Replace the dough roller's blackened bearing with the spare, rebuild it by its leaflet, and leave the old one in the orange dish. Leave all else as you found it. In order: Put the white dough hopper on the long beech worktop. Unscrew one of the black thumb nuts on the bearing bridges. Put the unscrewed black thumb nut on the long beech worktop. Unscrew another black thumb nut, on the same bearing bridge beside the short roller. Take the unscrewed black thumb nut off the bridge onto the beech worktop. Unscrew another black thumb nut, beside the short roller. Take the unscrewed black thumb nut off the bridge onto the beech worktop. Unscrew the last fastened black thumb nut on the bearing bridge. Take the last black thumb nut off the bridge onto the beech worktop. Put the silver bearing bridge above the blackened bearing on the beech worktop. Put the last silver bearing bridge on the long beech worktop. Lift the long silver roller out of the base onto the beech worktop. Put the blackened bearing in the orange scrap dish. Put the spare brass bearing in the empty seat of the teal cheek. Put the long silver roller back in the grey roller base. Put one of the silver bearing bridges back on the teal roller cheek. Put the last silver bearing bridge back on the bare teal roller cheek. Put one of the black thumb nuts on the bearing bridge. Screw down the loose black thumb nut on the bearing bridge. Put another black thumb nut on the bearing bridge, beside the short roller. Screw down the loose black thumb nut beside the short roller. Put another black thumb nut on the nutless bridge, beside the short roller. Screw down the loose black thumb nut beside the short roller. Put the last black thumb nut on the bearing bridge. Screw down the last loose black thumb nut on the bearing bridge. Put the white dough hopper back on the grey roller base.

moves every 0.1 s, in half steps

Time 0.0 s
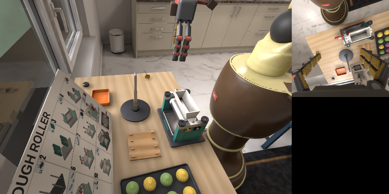C543 R529567390500600500493500400132e623439402

R503502502
B500495500
B500484500
B500469500
B500455501
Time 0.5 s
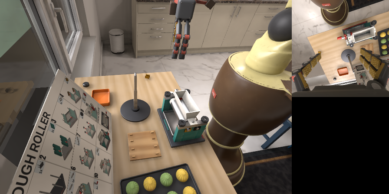C543 R530568397501600501493501400132e623439408

B500445501
B500440501
B500442500
B499450500
B499463500
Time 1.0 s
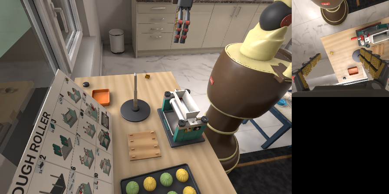C543 R535566426499600500493500400132e622439435

B500478500
hold
hold
hold
hold
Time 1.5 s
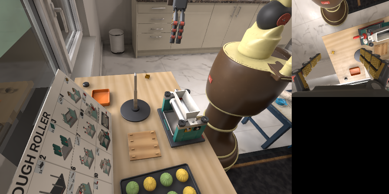C543 R533568428501600500493500400132e620440441

hold
hold
hold
hold
hold
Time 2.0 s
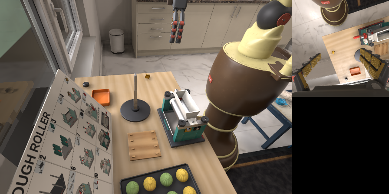C543 R532568429501600500493500400132e620440441

hold
R512484470504464500460
R519478436511428502460
R528492409512414503460
R532518402512420503500
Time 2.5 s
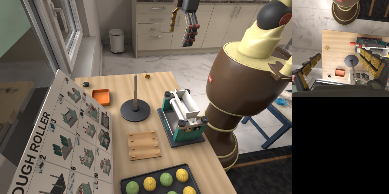C543 R536566415498600507538508408132e623440437

R532534399508426505500
R529534400506426506460
R532534399503426507460
R534536396503426507460
R533536393503428509460
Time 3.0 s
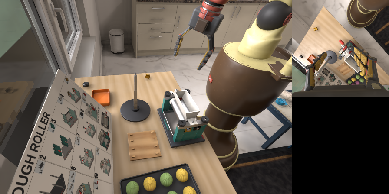C543 R544576388486599509586517451094e623441428

R530532394501428510460
R529532395501426510460
R531536401499426509460
R526550419497432508460
R519558441496442507464
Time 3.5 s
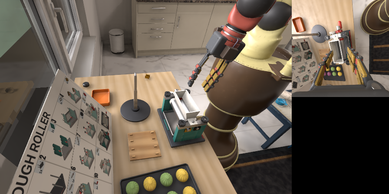C543 R551587363475597499596525511049e622445418

R510540470497464505500
R505514492496486502500
hold
hold
hold
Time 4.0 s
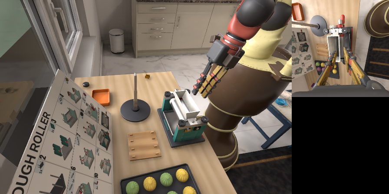C543 R552591361474596495594527521026e620446416

hold
hold
R502496504
hold
hold
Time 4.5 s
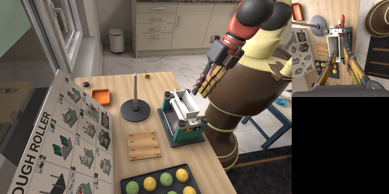C543 R552591361474596495594527520026e620446416

hold
R494518501
R486536500
R486546500
R487538499499500502484
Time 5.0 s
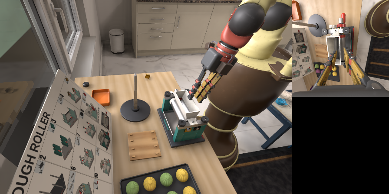C543 R549598360474597495594526520026e616450412

R493532500
R496524502
R499514502
hold
hold
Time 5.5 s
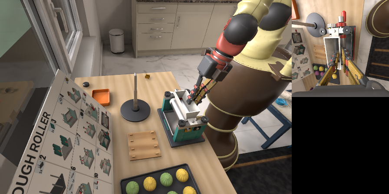C543 R547603360474596495594527520010e612453409

R503496502500500500490
hold
hold
hold
hold
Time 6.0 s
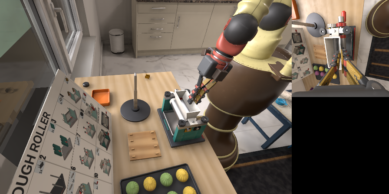C543 R547603360474596495594527520002e612453409

hold
hold
hold
hold
R502484504
R498470506
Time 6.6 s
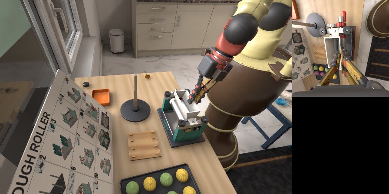C543 R547603360474596495594527520001e613453410

R483452522500506500500
R464444546500512500500
R441456566500516500500
R427478579500516500500
R423494583502516501500
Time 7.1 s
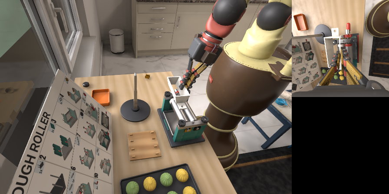C543 R537593372474597496596526511001e612449417

R422496581502514501500
R425494580502514501500
R425492583501514503500
R427496584502516504500
R429504585503516502500
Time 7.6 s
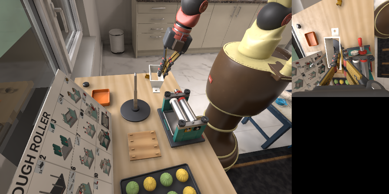C543 R517593393474597500597526499001e602451424

R431516582502514501500
R430528579502514501500
R430534579501514503500
R430536576501516503500
R435546572501516503500
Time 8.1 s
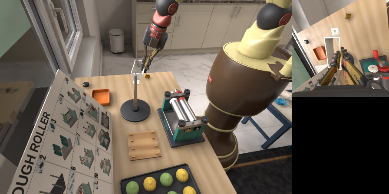C543 R498600412475597503596526487001e588458429

R443560566502516501500
R463580543502516501500
R484594518501516503500
R499600502502514504500
R504592498501512503500
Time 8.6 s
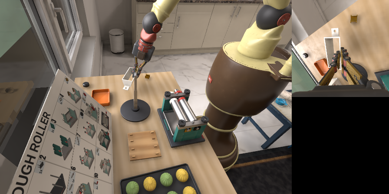C543 R489621422475597507593526474001e573472430

R504568498
R504542500499502502516
R502516501
hold
hold
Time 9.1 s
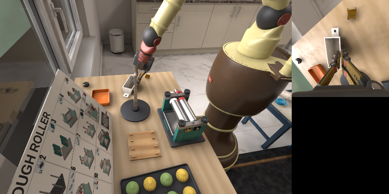C543 R489632422475596508592526471003e568479429

hold
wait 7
R503496502
hold
hold
hold
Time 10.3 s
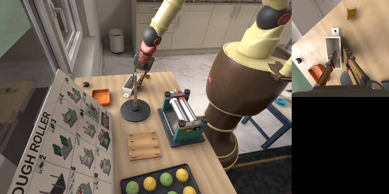C543 R489632422475596508592526471022e568479429

R509470501500502500500
R517442499500508500521
R526420493499538497500
R533424486497570493500
R547438471495594492500
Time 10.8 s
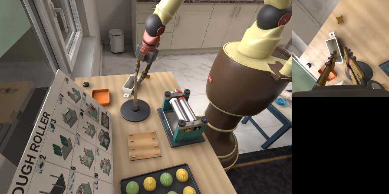C543 R495617420481597514578524443029e576471427

R561456461494604494500
R572464454493606496500
R574462452492606495500
R576460452491606496500
R575462451489608498500
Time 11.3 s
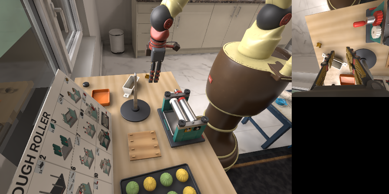C543 R513608408499599517501517401043e584466422

R576464449488608500500
R574462448490606501500
R574460448491606503500
R574460448491606503500
R575464446491608506500
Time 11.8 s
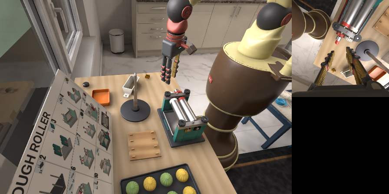C543 R531599395506600506421508439043e595458421

R576470444494608506500
R576480444496606507500
R571490448496602507500
R556512460497592508500
R537528476500576504500
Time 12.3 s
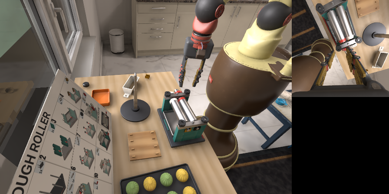C543 R548598382500600500402500522043e609452420

R518526490499544502500
hold
R503496502497502501500
hold
R503498502500500500500
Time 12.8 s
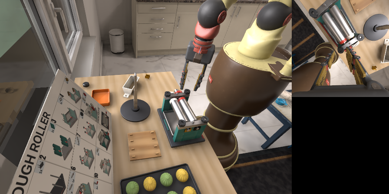C543 R549601382500600499406500535043e609453419

R500512500
R500526500500500500486
R502530501
R502522501
R502510501
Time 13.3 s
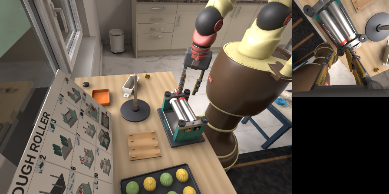C543 R549607381500600500406500535043e605456417

hold
hold
R502496504500500500483
hold
hold
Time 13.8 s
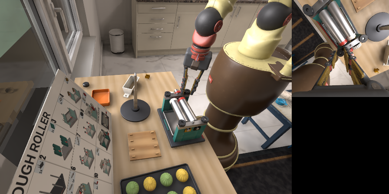C543 R549607381500600500406500535025e605456417

hold
R503496502500500500492
hold
hold
hold
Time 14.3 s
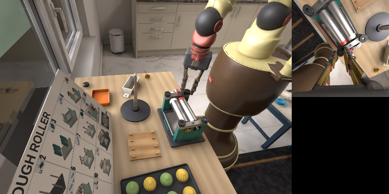C543 R549607381500600500406500535025e605456417

hold
R503496502500450500500
R502496501500400500500
R502496501500374500500
R503496502500372500500
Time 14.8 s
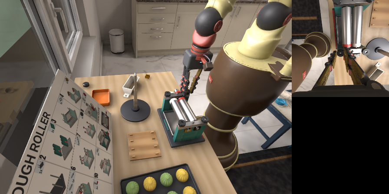C543 R548607382500600500405500470025e605456417

R503496502500372500500
R503496502500372500500
R503496502500374500500
R504496500500374500500
R504496500500372500500
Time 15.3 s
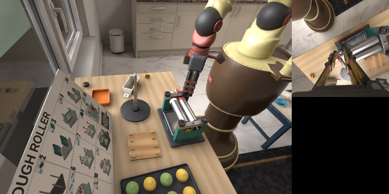C543 R548607381500600500486500401025e605456417

R506496502500372500500
R506496502500374500500
R505496503501374498500
R505496503501372498500
R507496504501372498500
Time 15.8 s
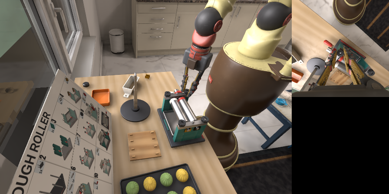C543 R548607381500600500583500444025e605456417

R507496504500372500500
R507496504500374500500
R507496504502374501500
R506496506502372501500
R506496506502372501500
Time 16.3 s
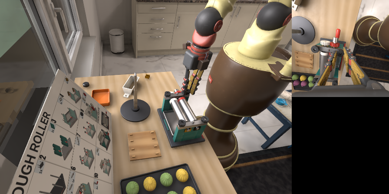C543 R548607380500600500586500550025e605456417

R504496505502372501500
R504496505502372501500
R504496505502380501515
R504496505500424500512
R504496505500470500500
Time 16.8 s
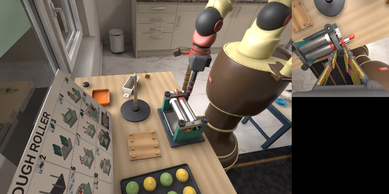C543 R549607380500600500514500599026e605456417

hold
hold
R500496500
R500496500500508500500
R499496502500548500500
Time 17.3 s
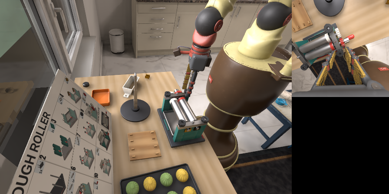C543 R549607381500600500519500598037e605456417

R501496503500596500500
R502498504500622500500
R503498502500626500500
R502498501500626500500
R502496501500628500500
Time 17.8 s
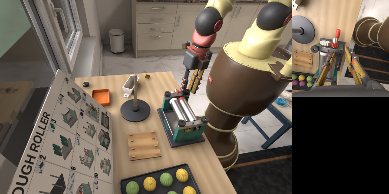C543 R548607381500600500595500532037e605456417

R502496501500628500500
R503496502500628500500
R502498501500626500500
R502498501500626500500
R502496501500628500500
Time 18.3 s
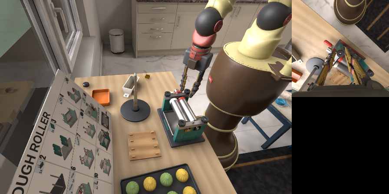C543 R548607381500600500570500429037e605456417

R502496501500628500500
R502496501500626500500
R502496501500626500500
R503496502500628500500
R503498502500628500500
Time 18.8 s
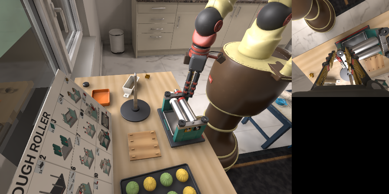C543 R548607381501600500466500406037e605456417

R503498502500626500500
R502496501499626502500
R503496502499628502500
R503496502500628500500
R502496504500626500500
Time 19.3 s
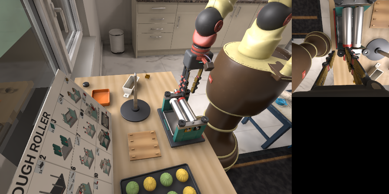C543 R549607381500600500401500490037e605456417

R501496503500618500482
R503498502500578500500
hold
hold
R502496501499500502500
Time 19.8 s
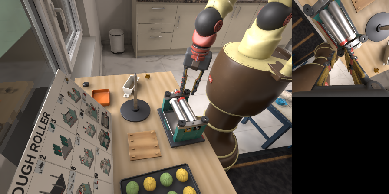C543 R549607381500600500406500535027e605456417

hold
hold
hold
R502496501500500500492
hold
R502496501500492500500
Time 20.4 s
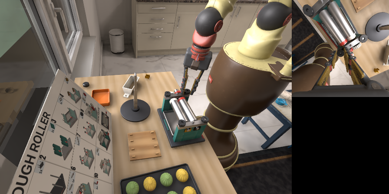C543 R549607381500600500406500535025e605456417

R502496501500450500500
R502496501500404500500
R502496501500378500500
R503496502500374500500
R503496502500374500500
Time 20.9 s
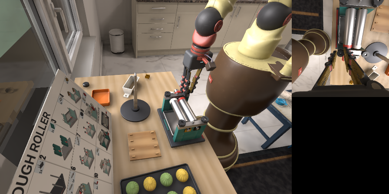C543 R548607382500600500409500459025e605456417

R503496502500372500500
R503496502500372500500
R503494502500372500500
R503494502500374500500
R503494502500374500500
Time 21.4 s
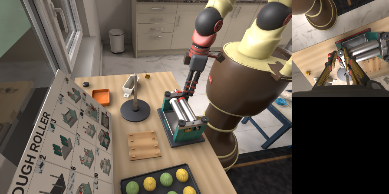C543 R548607381500600500497500400025e605456417

R503494502500372500500
R505494503500372500500
R505494503500372500500
R505494503501374498500e491500492
R505494503503374499500
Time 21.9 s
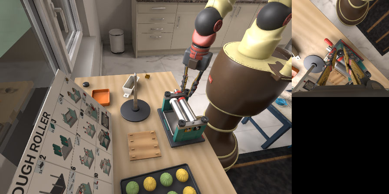C543 R548607381500600500589500454025e605455417

R505494503502372501500
R507494504500372500500
R507494504500372500500
R507494504502372501500
R507494504502372501500
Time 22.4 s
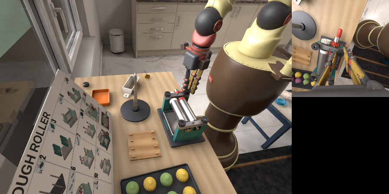C543 R548607380500600500580500560025e605455417

R506494506500374500500
R504494505500382500514
R504494505500422500512
hold
hold
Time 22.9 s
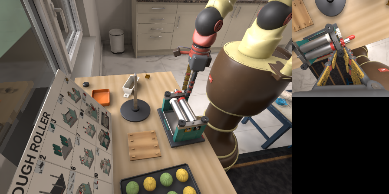C543 R549606380500600500514500599027e605455417

hold
R502496501500500500500
hold
hold
hold
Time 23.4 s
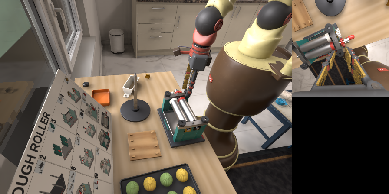C543 R549606381500600500514500599037e605455417

R503498502500550500500
R502498504500600500500
R501498503500626500500
R501496503500626500500
R502496501500626500500
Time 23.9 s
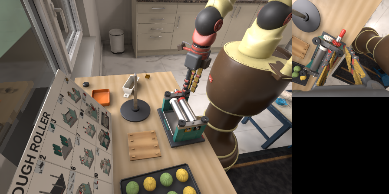C543 R548606381500600500579500561037e605455417

R502496501500628500500
R502496501500628500500
R502496501500628500500
R503498502500626500500
R503498502500626500500
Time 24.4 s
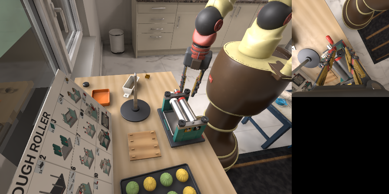C543 R548606381500600500589500455037e605455417

R503496502500626500500
R502496501500628500500
R502496501500628500500
R502498501500628500500
R502496501500626500500
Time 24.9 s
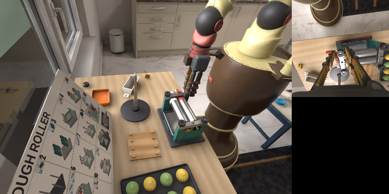C543 R548606381500600500499500400037e605455417

R503496502500626500500
R502496504499626502500
R502498504499628502500
R502496504500628500500
R503496502500628500500
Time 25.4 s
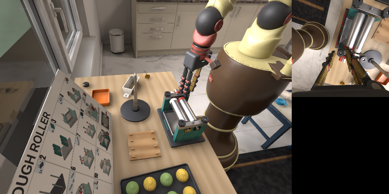C543 R549606382500600500409500458037e605455417

R502496501500626500500
R503498502500618500482
R502496501499578502500
hold
hold
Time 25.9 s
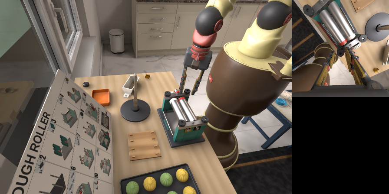C543 R549606381500600500406500535037e605455417

R503498502500500500500
hold
hold
R503496502
hold
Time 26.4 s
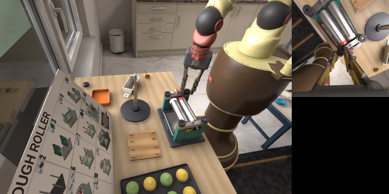C543 R549606381499600500406500535026e605455417

hold
R503496502500492500490
R503496502500450500500
R503496502500404500500
R503496502500378500500
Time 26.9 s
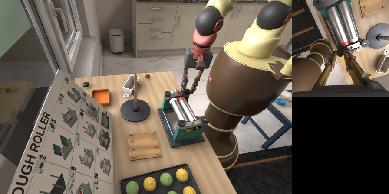C543 R549606382500600500400500503026e605455417

R504496500500372500500
R504496500500372500500
R504496500501372498500
R506496502501372498500
R506496502501372498500
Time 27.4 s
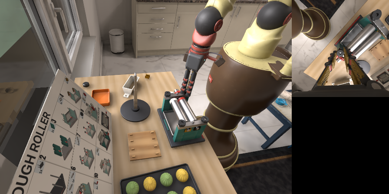C543 R548606381500600500453500412025e605455417

R506496502501372498500
R505496503501372498500
R505496503501372498500
R505496503500372500500
R505496503500370500500
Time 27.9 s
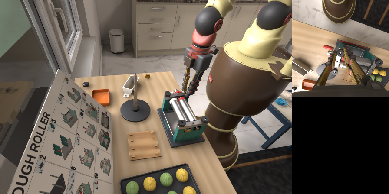C543 R548606381500600500559500419025e605455417

R504498505502370501500
R504498505503372499500
R504498505502372501500
R504498505502372501500
R504498505502372501500
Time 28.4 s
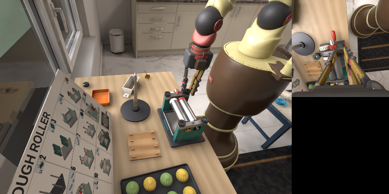C543 R548606380500600500598500518025e605455417

R502498504502372501500
R502498504502370501500
R502498504500370500500
R502498504500380500514
R502498504500422500511
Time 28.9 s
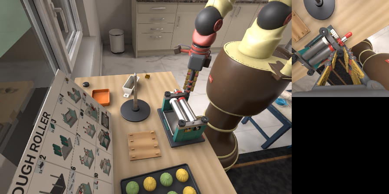C543 R549606380500600500528500596025e605455417

hold
R502498504501494503500
hold
R502496501500500500500
R502496501500508500500
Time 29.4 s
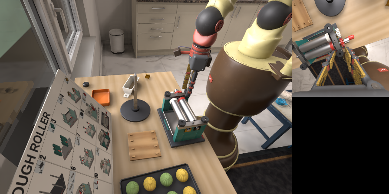C543 R549606381500600500514500599037e605455417

R502496501500550500500
R503498502500596500500
R502496501500622500500
R502496501499626502500
R502496501499628502500
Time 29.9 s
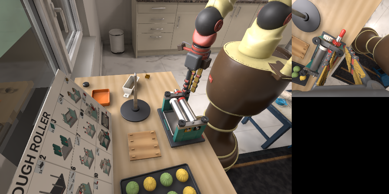C543 R548606380500600501579500561037e605455417

R502498504500628500500
R502498504500628500500
R501498503500626500500
R503496502500626500500
R503496502500626500500
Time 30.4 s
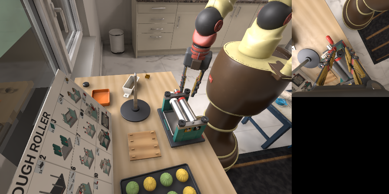C543 R548607381500600501590500456037e605455417

R502496501500628500500
R502496501500628500500
R502496501499628502500
R502496501499626502500
R502496501500626500500
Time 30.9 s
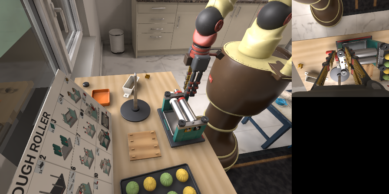C543 R548606381500600500499500400037e605455417

R501496503500626500500
R501496503500628500500
R503496502499628502500
R503496502499628502500
R503498502500626500500
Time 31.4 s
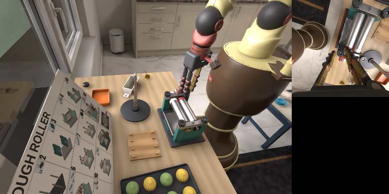C543 R549606382500600500409500458037e605455417

R502498501500626500500
R502498501500618500482
R503496502499578502500
R503496502
hold
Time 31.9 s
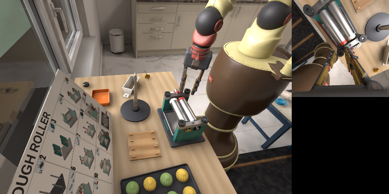C543 R549606381500600500406500535031e605455417

R502496501500500500500
hold
hold
R502496501500500500492
hold
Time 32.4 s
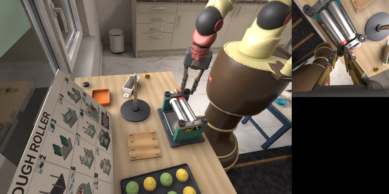C543 R549606381500600500406500535025e605455417

hold
hold
hold
hold
R502496501500452500500
R502496501500406500500
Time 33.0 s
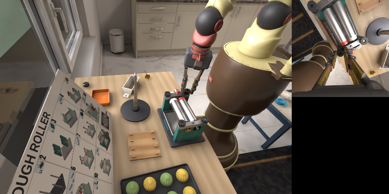C543 R549606381500600500401500515025e605455417

R503496502500382500500
R503496502500380500500
R503496502500380500500
R503496502500380500500
R504496500500380500500
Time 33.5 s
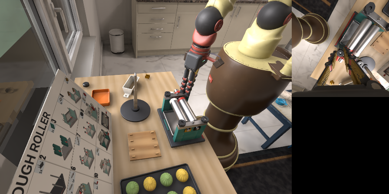C543 R548606382500600500438500421025e605455417

R504496500500380500500
R504496500501380498500
R505496503501380498500
R505496503500380500500
R505496503501380498500
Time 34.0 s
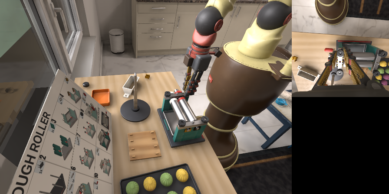C543 R547606381500600500538500408025e605455417

R505496503501380498500
R507496504501380498500
R505496503500380500500
R505496503500380500500
R504496505502380501500
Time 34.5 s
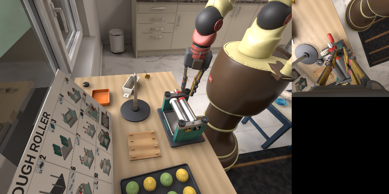C543 R548606380500600500599500488025e605455417

R504496505502380501500
R504494505502380501500
R504494505502380501500
R504494505502384501500
R504494505502394501500
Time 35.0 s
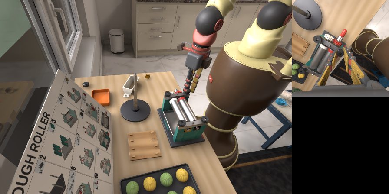C543 R549606380499600500561500579025e605455417

R502494504500408500500
R502496504500424500500
R502492504500448500500
R502490504502468501500
R501490503500486500500
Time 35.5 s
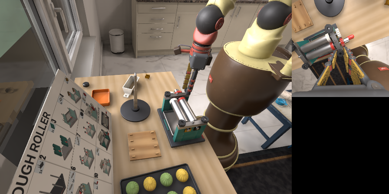C543 R549605381499600500514500599025e606454417

R501494503500494500500
R501496503500500500500
hold
hold
R501478503500510500500
R496460507500526500500
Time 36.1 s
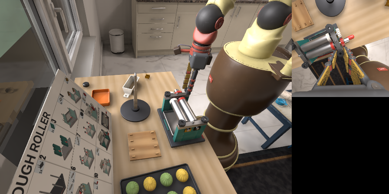C543 R549604381500600500515500599025e606454418

R472454522500560500500
R446468539500590500500
R422488552500606500500
R410504559502608501500
R408518562502608501500
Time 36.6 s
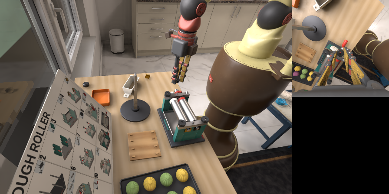C543 R534598390500600500578500562025e601454422

R409524560502608501500
R412530560502610501500
R413532558501610503500
R419542552501608503500
R428552546501608503500
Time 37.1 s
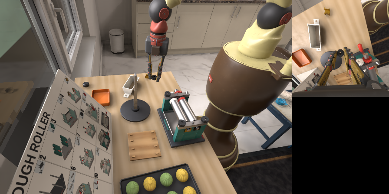C543 R510607404501600500596499471025e583464426

R451572532502608501500
R473590520502608501500
R489604510503606502500
R497604505501598503500
R499578502501564503500
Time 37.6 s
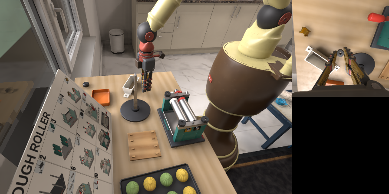C543 R502630410501600500534500406025e569480426

R503544502499526502516
R503514499
hold
hold
R502498501
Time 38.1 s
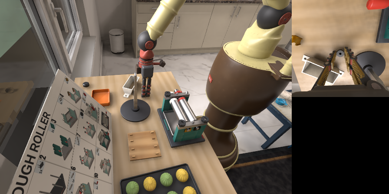C543 R502636410501600500523500403034e566484425

hold
hold
hold
R503470502500510500500
R503440502500526500500
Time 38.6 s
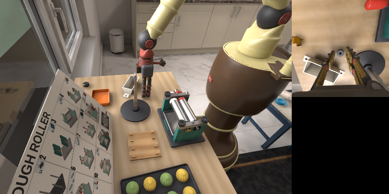C543 R502633410501600500518500402041e567483425

R503408499501558503505
R510396495500586500500
R515394484500602500500
R524402470498606499500
R536420447500606500505
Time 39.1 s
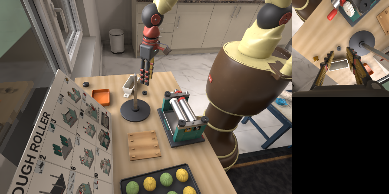C543 R505609406499600499443499418046e579468426

R553438429499606497497
R563452417499606497500
R566456416498606499500
R566462416498606499507
R562472419498604499500
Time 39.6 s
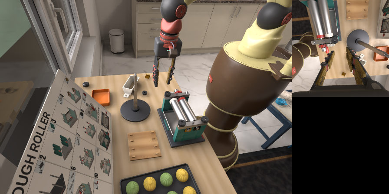C543 R521598385499600500400499497043e592459419

R548500436498592499500
R531524456498574499500
R516526479498544499500
R504510493498518499500
hold
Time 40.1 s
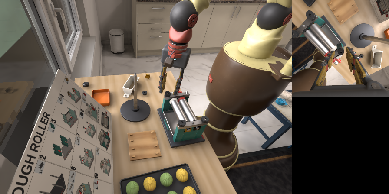C543 R527602376500600500408500540043e594460414

hold
hold
hold
hold
R501508503
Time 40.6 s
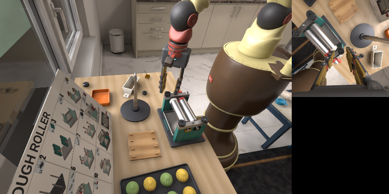C543 R527602376500600500408500540043e594460414

R500520504500500500486
R500524504
R499518502
hold
hold
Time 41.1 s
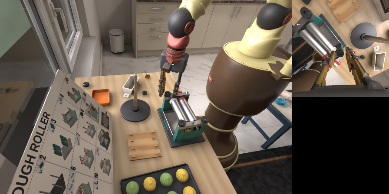C543 R526607376500600500408500540035e591463412

R503496502
R503498502500500500487
R502498501
hold
hold
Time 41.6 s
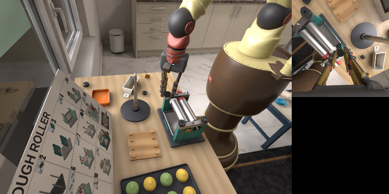C543 R526607376500600500408500540025e591463412

R502496501499500502492
hold
hold
hold
R502496501500450500500
R502496501500400500500
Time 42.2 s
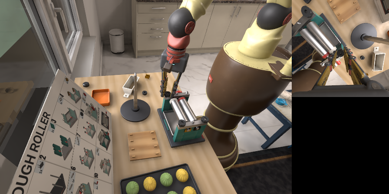C543 R526607376500600500405500530025e591463412

R502496501500374500500
R502494501500372500500
R502494501500372500500
R502496501500372500500
R502496501500372500500
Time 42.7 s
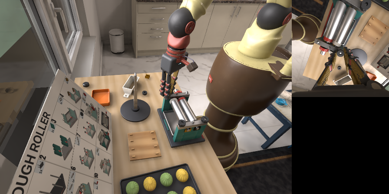C543 R526607377500600500431500428025e592463413

R502496501500372500500
R503496499500372500500
R504496500500372500500
R504496500500372500500
R503496502501372498500
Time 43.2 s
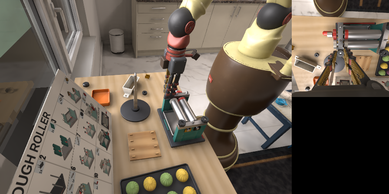C543 R525607376500600500536500407025e592463413

R503496502501372498500
R503496502500374500500
R503496502500374500500
R503496502500372500500
R503496502500372500500
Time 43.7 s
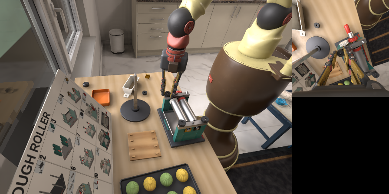C543 R525607376500600500600500491025e591463413

R502496504500372500500
R502496504500372500500
R502496504500374500500
R502496504499374502500
R502496504499380502514
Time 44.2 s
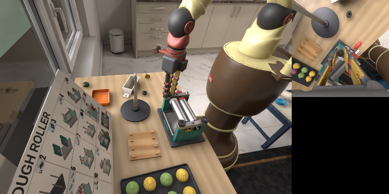C543 R526607375500600500551500586025e591463413

R502496504500422500512
R502496504500468500500
hold
hold
hold
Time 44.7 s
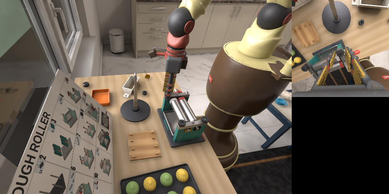C543 R526607376500600500519500598037e591463413

R502496501499510502500
R502496501499550502500
R503496502500596500500
R502496501500622500500
R502496501500626500500
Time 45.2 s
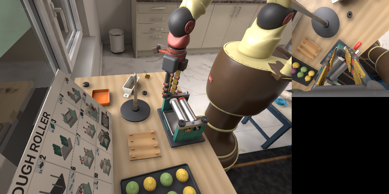C543 R526607376500600500568500574037e592463413

R502496501500626500500
R503496502500628500500
R503496502500628500500
R503496502500626500500
R502496501500626500500
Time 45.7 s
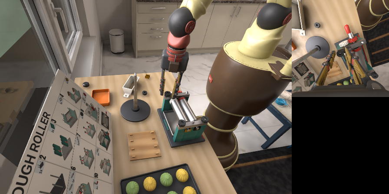C543 R526607376500600500596500471037e592463413

R502496501500628500500
R502496501500628500500
R501496503500626500500
R501496503500626500500
R502498504500628500500
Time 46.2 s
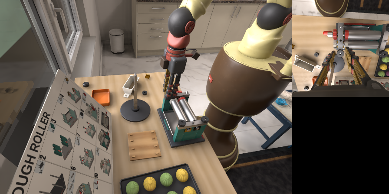C543 R525607376500600501516500401037e591463413

R503496502499628502500
R503496502499626502500
R503496502500626500500
R503498502500628500500
R502496501500628500500
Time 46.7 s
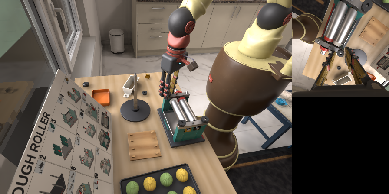C543 R526607377500600500418500443037e591463413

R502496501499626502500
R502496501499626502500
R502496501500620500482
R502496501500578500500
hold
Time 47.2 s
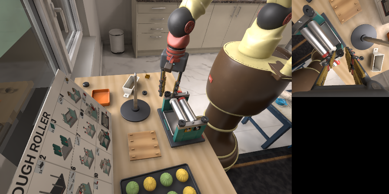C543 R526607376500600500407500538037e591463413

R503498502499504502500
R503496502
hold
R502496501500500500500
hold
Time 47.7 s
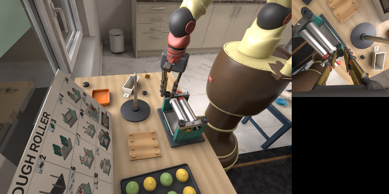C543 R526607376500600500408500540026e592463413

hold
R501496503500500500492
R501496503500492500500
R501496503500450500500
R501496503500404500500
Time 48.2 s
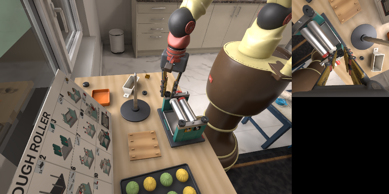C543 R526607376500600500404500528025e592463413

R501496503500378500500
R501496503500372500500
R501496503500372500500
R502494501500372500500
R502494501500372500500
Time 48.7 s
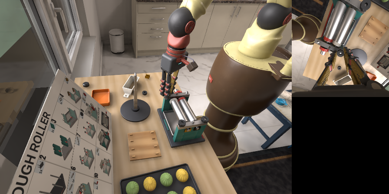C543 R526607377500600500431500427025e592463413

R502494501500372500500
R503494502500372500500
R503496502500372500500
R503496502500374500500
R503496502500374500500
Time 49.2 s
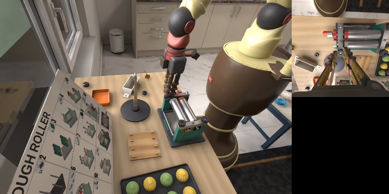C543 R525607376500600500535500407025e592463413

R503496502500372500500
R503496502500372500500
R503496502500372500500
R503496502500374500500
R503496502500374500500
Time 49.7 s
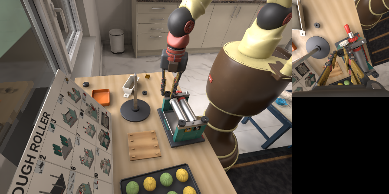C543 R525607376500600500600500491025e592463413

R503496502500372500500
R503496502500372500500
R503496502500372500500
R503496502500372500500
R503496502500382500515
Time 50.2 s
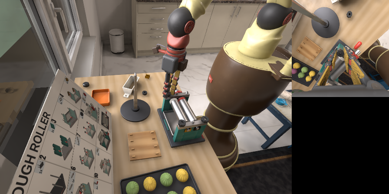C543 R526607375500600500551500586025e592463413

R503496502499424502512
R503496502499468502500
hold
R501496503500500500500
R501496503
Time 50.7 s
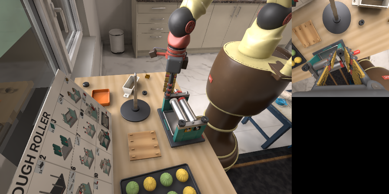C543 R526607376499600500519500598035e592463413

hold
hold
hold
hold
R502496501500550500500
R502494501500600500500
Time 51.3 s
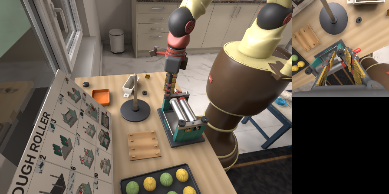C543 R526607376500600500540500592037e592463413

R503494502500626500500
R503496502500626500500
R502496504500626500500
R501496503500628500500
R501496503500628500500
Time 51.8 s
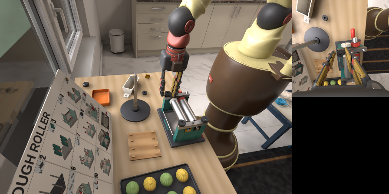C543 R525606376500600500600500504037e592463413

R502498501500626500500
R502498501500626500500
R503496502500628500500
R503496502500628500500
R503496502500626500500
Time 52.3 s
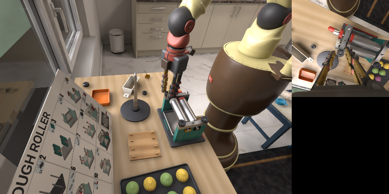C543 R525606376501600500547500412037e592463413

R502496501500626500500
R502496501500628500500
R502496501500628500500
R503496502500626500500
R503496502500626500500
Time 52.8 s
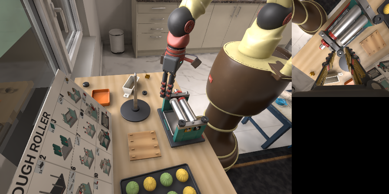C543 R526606377501600500442500419037e592463413

R503496502500628500500
R502498501500628500500
R502496501500626500500
R502496501502626501500
R501496503501618503482
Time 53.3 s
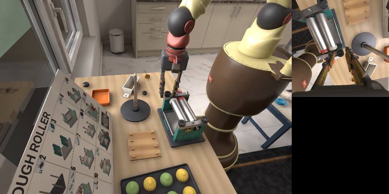C543 R526606376500600500401500517037e592463413

R502496501499578502500
R503496502
R503496502500506500500
hold
hold
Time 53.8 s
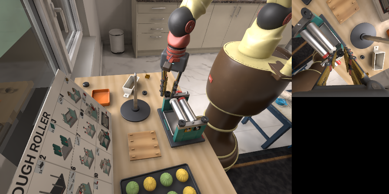C543 R526606376500600500408500540026e592463413

hold
hold
R502496501500492500492
R501496503500450500500
R501496503500404500500
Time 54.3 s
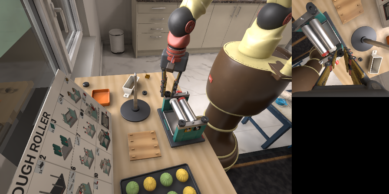C543 R526606376500600500402500519025e592463413

R501496503500378500500
R502496501500372500500
R502496501500372500500
R502496501500374500500
R502496501500374500500
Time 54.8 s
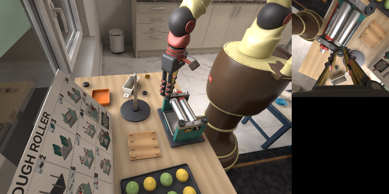C543 R526606377500600500440500420025e592463413

R501496503500372500500
R502496501500372500500
R502496501500372500500
R502496501500374500500
R503496502500374500500
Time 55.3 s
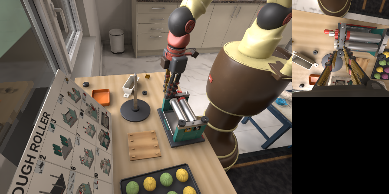C543 R525606376500600500545500411025e592463413

R503496502500372500500
R502496504500372500500
R502496504500372500500
R502496504502372501500
R502496504502372501500
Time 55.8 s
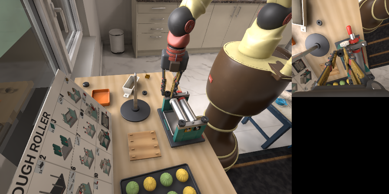C543 R525606376500600500600500503025e592463413

R502496504500374500500
R502496504500374500500
R503496502500372500500
R503496502502372501500
R502496504502382501514
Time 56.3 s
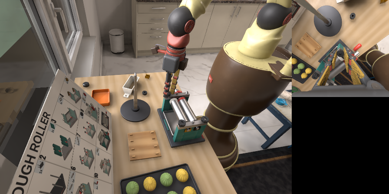C543 R526606376500600500542500591025e592463413

R502496504500422500512
R502496504500468500500
hold
hold
hold
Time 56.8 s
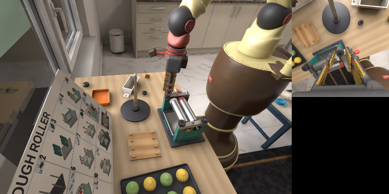C543 R526606376500600500519500598037e592463413

R503496499500508500500
R502496501500550500500
R502496501499596502500
R501496503499622502500
R503496502500626500500
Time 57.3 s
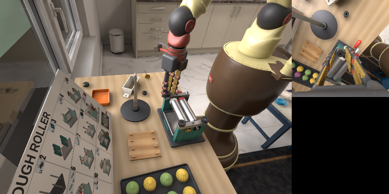C543 R526606376499600500575500566037e592462413

R503496502500628500500
R502498501500628500500
R502498501500628500500
R501496503500626500500
R502496501500626500500
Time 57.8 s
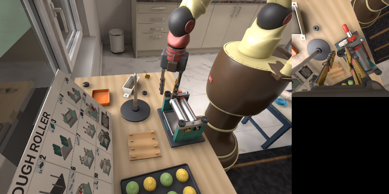C543 R525606376500600501592500461037e592463413

R503496502500626500500
R503496502500628500500
R501496503499628502500
R502496501499628502500
R503498502500626500500
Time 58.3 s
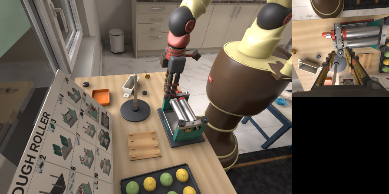C543 R525606376500600500504500400037e592463413

R503498502500626500500
R502498501500626500500
R502496501499628502500
R502494501499628502500
R503494502500626500500
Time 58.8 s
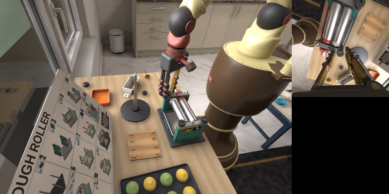C543 R526606377500600500412500453037e592463413

R503496502498626499500
R502498501500628500500
R502496501499620502482
R502496501499578502500
R503496502
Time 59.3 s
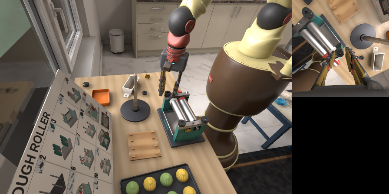C543 R526606376500600500408500540037e592463413

R503496502500504500500
hold
hold
hold
hold
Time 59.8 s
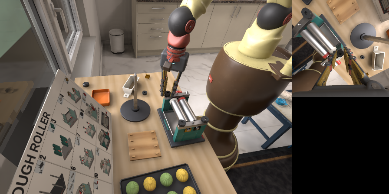C543 R526606376500600500408500540025e592463413

R502496501500500500492
hold
hold
hold
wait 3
R501496503500452500500
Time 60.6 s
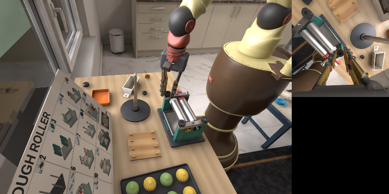C543 R526606376500600500408500540025e592463413

R501498503500404500500
R501496503500380500500
R501496503500380500500
R501496503500380500500
R501496503500378500500
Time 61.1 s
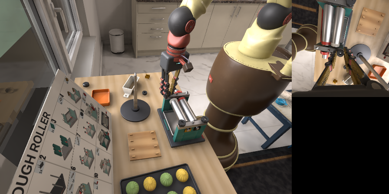C543 R526606377500600500414500448025e592463413

R501496503500378500500
R501496503500378500500
R502496501500378500500
R502498501500378500500
R502496501500378500500
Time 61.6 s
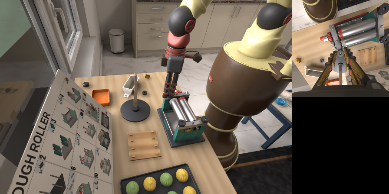C543 R525606376500600500505500400025e592463413

R502496501500378500500
R503496502500378500500
R503496502500378500500
R503496502500380500500
R503496502500380500500
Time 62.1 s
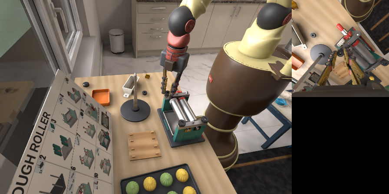C543 R525606376500600500590500456025e592463413

R502496504500378500500
R502496504500378500500
R502496504500378500500
R503496502500380500500
R503494502500392500500
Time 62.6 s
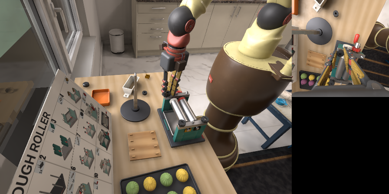C543 R526606376500600500582500558025e592463413

R502494504500404500500
R502496504500416500500
R503496502500428500500
R503494502500448500500
R503490502500468500500
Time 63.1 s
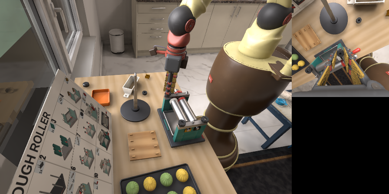C543 R526605376500600500526500597025e592462413

R503490502500484500500
hold
hold
hold
R502480504500510500500
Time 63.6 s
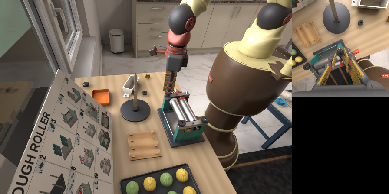C543 R526605376500600500519500598025e593462413

R500464507500524500500
R493456526500556500500
R484466547500588500500
R474492569500608500500
R469520582500612500500
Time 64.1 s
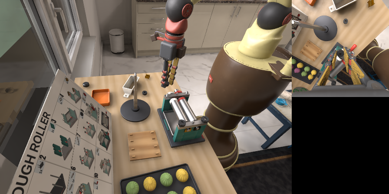C543 R523598384500600500569500573025e594459419

R469544585500610500500
R470550580502610501500
R475554576502610501500
R477554576502610501500
R477556576502612501500
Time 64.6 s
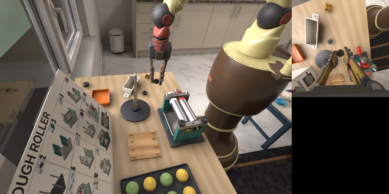C543 R514611404501600500599499484025e584465426

R475556576502612501500
R473556575502610501500
R477556573502610501500
R479562562501610503500
R486564548501602503500
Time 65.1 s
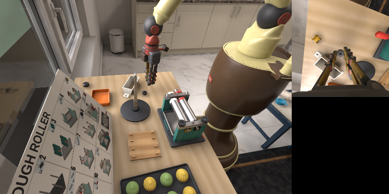C543 R507627423501600500541499409025e573475433

R494554527502566501500
R499534509502526501516
R502514501
R503502499499500502500
hold
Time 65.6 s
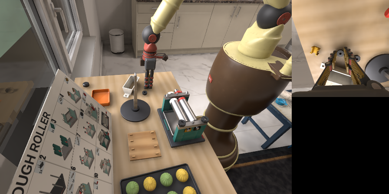C543 R506636426500600500513500401025e569481434

hold
R501496503
hold
hold
hold
hold
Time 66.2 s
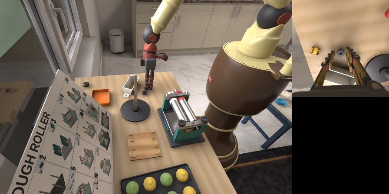C543 R506636426500600500513500401041e569481434

R503468499500506500500
R505440492500516500505
R511416464500534500500
R523416439500550500500
R525420416500558500500
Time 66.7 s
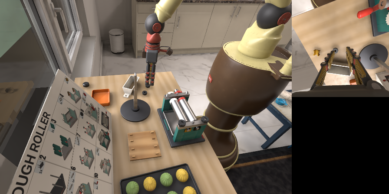C543 R509620418499600500486500401046e576472431

R529428411500558500500
R527432413499556497497
R526430415498556499500
R527432410498558499500
R531436404498558499507
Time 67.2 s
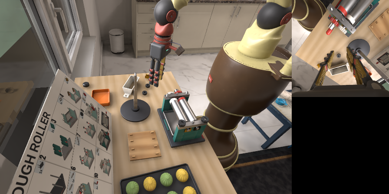C543 R516604395500600500439500420045e588462422

R536450397498558499500
R536464392498558499500
R537480391498558499500
R535488390498556499500
R537494391498556499500
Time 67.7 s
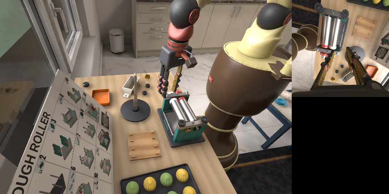C543 R525597367500600501408500460043e594461411

R537492391497556501500
R536494392497556501500
R534496396497556501500
R530514412498554499500
R524530432497548501500
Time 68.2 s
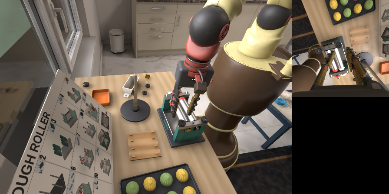C543 R534599341500600501400500507043e596465398

R514526464497530501500
R506508487
hold
hold
hold
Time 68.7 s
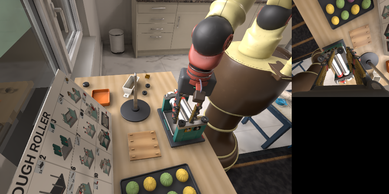C543 R535601338500600500401500516043e596467395

hold
R503512499
R503524499500500500486
R504526500
R502516501
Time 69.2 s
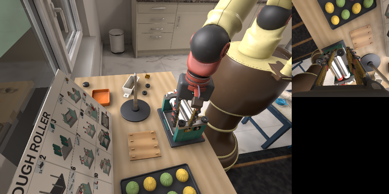C543 R535606337500600500401500516043e594469393

R505506503
hold
R503496502
R502498501500500500483
R502498501
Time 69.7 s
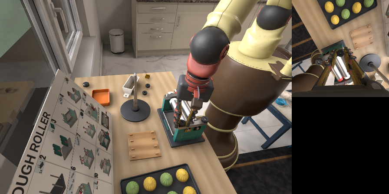C543 R535607337500600500401500516026e594470393

hold
hold
hold
R504498500498500499492
hold
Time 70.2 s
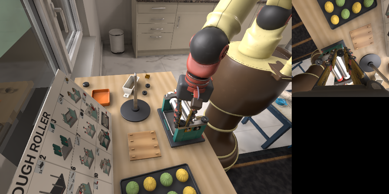C543 R535607337500600500401500516025e594470393

hold
R504498500500450500500
R504498500500400500500
R504496500500374500500
R504496500500372500500
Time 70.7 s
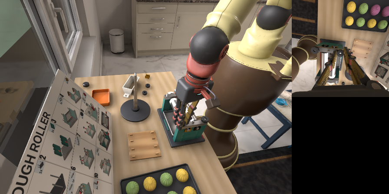C543 R534607338500600500412500453025e594470393

R504496500500372500500
R504496500500372500500
R503496502500372500500
R503496502500372500500
R502496501500372500500
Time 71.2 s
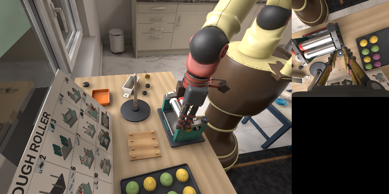C543 R534607337500600499504499400025e594470393

R502496501500372500500
R502496501502372501500
R502496501502372501500
R502496501502372501500
R503496502502372501500
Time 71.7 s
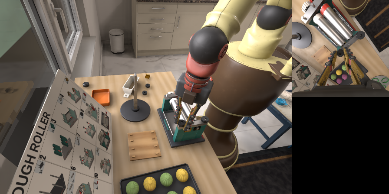C543 R534607337500600500592500461025e594470393

R503496502502372501500
R501496503502372501500
R501496503500374500500
R501496503499374502500
R502496504499372502500
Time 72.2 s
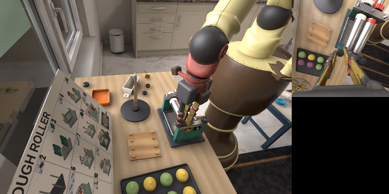C543 R534607336500600500575500566025e594470393

R502496504499372502500
R501496503499372502500
R501498503499382502514
R501498503499422502512
hold
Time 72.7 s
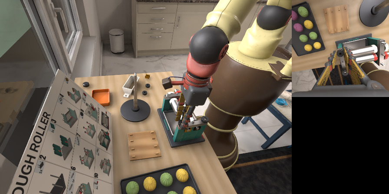C543 R535607337500600500495500600025e594470393

hold
hold
hold
R503494502500500500500
hold
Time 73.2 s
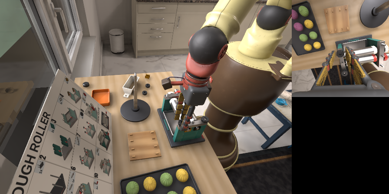C543 R534607337500600500494500600037e594470393

R503496502500508500500
R503496502500550500500
R502496501500596500500
R502496501500622500500
R502496501500626500500
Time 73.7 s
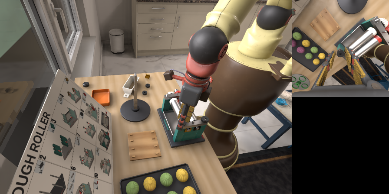C543 R534607336500600500557500582037e594470393

R502496504500628500500
R502496504500628500500
R503498502500628500500
R503496499500626500500
R502496501500626500500
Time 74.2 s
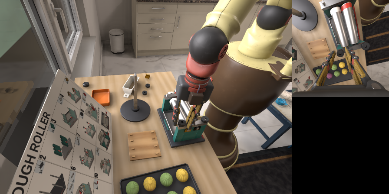C543 R534607337500600500599500484037e594470393

R502496501500626500500
R502496504500628500500
R503496502500628500500
R503496502500628500500
R503498502500626500500
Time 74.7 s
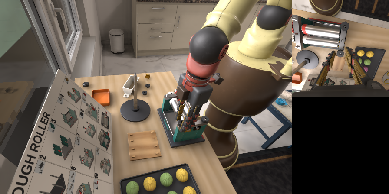C543 R534607337500600500528500404037e594470393

R501496503500626500500
R501496503500626500500
R502496501500628500500
R503496502500628500500
R502496501499626502500
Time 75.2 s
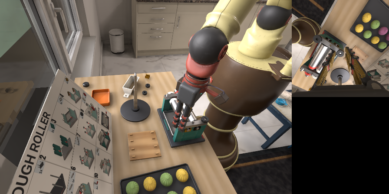C543 R534607338500600500426500433037e594470393

R502496501499626502500
R503496502500628500500
R503496502500620500482
R502496501500578500500
hold
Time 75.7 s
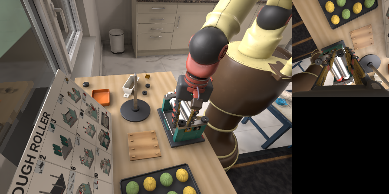C543 R534607337500600500401500516035e594470393

hold
hold
R501496503499500502500
hold
R501496503500500500492
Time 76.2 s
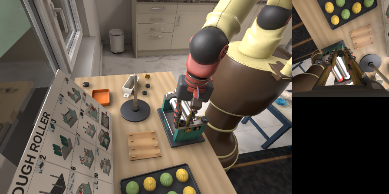C543 R535607337500600499401500516025e594470393

R501496503500492500500
R501496503500450500500
R501496503500404500500
R501496503500378500500
R501496503500372500500
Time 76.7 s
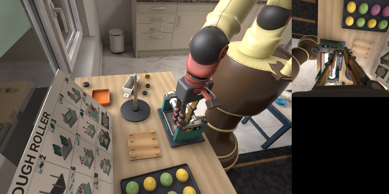C543 R534607337500600500412500453025e594470393

R501496503500370500500
R501496503500370500500
R502496501500372500500
R502496501500372500500
R502496501500372500500
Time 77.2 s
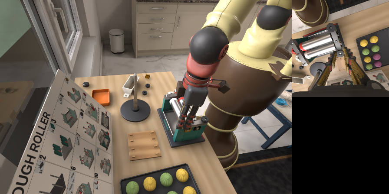C543 R534607337500600500504500400025e594470393

R502496501500370500500
R502496501500372500500
R502496501500372500500
R502496501500372500500
R502496501500372500500
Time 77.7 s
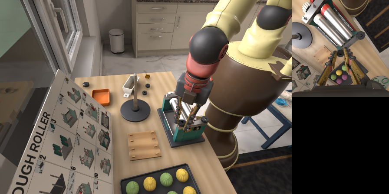C543 R534607337500600500592500461025e594470393

R502496501500374500500
R503496502500374500500
R503496502500372500500
R503496502500372500500
R503496502500374500500
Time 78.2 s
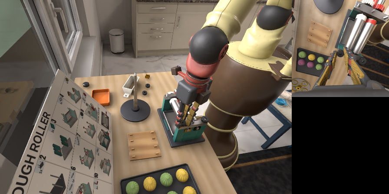C543 R534607336500600500575500566025e594470393

R503496502500374500500
R503496502500372500500
R503496502500380500514
R503496502500422500512
R503496502500468500500
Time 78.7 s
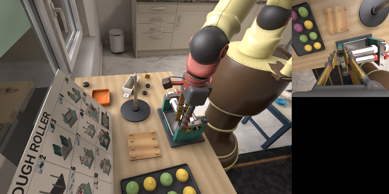C543 R535607337500600500495500600026e594470393

hold
hold
hold
hold
hold
R501496503500550500500
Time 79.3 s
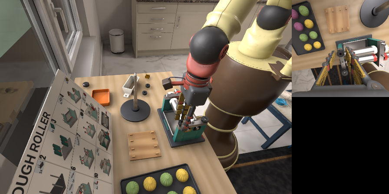C543 R535607337500600500496500600037e594470393

R502496504500600500500
R503496502500626500500
R503496502500626500500
R502496501500626500500
R502496501500628500500
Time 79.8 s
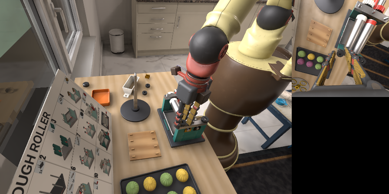C543 R534607336500600500587500549037e594470393

R503496502500628500500
R503496502500628500500
R502496501500626500500
R502496501500626500500
R501496503500626500500
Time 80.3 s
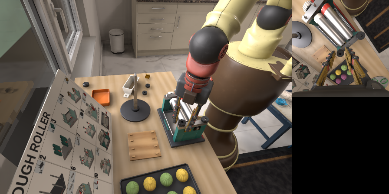C543 R534607337500600500582500443037e594470393

R502496504500628500500
R501496503500628500500
R502496501500628500500
R502496501500626500500
R503496502500626500500
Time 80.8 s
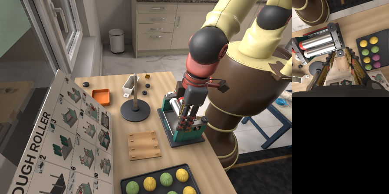C543 R534607337501600500485500401037e594470393

R503496502500626500500
R503494502500628500500
R502494501500628500500
R502496501499628502500
R502498501499626502500
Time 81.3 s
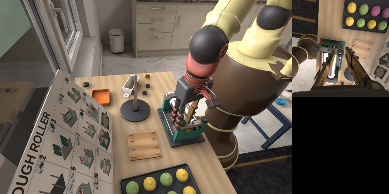C543 R534607337500600500404500471037e594470393

R502496504500618500482
R502496504500578500500
hold
hold
hold
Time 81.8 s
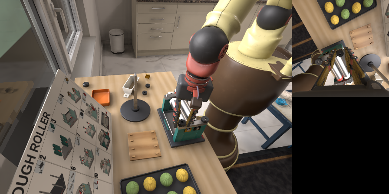C543 R534607337500600500401500516028e594470393

R502496501500500500500
hold
hold
R499496502500500500492
hold
R499496502499492502500
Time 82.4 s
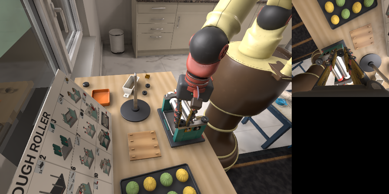C543 R535607337500600500401500516025e594470393

R499496502499450502500
R499496502500404500500
R499496502500378500500
R499496502499372502500
R502496501499370502500
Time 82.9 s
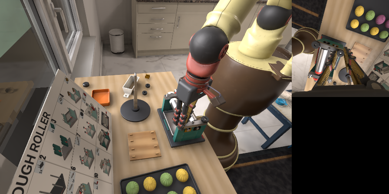C543 R534607338500600500424500435025e594470393

R502496501500370500500
R502496501500372500500
R502496501500372500500
R502496501500372500500
R503496502500372500500
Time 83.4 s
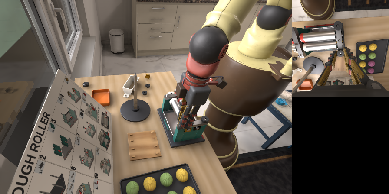C543 R533607337500600500527500404025e594470393

R503494502500374500500
R503494502500374500500
R503494502500372500500
R503494502500372500500
R503494502500372500500
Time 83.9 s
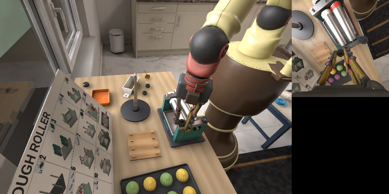C543 R534607336500600500598500482025e594470393

R502494504500374500500
R502494504500374500500
R502494504500372500500
R502496504500372500500
R502496504500372500500
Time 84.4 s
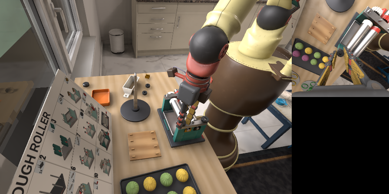C543 R534606336500600500559500581025e594470393

R502496504500374500500
R502496504500382500514
R502496504500422500512
hold
R501496503500494500500
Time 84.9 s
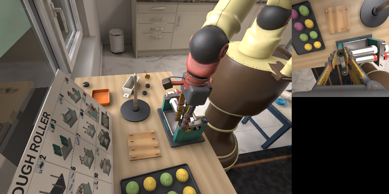C543 R535606336500600500495500600025e594470393

hold
hold
hold
R503496502
R503496502499508502500
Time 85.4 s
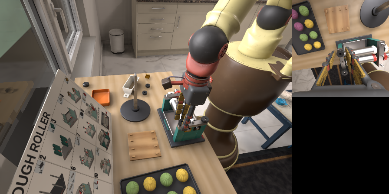C543 R534606337500600500495500600037e594470393

R503496502499550502500
R503496502500596500500
R502496501500622500500
R502496501500626500500
R502496501500628500500
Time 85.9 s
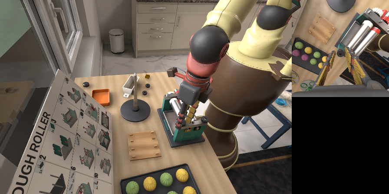C543 R534606336500600500574500567037e594470393

R503496502500628500500
R501496503500628500500
R501496503500626500500
R501496503500626500500
R503496502500626500500
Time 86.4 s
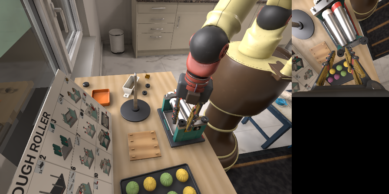C543 R534606337500600501593500463037e594470393

R503496502500628500500
R503496502500628500500
R502496504500628500500
R501496503500626500500
R501496503499626502500
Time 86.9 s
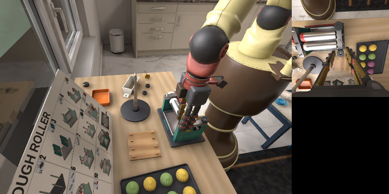C543 R533606337501600501507501400037e594470393

R502496501499626502500
R503496502499628502500
R503496502498628499500
R503496502498628499500
R502496501500626500500
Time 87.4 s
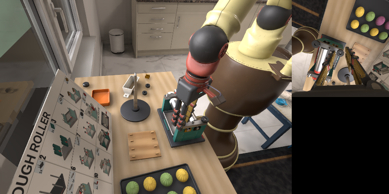C543 R534606338500600500413500451037e594470393

R502496501500626500500
R503496502500618500482
R503496502499578502500
R503496502499532502500
hold
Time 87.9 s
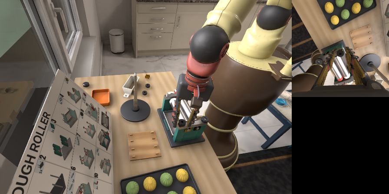C543 R534606337500600499401500517036e594470393

hold
hold
hold
hold
hold
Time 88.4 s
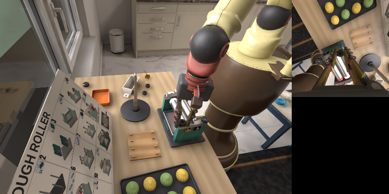C543 R535606337500600499401500516025e594470393

R501496503500500500492
hold
hold
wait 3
R502496501500452500500
R502496501500404500500
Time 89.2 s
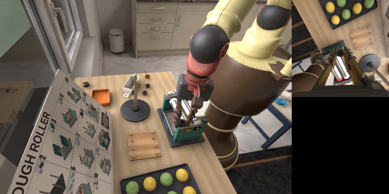C543 R535606337500600499400500506025e594470393

R502496501500380500500
R502496501500380500500
R502496501500380500500
R502496501500378500500
R502496501500378500500
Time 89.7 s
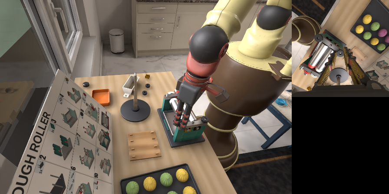C543 R534606338501600500446500416025e594470393

R503496502500378500500
R503496502500378500500
R503496502500378500500
R503496502500380500500
R503496502500380500500
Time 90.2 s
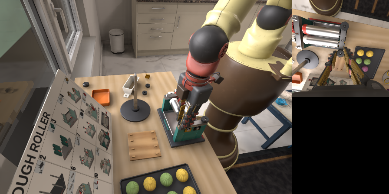C543 R534606337501600500548500412025e594470393

R503496502500378500500
R503496502499378502500
R503496502499378502500
R503496502500378500500
R502496501502378501500
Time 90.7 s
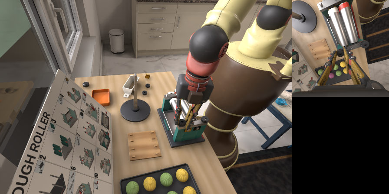C543 R534606336500600500600500500025e594470393

R502496501502380501500
R502496501500380500500
R501496503500380500500
R502496504500390500500
R502494504499402502500
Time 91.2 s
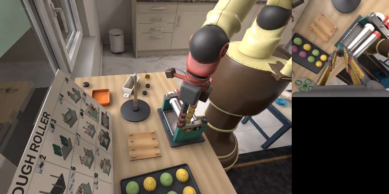C543 R534606336500600500551500586025e594470393

R502494501499416502500
R502494501500428500500
R502494501500448500500
R503492502500466500500
R503492502500484500500
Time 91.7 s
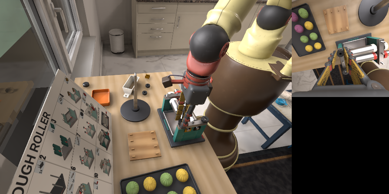C543 R534605337500600500497500600025e594469393

hold
R502496501
hold
R502492501
R502478501499510502500
R504464498499524502500
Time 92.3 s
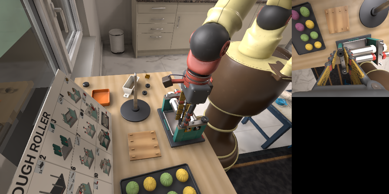C543 R534604336500600500497500600025e595469394

R516458482500554500500
R531464463500584500500
R543488444500600500500
R549516439500602500500
R546544447500604500500
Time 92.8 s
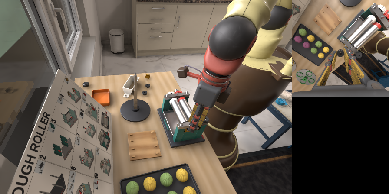C543 R542600326499600501561500579025e599468390

R538560456498604499500
R537572462498604499500
R535576463497604501500
R531576463497604501500
R529578466497602501500
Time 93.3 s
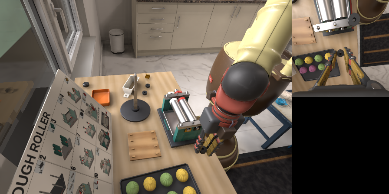C543 R550618315500600501600500499025e599479379

R523578475499600502500
R518576483499590502500
R512558493497558501500
R504536500497522501516
R501514503
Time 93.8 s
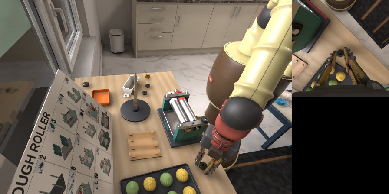C543 R554635311500600501581500442025e597490371

hold
hold
hold
hold
hold
hold
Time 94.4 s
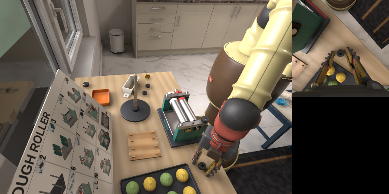C543 R553636311500600500582500442041e597490371

R502472504500512500500
R500446507500530500500
R500426514500560500505
R504426524500586500500
R505428529500602500500
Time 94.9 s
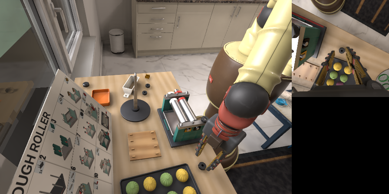C543 R553624314500600500554500416041e599482376

R506432535500606500500
R507434540501606498504
R508432543501606498496
R508430543500606500500
R508430543500606500500
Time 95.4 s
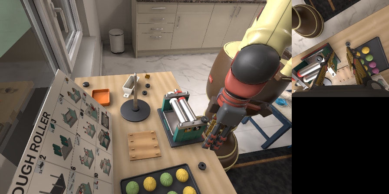C543 R555608324500600499465499406044e604469387

R509438549500606500500
R508450558501606498500
R508466565501606498500
R507484566501604498500
R506510554500592500500
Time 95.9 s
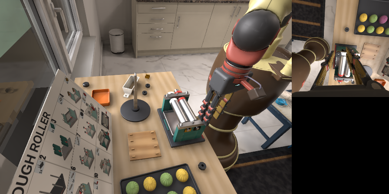C543 R557597338500600499404500473042e609459399

R504528534500574500500
R502524516500544500500
R502508504
R503498502502502501500
hold
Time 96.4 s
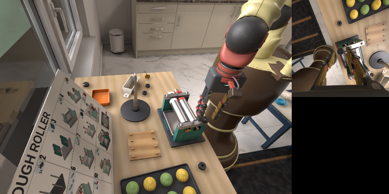C543 R557602342500600499400500508042e608460399

hold
R501510503
R501522503500500500486
R502526501
R502516501
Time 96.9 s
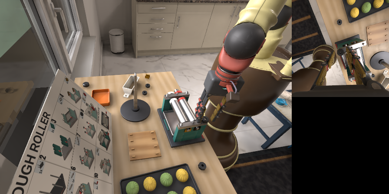C543 R557606342500600500400500508042e607462397

R502506501
hold
hold
R502496501500500500490
hold
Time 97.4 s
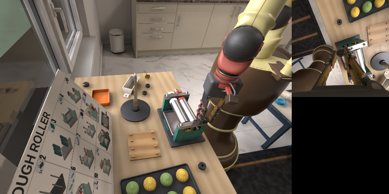C543 R557607342500600500400500508026e606462397

hold
hold
hold
hold
hold
hold
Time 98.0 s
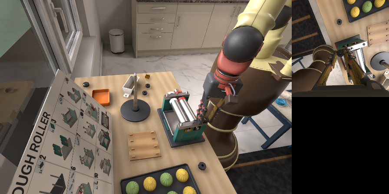C543 R557607342500600500400500508025e606462397

R503496502498454499500
R503496502498408499500
R503496502500384500500
R504496500500384500500
R504496500500384500500
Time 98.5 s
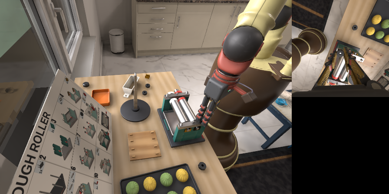C543 R557607342500600500426500433025e606462397

R503496502500384500500
R503496502500384500500
R503496502500382500500
R501496503500382500500
R501496503500384500500
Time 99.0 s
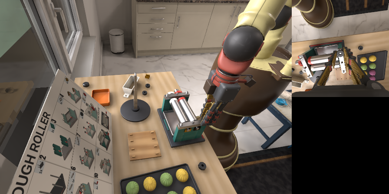C543 R556607342500600500519500402025e606462397

R501496503500384500500
R503496502500384500500
R503496502500384500500
R503496502500384500500
R503496502500382500500
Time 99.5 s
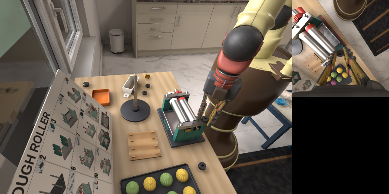C543 R556607341500600500594500465025e606462397

R503496502500382500500
R503496502502384501500
R503496502502384501500
R503496502500384500500
R503496502500384500500
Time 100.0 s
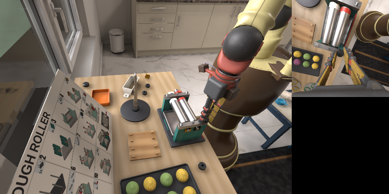C543 R557607341500600500578500562025e606462397

R503496502500384500500
R503496502500382500500
R503496502500382500500
R503496502500390500515
R503496502500430500512
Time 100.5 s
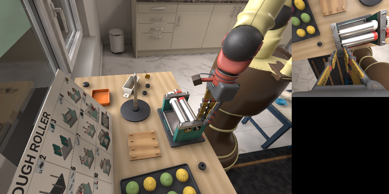C543 R557607341500600500491500600025e606462397

R503496502500472500500
hold
hold
hold
hold
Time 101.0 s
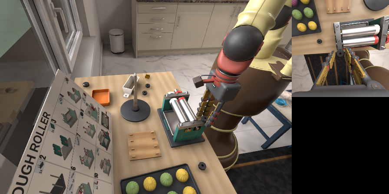C543 R557607342500600500486500599037e606462397

hold
R502496501500508500500
R502496501500550500500
R502496501500596500500
R501496503500622500500
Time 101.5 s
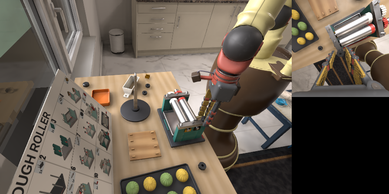C543 R557607341500600500530500595037e606462397

R501494503500626500500
R502496501500626500500
R502496501500626500500
R503496502502628501500
R502496504502628501500
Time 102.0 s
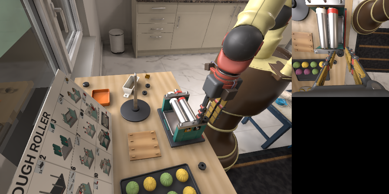C543 R556606341500600501599500515037e606462397

R503496502500628500500
R502498501500626500500
R502498501500626500500
R502498501500626500500
R502496504499628502500
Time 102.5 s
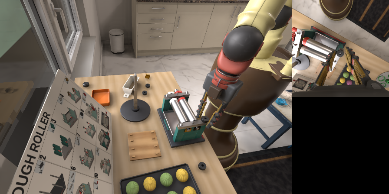C543 R556607342500600500557500418037e606462397

R502494504499628502500
R503496502500628500500
R502496501498626499500
R502496501498626499500
R502496504500626500500
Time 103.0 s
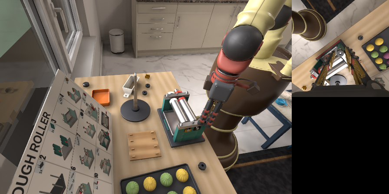C543 R556607342501600500450500413037e606462397

R503496502500628500500
R503496502500628500500
R503496502500628500500
R502496501500618500482
R502498501500576500500
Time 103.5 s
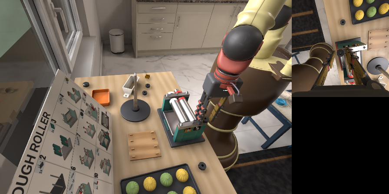C543 R557607342500600500400500502037e606462397

R502496501499532502500
hold
hold
hold
hold
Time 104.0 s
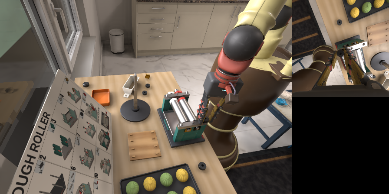C543 R557607342500600499400500508025e606462397

R501496503500500500492
R502496501500492500500
R502496501500450500500
R502496501500404500500
R502496501500378500500
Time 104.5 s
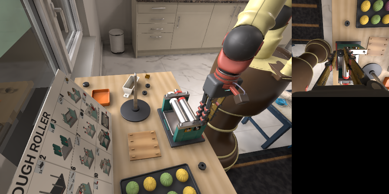C543 R557607342500600499406500465025e606462397

R502496501500374500500
R502496501500372500500
R502496501500372500500
R502496501500372500500
R502496501500374500500
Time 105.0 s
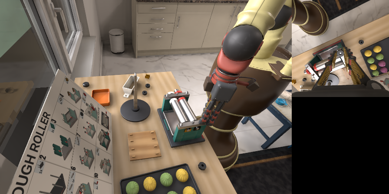C543 R556607342501600500491500400025e606462397

R502496501500374500500
R502496501500372500500
R502496501500372500500
R503496502499372502500
R503496502499372502500
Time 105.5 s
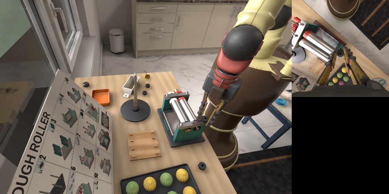C543 R556606342500600500586500449025e606462397

R502496501500372500500
R503496502500374500500
R503496502500374500500
R503496502500372500500
R503496502500372500500
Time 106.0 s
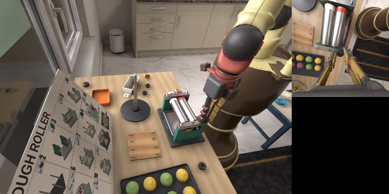C543 R557606341500600500583500555025e606462397

R503496502500372500500
R503496502500374500500
R503496502500374500500
R502496504500380500514
R502496504500422500512
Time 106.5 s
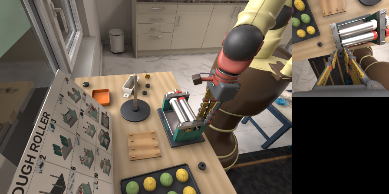C543 R557606341500600500492500600025e606462397

R502496504500468500500
hold
hold
hold
hold
hold
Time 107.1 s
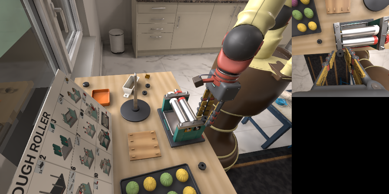C543 R557606342500600500486500599037e606462397

R502496501500550500500
R502496501500600500500
R502496501499626502500
R502498501499626502500
R502498501500626500500
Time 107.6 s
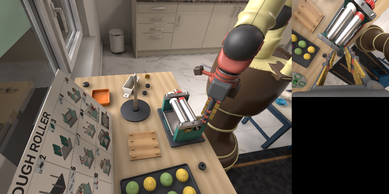C543 R557606341499600500568500574037e607462397

R502496501500628500500
R501496503500628500500
R502496504500628500500
R502496504500626500500
R502496501500626500500
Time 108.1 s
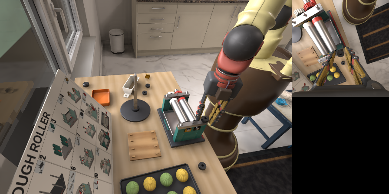C543 R556606342500600501596500471037e606462397

R502496501500626500500
R502496501500628500500
R503496502500628500500
R503496502500628500500
R503496502500626500500
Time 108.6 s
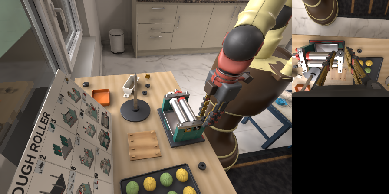C543 R556606342500600501515500401037e606462397

R503496502499626502500
R503496502499626502500
R503498502500628500500
R502496501498628499500
R501496503500628500500
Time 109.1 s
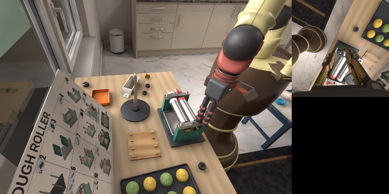C543 R557606342500600500418500443037e606462397

R501496503499626502500
R503498502499618502482
R503498502500578500500
R502496501500532500500
hold
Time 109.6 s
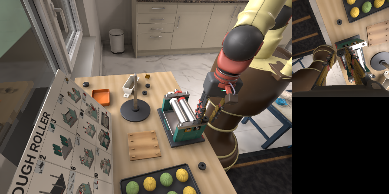C543 R557606342500600500400500508035e606462397

hold
hold
hold
hold
hold
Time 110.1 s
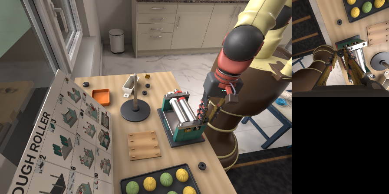C543 R557607342500600500400500508025e606462397

R501496503500500500492
R501496503500492500500
R501496503500450500500
R501496503500404500500
R501496503499378502500
R502496501500372500500
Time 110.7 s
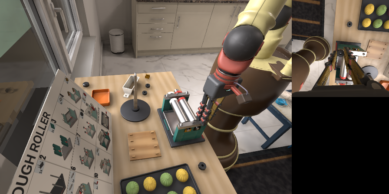C543 R557607342500600500411500455025e606462397

R502494501500370500500
R502494501500370500500
R502494501500372500500
R502494501500374500500
R502494501500374500500
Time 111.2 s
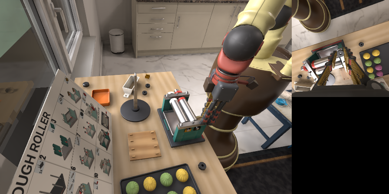C543 R556606342500600500502500400025e606462397

R503496502500372500500
R503496502500372500500
R503496502500372500500
R503496502500374500500
R503496502500374500500
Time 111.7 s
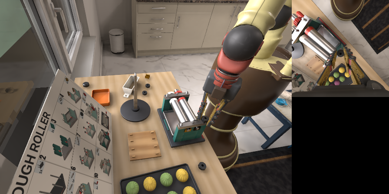C543 R556606342500600500591500458025e606462397

R503496502500372500500
R503496502500372500500
R503496502500372500500
R505496503500374500500
R505496503500374500500
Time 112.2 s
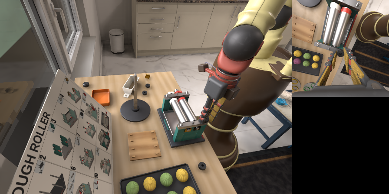C543 R556606341500600500577500564025e606462397

R503496502500372500500
R503496502500372500500
R503496502500380500515
R502496504500422500512
hold
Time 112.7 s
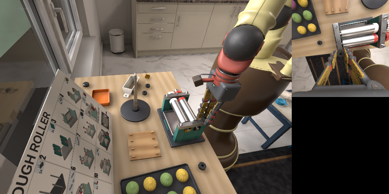C543 R557606341500600500488500599025e606462397

R502496504
hold
hold
R502496501500508500500
R502496501500548500500
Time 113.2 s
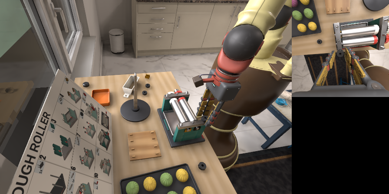C543 R557606342500600500488500599037e606462397

R502496501500596500500
R502496501500622500500
R503496502500626500500
R503496502500626500500
R502498504500628500500
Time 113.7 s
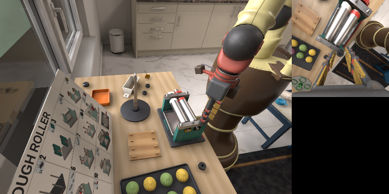C543 R557606341500600500576500566037e606462397

R501496503500628500500
R501496503500628500500
R502496501500626500500
R503498502500626500500
R503498502500626500500
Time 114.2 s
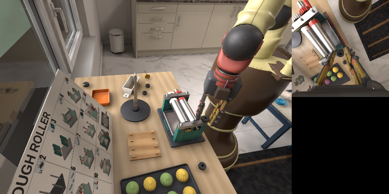C543 R556606342500600500592500460037e606462397

R503496502500628500500
R503496502500628500500
R502496501500628500500
R502496501500626500500
R502496501500626500500
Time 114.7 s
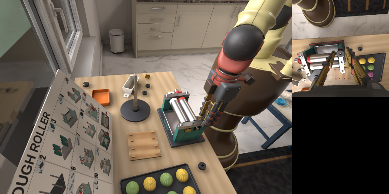C543 R556606342500600500504500400037e606462397

R502496504500626500500
R501496503500628500500
R502496501500628500500
R502496501500628500500
R502496501500626500500
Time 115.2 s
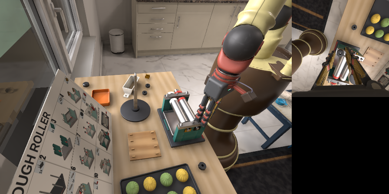C543 R557606342500600500412500453037e606462397

R502496501499618502482
R502496501499578502500
hold
hold
R503498502500500500500
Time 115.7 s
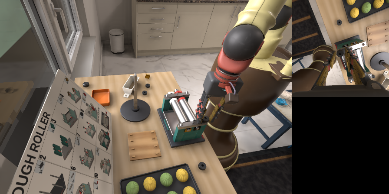C543 R557606342500600500400500508031e606462397

hold
hold
hold
R501496503500500500492
hold
hold
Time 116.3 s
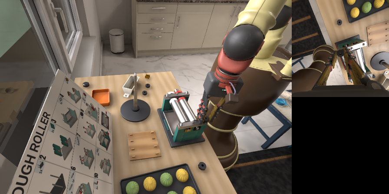C543 R557606342500600500400500508025e606462397

hold
hold
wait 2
R502496501500452500500
R502496501500404500500
R502496501500380500500
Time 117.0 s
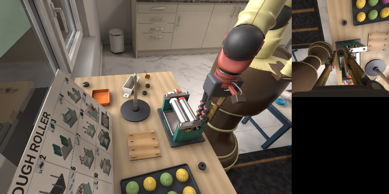C543 R557606342500600500403500477025e606462397

R502496501500380500500
R502496501500380500500
R502496501500380500500
R502496501500380500500
R502496501500380500500
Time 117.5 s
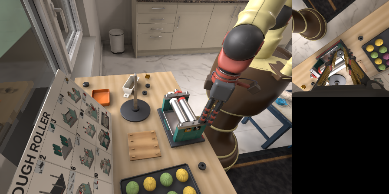C543 R556606342500600500472500404025e606462397

R502496501500380500500
R502496501500380500500
R502496501500380500500
R502496501500380500500
R502496501500380500500
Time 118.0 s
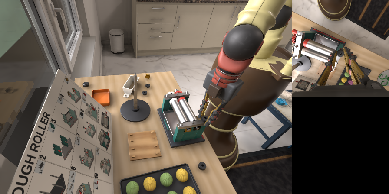C543 R556606342500600500570500429025e606462397

R503496502500378500500
R503496502500378500500
R503496502500380500500
R503496502500380500500
R503496502500380500500
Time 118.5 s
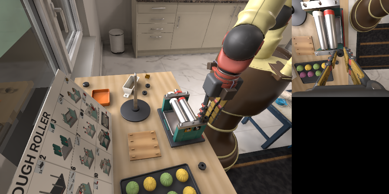C543 R556606341500600500596500527025e606462397

R503496502500380500500
R503496502500380500500
R503494502500386500500
R503494502500394500500
R502494501500410500500
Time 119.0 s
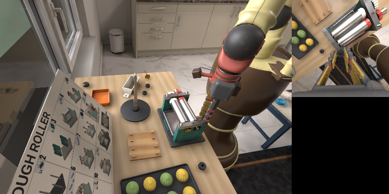C543 R557606341500600500528500596025e607461397

R502496501500426500500
R501494503500448500500
R502490504499468502500
R502490504499484502500
hold
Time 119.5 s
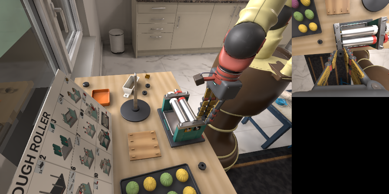C543 R557605342499600500486500599025e607461398

hold
R502498501
R502494501500502500500
R502478501500508500500
R504462498498520499500
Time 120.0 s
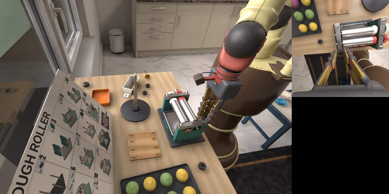C543 R557604341499600500488500599025e607460398

R505456474498552499500
R504468446500584500500
R503496418501602498500
R505528408501604498500
R504552412500606500500
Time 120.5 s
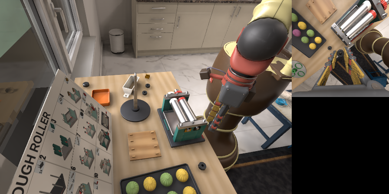C543 R557600326500600501554499584025e607464391

R503566421499606502500
R504572427496606502500
R504574424496604502500
R502574423496604502500
R500578426497604501500
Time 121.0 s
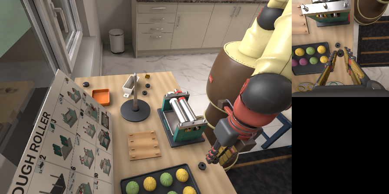C543 R557619306500600501600500507025e602481373

R500580438497602501500
R501578453497592501500
R503558476497560501500
R502532494497524501516
R501510503
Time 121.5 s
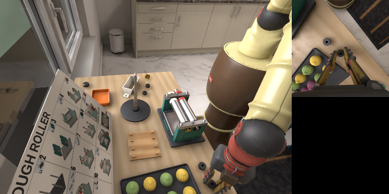C543 R557636295501600501585500447025e599496364

R502502504499500502500
R502502504
hold
hold
hold
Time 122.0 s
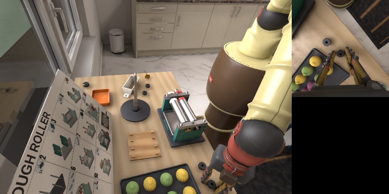C543 R557637296500600501585500447041e599497364

hold
hold
hold
R502468501500496500540
R501438506500490500540
R498408518499478502540
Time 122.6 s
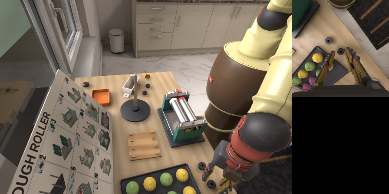C543 R557629296500600500587500451041e600493365

R496404540500470500540
R489406557500466500540
R483416570501464498540
R480422575501464498540
R476424577503466499540
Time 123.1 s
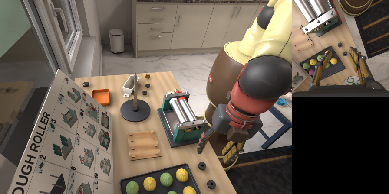C543 R553608311500600499598500480071e602475379

R476432582502466501540
R475446586502464501540
R474470595503464499540
R473492597503464499539
R479522581503468499500
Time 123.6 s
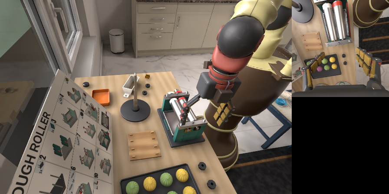C543 R546600334500600500599500511115e603464394

R488542556500472500500
R496534528502484501500
R501512510502494501500
hold
hold
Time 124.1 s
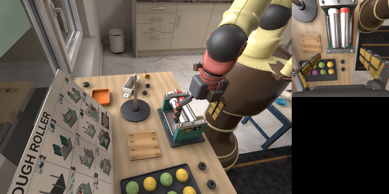C543 R545606339500600500598500521132e600465395

hold
hold
R501516503
R502534504
R504540505
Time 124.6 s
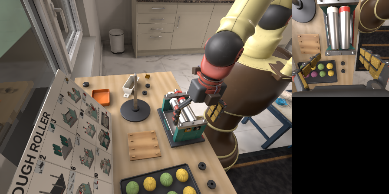C543 R545611339500600501598500521132e599467394

R503528502
R503512502
hold
hold
R503496502500500500477
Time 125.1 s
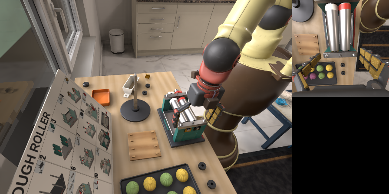C543 R545614339500600501598500521132e598469393

hold
hold
hold
hold
hold
hold
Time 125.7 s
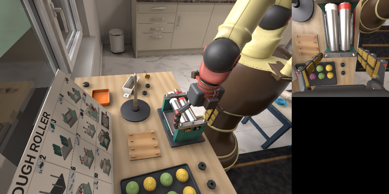C543 R545614339500600501598500521118e598469393

hold
hold
hold
R502496501499500502492
hold
hold
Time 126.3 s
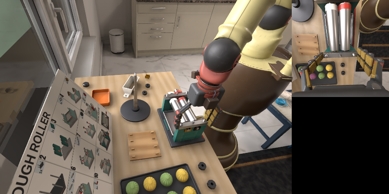C543 R545614339500600501598500521115e598469393

R502498501500500500500
hold
hold
hold
R502486504
R502474504
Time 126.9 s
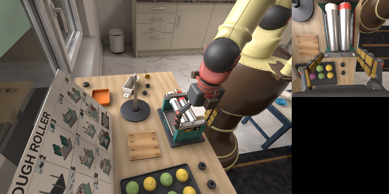C543 R545613339500600501598500521115e598469393

R502464501
R503462499
R505454484
R507450467
R513474439
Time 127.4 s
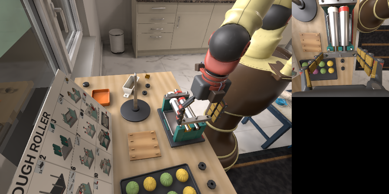C543 R546604336500600500598500521115e601465394

R519514426
R515558443
R508586472
R504602498
R504600505
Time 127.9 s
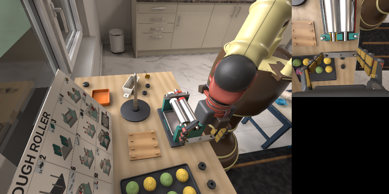C543 R548619324500600502598499521115e597476383

R503594502
R504586500
R503560499
R502536501497500501516
R502512504
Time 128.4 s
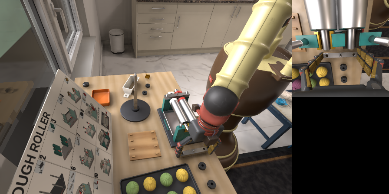C543 R548638324500600501598500521115e593488377

hold
R502496504
hold
hold
hold
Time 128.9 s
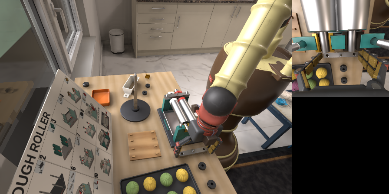C543 R548639324500600500598500521129e592489377

hold
hold
hold
R503468502500508500500
R504436500500522500500
R502400501499548502500
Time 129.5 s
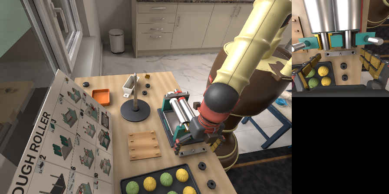C543 R549634324500600500599500514131e594485379

R502388504500570500500
R501380503501582498500
R502380501501584498500
R501380503501584498500
R500380507501584498500
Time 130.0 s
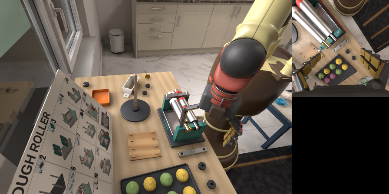C543 R548605325500600499586500449131e602468388

R498384518501590498500
R494396534501596498500
R487430568501596498500
R479466599501592498500
R477490616501588498500
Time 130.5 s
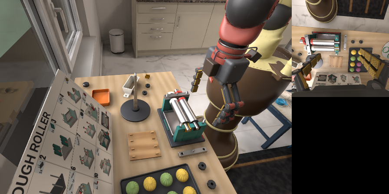C543 R546585338500600499521499402131e607456402

R476494618503586499500
R479498615503584499500
R478498612503582499500
R478502612502586501500
R480512609502590501500
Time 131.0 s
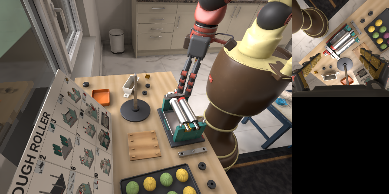C543 R539584366500600499447499415131e608451416

R486546584503594499500
R491580554503592499500
R497604527503580499500
R501598513502562501500
R504562505501536503500
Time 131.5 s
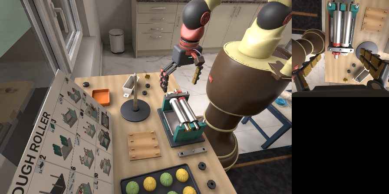C543 R537604379501600500404501473131e599458416

hold
hold
hold
R503516499
R501534498
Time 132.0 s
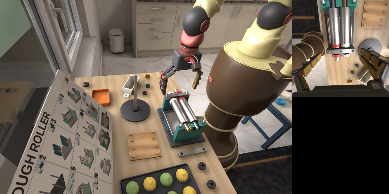C543 R538607379500600499402499479132e598459415

R503538499
R500524500
R503510502
hold
hold
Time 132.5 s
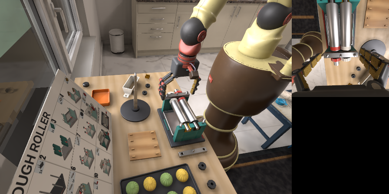C543 R538614379500600500402500479131e595463413

R502498501500500500477
R502498501
hold
hold
hold
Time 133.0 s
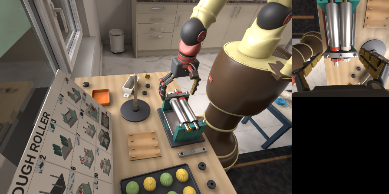C543 R538614379500600500402500479128e595463413

hold
hold
hold
hold
R503498502500500500492
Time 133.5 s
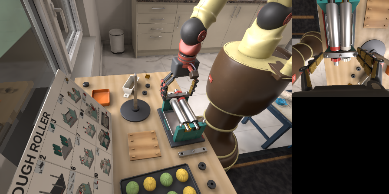C543 R537614379500600500402500479115e595463413

hold
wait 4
R502486504
R502472504
R502462504
R501458506500496500500
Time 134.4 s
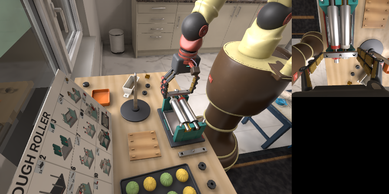C543 R537609379500600500402499479115e597460414

R487450520500476500500
R471446541500452500500
R454458568500438500500
R446484584501438498500
R439510587501438498500
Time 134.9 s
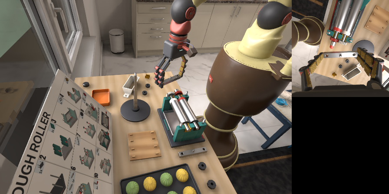C543 R527602393501600499421500439115e597457421

R442530579502436501500
R456558562501436503500
R472580544501438503500
R487596525501438503500
R497600512501438503500
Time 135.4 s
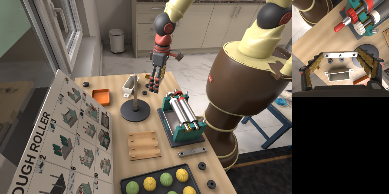C543 R518621405501600499465500406115e583468425

R502598504501440503500
R503590502501448503500
R502568501499468502500
R503542502499488502516
R502514501
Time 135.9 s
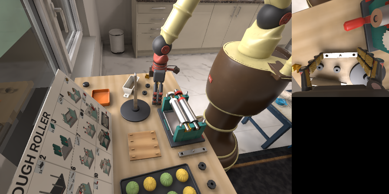C543 R518639405501600500495500400115e573480422

hold
R502496501499500502500
hold
R503498502
hold
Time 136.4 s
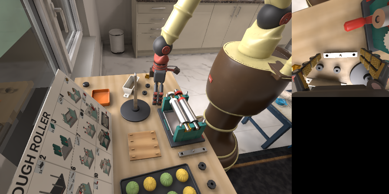C543 R518639405500600500495500400131e573481422

hold
R502496501
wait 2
R502472501504494500460
R503442502509486501460
R502410501519470503460
R504396505529454502500
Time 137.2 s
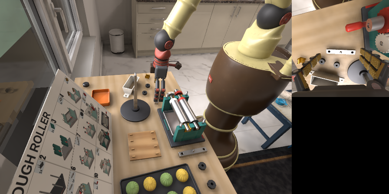C543 R518630405499600506506506400131e578474421

R503386507537446505500
R503388507540442509460
R521398501541440514460
R542410494537438519460
R572430484535438523460
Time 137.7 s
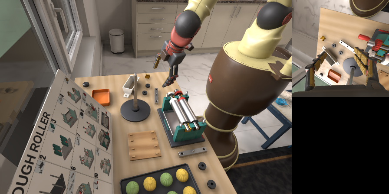C543 R521604405479592532550539423095e598460417

R589450476531440525460e600468488
R592474457528442527466
R585490438524444530500
R578500427520444532500
R573500423517442532500
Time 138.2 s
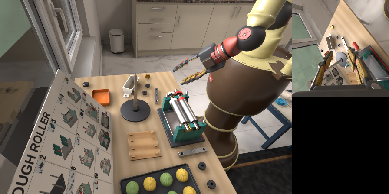C543 R543597393439573531565568466052e622457414

R570500421512442534500
R568502420509442534500
R564518420505442537500
R556538424501442539500e520576444
R530560446498450539500
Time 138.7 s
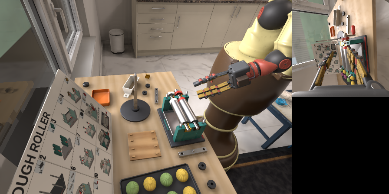C543 R559600372412547497547588501052e633469406

R504570467496462540500
R480564483494478539500
R473554494492490535500
R481530500495498523500
R494510506
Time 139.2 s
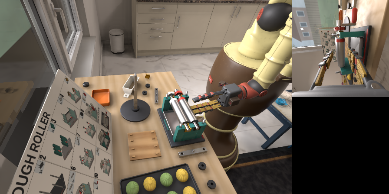C543 R556615366404518479518598504052e627499390

hold
R500496507500500500500
hold
hold
hold
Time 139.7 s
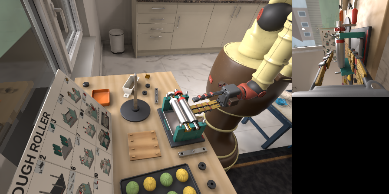C543 R556615366404517479517598504052e627499390

hold
R487500499
R472502496e469508485
R463504495e465510484
R467504496500500500487e469510492
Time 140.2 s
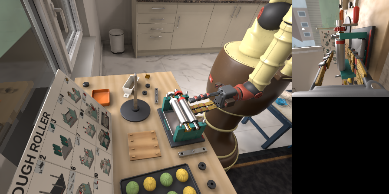C543 R551616365404517479517598504052e622500389

R474504495e478510498
R482498495
hold
hold
hold
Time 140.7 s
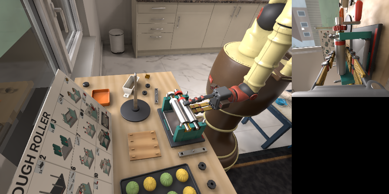C543 R547617364404517479517598504039e619501389

R501496503500500500487
hold
hold
R502496501
hold
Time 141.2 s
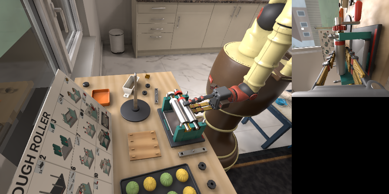C543 R547617364404518479517598504035e619501389

hold
hold
hold
R502484501
R503472499
R503460499
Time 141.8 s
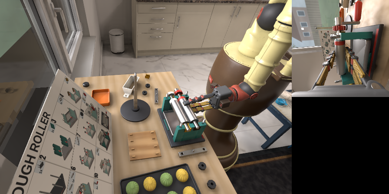C543 R547615364404518479518598504034e620499390

R500458500499500497500
R499446502504500479500
R499434502508502458500
R501424503512502444500
R501426503514502438500
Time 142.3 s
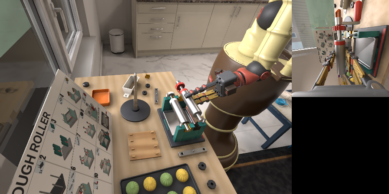C543 R546603364411543482542590509034e624473404

R499432502513500439500
R499440502511500443500
R498454506510498452500
R496468514507496464500
R495482523506496473500
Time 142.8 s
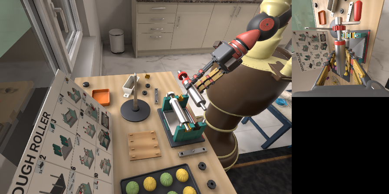C543 R546591366441579487577561518034e626448419

R494484527505496477500
R494482527505496477500
R494484527505496477500
R494492532506496480500
R492498535506496483500
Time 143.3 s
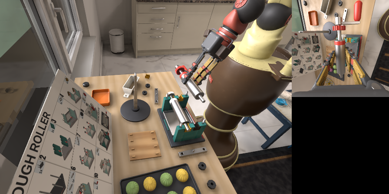C543 R544588372458590489587543524034e620439420

R492498538506494483500
R492496538505494482500
R495496537505492482500
R492496542506492483500
R489496562511490472500
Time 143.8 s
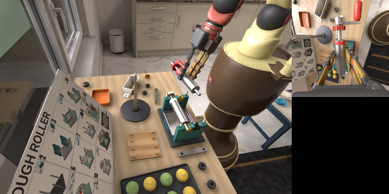C543 R542589382474596492591527531034e615439423

R483498582515486462500
R480510594515484458500
R480530601516484460500
R485556593514488471500
R491576577512492482500
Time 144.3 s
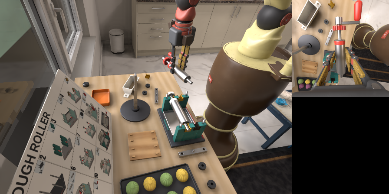C543 R536595404507600502590493543034e597446426

R495590559508496491500
R497594548505498496500
R497598541504498498500
R495600537
R497592524503498499500
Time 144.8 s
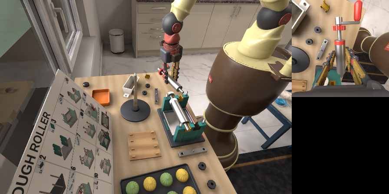C543 R535621416513599506588485545034e576461426

R500580512
R505556503
R506536502501500503514
R503514502499500502513
R503502502500500500500
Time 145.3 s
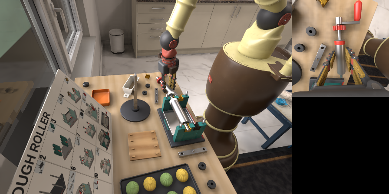C543 R535635417513599507588485545034e568470424

hold
R502498501
hold
hold
hold
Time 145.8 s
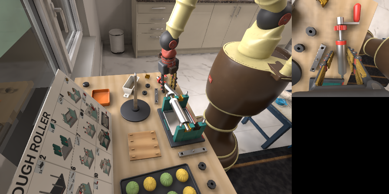C543 R535635417513599507588485545048e567470424

R502474501
R502450501500502500494
R501424498499514502500
R504412493499530502500
R507400478498546503500
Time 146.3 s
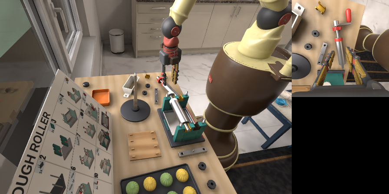C543 R535620416512599505594487533042e576461426

R512396460498556503500
R515404436500562504500
R516420415500564504500
R523444398501562503500
R524464389499562502500
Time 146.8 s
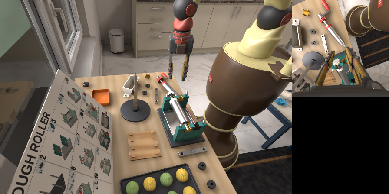C543 R539600396509600499598492480042e593449423

R523480386501560503500
R525490388501560503500
R525496388500560504500
R526500386500560504500
R528500387501560503500
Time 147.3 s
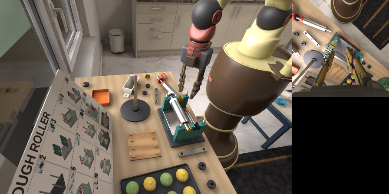C543 R544599367503600498574496433042e599449411

R526502386501560503500
R526506386501562503500
R526518393502562501500
R520542418502560501500
R513562451502552501500
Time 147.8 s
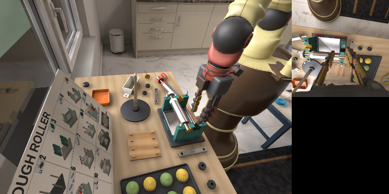C543 R550605342501600500530500405042e600456395

R507550481502532501500
hold
hold
hold
hold
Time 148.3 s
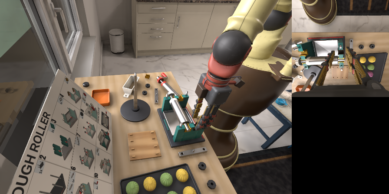C543 R550609341500600500521500402042e598460391

hold
R500500500
R500500500
R502498501
hold
hold
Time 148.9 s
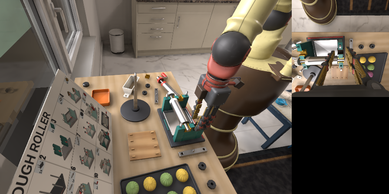C543 R550610341500600500521500402042e598460391

R502510501
R500524500500500500486
R500528500
R500518500
R501508503
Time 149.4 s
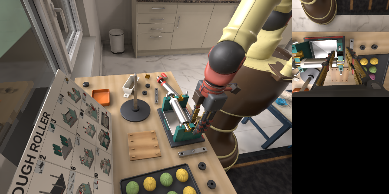C543 R549615340501600501521500402036e596463388

hold
hold
R502494501499500502490
hold
hold
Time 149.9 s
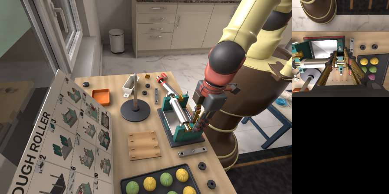C543 R549615341500600500521500402025e595463388

hold
R502496501500500500492
hold
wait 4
R503494502
hold
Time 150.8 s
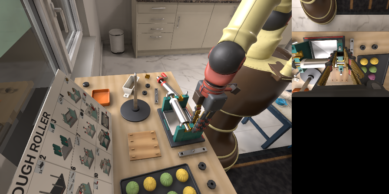C543 R549615340500600500521500402024e596463388

hold
R502496504
hold
R501494503
R502482501
R503468499
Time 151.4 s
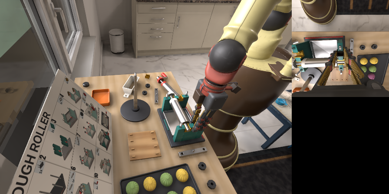C543 R549614341500600500521500402024e596463389

R501448498
R494436501
R467428500
R433432500
R404454498
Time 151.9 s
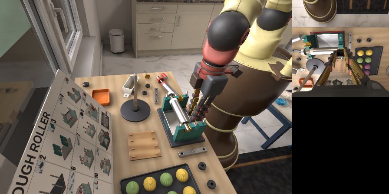C543 R540598340500600500521500402024e598458394

R390480501
R388496508500500500500
R390498520
R395500537
R398498551
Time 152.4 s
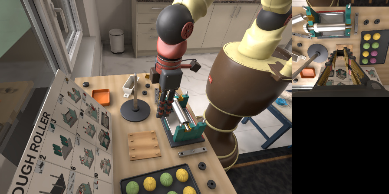C543 R512598344501600500521500402024e584467395

R402498560
R403500566
R405502570
R410502573
R412500574
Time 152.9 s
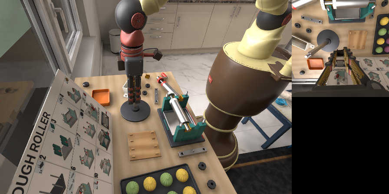C543 R487599361501600500521500402024e570476403

R412500574
R412506574
R416518575
R421530575
R425538576
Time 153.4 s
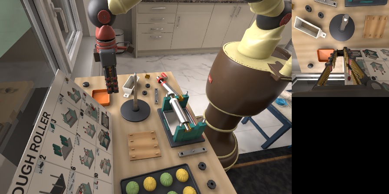C543 R464604380501600500521500402024e557489411

R426546574
R427552572
R428556571
R434556565
R457554544
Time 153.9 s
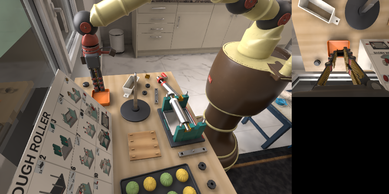C543 R446618397502600500521500402024e544511419

R483546522
R498526506
hold
hold
hold
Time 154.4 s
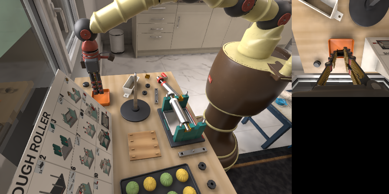C543 R444624398500600500521500402024e542517420

R505498503
hold
R506508502
R507526500
R508542498
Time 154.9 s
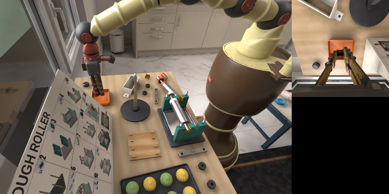C543 R445628398501600500521500402024e542519420

R506542499
R504530500
R504518500
R503508502499500502514
R503500502499500502512
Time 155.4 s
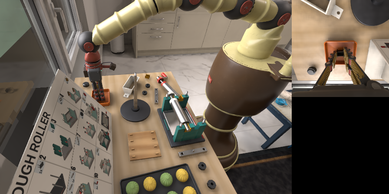C543 R445635398500600500521500402024e541523420

hold
R503494502500500500500
hold
hold
hold
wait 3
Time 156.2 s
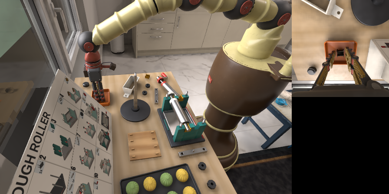C543 R445635398500600500521500402036e541523420

R503474502
R505452503500506500506
R521432516500530500500
R543438533500558500500
R562454552500574500500
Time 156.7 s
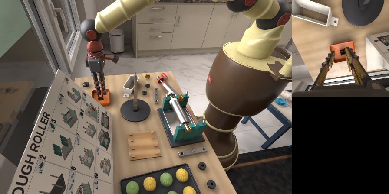C543 R450623402500600500495500400042e544510422

R577476566500578500500
R588492571499576497500
R589492572498576499500
R589492569499576497500
R589492569501576498500
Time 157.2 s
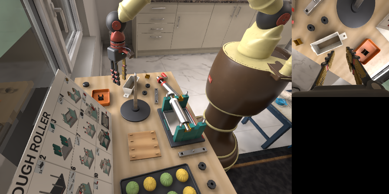C543 R472622420500600499433499426042e554487431

R592492568501576498500
R590490570501576498500
R591490573499576497500
R587490575499576497500
R587490575501576498500
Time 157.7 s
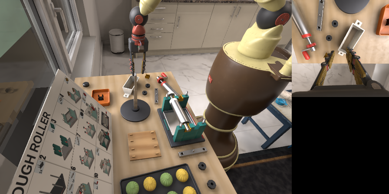C543 R494620438499600499401499485042e564473440

R582492572501574498500
R569512559501570498500
R550532544501562498500
R527530525501538498500
hold
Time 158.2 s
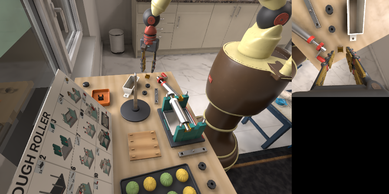C543 R507625449500600499406500533042e568469447

hold
R503494502500500500500
R503496502
hold
hold
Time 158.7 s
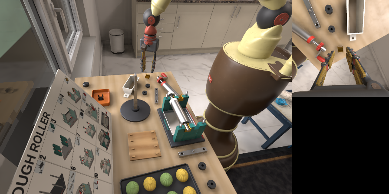C543 R507625449500600499406500533042e568469447

hold
R502514501
R504532500
R504544500
R501540503500500500486
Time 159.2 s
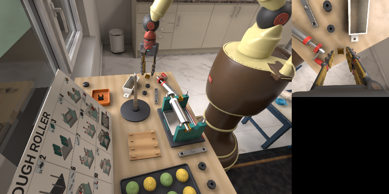C543 R507632449500600500406500533042e565473447

R501532503
R503522502
R505510503
hold
hold
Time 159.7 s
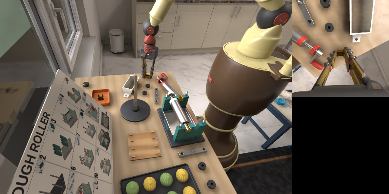C543 R508636449500600500406500533028e562476448

R502496501500500500490
hold
hold
R502498501
R502498501499500502492
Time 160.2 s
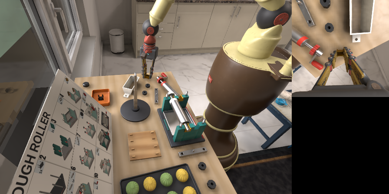C543 R508636449500600500406500533024e562476447

hold
hold
hold
hold
R503468502500492500500
R504436498500482500500
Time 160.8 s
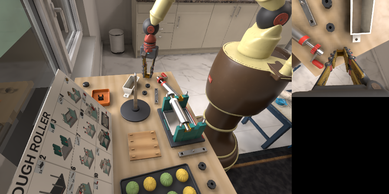C543 R508633449500600499405500530024e563475447

R511410476500466500500
R524412449500454500500
R534428422500448500500
R539446406501448498500
R541458400499450497500
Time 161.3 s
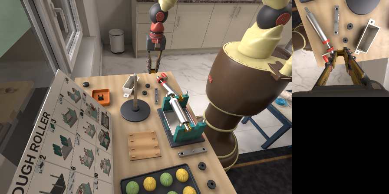C543 R514615433499600501401500490024e576462439

R539458402498450499500
R539454402498450499500
R540452404498450499500
R538452403498450499500
R537456405498450499500
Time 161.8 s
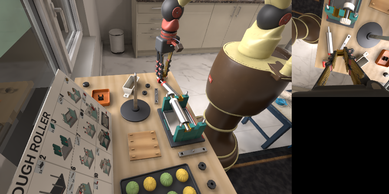C543 R524604408500600501414500448024e588454427

R537458405498450499500
R538460403498450499500
R541470400498450499500
R541480396498450499500
R544492395498450499500
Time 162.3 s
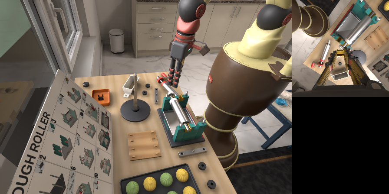C543 R534597382500600501445500417024e597451417

R544498395498450499500
R543502397497450498500
R543500397497450498500
R543500397498452499500
R544502398498450499500
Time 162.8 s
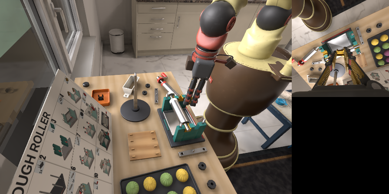C543 R544598355500600501485501401024e601453405

R541520403497446501500
R537540417497444501500
R524554451498458499500
R509548482498474499500
R502530501
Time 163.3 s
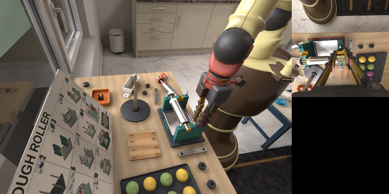C543 R550609341501600501521501402024e600460393

hold
hold
hold
hold
hold
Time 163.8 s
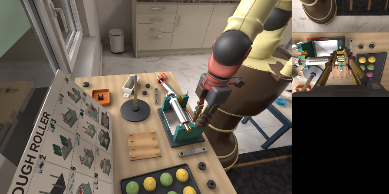C543 R550609341501600500521500402024e599461392

R500498500
hold
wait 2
R502498501
R500500500
R500506500
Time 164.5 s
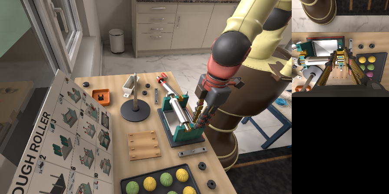C543 R550610341501600500521500402024e599462392

R500508500
R501506503
hold
hold
hold
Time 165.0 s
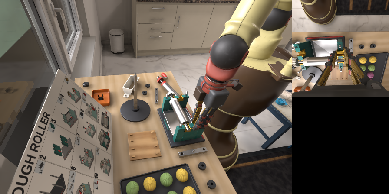C543 R549612340501600500521500402024e598463391

hold
R503506499
R503514499
R502518501
R502512501
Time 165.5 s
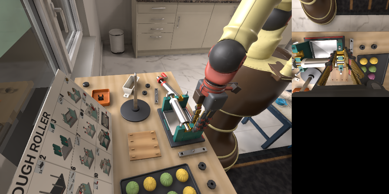C543 R549615340501600500521500402024e597464390

R502506501
hold
hold
R502496501
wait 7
R503496502500500500514
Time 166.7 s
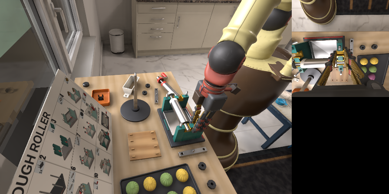C543 R549615340501600500521500402024e596465389

hold
hold
hold
hold
hold
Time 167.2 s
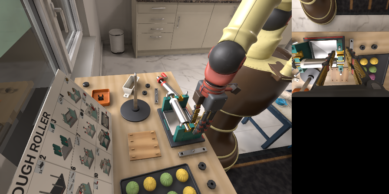C543 R549615340501600500521500402038e597465389

hold
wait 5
R503470502498494499514
R501442506498486499500
R497416527499466502500
R495416556502446501500
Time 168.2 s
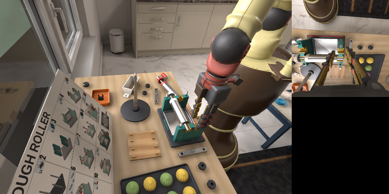C543 R549606342501600500532500405038e600459394

R486440584500438500500
R482472602501440498500
R479494610501442498500
R479496610502444501500
R480498613502444501500
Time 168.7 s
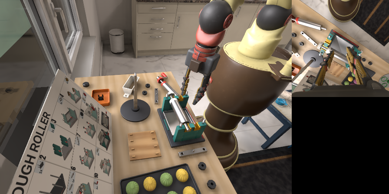C543 R544599366501600500575499434051e602451409

R480498613502444501500
R479498615502444501500
R480496616502446501500
R480502616502444501500
R480510613502444501500
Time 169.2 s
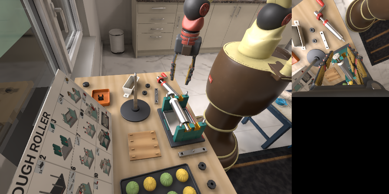C543 R539599394501600500597499477052e601448423

R481526611502444501500
R483542603502442501500
R489568581502440501500
R494588553501442503500
R499598528503450502500
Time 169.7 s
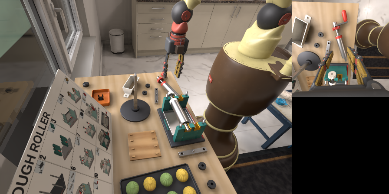C543 R535612416501600499596499528052e590454431

R500590512502460504500
R501556503501476503500
R503520502
hold
hold
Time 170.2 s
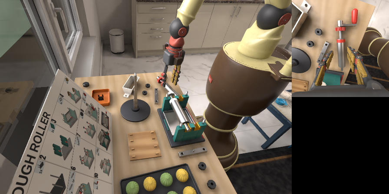C543 R535625417500600500589500546052e582461429

R505514503
R507530504
R506538506
R502534504500500500486
R503530502
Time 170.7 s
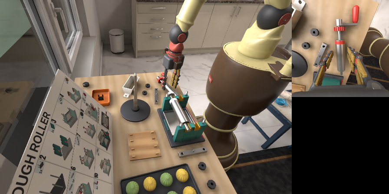C543 R536632418500600500589500546052e577466428

R503522499
R502512501
hold
hold
R503496502500500500485
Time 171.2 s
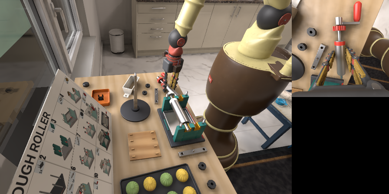C543 R536636418500600500589500546038e575469428

hold
R502496501
hold
hold
hold
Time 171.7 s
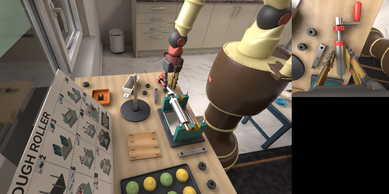C543 R536636418500600500589500546034e575469428

hold
hold
R502462501
R503428499
R505396492
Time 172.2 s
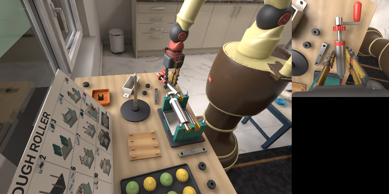C543 R536627418500600500589500546034e579464429

R512386482499500502500
R511382469498502503500
R508384458498502503500
R510390452497502505500
R510394444495504508500
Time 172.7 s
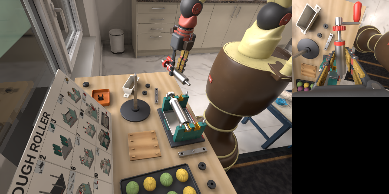C543 R538600408496600499590505544034e601448430

R515412429491508518500
R517432414487512527500
R519462415488512530500
R513482425487512527500
R510492433487510527500
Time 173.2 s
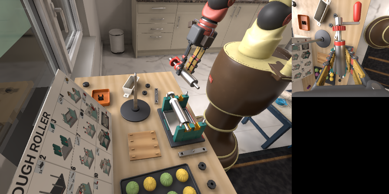C543 R542589388473596491590528533034e618441428

R510492437488510526500
R515494440489508524500
R517494444492508523500
R516494446491508525500
R514496449491508525500
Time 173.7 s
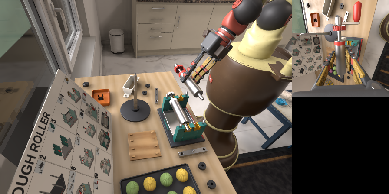C543 R544589374452587488584549524034e629449428

R511502457492508528500
R509510463491506532500
R508512465490504534500e527572510
R508516469489504536500
R507528481489502543500
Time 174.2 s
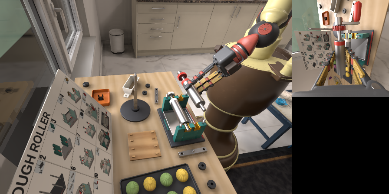C543 R545593365429569486568572515034e639468432

R506542494488502552500e502588482
R509542501488498552500
R506534494490496546500
R503532495491498540500
R502530497491500537500e448558393
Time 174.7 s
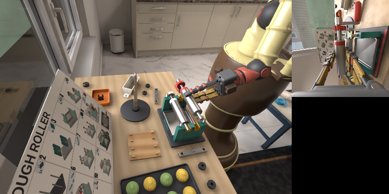C543 R546604364408535481534594507034e634484419

R504536500492500535500e448568393
R506538502494498532500
R507526504497498519500e476558444
Re488522478
hold
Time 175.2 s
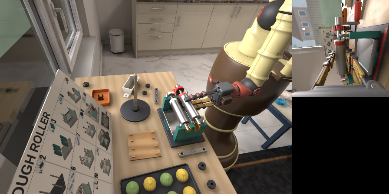C543 R546610364404517479517598504034e626497402

R502496504
R502498501
R502504501e494510487
R502508501497500501500e490512482
R502506501e491510485
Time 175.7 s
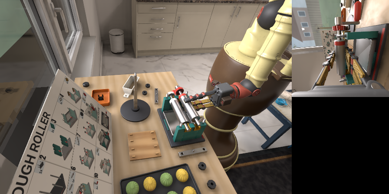C543 R546612364404517479517598503034e625498400

Re495506492
hold
hold
R503506502
R501516503
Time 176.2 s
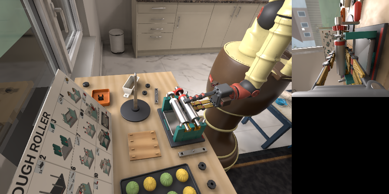C543 R546614364404517479517598503034e624499399

R501520503
R499514502
R502506504
hold
hold
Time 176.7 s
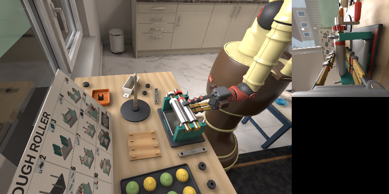C543 R546617364404517479517598503034e623503398

R502496501500500500514
hold
hold
hold
hold
hold
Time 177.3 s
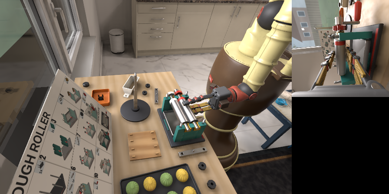C543 R546617364404517479517598503046e623503398

hold
hold
hold
hold
R528494508
R552486512500500496500
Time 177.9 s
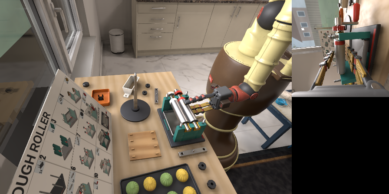C543 R549617365404518479518598503048e624502398

R556464512505500477500
R543442511509500456500
R531424511514500438500
R525418509516502427540
R517418492516502432540
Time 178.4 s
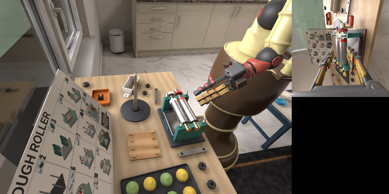C543 R558602367422560483559580513048e633469415

R508424472513500439540
R496448443511500450540
R482478413507500459540
R473506397507500467540
R471512398507500471540e438508415
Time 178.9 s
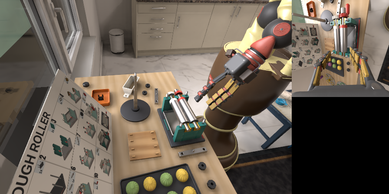C543 R555595349450586490584551519075e625450409

R471510405506500473540e447526430
R474510407504500472540
R476520408502500471540
R479552422504500467535
R484582444506498466500
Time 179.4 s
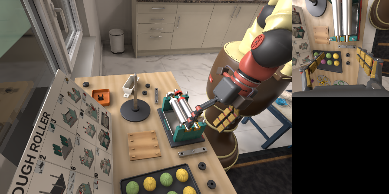C543 R549604326475597496595525520119e610458390

R494604472506498466500
R502608494504500467500
R507606507503500473500
R507594512501500479500
R506558509500500488500
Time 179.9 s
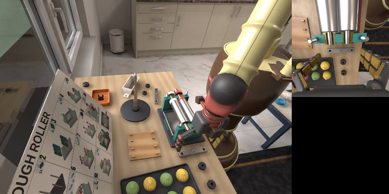C543 R548630324499600500598500521132e593478377

R503520507500500496500
hold
hold
R503516502
R504534500
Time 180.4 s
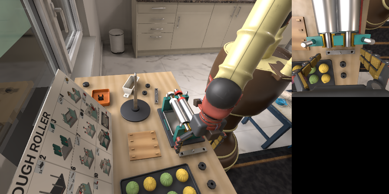C543 R549634325500600500598500521132e592481376

R504540500
R502526501
R502512501
hold
hold
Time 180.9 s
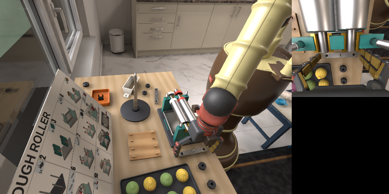C543 R549639324500600500598500521132e590485374

R502496504499500502477
hold
R502496501500500500500
hold
R502496501
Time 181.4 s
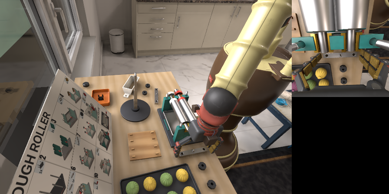C543 R549639324500600500598500521126e590485374

hold
hold
hold
hold
R503496502500500500492
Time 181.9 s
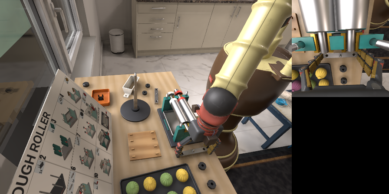C543 R549639324500600500598500521115e590485374

hold
hold
hold
hold
hold
R501470503
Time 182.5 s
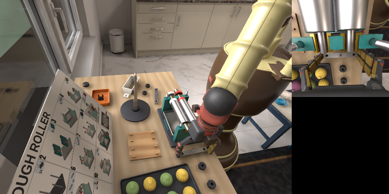C543 R549639325500600500598500521115e590485374

R502444504
R502412501
R505400503
R502392501
R500394504
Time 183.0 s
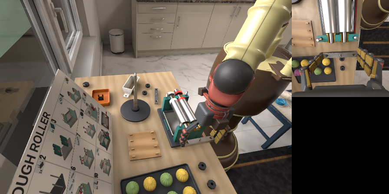C543 R549617325500600500598500521115e596472381

R495398516
R491408532
R484438561
R481472578
R486506562
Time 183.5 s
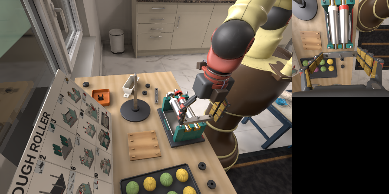C543 R545603337500600500598500521115e599461393

R495520530
R501518506
hold
R503494502
hold
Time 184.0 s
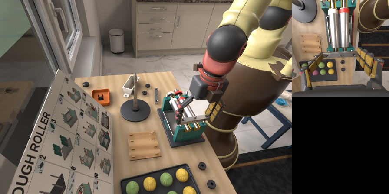C543 R545606339500600501598500521115e598462393

hold
hold
R500506500
R502514501
R503512502502500501500
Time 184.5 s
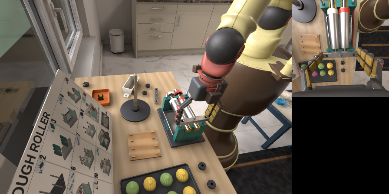C543 R545608339500600501598500521115e597463392

hold
hold
hold
R501502503
R501512503
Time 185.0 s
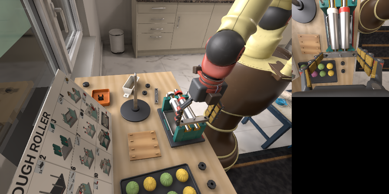C543 R545609339500600501598500521115e597463392

R502516504
R503510502
R503502502
hold
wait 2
R504502500
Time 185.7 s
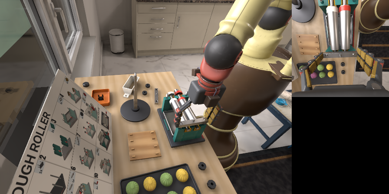C543 R545611339500600501598500521115e596465391

R506502499
hold
R504496500
R504492500
hold
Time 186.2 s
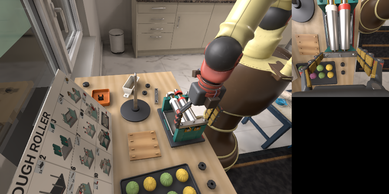C543 R545612339500600501598500521115e596465390

hold
R502500501
R501506503
R501508503
hold
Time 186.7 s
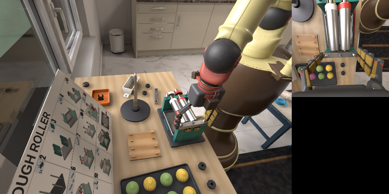C543 R545614339500600501598500521115e595466390

hold
R501496503500500500516
hold
hold
R503498502
hold
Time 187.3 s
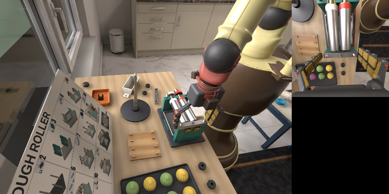C543 R545614339500600501598500521128e595466390

hold
hold
hold
R502468504500506500500
R502438508500516500500
R493420529499538502500
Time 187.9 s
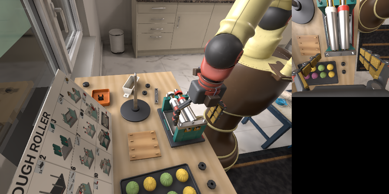C543 R545609339500600501599500516131e597463392

R484430559500558500500
R469454585500564500500
R462480599500558500500
R459496604500554500500
R457496603500554500500
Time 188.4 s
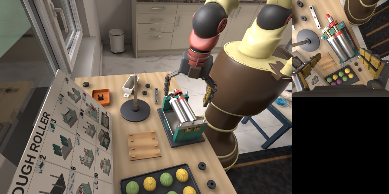C543 R537599360500600500594500466131e598456406

R459494604501556498500
R462492604503556499500
R463494605502554501500
R462496604502554501500
R462506604502554501500
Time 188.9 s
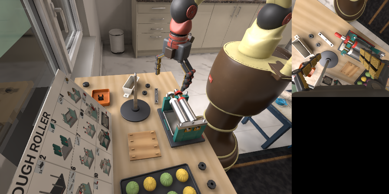C543 R526599386501600499567499426131e593454418

R459520600502556501500
R468548584502556501500
R477574561502556501500
R490596534502554501500
R497604512502554501500
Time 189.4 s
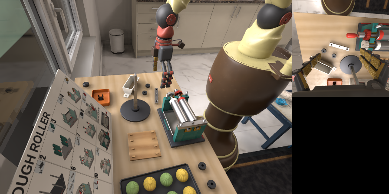C543 R518613405501600499523499403131e582461424

R502604501502548501500
R503594502501538503500
R503556502501520503500
R503520502
hold
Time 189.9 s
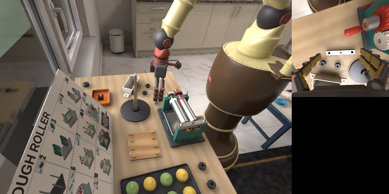C543 R518632406501600500495500400131e572473422

hold
hold
hold
R500498500
R501498498
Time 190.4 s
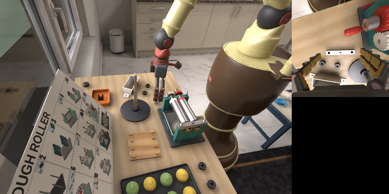C543 R518632405501600500496500400131e572473421

hold
hold
hold
R499516502
R498534503499502502500
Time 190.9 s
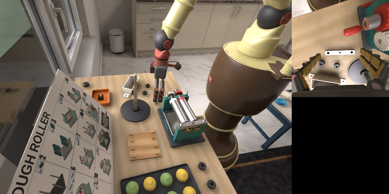C543 R518634405501600500496500400131e571474421

R499540502
R501526503
R502512501
hold
R503496502
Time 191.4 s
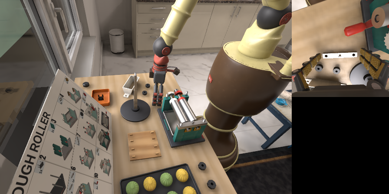C543 R518640405500600500495500400131e568478420

R501496503500500500477
R501496503
hold
hold
hold
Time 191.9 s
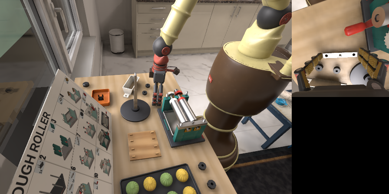C543 R518640405500600500495500400122e568478420

hold
hold
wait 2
R502498501500500500492
hold
hold
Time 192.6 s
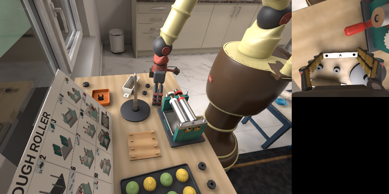C543 R518640405500600500495500400115e568478420

hold
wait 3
R504468500500508500500
R504436500500518500500
R502402501499536502500
R506390502500552500500
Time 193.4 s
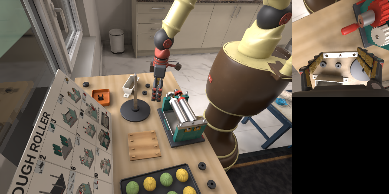C543 R518630405500600500482500402115e574471422

R504382498500562500500
R506384490501564498500
R518398471499566497500
R535416449499566497500
R553446429501564498500
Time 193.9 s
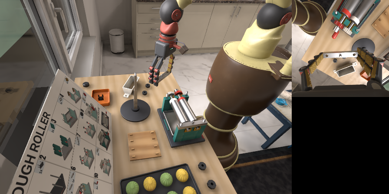C543 R522604400500600500431500427115e589456423

R560468417500564500500
R564490415498566499500
R559502419497564501500
R542520446498548499500
R522530474498530499500
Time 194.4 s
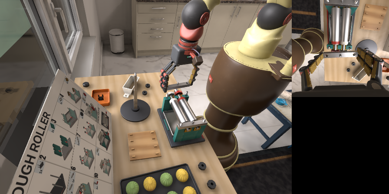C543 R536602380499600501404499473115e597454414

R506522494497514498500
hold
hold
hold
hold
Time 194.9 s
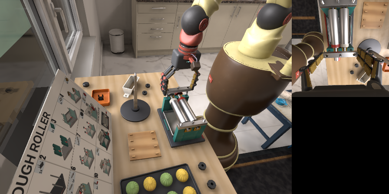C543 R537606379500600499402500479115e596455413

hold
R502502501
R503506502
R505508503
R503506502
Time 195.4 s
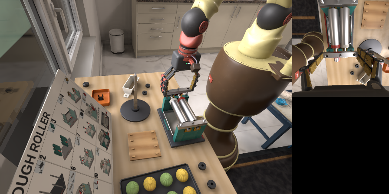C543 R537607379500600499402500479115e595456413

hold
hold
hold
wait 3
R504494505
hold
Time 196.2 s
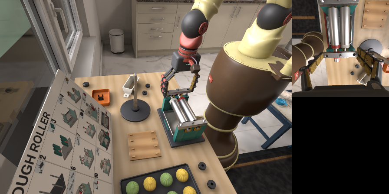C543 R537608379500600499402500479115e594457413

hold
hold
R502506501
R502514501
R502518501
R502514501
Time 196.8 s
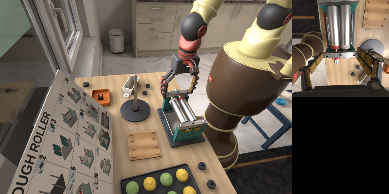C543 R537611379500600499402500479115e593458412

R502506501
hold
hold
R502500501501502503500
R503502499
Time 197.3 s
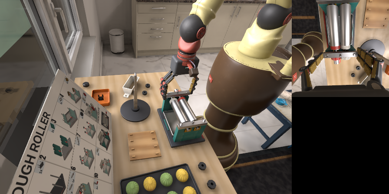C543 R537612379501600500402501479115e592459411

hold
hold
hold
R502500504
R502506504
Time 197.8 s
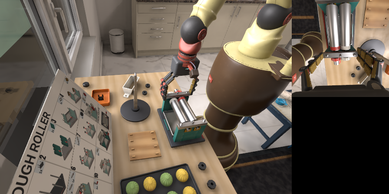C543 R537613379500600500402500479115e592459411

R502506504
hold
hold
R503498502500500500516
hold
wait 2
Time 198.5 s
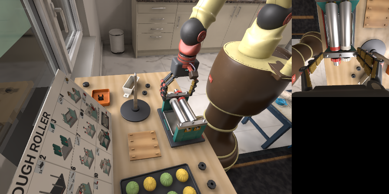C543 R537614379500600500402500479115e591460411

hold
hold
hold
hold
hold
hold
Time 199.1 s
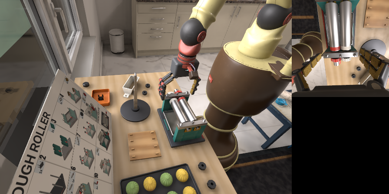C543 R537614379500600500402500479131e591460411

R502466501500490500460
R503438495500478500460
R508420472500452500460
R519428445500428500500
R524452415500418500500
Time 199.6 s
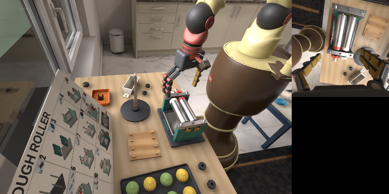C543 R539601374499600500413499450128e599454412

R528480397501424498460
R528498390501428498460
R526498389498428499460
R528496390498428499460
R530494391498430499460
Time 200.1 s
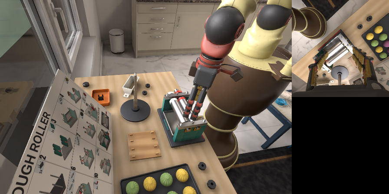C543 R545599346500600501462501407085e601457399

R532496392498430499460
R532502392497428501467
R528520394497426501500
R524540399498424499500
R524564411498426499500
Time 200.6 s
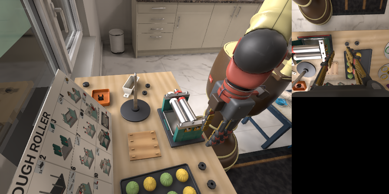C543 R552603319500600501526501403042e602467383

R523576420497428501500
R522582426497428501500
R518580428497430501500
R515582440497436501500
R511578457497448501500
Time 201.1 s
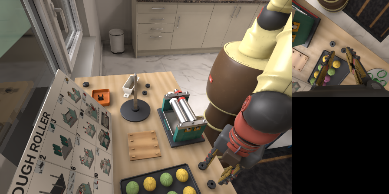C543 R556624299500600501577501436043e600485367

R506550480497468501500
R503518495
hold
hold
R502512501
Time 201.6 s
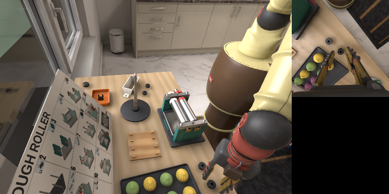C543 R557630296500600500585500448043e599490364

R501526498500500500486
R503530499
R503516499
R504506505
hold
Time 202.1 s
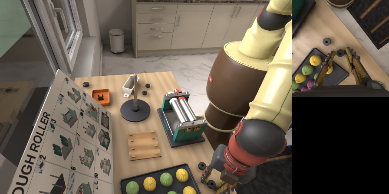C543 R557636296500600500585500448041e598494362

hold
R502496501500500500484
hold
R502496501
hold
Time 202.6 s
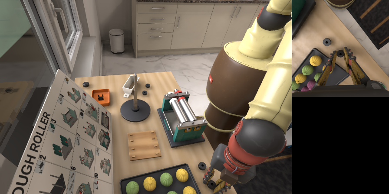C543 R557636296500600500585500448025e598494362

R502496501500500500492
hold
hold
hold
R503466507500486500500
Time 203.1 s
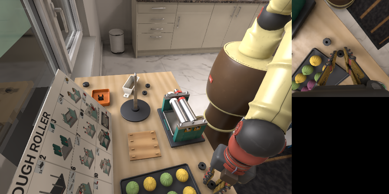C543 R557636296500600501586500448025e598494362

R502436511500466500500
R501412532499434502500
R500414559500406500500
R498416577500390500500
R497418586503386499500
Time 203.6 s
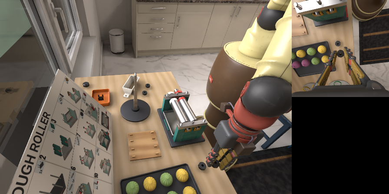C543 R557616308500600499598501517025e601477373

R500422588503386499500
R504424590503386499500
R503428592502388501500
R499434594502388501500
R500456595503386499500
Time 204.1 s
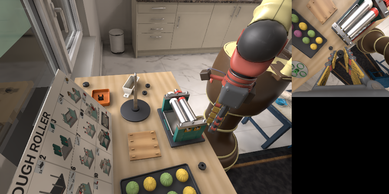C543 R557599331499600499539501592025e606460391

R503482592503390499500
R504512564503416499500
R501528532502448501500
R502522508502474501500
R502508501
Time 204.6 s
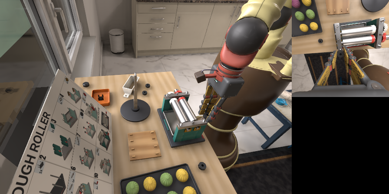C543 R557602341500600500486500599025e606457397

hold
hold
hold
hold
R499500502
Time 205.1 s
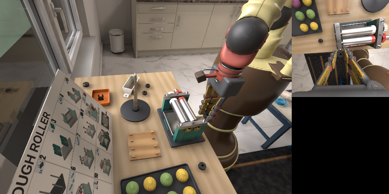C543 R557602342500600500486500599025e606457397

R497502501
R499508502
R501510503
Re485506483
hold
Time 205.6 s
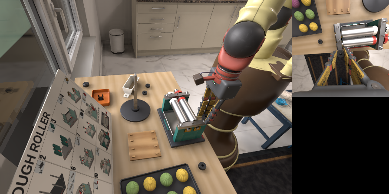C543 R557604342499600500486500599025e605458396

R502498504501500498500
hold
hold
R505502503
R507508504500508500500
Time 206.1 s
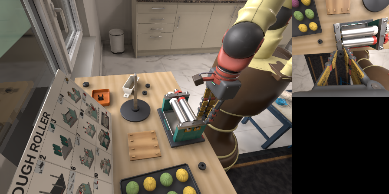C543 R557605341500600500486500599025e605458396

R507508504500550500500
R507504504500596500500
R507498504501622498500
R505498503501628498500
R505498503501628498500
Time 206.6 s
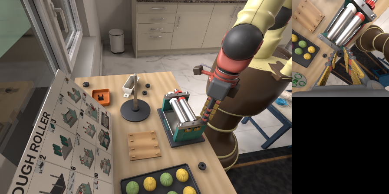C543 R556606341500600500568500574025e604459395

R505498503501628498500
R506498502501628498500
R504498500501630498500
R504498500501630498500
R504498500501628498500
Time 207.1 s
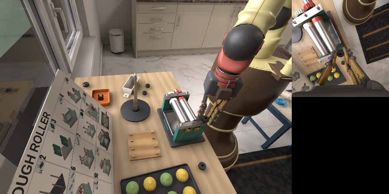C543 R556606342500600501596500471025e605459395

R503498499498628499500
R502498501498628499500
R502498501500628500500
R500498500500626500500
R500498500500628500500
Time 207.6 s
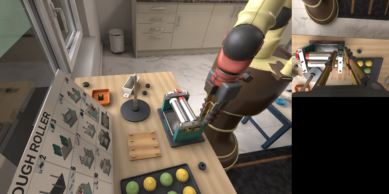C543 R556606342501600500515500401025e604459395

R500496500500628500500
R499496502500628500500
R499496502500626500500
R499496502502626501500
R501496503502628501500
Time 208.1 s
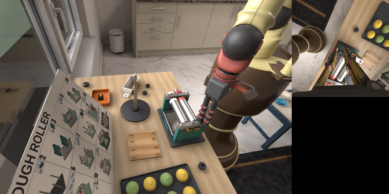C543 R557606342501600499418501443025e604459395

R501496503502628501500
R500496504502618501514
R500496504502576501512
R501496506502532501500
hold
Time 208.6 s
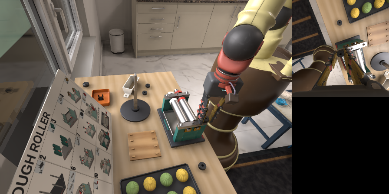C543 R557606342500600499400500509027e605459396

hold
R502496501500498500500
R503496499500490500500
R503496499500450500500
R502496501500404500500
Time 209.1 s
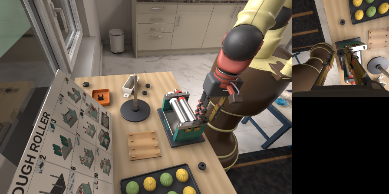C543 R557606342501600500401500486037e605459395

R502496501498378499500
R502496501498374499500
R501496503499374502500
R502498504499374502500
R503498502500372500500
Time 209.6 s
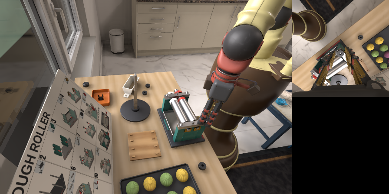C543 R556606342501600500469500405037e605459396

R503496502500372500500
R502496501500372500500
R502496504498374499500
R502498501498374499500
R502496501500374500500
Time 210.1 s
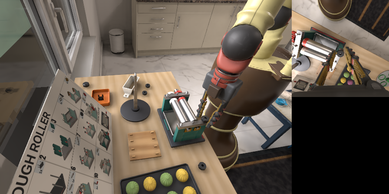C543 R556606342501600500572499431037e604460396

R502496501499372502500
R502496504499372502500
R502498504500374500500
R502496501500374500500
R503496499498372499500
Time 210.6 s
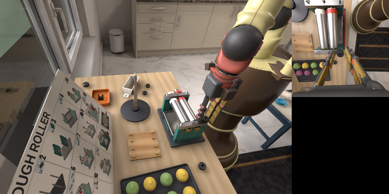C543 R556606341501600501594499535037e605460395

R502496501497372501500
R502496504499374502500
R502496504499374502500
R502496501500372500500
R502498501500380500482
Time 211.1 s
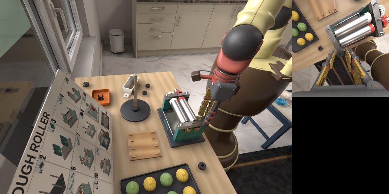C543 R557606342500600500509500600037e605460396

R502498501500422500500
hold
hold
hold
hold
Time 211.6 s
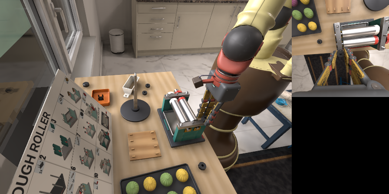C543 R557607341500600500486500599026e605460395

hold
hold
R502496504500508500492
R502496504500550500500
R502496504500596500500
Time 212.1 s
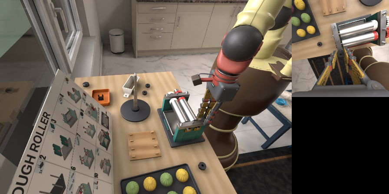C543 R557607341500600500508500600025e605460396

R502496504500622500500
R502496504500628500500
R502496504502628501500
R502496504503628499500
R502496504501628498500
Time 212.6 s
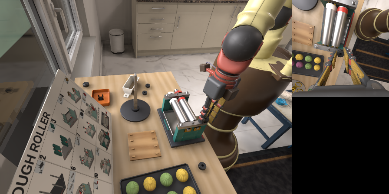C543 R556607341500600500593500537025e605460396

R502496504500628500500
R503496502500628500500
R503496502501628498500
R503496502501628498500
R503496502500628500500
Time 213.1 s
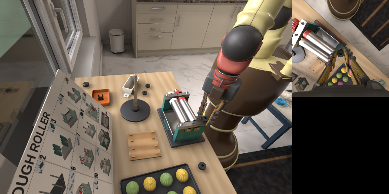C543 R556607342501600500573500432025e605460396

R503496502500628500500
R502496501500626500500
R502496501500626500500
R502496501500628500500
R502496501500628500500
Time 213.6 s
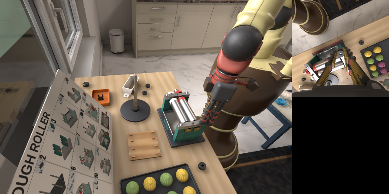C543 R556607342501600500471500404025e605460396

R502496501501628498500
R502496501501626498500
R502496501501626498500
R502496501502628501500
R501496503503620499514
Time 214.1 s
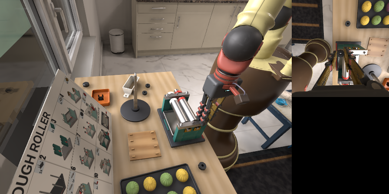C543 R557607342500600499401500484025e605460396

R501496503501578498512
R501496503500532500500
hold
hold
hold
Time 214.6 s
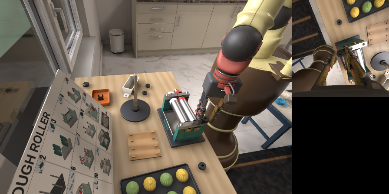C543 R557607342500600499400501509037e605460396

hold
hold
hold
hold
R502496504500454500500
R502496504500408500500
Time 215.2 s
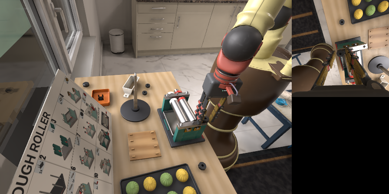C543 R557607342501600500401501488037e605460396

R502496501500384500500
R502494501498384499500
R502496501498384499500
R502496504499384502500
R502496504499384502500
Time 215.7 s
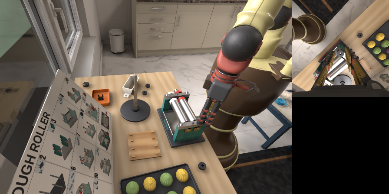C543 R556607342501600500459500409037e605460396

R503496502500384500500
R502496501500384500500
R502498501500384500500
R502496501498384499500
R502496501498384499500
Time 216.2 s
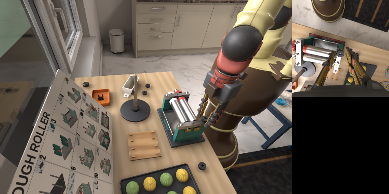C543 R556607342501600500556499417037e605460396

R501496503499384502500
R501496503499382502500
R503496502500382500500
R503496499500384500500
R503496499500384500500
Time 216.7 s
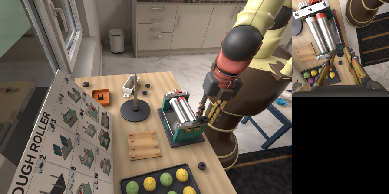C543 R556607341501600501600499506037e605461396

R502496501499384502500
R503496502497384501500
R503496502498384499500
R501494503500384500500
R501496503499384502500
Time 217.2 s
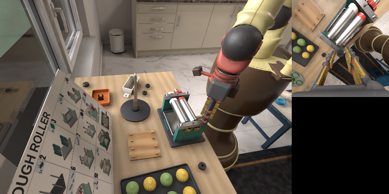C543 R557606341500600500547500588037e605461396

R502496501499384502500
R503496502500390500482
R502496501500428500500
hold
hold
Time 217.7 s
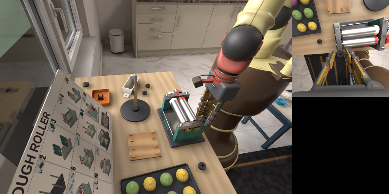C543 R557606341500600500486500599037e605461396

hold
hold
hold
hold
hold
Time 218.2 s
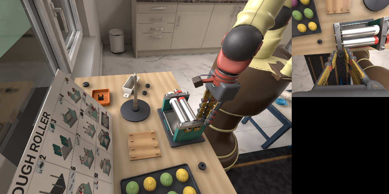C543 R557606341500600500487500599026e605461396

hold
R502496504500508500500
R502496504500548500500
R502496504500594500500
R501496503500622500500
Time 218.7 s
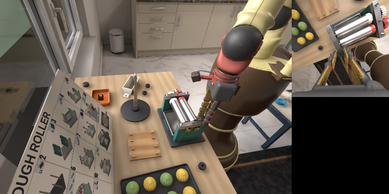C543 R557607341500600500529500596025e605461396

R501496503500628500500
R502496504501628498500
R503496502501628498500
R503496502503628499500
R503496502503626499500
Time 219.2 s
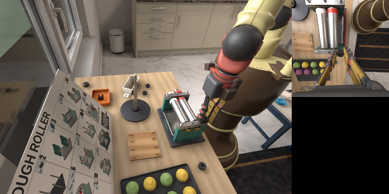C543 R556607341500600501599500515025e605461396

R503496502501626498500
R503498502500628500500
R503498502500628500500
R503498502500628500500
R502498501500626500500
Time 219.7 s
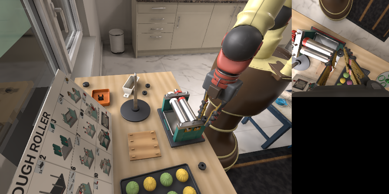C543 R556607342501600500556500417025e605461396

R502498501500626500500
R502498501500628500500
R502498501500628500500
R502498501502628501500
R502498501502626501500
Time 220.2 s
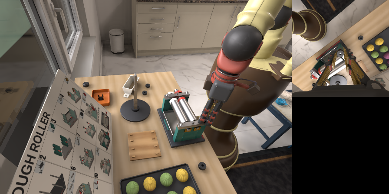C543 R557607342501600500450500413025e605461396

R502498501500626500500
R501498503500628500500
R501498503500628500500
R501498503500620500514
R501498503500578500512
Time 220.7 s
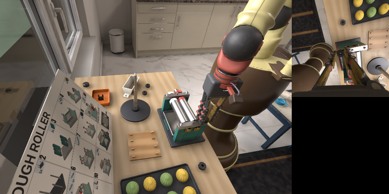C543 R557607342500600499400500502025e605461396

hold
hold
hold
hold
R503496502500500500500
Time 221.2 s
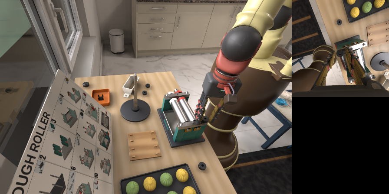C543 R557607342500600499400500508037e605461396

hold
R503496502500492500500
R503496502500450500500
R502496501500404500500
R502496501500378500500
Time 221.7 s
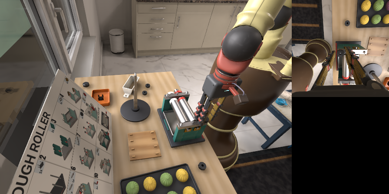C543 R557607342501600500406501465037e605461396

R502496501500374500500
R503496502498374499500
R503496502498372499500
R503496502499372502500
R502496501499372502500
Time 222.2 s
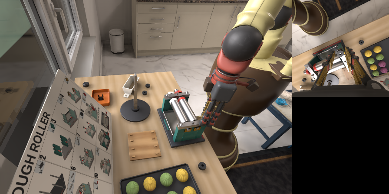C543 R556607342501600500491500400037e605461396

R502496501500374500500
R501496503500374500500
R501498503500374500500
R502498504498372499500
R502496504500372500500
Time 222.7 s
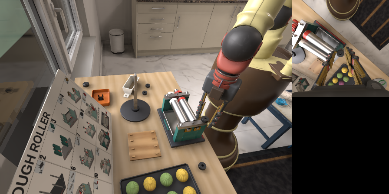C543 R556607342501600500586499449037e605461396

R502496501499374502500
R502496501499374502500
R503498502500374500500
R503496502500372500500
R503496502498372499500
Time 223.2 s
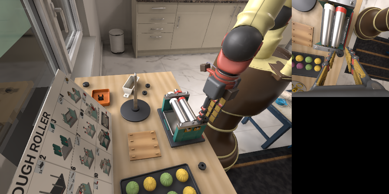C543 R557607341500600501584499555037e605461396

R502496501498372499500
R502496501500374500500
R502496501499374502500
R502496501499382502478
R502496501497422501500
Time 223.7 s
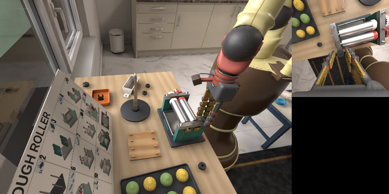C543 R557607342500600500492500600037e605461396

R502496501500468500500
hold
R503496502500500500500
hold
hold
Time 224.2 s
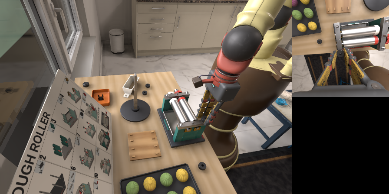C543 R557607341500600500486500599025e605461396

hold
hold
hold
hold
hold
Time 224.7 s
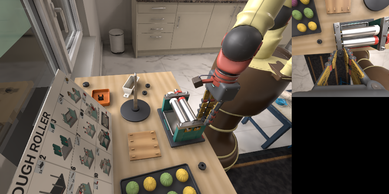C543 R557607342500600500486500599025e605461396

R503496502500548500500
R503496502500596500500
R503496502500620500500
R503496502500622500500
R503496502501624498500
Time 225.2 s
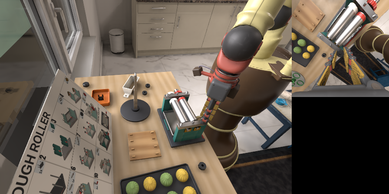C543 R557607341500600500565500576025e606461397

R503494502501622498500
R503494502501622498500
R502496504501622498500
R501496503501622498500
R501496503501622498500
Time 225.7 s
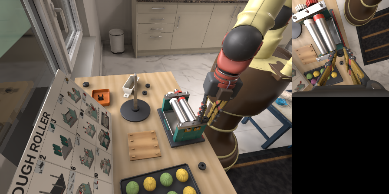C543 R556607342500600500598500479025e606461397

R501496503501622498500
R502496501501622498500
R501496503501618498500
R501496503501610498500
R501496503500584500500
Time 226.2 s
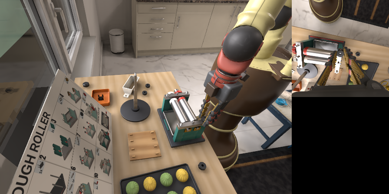C543 R556607342501600500534500406025e605461396

R501494503500556500500
R501494503500540500500
R502494504500538500500
R502494504500538500500
R502494504500538500500
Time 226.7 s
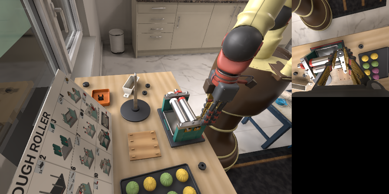C543 R556607342501600500497500400025e606461397

R502494504500536500500
R502494504500536500500
R502494504500538500500
R502494504500538500500
R502494504500538500500
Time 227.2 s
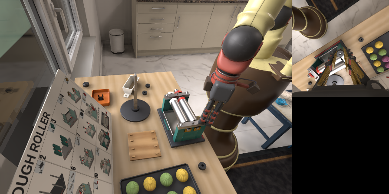C543 R556607342501600500465500406025e606461397

R502494504500538500500
R502494504500538500500
R502494504500536500500
R502494504500536500500
R502494504500538500500
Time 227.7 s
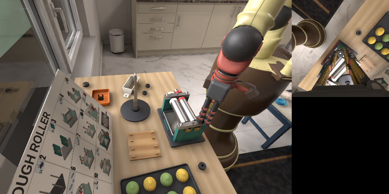C543 R557607342501600500436500423025e606461397

R502494504500538500500
R501494503500538500500
R501494503500538500500
R502494504500536500500
R502494504500528500500
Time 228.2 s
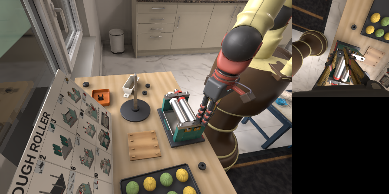C543 R557607342501600499415501448025e605461397

R502494504500518500500
R502494504500514500500
R502494504500514500500
R503496502500498500500
hold
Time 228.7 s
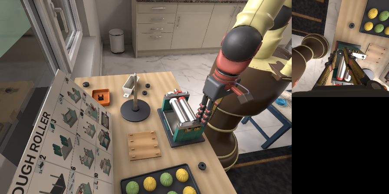C543 R557607342501600499411501454025e605461397

hold
hold
hold
R503496502500498500516
hold
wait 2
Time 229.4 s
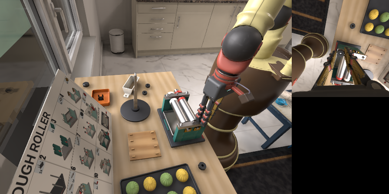C543 R557607342501600500412501453034e605461396

hold
hold
hold
hold
R501472503500492500500
R501452498500478500500
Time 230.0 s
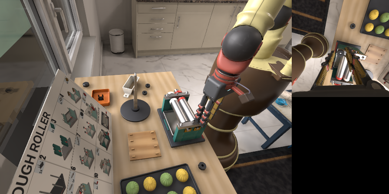C543 R557606342501600500413501451041e606461397

R499444480499448502505
R500460462500420500500
R498488440500404500500
R496514428500402500500
R497540431500402500504
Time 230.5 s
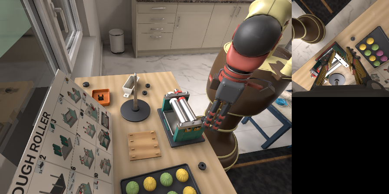C543 R556600331501600500461501408046e606462393

R496554440499402502497
R498566448499402502500
R498570451497402501500
R497572453497404501500
R498574456497406501500
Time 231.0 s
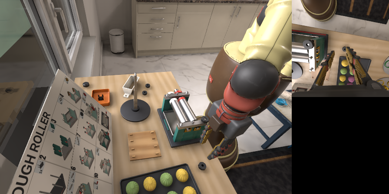C543 R554617316501600501545501411043e601476379

R499572468497416501500
R500566481497432501500
R502540494496460502500
hold
hold
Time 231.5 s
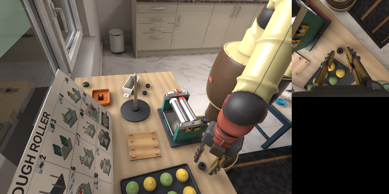C543 R554630310500600500582500443043e598486372

hold
R501512503
R501524503501502498486
R502528504
R503518502
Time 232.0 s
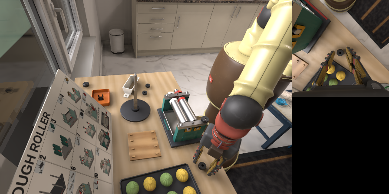C543 R554634311501600501581500442043e597489371

R503508502499500502500
hold
hold
R502496504500500500484
hold
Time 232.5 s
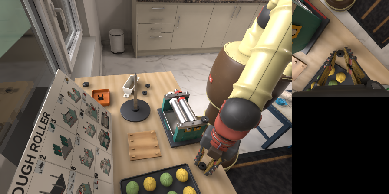C543 R554636311500600500581500442026e597489371

hold
R502496501
R502496501500500500492
hold
hold
hold
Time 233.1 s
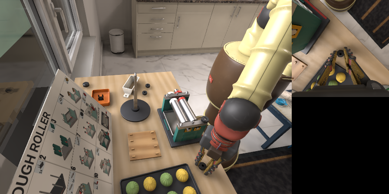C543 R554636311500600500581500442025e596489371

R501468503500484500500
R497438505500464500500
R489412514499432502500
R482410529500406500500
R474410540500392500500
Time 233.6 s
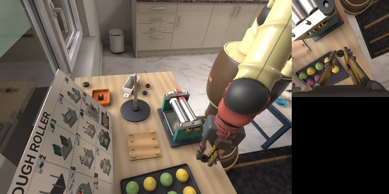C543 R552622313500600500598500482025e599480377

R469414544501388498500
R466416545502388501500
R466416542502388501500
R464424548502388501500
R460438558502388501500
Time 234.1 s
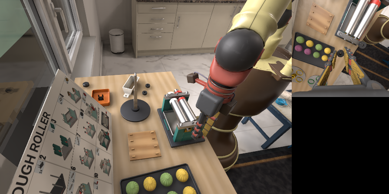C543 R543601324500600500570500572025e599468389

R456466565502388501500
R456488562502392501500
R469516544502418501500
R484528521500448500500
R498522506500476500500
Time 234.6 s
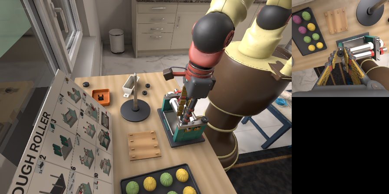C543 R534601336500600500499500600025e595467394

R503506502
R503496502499498502500
R504496505
hold
hold
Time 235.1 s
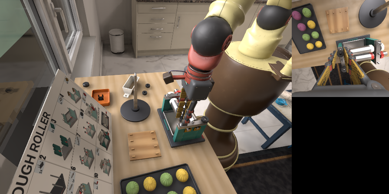C543 R534602337500600499494500600025e595467394

R502502501
R502506501
R503510502502500501500
R502508501
hold
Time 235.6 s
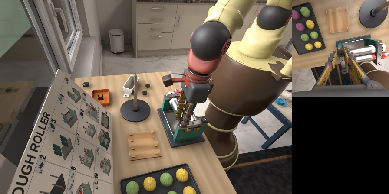C543 R534604337499600500494500600025e594468393

hold
R502496504
hold
hold
hold
R503502502
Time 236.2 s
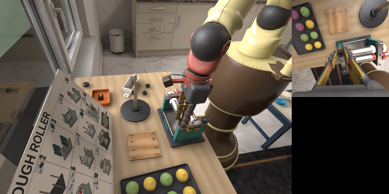C543 R534605337499600500494500600025e594468393

R503506502500508500500
R503506502500546500500
R503500502500588500500
R502498504500612500500
R503498502500616500500
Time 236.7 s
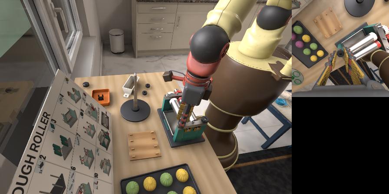C543 R534606336499600500544500590025e594469393

R503498502499616502500
R503496502499616502500
R503496502497616501500
R503496502497616501500
R502496501499616502500
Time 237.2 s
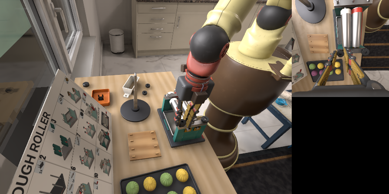C543 R534606337500600501600500509025e594469393

R502496501500618500500
R502496501499618502500
R502496501499616502500
R502496501499616502500
R500496500499616502500
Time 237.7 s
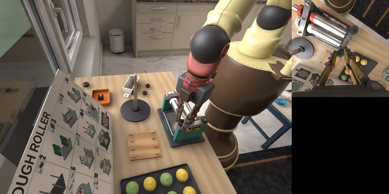C543 R534606337500600501559501420025e594469393

R500496500499616502500
R500496500499616502500
R500496500499618502500
R499496502499618502500
R499496502499616502500
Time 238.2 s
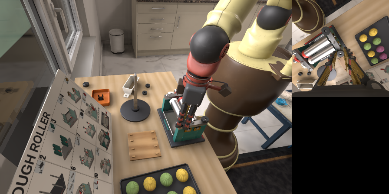C543 R534606337501600500462501408025e594469393

R499496502499616502500
R499496502499616502500
R499496502499616502500
R501496503501616503500
R501496503501610503515
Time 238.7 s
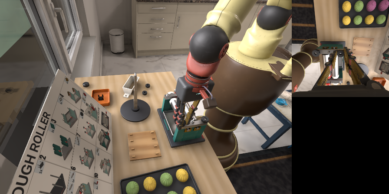C543 R535606337500600500401500484025e594469393

R501496503501572503512
hold
R500494504499504502500
hold
R503496502
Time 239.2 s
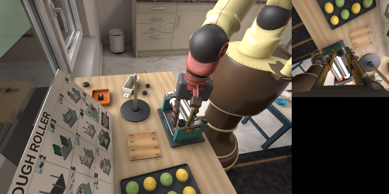C543 R534606337500600499401500517037e594469393

R504498500502492501500
R504498500502450501500
R502496501500404500500
R501496503500378500500
R501496503500374500500
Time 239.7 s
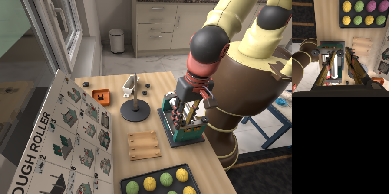C543 R534606337500600500407500462037e594469393

R503496502500372500500
R503496502500372500500
R502496504500374500500
R502498504500374500500
R501496503500374500500
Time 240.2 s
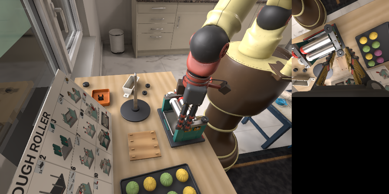C543 R534606337500600500494500400037e594469393

R502496501502372501500
R502496501502372501500
R503498502500372500500
R503496502500374500500
R502496504500374500500
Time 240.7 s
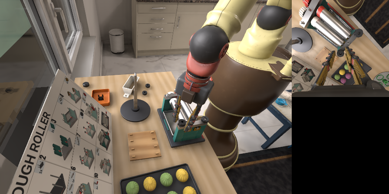C543 R534606337500600500587500451037e594469393

R503496502502374501500
R503496502502372501500
R502496501500372500500
R502496501500372500500
R501496503500374500500
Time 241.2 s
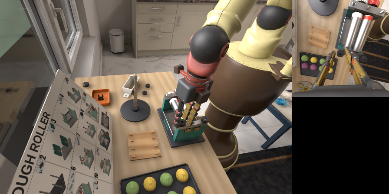C543 R534606337499600500582500557037e594469393

R503496502500374500500
R502496501500374500500
R502496501500380500482
R502496501500422500500
R503496502500468500500
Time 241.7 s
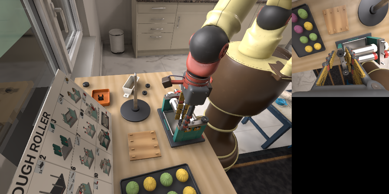C543 R534606337500600500497500600036e594469393

hold
hold
hold
hold
R502496504500500500492
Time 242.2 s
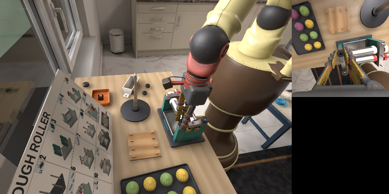C543 R534606336499600500494500600025e594469393

R502496504500510500500
R502496504500550500500
R502496504500596500500
R502496504500622500500
R502496504500628500500
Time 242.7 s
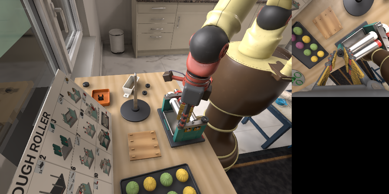C543 R534606336499600500547500588025e594469393

R503496502500628500500
R503496502500628500500
R502496501500628500500
R502496501499628502500
R502496501499628502500
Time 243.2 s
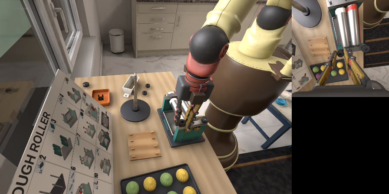C543 R534606337500600501600500495025e594469393

R502496501499626502500
R502496501499626502500
R502496501499628502500
R502496501499628502500
R502496501499628502500
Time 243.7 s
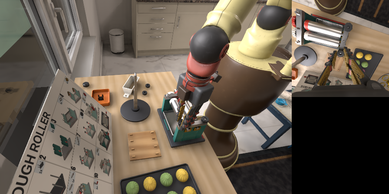C543 R534606337500600500539500408025e594470393

R500496500499626502500
R500496500499626502500
R500496500499628502500
R500496500499628502500
R499496502499628502500
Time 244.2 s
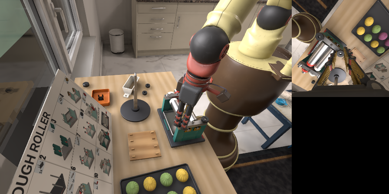C543 R534606337500600500434500425025e594470393

R499496502499626502500
R499496502499628502500
R501496503499620502514
R500496504499578502512
hold
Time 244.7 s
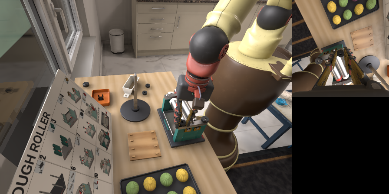C543 R535606337500600500401500514025e594470393

hold
hold
hold
hold
hold
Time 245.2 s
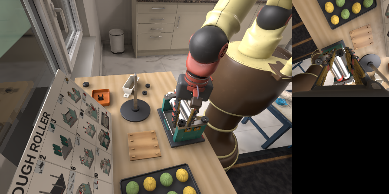C543 R534606338500600499401500516037e594470393

R502496501
hold
R502496501500502500500
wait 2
R503496502500454500500
R503496502500408500500
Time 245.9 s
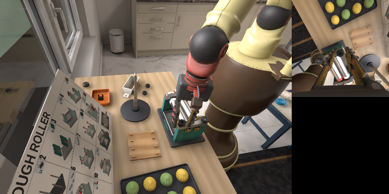C543 R534606337500600500400500506037e594470393

R503496502500384500500
R502496504500384500500
R502496504500384500500
R501496503500384500500
R502496501500384500500
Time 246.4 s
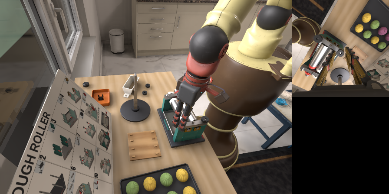C543 R534606338500600500442500418037e594470393

R502496501500384500500
R503496502500384500500
R503496502500384500500
R503496502500384500500
R502496501500382500500
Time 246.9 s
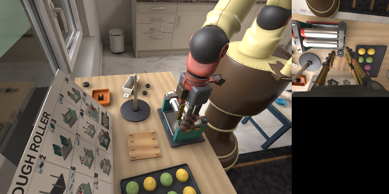C543 R534606337500600500540500408037e594470393

R502496501500382500500
R502496501499384502500
R502496501499384502500
R502496504502384501500
R501496503502384501500
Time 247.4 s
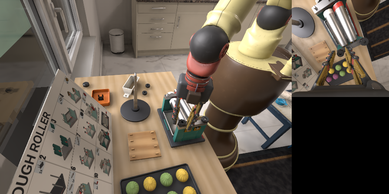C543 R534606337500600500599500487037e594469393

R502496501500384500500
R502496501500384500500
R503496502500384500500
R503496502500384500500
R503496502500384500500
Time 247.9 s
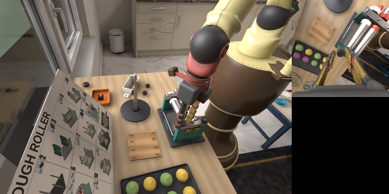C543 R534606337500600500562500578037e594470393

R502496501500384500500
R502496501500390500482
R502496501500428500500
hold
hold
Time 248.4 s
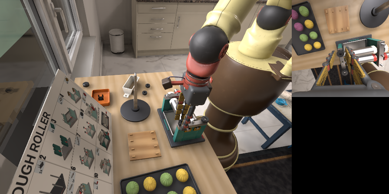C543 R534606337500600500495500600033e594470393

hold
hold
hold
hold
R502496504499508502492
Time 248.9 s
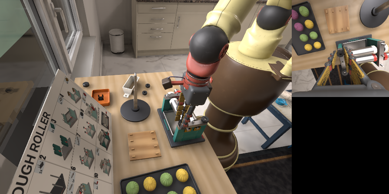C543 R534606337500600500495500600025e594470393

R502496504499548502500
R502496504500596500500
R502498504500622500500
R502498504500628500500
R502498504500626500500
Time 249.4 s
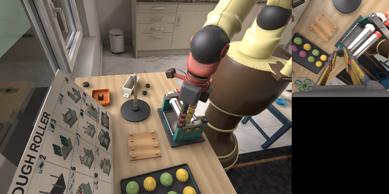C543 R534606336499600500566500575025e594470393

R502498504500626500500
R503498502500628500500
R503498502500628500500
R503498502497628501500
R503498502497626501500
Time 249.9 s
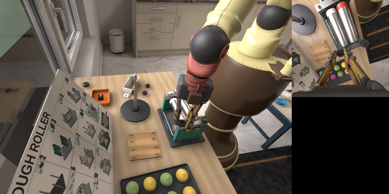C543 R534606337500600501596501473025e594470393

R503498502500626500500
R502498501500628500500
R502498501500628500500
R502498501499628502500
R502498501499628502500
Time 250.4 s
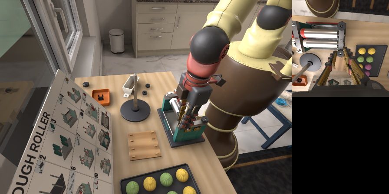C543 R534607337500600501518501402025e594470393

R502498501497626501500
R502498501497626501500
R502498501499628502500
R502498501499628502500
R502498501499628502500
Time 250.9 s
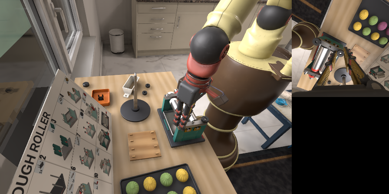C543 R534607337500600500419500441025e594470393

R501498503499628502500
R501498503499618502515
R501498503499578502512
hold
hold
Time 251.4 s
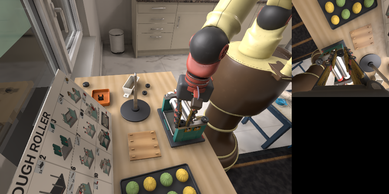C543 R535607337500600500401500517025e594470393

hold
hold
hold
hold
R503494502499492502500
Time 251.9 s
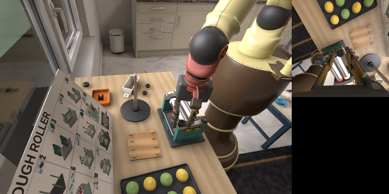C543 R534607337500600500401500516037e594470393

R503494502500450500500
R502496501500404500500
R502496501500378500500
R502496501500374500500
R502496501500374500500
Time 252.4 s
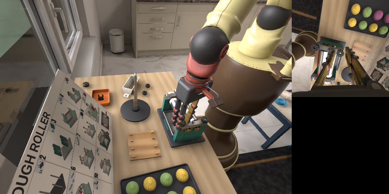C543 R534607337500600500418500443037e594470393

R501496503500374500500
R502496504500372500500
R502496504502372501500
R503496502502372501500
R503496499500374500500
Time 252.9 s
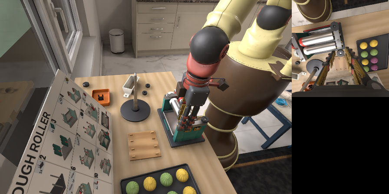C543 R534607337500600500516500401037e594470393

R502496501500374500500
R501496503500374500500
R502496504500372500500
R503496502500372500500
R503496502502372501500
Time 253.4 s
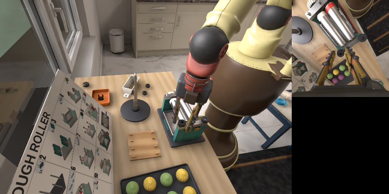C543 R534607337500600500596500472037e594470393

R502496501502374501500
R502498501500374500500
R502498501500374500500
R502496504500372500500
R503496502500372500500
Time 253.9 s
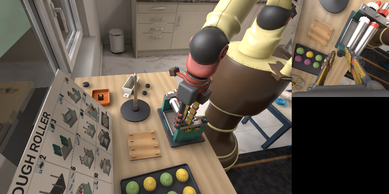C543 R534607337499600500567500574037e594470393

R503496502500374500500
R502496501500382500479
R502496501500422500500
hold
R503496502
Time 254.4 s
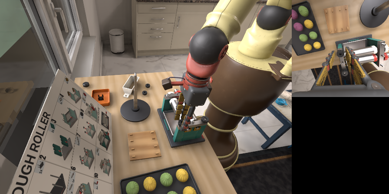C543 R534607337500600500495500600037e594470393

R503496502499500502500
hold
hold
hold
hold
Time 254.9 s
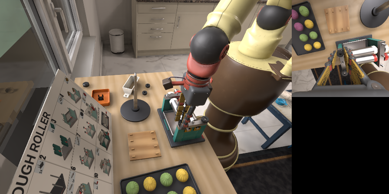C543 R535607337499600500495500600025e594470393

hold
hold
hold
R501496503500548500500
R501494503500596500500
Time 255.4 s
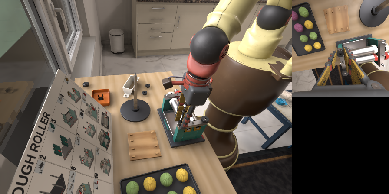C543 R535607337499600500505500600025e594470393

R502494501500620500500
R502494501500620500500
R502494501500622500500
R501494503498622499500
R501494503498622499500
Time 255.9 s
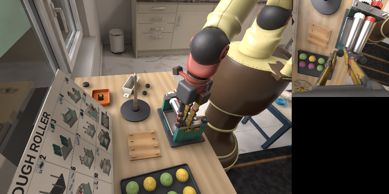C543 R534607336499600501590500544025e594470393

R501494503499622502500
R501494503499622502500
R501494503499622502500
R501494503499622502500
R501494503499622502500
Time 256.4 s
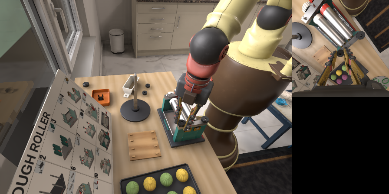C543 R534607337500600501581500442025e594470393

R501494503499618502500
R501494503499608502500
R501494503499582502500
R502494501499556502500
R502494501499542502500
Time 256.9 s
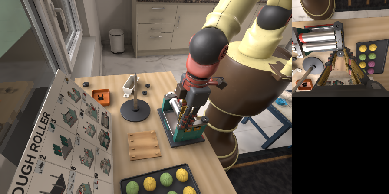C543 R534607337501600500513500401025e594470393

R502494501499538502500
R501494503499538502500
R501494503499538502500
R501494503499538502500
R501494503499538502500
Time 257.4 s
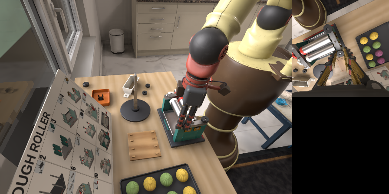C543 R534607337500600500479500402025e594470393

R501494503499538502500
R501494503499536502500
R501492503499536502500
R501492503499538502500
R501492503499538502500
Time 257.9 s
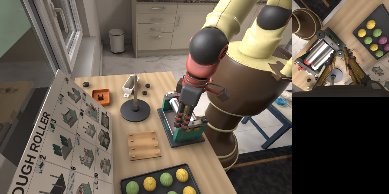C543 R534607337500600500448500415025e594470393

R501492503499538502500
R501494503499538502500
R501494503499538502500
R501494503499536502500
R501494503501536503500
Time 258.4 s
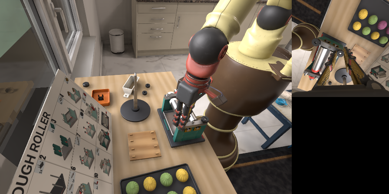C543 R534607337501600500423500436025e594470393

R501494503501538503500
R501494503499538502500
R501492503499528502500
R501492503501518503500
R501492503499514502500
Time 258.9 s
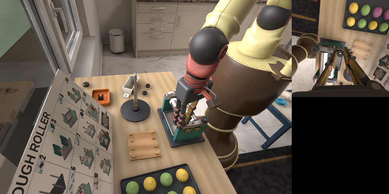C543 R534607337500600500409500459025e594470393

R501492503499514502500
R503496502500498500500
hold
hold
hold
hold
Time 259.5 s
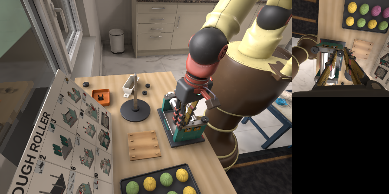C543 R534607337500600500408500461025e594470393

R503496502500498500516
hold
hold
hold
hold
hold
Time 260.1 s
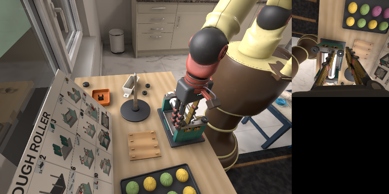C543 R534607337501600500408500460041e594470393

hold
hold
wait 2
R500466507500494500500
R496442517500486500505
R486438548499474502500
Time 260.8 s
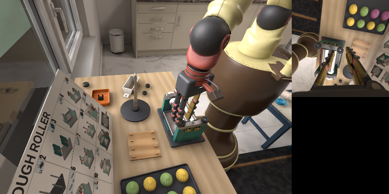C543 R534600339500600500411500454041e595467395

R479462584500462500500
R471482608500458500500
R469492611500460500505
R471498612502460501500
R470500614502460501497
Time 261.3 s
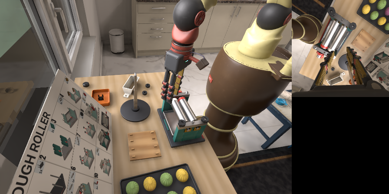C543 R526597366500600499433499426046e595461409

R470502614502460501500
R466504611502462501500
R464516608502460501507
R463530605502460501500
R467544600502460501500
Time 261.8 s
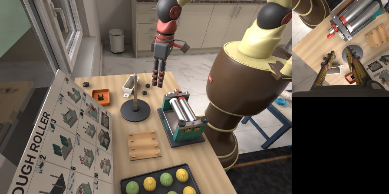C543 R516602393500600499462499407043e590461421

R469554596502460501500
R473560594502460501500
R473562594502462501500
R477564595502462501500
R478564590501462503500
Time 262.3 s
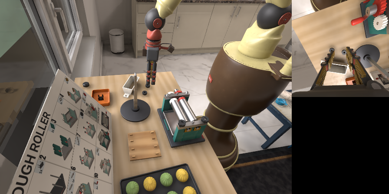C543 R509619417501600499496499400043e579469430

R480570572501464503500
R484572551502470501500
R493550526503482502500
hold
hold
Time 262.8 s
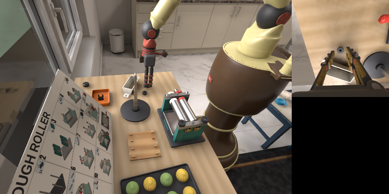C543 R505631426500600500514500401043e570478434

hold
R503510502
R503524502500500500486
R505528503
R503520502
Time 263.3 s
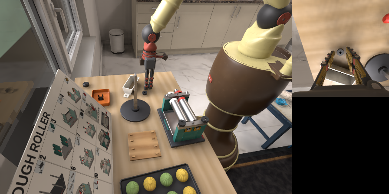C543 R506635426500600500514500401042e569480434

hold
R504500500
hold
R502498501500500500490
hold
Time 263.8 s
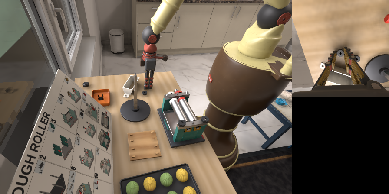C543 R506636426500600500514500401025e568481434

hold
hold
R503496502499500502492
hold
hold
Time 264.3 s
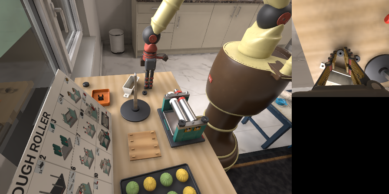C543 R506636426500600500514500401025e569481434

hold
R501472498500486500500
R504446493500468500500
R510428478500438500500
R519430463501414498504
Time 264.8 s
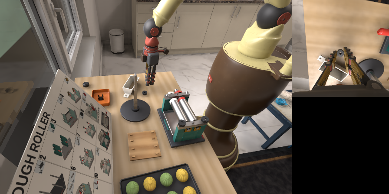C543 R507626423499600500543500410024e573475433

R521434445500398500500
R527438436501396498500
R530440431499396497500
R530440431499396497500
R529442433498394499500
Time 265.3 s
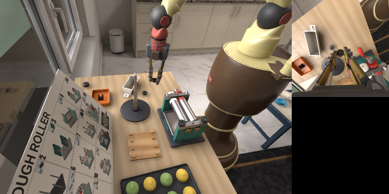C543 R514611405500600501598500479025e583466427

R526442434498394499500
R528442435498396499500
R528446430500396500500
R532456425500396500500
R529466421498396499500
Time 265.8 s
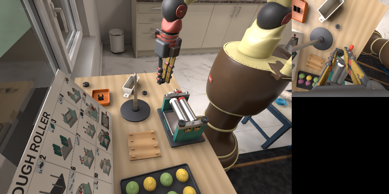C543 R521599387499600501575500566025e593459420

R529484426498396499500
R526500434498400499500
R519518460498426499500
R508526484498456499500
R502520501497480501500
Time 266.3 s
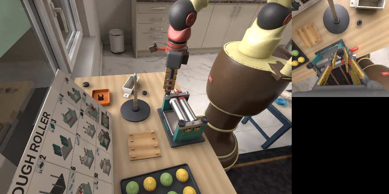C543 R526602375500600500520500598025e594461414

hold
hold
hold
R506500502
R506504502502500501500
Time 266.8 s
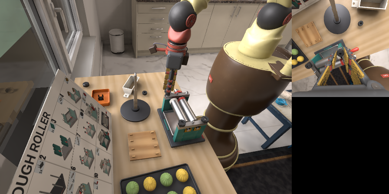C543 R526603375499600500519500598025e593461414

R506508502
R504510500
R503506502
hold
hold
hold
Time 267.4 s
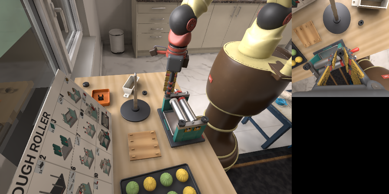C543 R526605375499600500519500598025e593462413

R501500503
R501504503
R498506503
R498504503500508500500
R498500503499546502500
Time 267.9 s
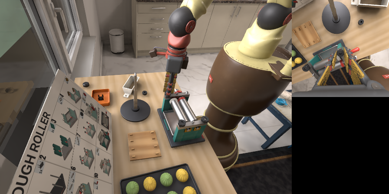C543 R526606375500600500523500597025e592463413

R498500503499588502500
R498500503499612502500
R498500503499618502500
R498500503499618502500
R500500504499618502500
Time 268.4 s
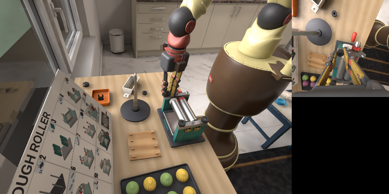C543 R526606375500600501593500536025e592463413

R500500504499618502500
R500500504499618502500
R500498504499618502500
R501498503499618502500
R502498504499618502500
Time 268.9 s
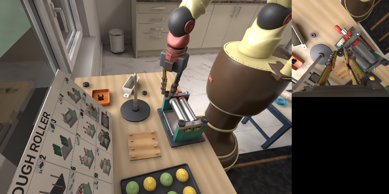C543 R525606376500600500579500438025e591463413

R502498504499618502500
R502498504499618502500
R503498502500616500500
R503498502500616500500
R503498502499616502500
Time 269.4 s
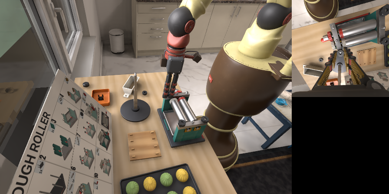C543 R525606377500600500488500401025e592463413

R503498502499616502500
R502498501500616500500
R503498499500618500500
R503498499499618502500
R500498500499616502500
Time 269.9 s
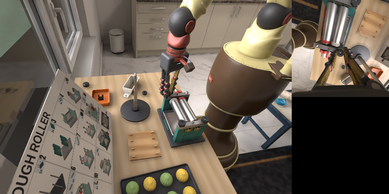C543 R526606377500600500409500459025e592463413

R500498500497616501500
R500498500497616501500
R497498501499610502515
R497498501499572502512
hold
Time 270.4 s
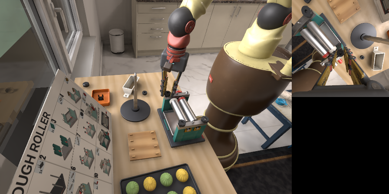C543 R526606377500600500408500540025e592463413

R497498501
R497498501499500502500
hold
R503494502499492502500
R505494503500450500500
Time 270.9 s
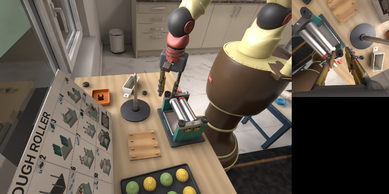C543 R526607376499600500407499536037e592463413

R503496502500404500500
R502496501502378501500
R502496501502372501500
R503496502500372500500
R503496502500374500500
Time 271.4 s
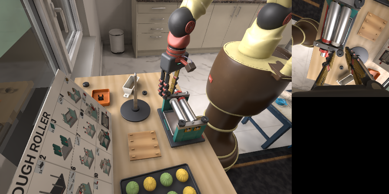C543 R525607377500600500424499435037e592463413

R502496501500374500500
R502496501502372501500
R502498501503372499500
R503496502501374498500
R502496501500374500500
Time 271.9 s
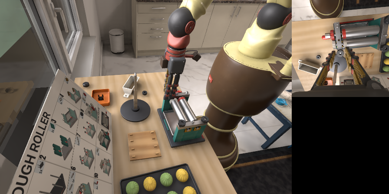C543 R525607376500600500525500403037e592463413

R501496503500372500500
R503496502502372501500
R503496502500374500500
R503494502500374500500
R503496502500372500500
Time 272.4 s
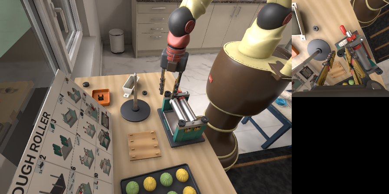C543 R525606376500600500598500480037e592463413

R502496501502372501500
R502496501502374501500
R502496501502374501500
R503496502500372500500
R503496502500372500500
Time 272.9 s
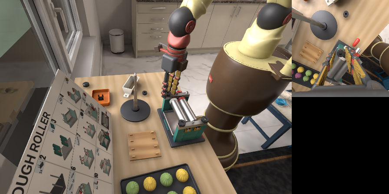C543 R526606376499600500560500580037e592463413

R501496503500382500482
R502496501500424500500
R502496501500468500500
R503496502
hold
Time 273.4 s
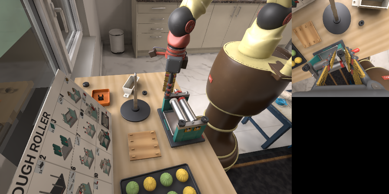C543 R526606376499600500519500598032e592463413

hold
hold
hold
hold
R503496502500500500492
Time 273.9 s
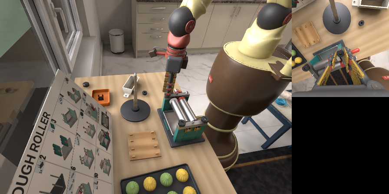C543 R526606376499600500519500598025e592463413

R503496502500508500500
R502498501500550500500
R502498501500596500500
R502498501500622500500
R502498501500626500500
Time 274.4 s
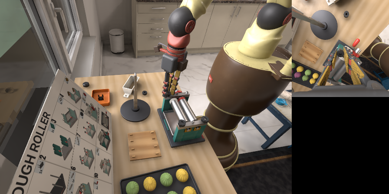C543 R526606376499600501575500566025e592463413

R502498501499628502500
R502498501499628502500
R502498501497628501500
R502498501497626501500
R500498500499626502500
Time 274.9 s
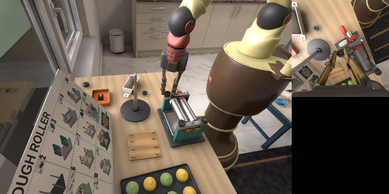C543 R525606376500600501592500461025e592463413

R500498500499628502500
R500498500499628502500
R500498500499628502500
R500498500499628502500
R500498500499628502500
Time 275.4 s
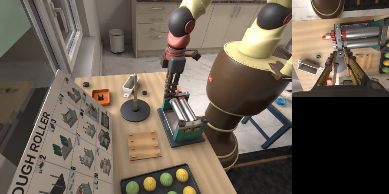C543 R526606376501600500504500400025e592463413

R499498502499626502500
R499498502499626502500
R499498502501628503500
R499498502501628503500
R499498502499628502500
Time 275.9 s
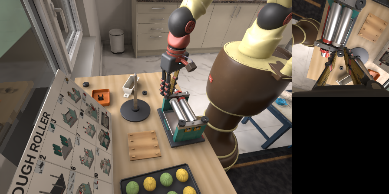C543 R526606376500600500412500452025e592463413

R499498502499628502500
R499498502499628502500
R499498502501618503514
R501498503501576503512
R501498503501532503500
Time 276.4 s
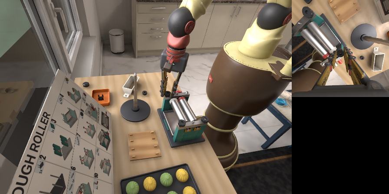C543 R526607376500600500408500539025e591463413

hold
hold
hold
hold
hold
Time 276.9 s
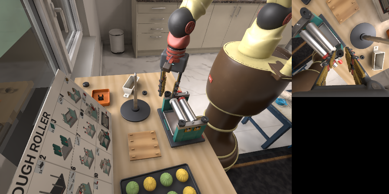C543 R526607376499600500408499540037e592463413

hold
hold
R501496503500450500500
R501496503500400500500
R502496504500374500500
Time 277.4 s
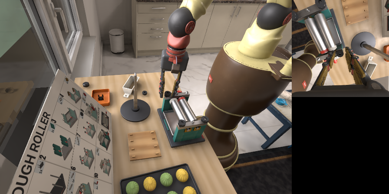C543 R526607376499600500400499497037e592463413

R503496502500374500500
R503496502500374500500
R502496501500372500500
R502496501500372500500
R502496501500374500500
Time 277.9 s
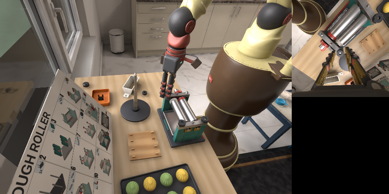C543 R525607376500600500459499409037e592463413

R503496502502374501500
R503496502502372501500
R502496501503372499500
R502498501501374498500
R502498501500374500500
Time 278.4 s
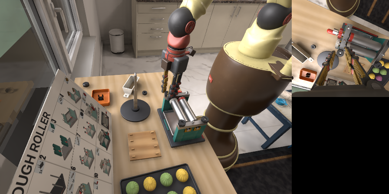C543 R525607376500600500564500423037e592463413

R501496503500372500500
R503494502502372501500
R503496502502374501500
R502498501500374500500
R501498503500372500500
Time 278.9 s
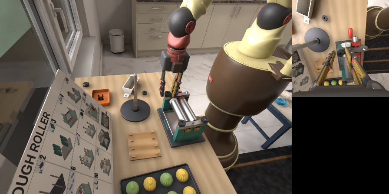C543 R525607375499600501597500525037e592463413

R501496503500372500500
R503496502500374500500
R502496501500374500500
R502496501502382501482
R502496501502422501500
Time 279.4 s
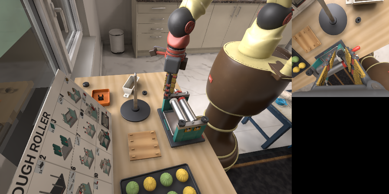C543 R526607376499600501525500597037e592463413

R503496502500468500500
hold
hold
hold
hold
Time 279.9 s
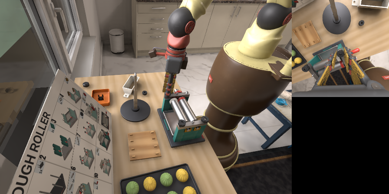C543 R526607376499600500519500598026e592463413

hold
R502496501500508500492
R502496501500550500500
R502496501499596502500
R502496501499622502500
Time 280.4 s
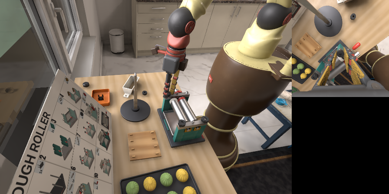C543 R526607376499600501559500581025e592463413

R502496501499626502500
R504496500497626501500
R504496500497626501500
R503496499497628501500
R503496499497628501500
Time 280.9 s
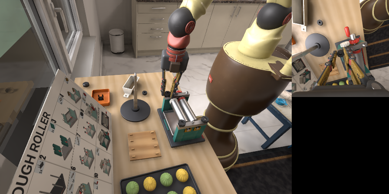C543 R525607376500600501598501482025e592463413

R503496499497628501500
R500496500499628502500
R500496500499628502500
R500496500499626502500
R500496500499626502500
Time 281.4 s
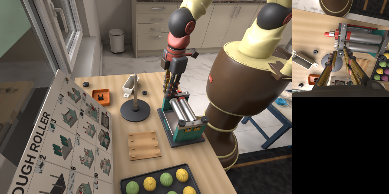C543 R525607376500600501527501404025e592463413

R500496500499628502500
R500496500499628502500
R499496502498628503500
R499496502498628503500
R499496502499628502500
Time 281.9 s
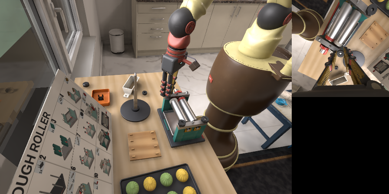C543 R526607376500600500425500434025e592463413

R499496502499626502500
R499496502499626502500
R501496503499628502500
R500496504499620502515
R500496504501578503512
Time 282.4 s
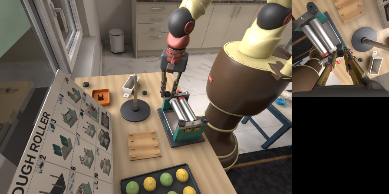C543 R526607376500600500406500534025e591463413

R500496504501532503500
hold
hold
hold
R504496500500490500500
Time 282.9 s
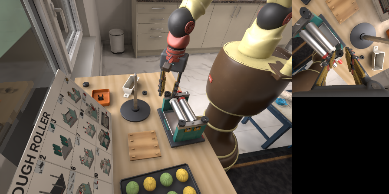C543 R526607376499600500408499540037e592463413

R504496500500450500500
R502496501500404500500
R502496501500378500500
R501496503500374500500
R502496501500374500500
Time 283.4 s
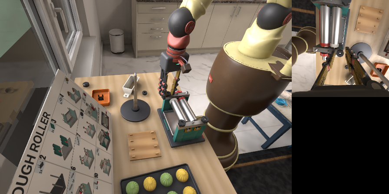C543 R526607377500600500411500454037e592463413

R503496502500374500500
R503496502502372501500
R501498503502372501500
R502496501500372500500
R501496503501374498500
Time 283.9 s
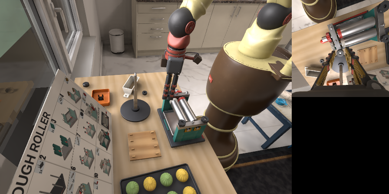C543 R525607376500600500503500400037e592463413

R501496503500374500500
R503498502500374500500
R503498502502372501500
R503496502502372501500
R502496501500372500500
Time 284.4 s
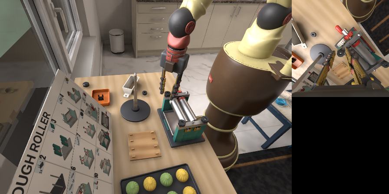C543 R525607376500600501591501459037e592463413

R502496501500374500500
R502496501500374500500
R503496502502374501500
R503496502502372501500
R503496502500372500500
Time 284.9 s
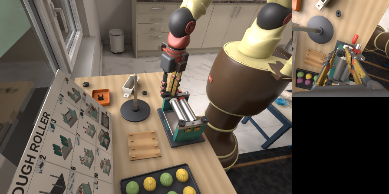C543 R526607376499600501576500564037e592463413

R502496501500372500500
R501498503500382500479
R502498501500424500500
R503496502500468500500
hold
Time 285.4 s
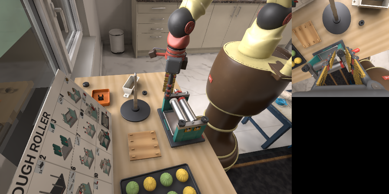C543 R526607376499600500519500598035e592463413

hold
hold
hold
hold
hold
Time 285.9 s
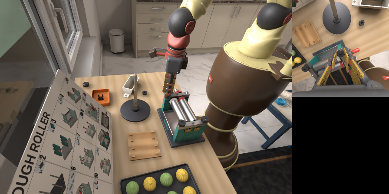C543 R526607376499600500519500598025e592463413

hold
hold
hold
R502498501500548500500
R502498501500596500500
R502498501499622502500
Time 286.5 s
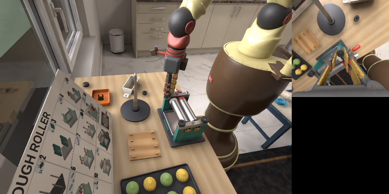C543 R526607376499600500548500588025e592463413

R502498501499622502500
R502498501499622502500
R502496501497622501500
R502498501497622501500
R502498501497622501500
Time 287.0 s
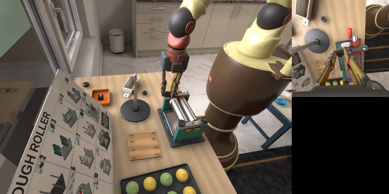C543 R525607376499600501600501499025e592463413

R502498501499622502500
R502498501499622502500
R500498500499622502500
R500498500497622501500
R500498500497618501500
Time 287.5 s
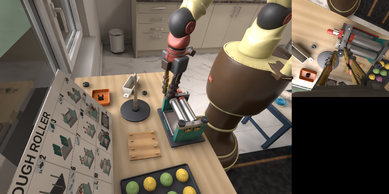C543 R525607376500600501547501412025e592463412

R500496500497608501500
R500496500499582502500
R500496500499556502500
R499496502499542502500
R499496502499538502500
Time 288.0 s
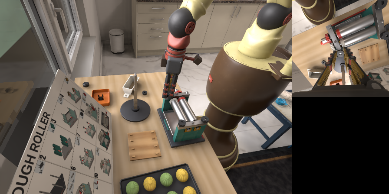C543 R526607377500600501481501402025e591463412

R499496502499538502500
R499496502499538502500
R499496502499538502500
R499496502499538502500
R499496502499538502500
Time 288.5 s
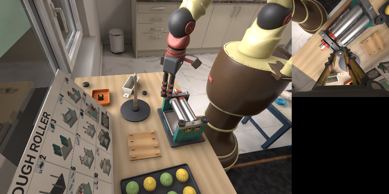C543 R526607377500600501450501414025e591463412

R499496502499536502500
R499496502499536502500
R499496502499538502500
R499496502499538502500
R500496500499538502500
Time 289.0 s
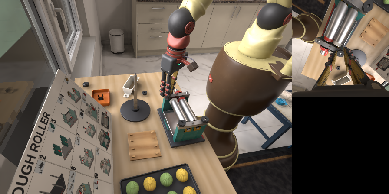C543 R526607377501600500424501435025e591463413

R499496502499538502500
R499496502499538502500
R499496502499538502500
R499496502499538502500
R499496502499538502500
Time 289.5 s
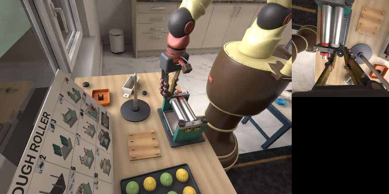C543 R526607377500600500407500463025e591463413

R499496502499536502500
R499496502499528502500
R499496502499520502500
R502496501500492500500
hold
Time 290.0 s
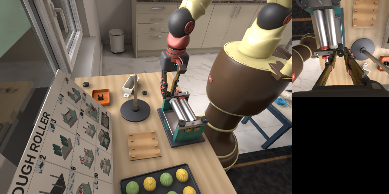C543 R526607377500600500402500481025e591463413

hold
hold
hold
R502496501500498500516
hold
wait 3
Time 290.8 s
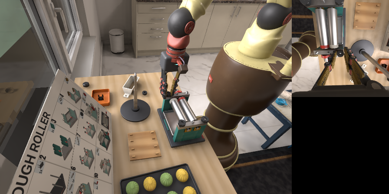C543 R526607376500600500403500477031e591463413

hold
hold
hold
hold
hold
R501472503500494500500
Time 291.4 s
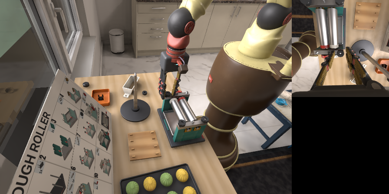C543 R526607377501600500403501476041e591463413

R497448508500482500505
R478446534499456502500
R462468563500432500500
R446494580500424500500
R441512581500426500504
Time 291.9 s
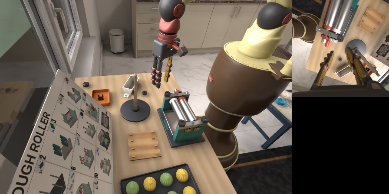C543 R517599389500600499425500434046e591460419

R444530580500428500497
R446536580502428501500
R450546577502426501500
R456554572502424501500
R469574552501422503500
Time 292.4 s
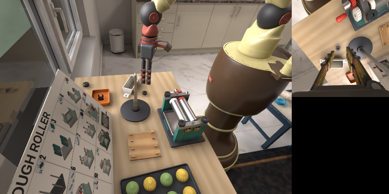C543 R503611407501600500480500402043e579468426

R482588529501424503500
R496594514502436501500
R501582506501450503500
R505552503499472502500
hold
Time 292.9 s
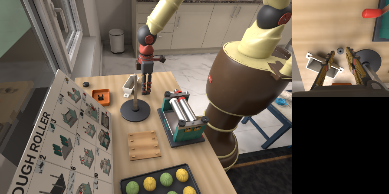C543 R501631410501600500523500403043e569481426

R500496500501498503500
hold
hold
hold
hold
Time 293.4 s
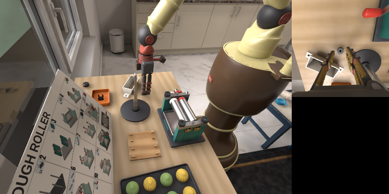C543 R501631410500600500524500403043e569481426

R503508502
R505520503500500500486
R505526503
R503518502
R503508502
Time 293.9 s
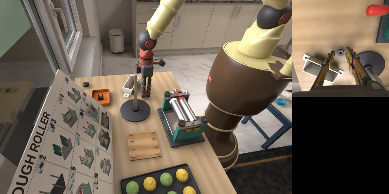C543 R501636410501600501524500403039e567484425

hold
hold
R502496501499502502490
hold
R502496501498500499500
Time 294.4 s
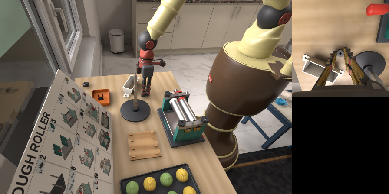C543 R502636410500600500523500403025e567484425

hold
R502496504500500500492
hold
hold
R502496501
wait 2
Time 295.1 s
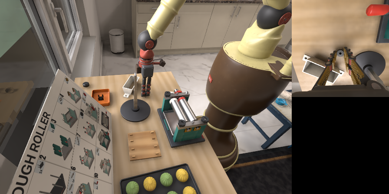C543 R502636410500600500523500403025e567484425

R502468501500488500500
R503438502500470500500
R506410499499440502500
R515406495500414500500
R523406486500400500500
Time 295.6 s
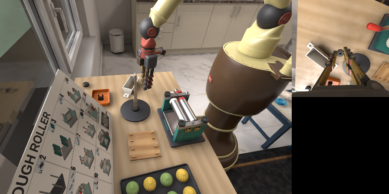C543 R503621410499600500558500418025e574474427

R535412479501396498500
R554428468501396498500
R568442461501396498500
R580456454501396498500
R584462451501396498500
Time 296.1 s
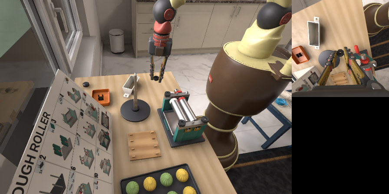C543 R516604401499600501600501496025e589461425

R586466448499396497500
R584466447498396499500
R584472447498396499500
R584480447499396497500
R578492448499396497500
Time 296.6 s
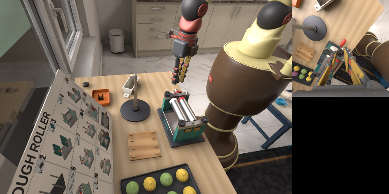C543 R538598387499600501564500577025e604453421

R570504454498402499500
R547520471498428499500
R525528487498456499500
R507520497498480499500
hold
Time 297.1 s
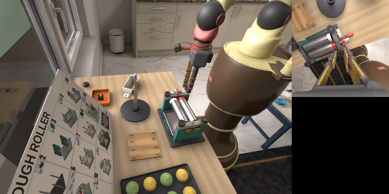C543 R548603380500600500513500599025e607454418

hold
hold
hold
hold
R501506503
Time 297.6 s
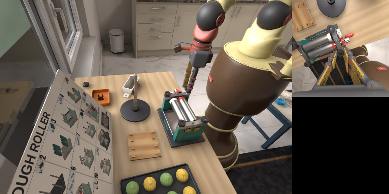C543 R549602380500600500513500599025e607454418

R502514504
R502512504
R503504502
hold
hold
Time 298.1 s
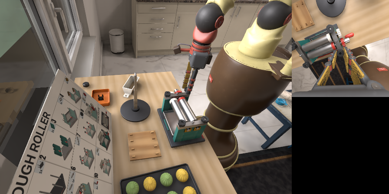C543 R548604380500600500513500599025e606455418

hold
R505504503
R507504504
hold
R508504505
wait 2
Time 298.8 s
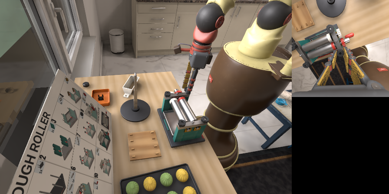C543 R549604380499600499513501599025e606454418

R507502507
R509502508
hold
hold
R502502504
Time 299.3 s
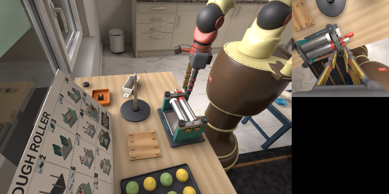C543 R549604381499600499513501599025e607454418

R500506504
R500508504
R500508504502508501500
R500504504502550501500
R500502504502596501500
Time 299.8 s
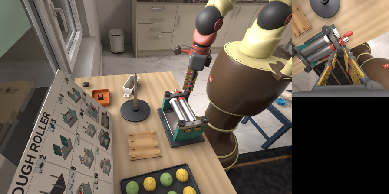C543 R549606380500600499535501594025e605455417

R500502504503622499500
R500500504501628498500
R500500504501628498500
R501500506501628498500
R500500507501628498500
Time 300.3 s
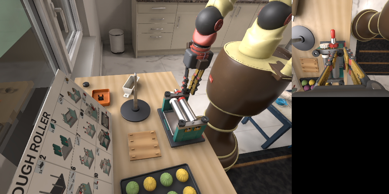C543 R548606380500600500599500511025e605455417

R500500507501630498500
R501500506501630498500
R501500506500628500500
R501500506500628500500
R503500507500628500500
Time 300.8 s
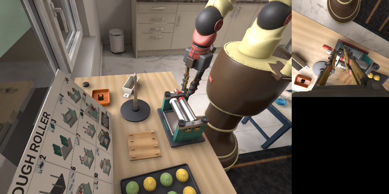C543 R547606381500600500553500415025e605455417

R504500505500630500500
R502500504500630500500
R502500504498628499500
R502500504498628499500
R502500504500628500500
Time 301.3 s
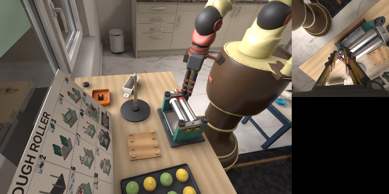C543 R548606382500600500447500415025e605456417

R502500504500630500500
R501498503499630502500
R501498503499628502500
R501498503500628500500
R500498500500620500515
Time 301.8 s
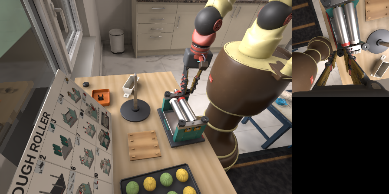C543 R549606382500600500401500511025e605456417

R499498502500580500512
hold
hold
R499498502
hold
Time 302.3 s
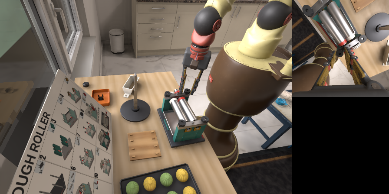C543 R548607382500600499406500534036e604456417

hold
hold
R504496500499492502500
R502496501499452502500
R502496501500406500500
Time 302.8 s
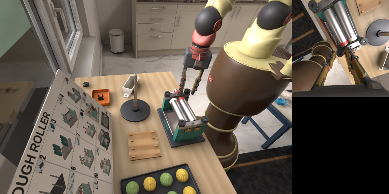C543 R548606381500600499401500513037e605456417

R502496501502378501500
R503498502500372500500
R503498502500372500500
R502496504500374500500
R501496503500374500500
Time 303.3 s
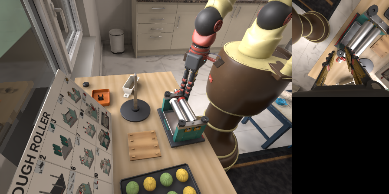C543 R548607382500600500444500417037e605456417

R501496503500372500500
R502496501500372500500
R502496501500374500500
R502496501500374500500
R501498503500372500500
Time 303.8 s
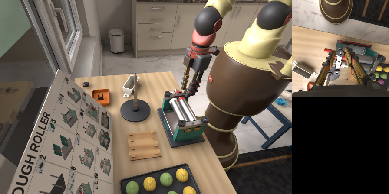C543 R547606381500600500551500414037e605456417

R503498502500372500500
R503496502500374500500
R502496501500374500500
R502496501500372500500
R502498501500372500500
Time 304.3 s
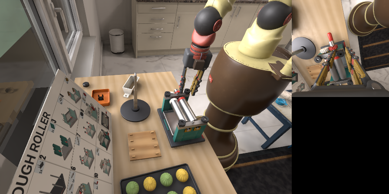C543 R548606381500600501600500508037e605456417

R503498502499374502500
R502496504499374502500
R502496504500372500500
R502496501500372500500
R502498501500382500482
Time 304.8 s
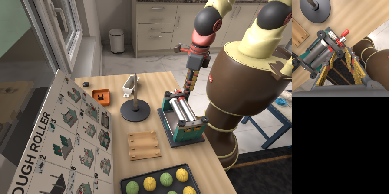C543 R548606381500600500536500593037e605456417

R503498502500424500500
R503498502500468500500
hold
hold
hold
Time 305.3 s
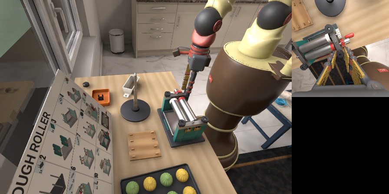C543 R548607381500600500513500599026e605456417

hold
hold
hold
R503496507500500500492
R503496507500508500500
R504496505500550500500
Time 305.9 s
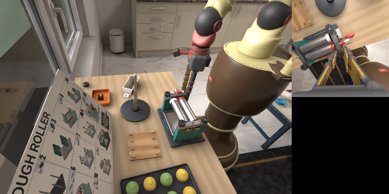C543 R548607380500600500515500599025e605456417

R504494505500596500500
R502494504500624500500
R502494504500628500504
R502494504500628500500
R502494504500630500500
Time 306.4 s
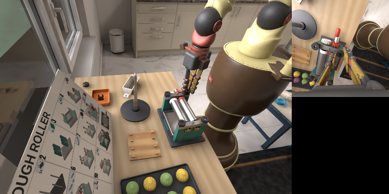C543 R548607381500600500590500543024e605456417

R502494504500630500500
R502494504500630500500
R503494502500628500500
R502494501500628500500
R502494501500628500500
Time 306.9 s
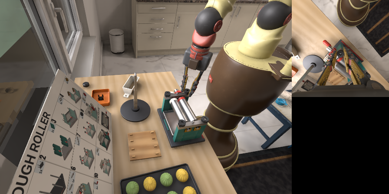C543 R548607381500600500578500437024e605456417

R501494503500628500500
R501494503500628500500
R499494502500628500500
R499494502500628500500
R499494502500628500500
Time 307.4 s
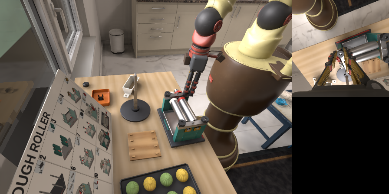C543 R548607381501600500477500403025e605456417

R498494503500628500500
R498496503502626501500
R500494504502626501500
R500494504502628501500
R500494504502628501500
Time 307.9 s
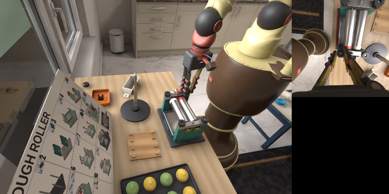C543 R549607381500600499402500479025e604456417

R501494506502618501515
R501494506502576501512
R501494506500532500500
hold
hold
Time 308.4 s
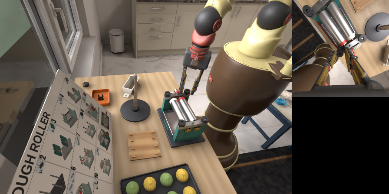C543 R548607382500600499406500535037e605455417

hold
hold
hold
hold
hold
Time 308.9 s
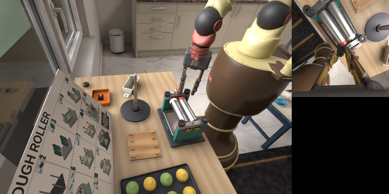C543 R549607381500600499406500535037e605456417

R501498503500450500500
R501498503502400501500
R502496501502374501500
R504496500500374500500
R503496502500374500500
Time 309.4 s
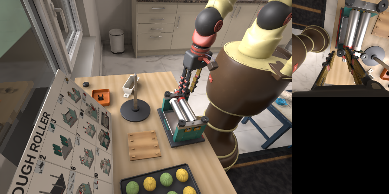C543 R548607381500600500414500449037e605456417

R502496504500374500500
R501496503500372500500
R501498503500372500500
R502498501500374500500
R503498502500374500500
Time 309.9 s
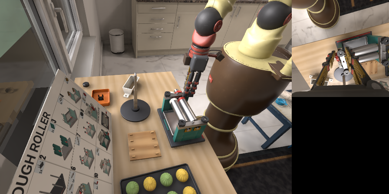C543 R548607381500600500508500400037e605456417

R503496502500372500500
R501496503500372500500
R502496501500374500500
R502498501500374500500
R502496501500372500500
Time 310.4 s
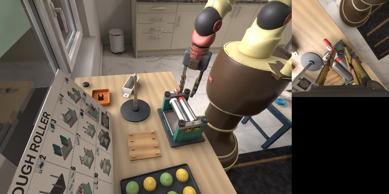C543 R548607381500600500593500464037e604456417

R502496501500372500500
R502496501500374500500
R503496502499374502500
R503496502499372502500
R503496502500372500500
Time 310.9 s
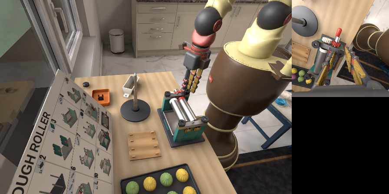C543 R548607381500600500573500569037e605456417

R502498501502372501500
R500498500500382500482
R502498501500424500500
R502496504499470502500
R502496504499494502500
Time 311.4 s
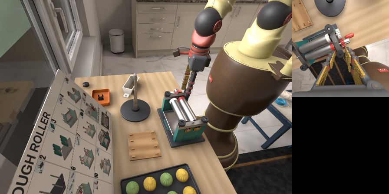C543 R548607381499600500514500599033e604456417

hold
R502496501
hold
hold
R504496505500500500492
hold
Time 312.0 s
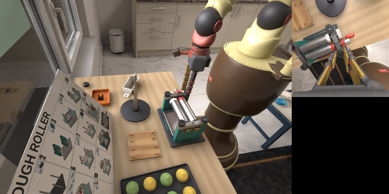C543 R548607380499600500513500599025e605456417

R504496505500510500500
R504496505500550500500
R504496505500596500500
R504496505500622500500
R502494504500628500500
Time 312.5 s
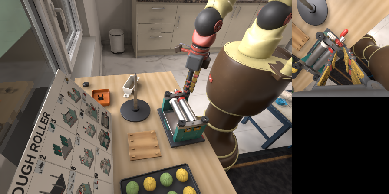C543 R548607381499600500563501578025e605456417

R503496502500630500500
R503496502498630499500
R503496502498628499500
R502496501498626499500
R502496501500628500500
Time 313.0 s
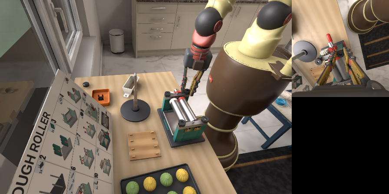C543 R548607381500600500597500477025e605456417

R502496501500628500500
R499496502500628500500
R499496502498626499500
R499496502499628502500
R501496503499628502500
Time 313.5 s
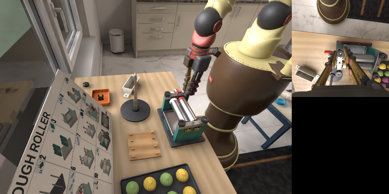C543 R548607381501600501521500402025e604456416

R501496503499628502500
R501494503499626502500
R500494504499626502500
R500494504499628502500
R500494504501628503500
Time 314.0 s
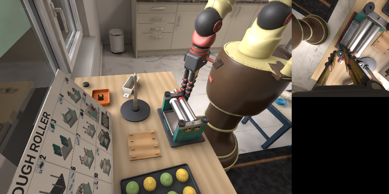C543 R549607381501600499421500438025e604456417

R500494504502628501500
R498496506502626501500
R498496506500618500514
R498496506500578500512
R500496507502532501500
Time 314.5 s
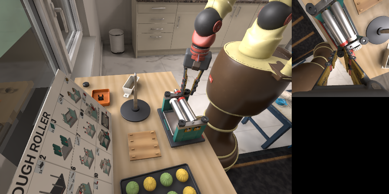C543 R549607381500600499405501532025e604456417

hold
hold
R503496499
R503496499500492500500
R503496499500450500500
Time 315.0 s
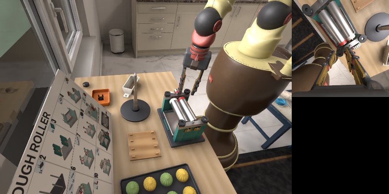C543 R548607382500600500406500533039e604456417

R502498501500404500500
R502498501500378500500
R501498503500374500500
R501496503500374500500
R503496502500374500500
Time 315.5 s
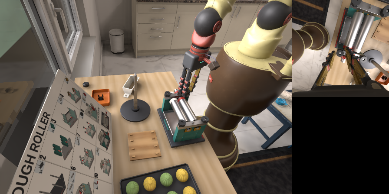C543 R548607382500600500420500440037e604456417

R503496502500372500500
R503496502500372500500
R503496502500372500500
R503496502500374500500
R503498502500374500500
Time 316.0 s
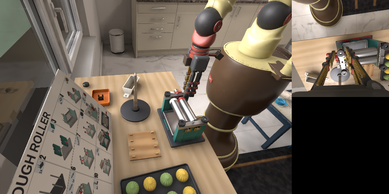C543 R548607381500600500520500402037e604456417

R501498503500374500500
R501498503500372500500
R502496501500372500500
R503496502500372500500
R503496502500374500500
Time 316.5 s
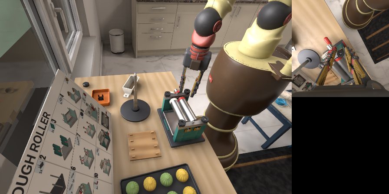C543 R548607381500600500597500475037e604456417

R503496502500374500500
R502496501499374502500
R502496501499372502500
R502496501500372500500
R502496501500372500500
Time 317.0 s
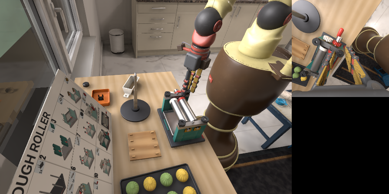C543 R548607381500600500565500576037e604456417

R502496501500382500479
R503496502500424500500
R503496502500468500500
hold
hold
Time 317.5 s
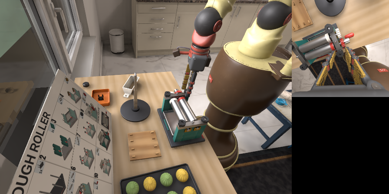C543 R549607381500600500513500599035e604456417

hold
hold
hold
hold
hold
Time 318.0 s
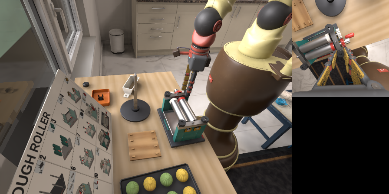C543 R548607380500600500513500599025e604456417

hold
hold
R502496504500548500500
R502496504500596500500
R502496504500622500500
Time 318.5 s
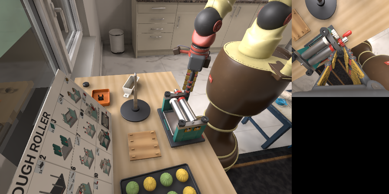C543 R548607380500600500543500590025e604456417

R502496504500624500500
R502496504500624500500
R501496503500622500500
R502498501500622500500
R502498501500624500500
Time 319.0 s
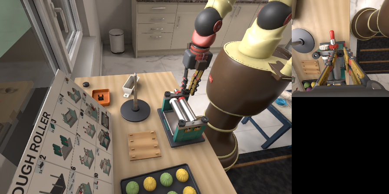C543 R548607381500600500600500506025e604456417

R502498501500624500500
R502498501500622500500
R501498503500622500500
R501498503500622500500
R501498503500618500500
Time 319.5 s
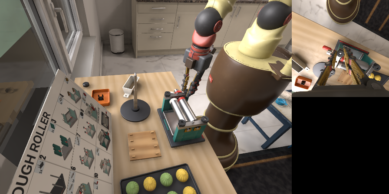C543 R548607381500600500552500415025e604456417

R501498503499610502500
R501498503499584502500
R501498503500556500500
R501498503500540500500
R501498503500538500500
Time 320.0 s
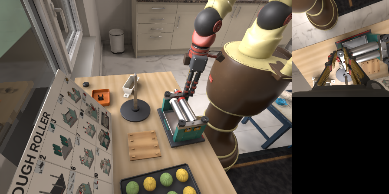C543 R548607381501600500487500401025e604456417

R501498503499538502500
R501498503501538503500
R501498503501538503500
R501498503500538500500
R501498503500536500500
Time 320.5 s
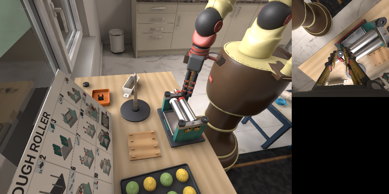C543 R548607381500600500455500411025e604456417

R501498503500536500500
R501498503500538500500
R501498503500538500500
R500498504502538501500
R498498503502536501500
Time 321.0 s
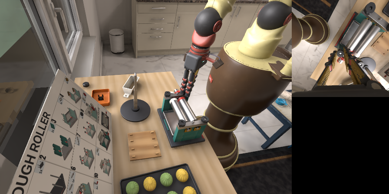C543 R548607381501600499428500431025e604456417

R500498504502536501500
R500498504499538502500
R500498504499538502500
R500498504500538500500
R499498502502538501500
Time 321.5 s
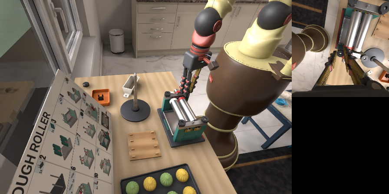C543 R548607381501600499409500458025e604456417

R499498502502536501500
R499496502501528503500
R499496502499520502500
R498498503499514502500
R502496501500494500500
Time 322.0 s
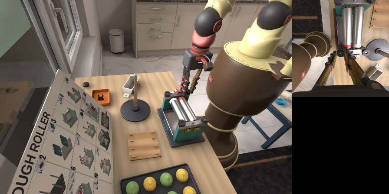C543 R549607381501600499402500479025e604456417

hold
hold
hold
hold
R502496501500498500516
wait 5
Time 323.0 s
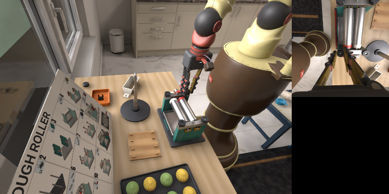C543 R549607381501600500403501475025e604456416

hold
hold
hold
hold
hold
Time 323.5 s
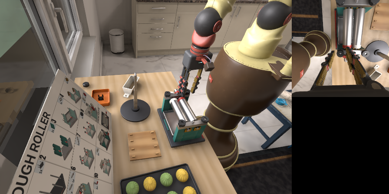C543 R548607381501600500403501475041e604456416

hold
hold
hold
R500470504500488500485
R491446511501470498500
R464442529503438495500
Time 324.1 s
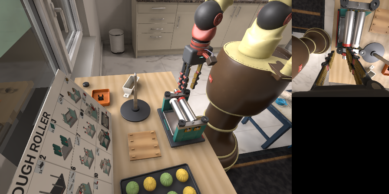C543 R547601382501600500408501461039e606454418

R438464548505410492500
R415486562508398491500
R407500566510396492500
R408510569510396495500
R411516569511396498500
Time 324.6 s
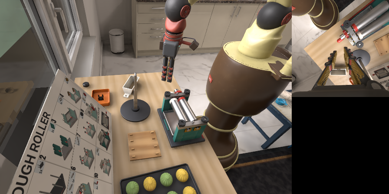C543 R524599398504599510473511404026e595457421

R413524568512396500500
R412526567511396505500
R410532566510396506500
R411536564512396508500
R419548560511396509500
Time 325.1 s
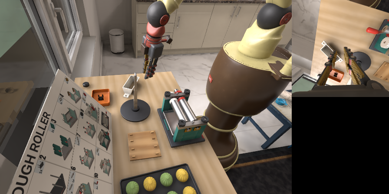C543 R501608414489598516558519421026e583465424

R429558554508396510500
R448572540505406510500
R465576525505424510500
R485554512502454508500
hold
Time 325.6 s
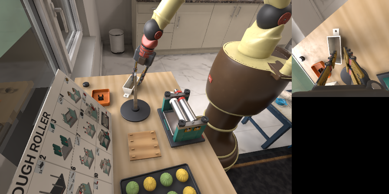C543 R490624421476597508592526471026e573474429

hold
hold
hold
hold
R501500503
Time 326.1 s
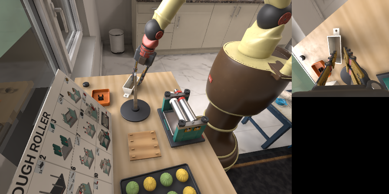C543 R491624421475596508592527471026e573474429

hold
R502498501
hold
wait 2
R498516503
R493534503502498501484
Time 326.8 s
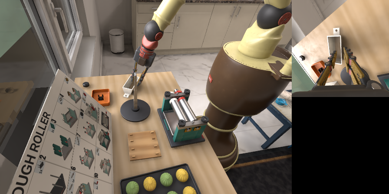C543 R490627421475596508592527471026e572475429

R492540505
R491526503
R498512503
hold
R502496501
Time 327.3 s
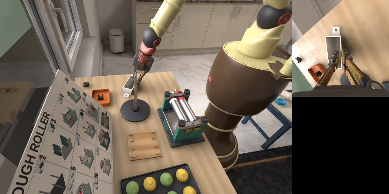C543 R488632421474596509592527472010e569480428

R502496501500500500490
R502498501
hold
hold
hold
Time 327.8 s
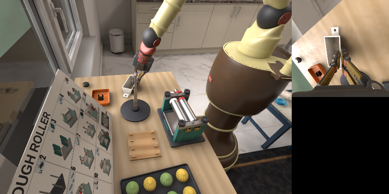C543 R488632421474596509592527472002e568480428

hold
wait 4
R503496502
hold
hold
hold
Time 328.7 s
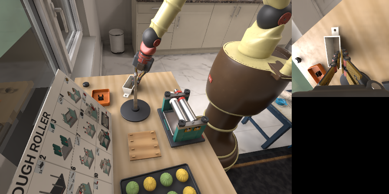C543 R489632421474596509592527472001e568480428

R502468501500498500500
R504440500500496500500
R503408499500492500500
R508396498498488499500
R513390487498486499500
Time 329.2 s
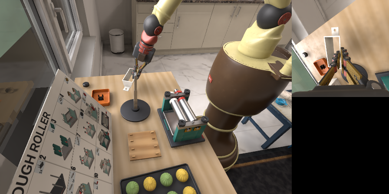C543 R489617421474596507593527477001e576470430

R528398471500484500500
R547418449500484500500
R562438433501484498500
R569454426501484498500
R572460425498484499500
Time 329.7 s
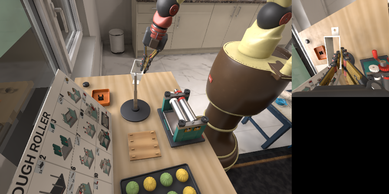C543 R501598407473596504596527490001e592456427

R575466424498486499500
R578474424498486499500
R579484422499484497500
R580492423499484497500
R580496423498486499500
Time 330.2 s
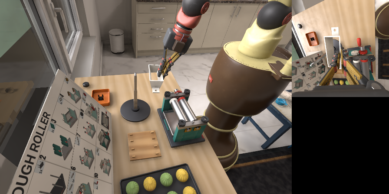C543 R520593388473596500596527502001e605451422

R580500423498486499500
R580500420498484499500
R580502416498484499500
R583504415498484499500
R580510423499484497500
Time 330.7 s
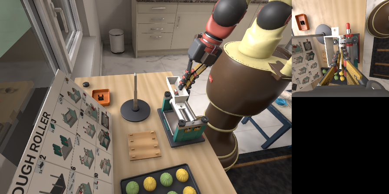C543 R540594367473596497595527514001e614449416

R556524446498488499500
R529534473498492499500
R512528493
hold
hold
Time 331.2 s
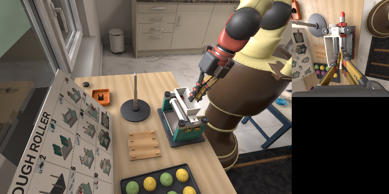C543 R547600360474596495594526520001e614452411

hold
hold
hold
R500498500
R500500500502500501500
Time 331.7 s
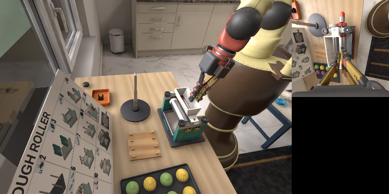C543 R548600360474596495594527520001e614452411

R500506500
R502512501
hold
hold
hold
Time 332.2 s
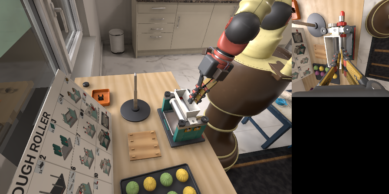C543 R547602359474596496594527520001e613453410

hold
hold
R502504501
R504510500
hold
R503500502
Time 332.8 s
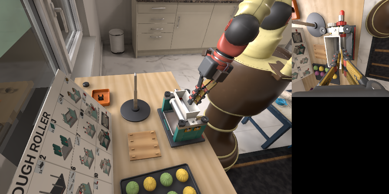C543 R547603359473596495594527520001e613454409

hold
hold
R502496501500500500500
hold
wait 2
R503496502499500502516
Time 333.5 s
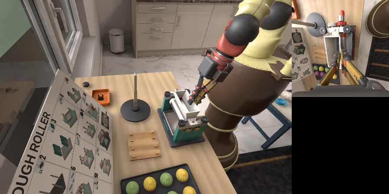C543 R547603359473596496594527520001e613454409

hold
R502496501500500500500
hold
hold
hold
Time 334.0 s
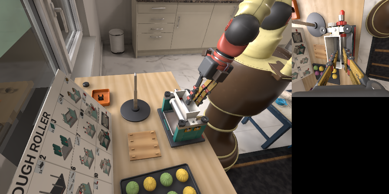C543 R547603359473596496594527520022e613454409

hold
hold
hold
R503498502
hold
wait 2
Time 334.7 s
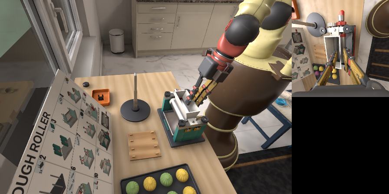C543 R548603359473596496594527520022e613454409

R509472504
R516444505501500498540
R520414513501500491540
R524402525504500483540
R528396535503500476540
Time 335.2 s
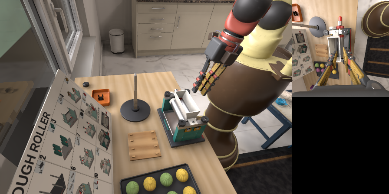C543 R552586362480598497596520521023e620446416

R534402543505500474540
R538410548506500473540
R539422547506500473540
R525452531504500479540
R511480512502500489540
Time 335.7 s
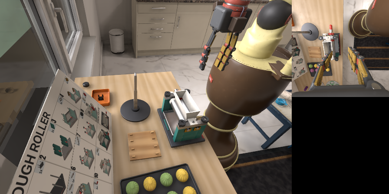C543 R559569372500600500598501521063e627440427

hold
R502498501
hold
hold
hold
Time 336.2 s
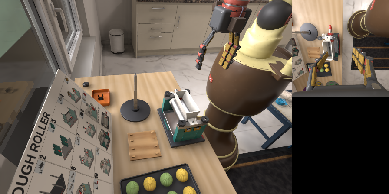C543 R559569372500600500598500521089e627440427

hold
hold
hold
hold
hold
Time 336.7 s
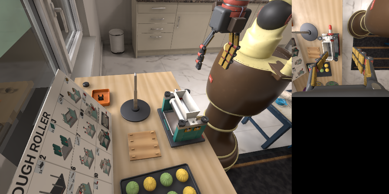C543 R559569372500600500598500521089e627440427

hold
hold
hold
hold
hold
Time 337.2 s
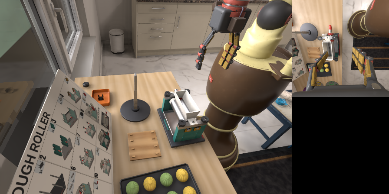C543 R559569372500600500598500521089e627440427

done
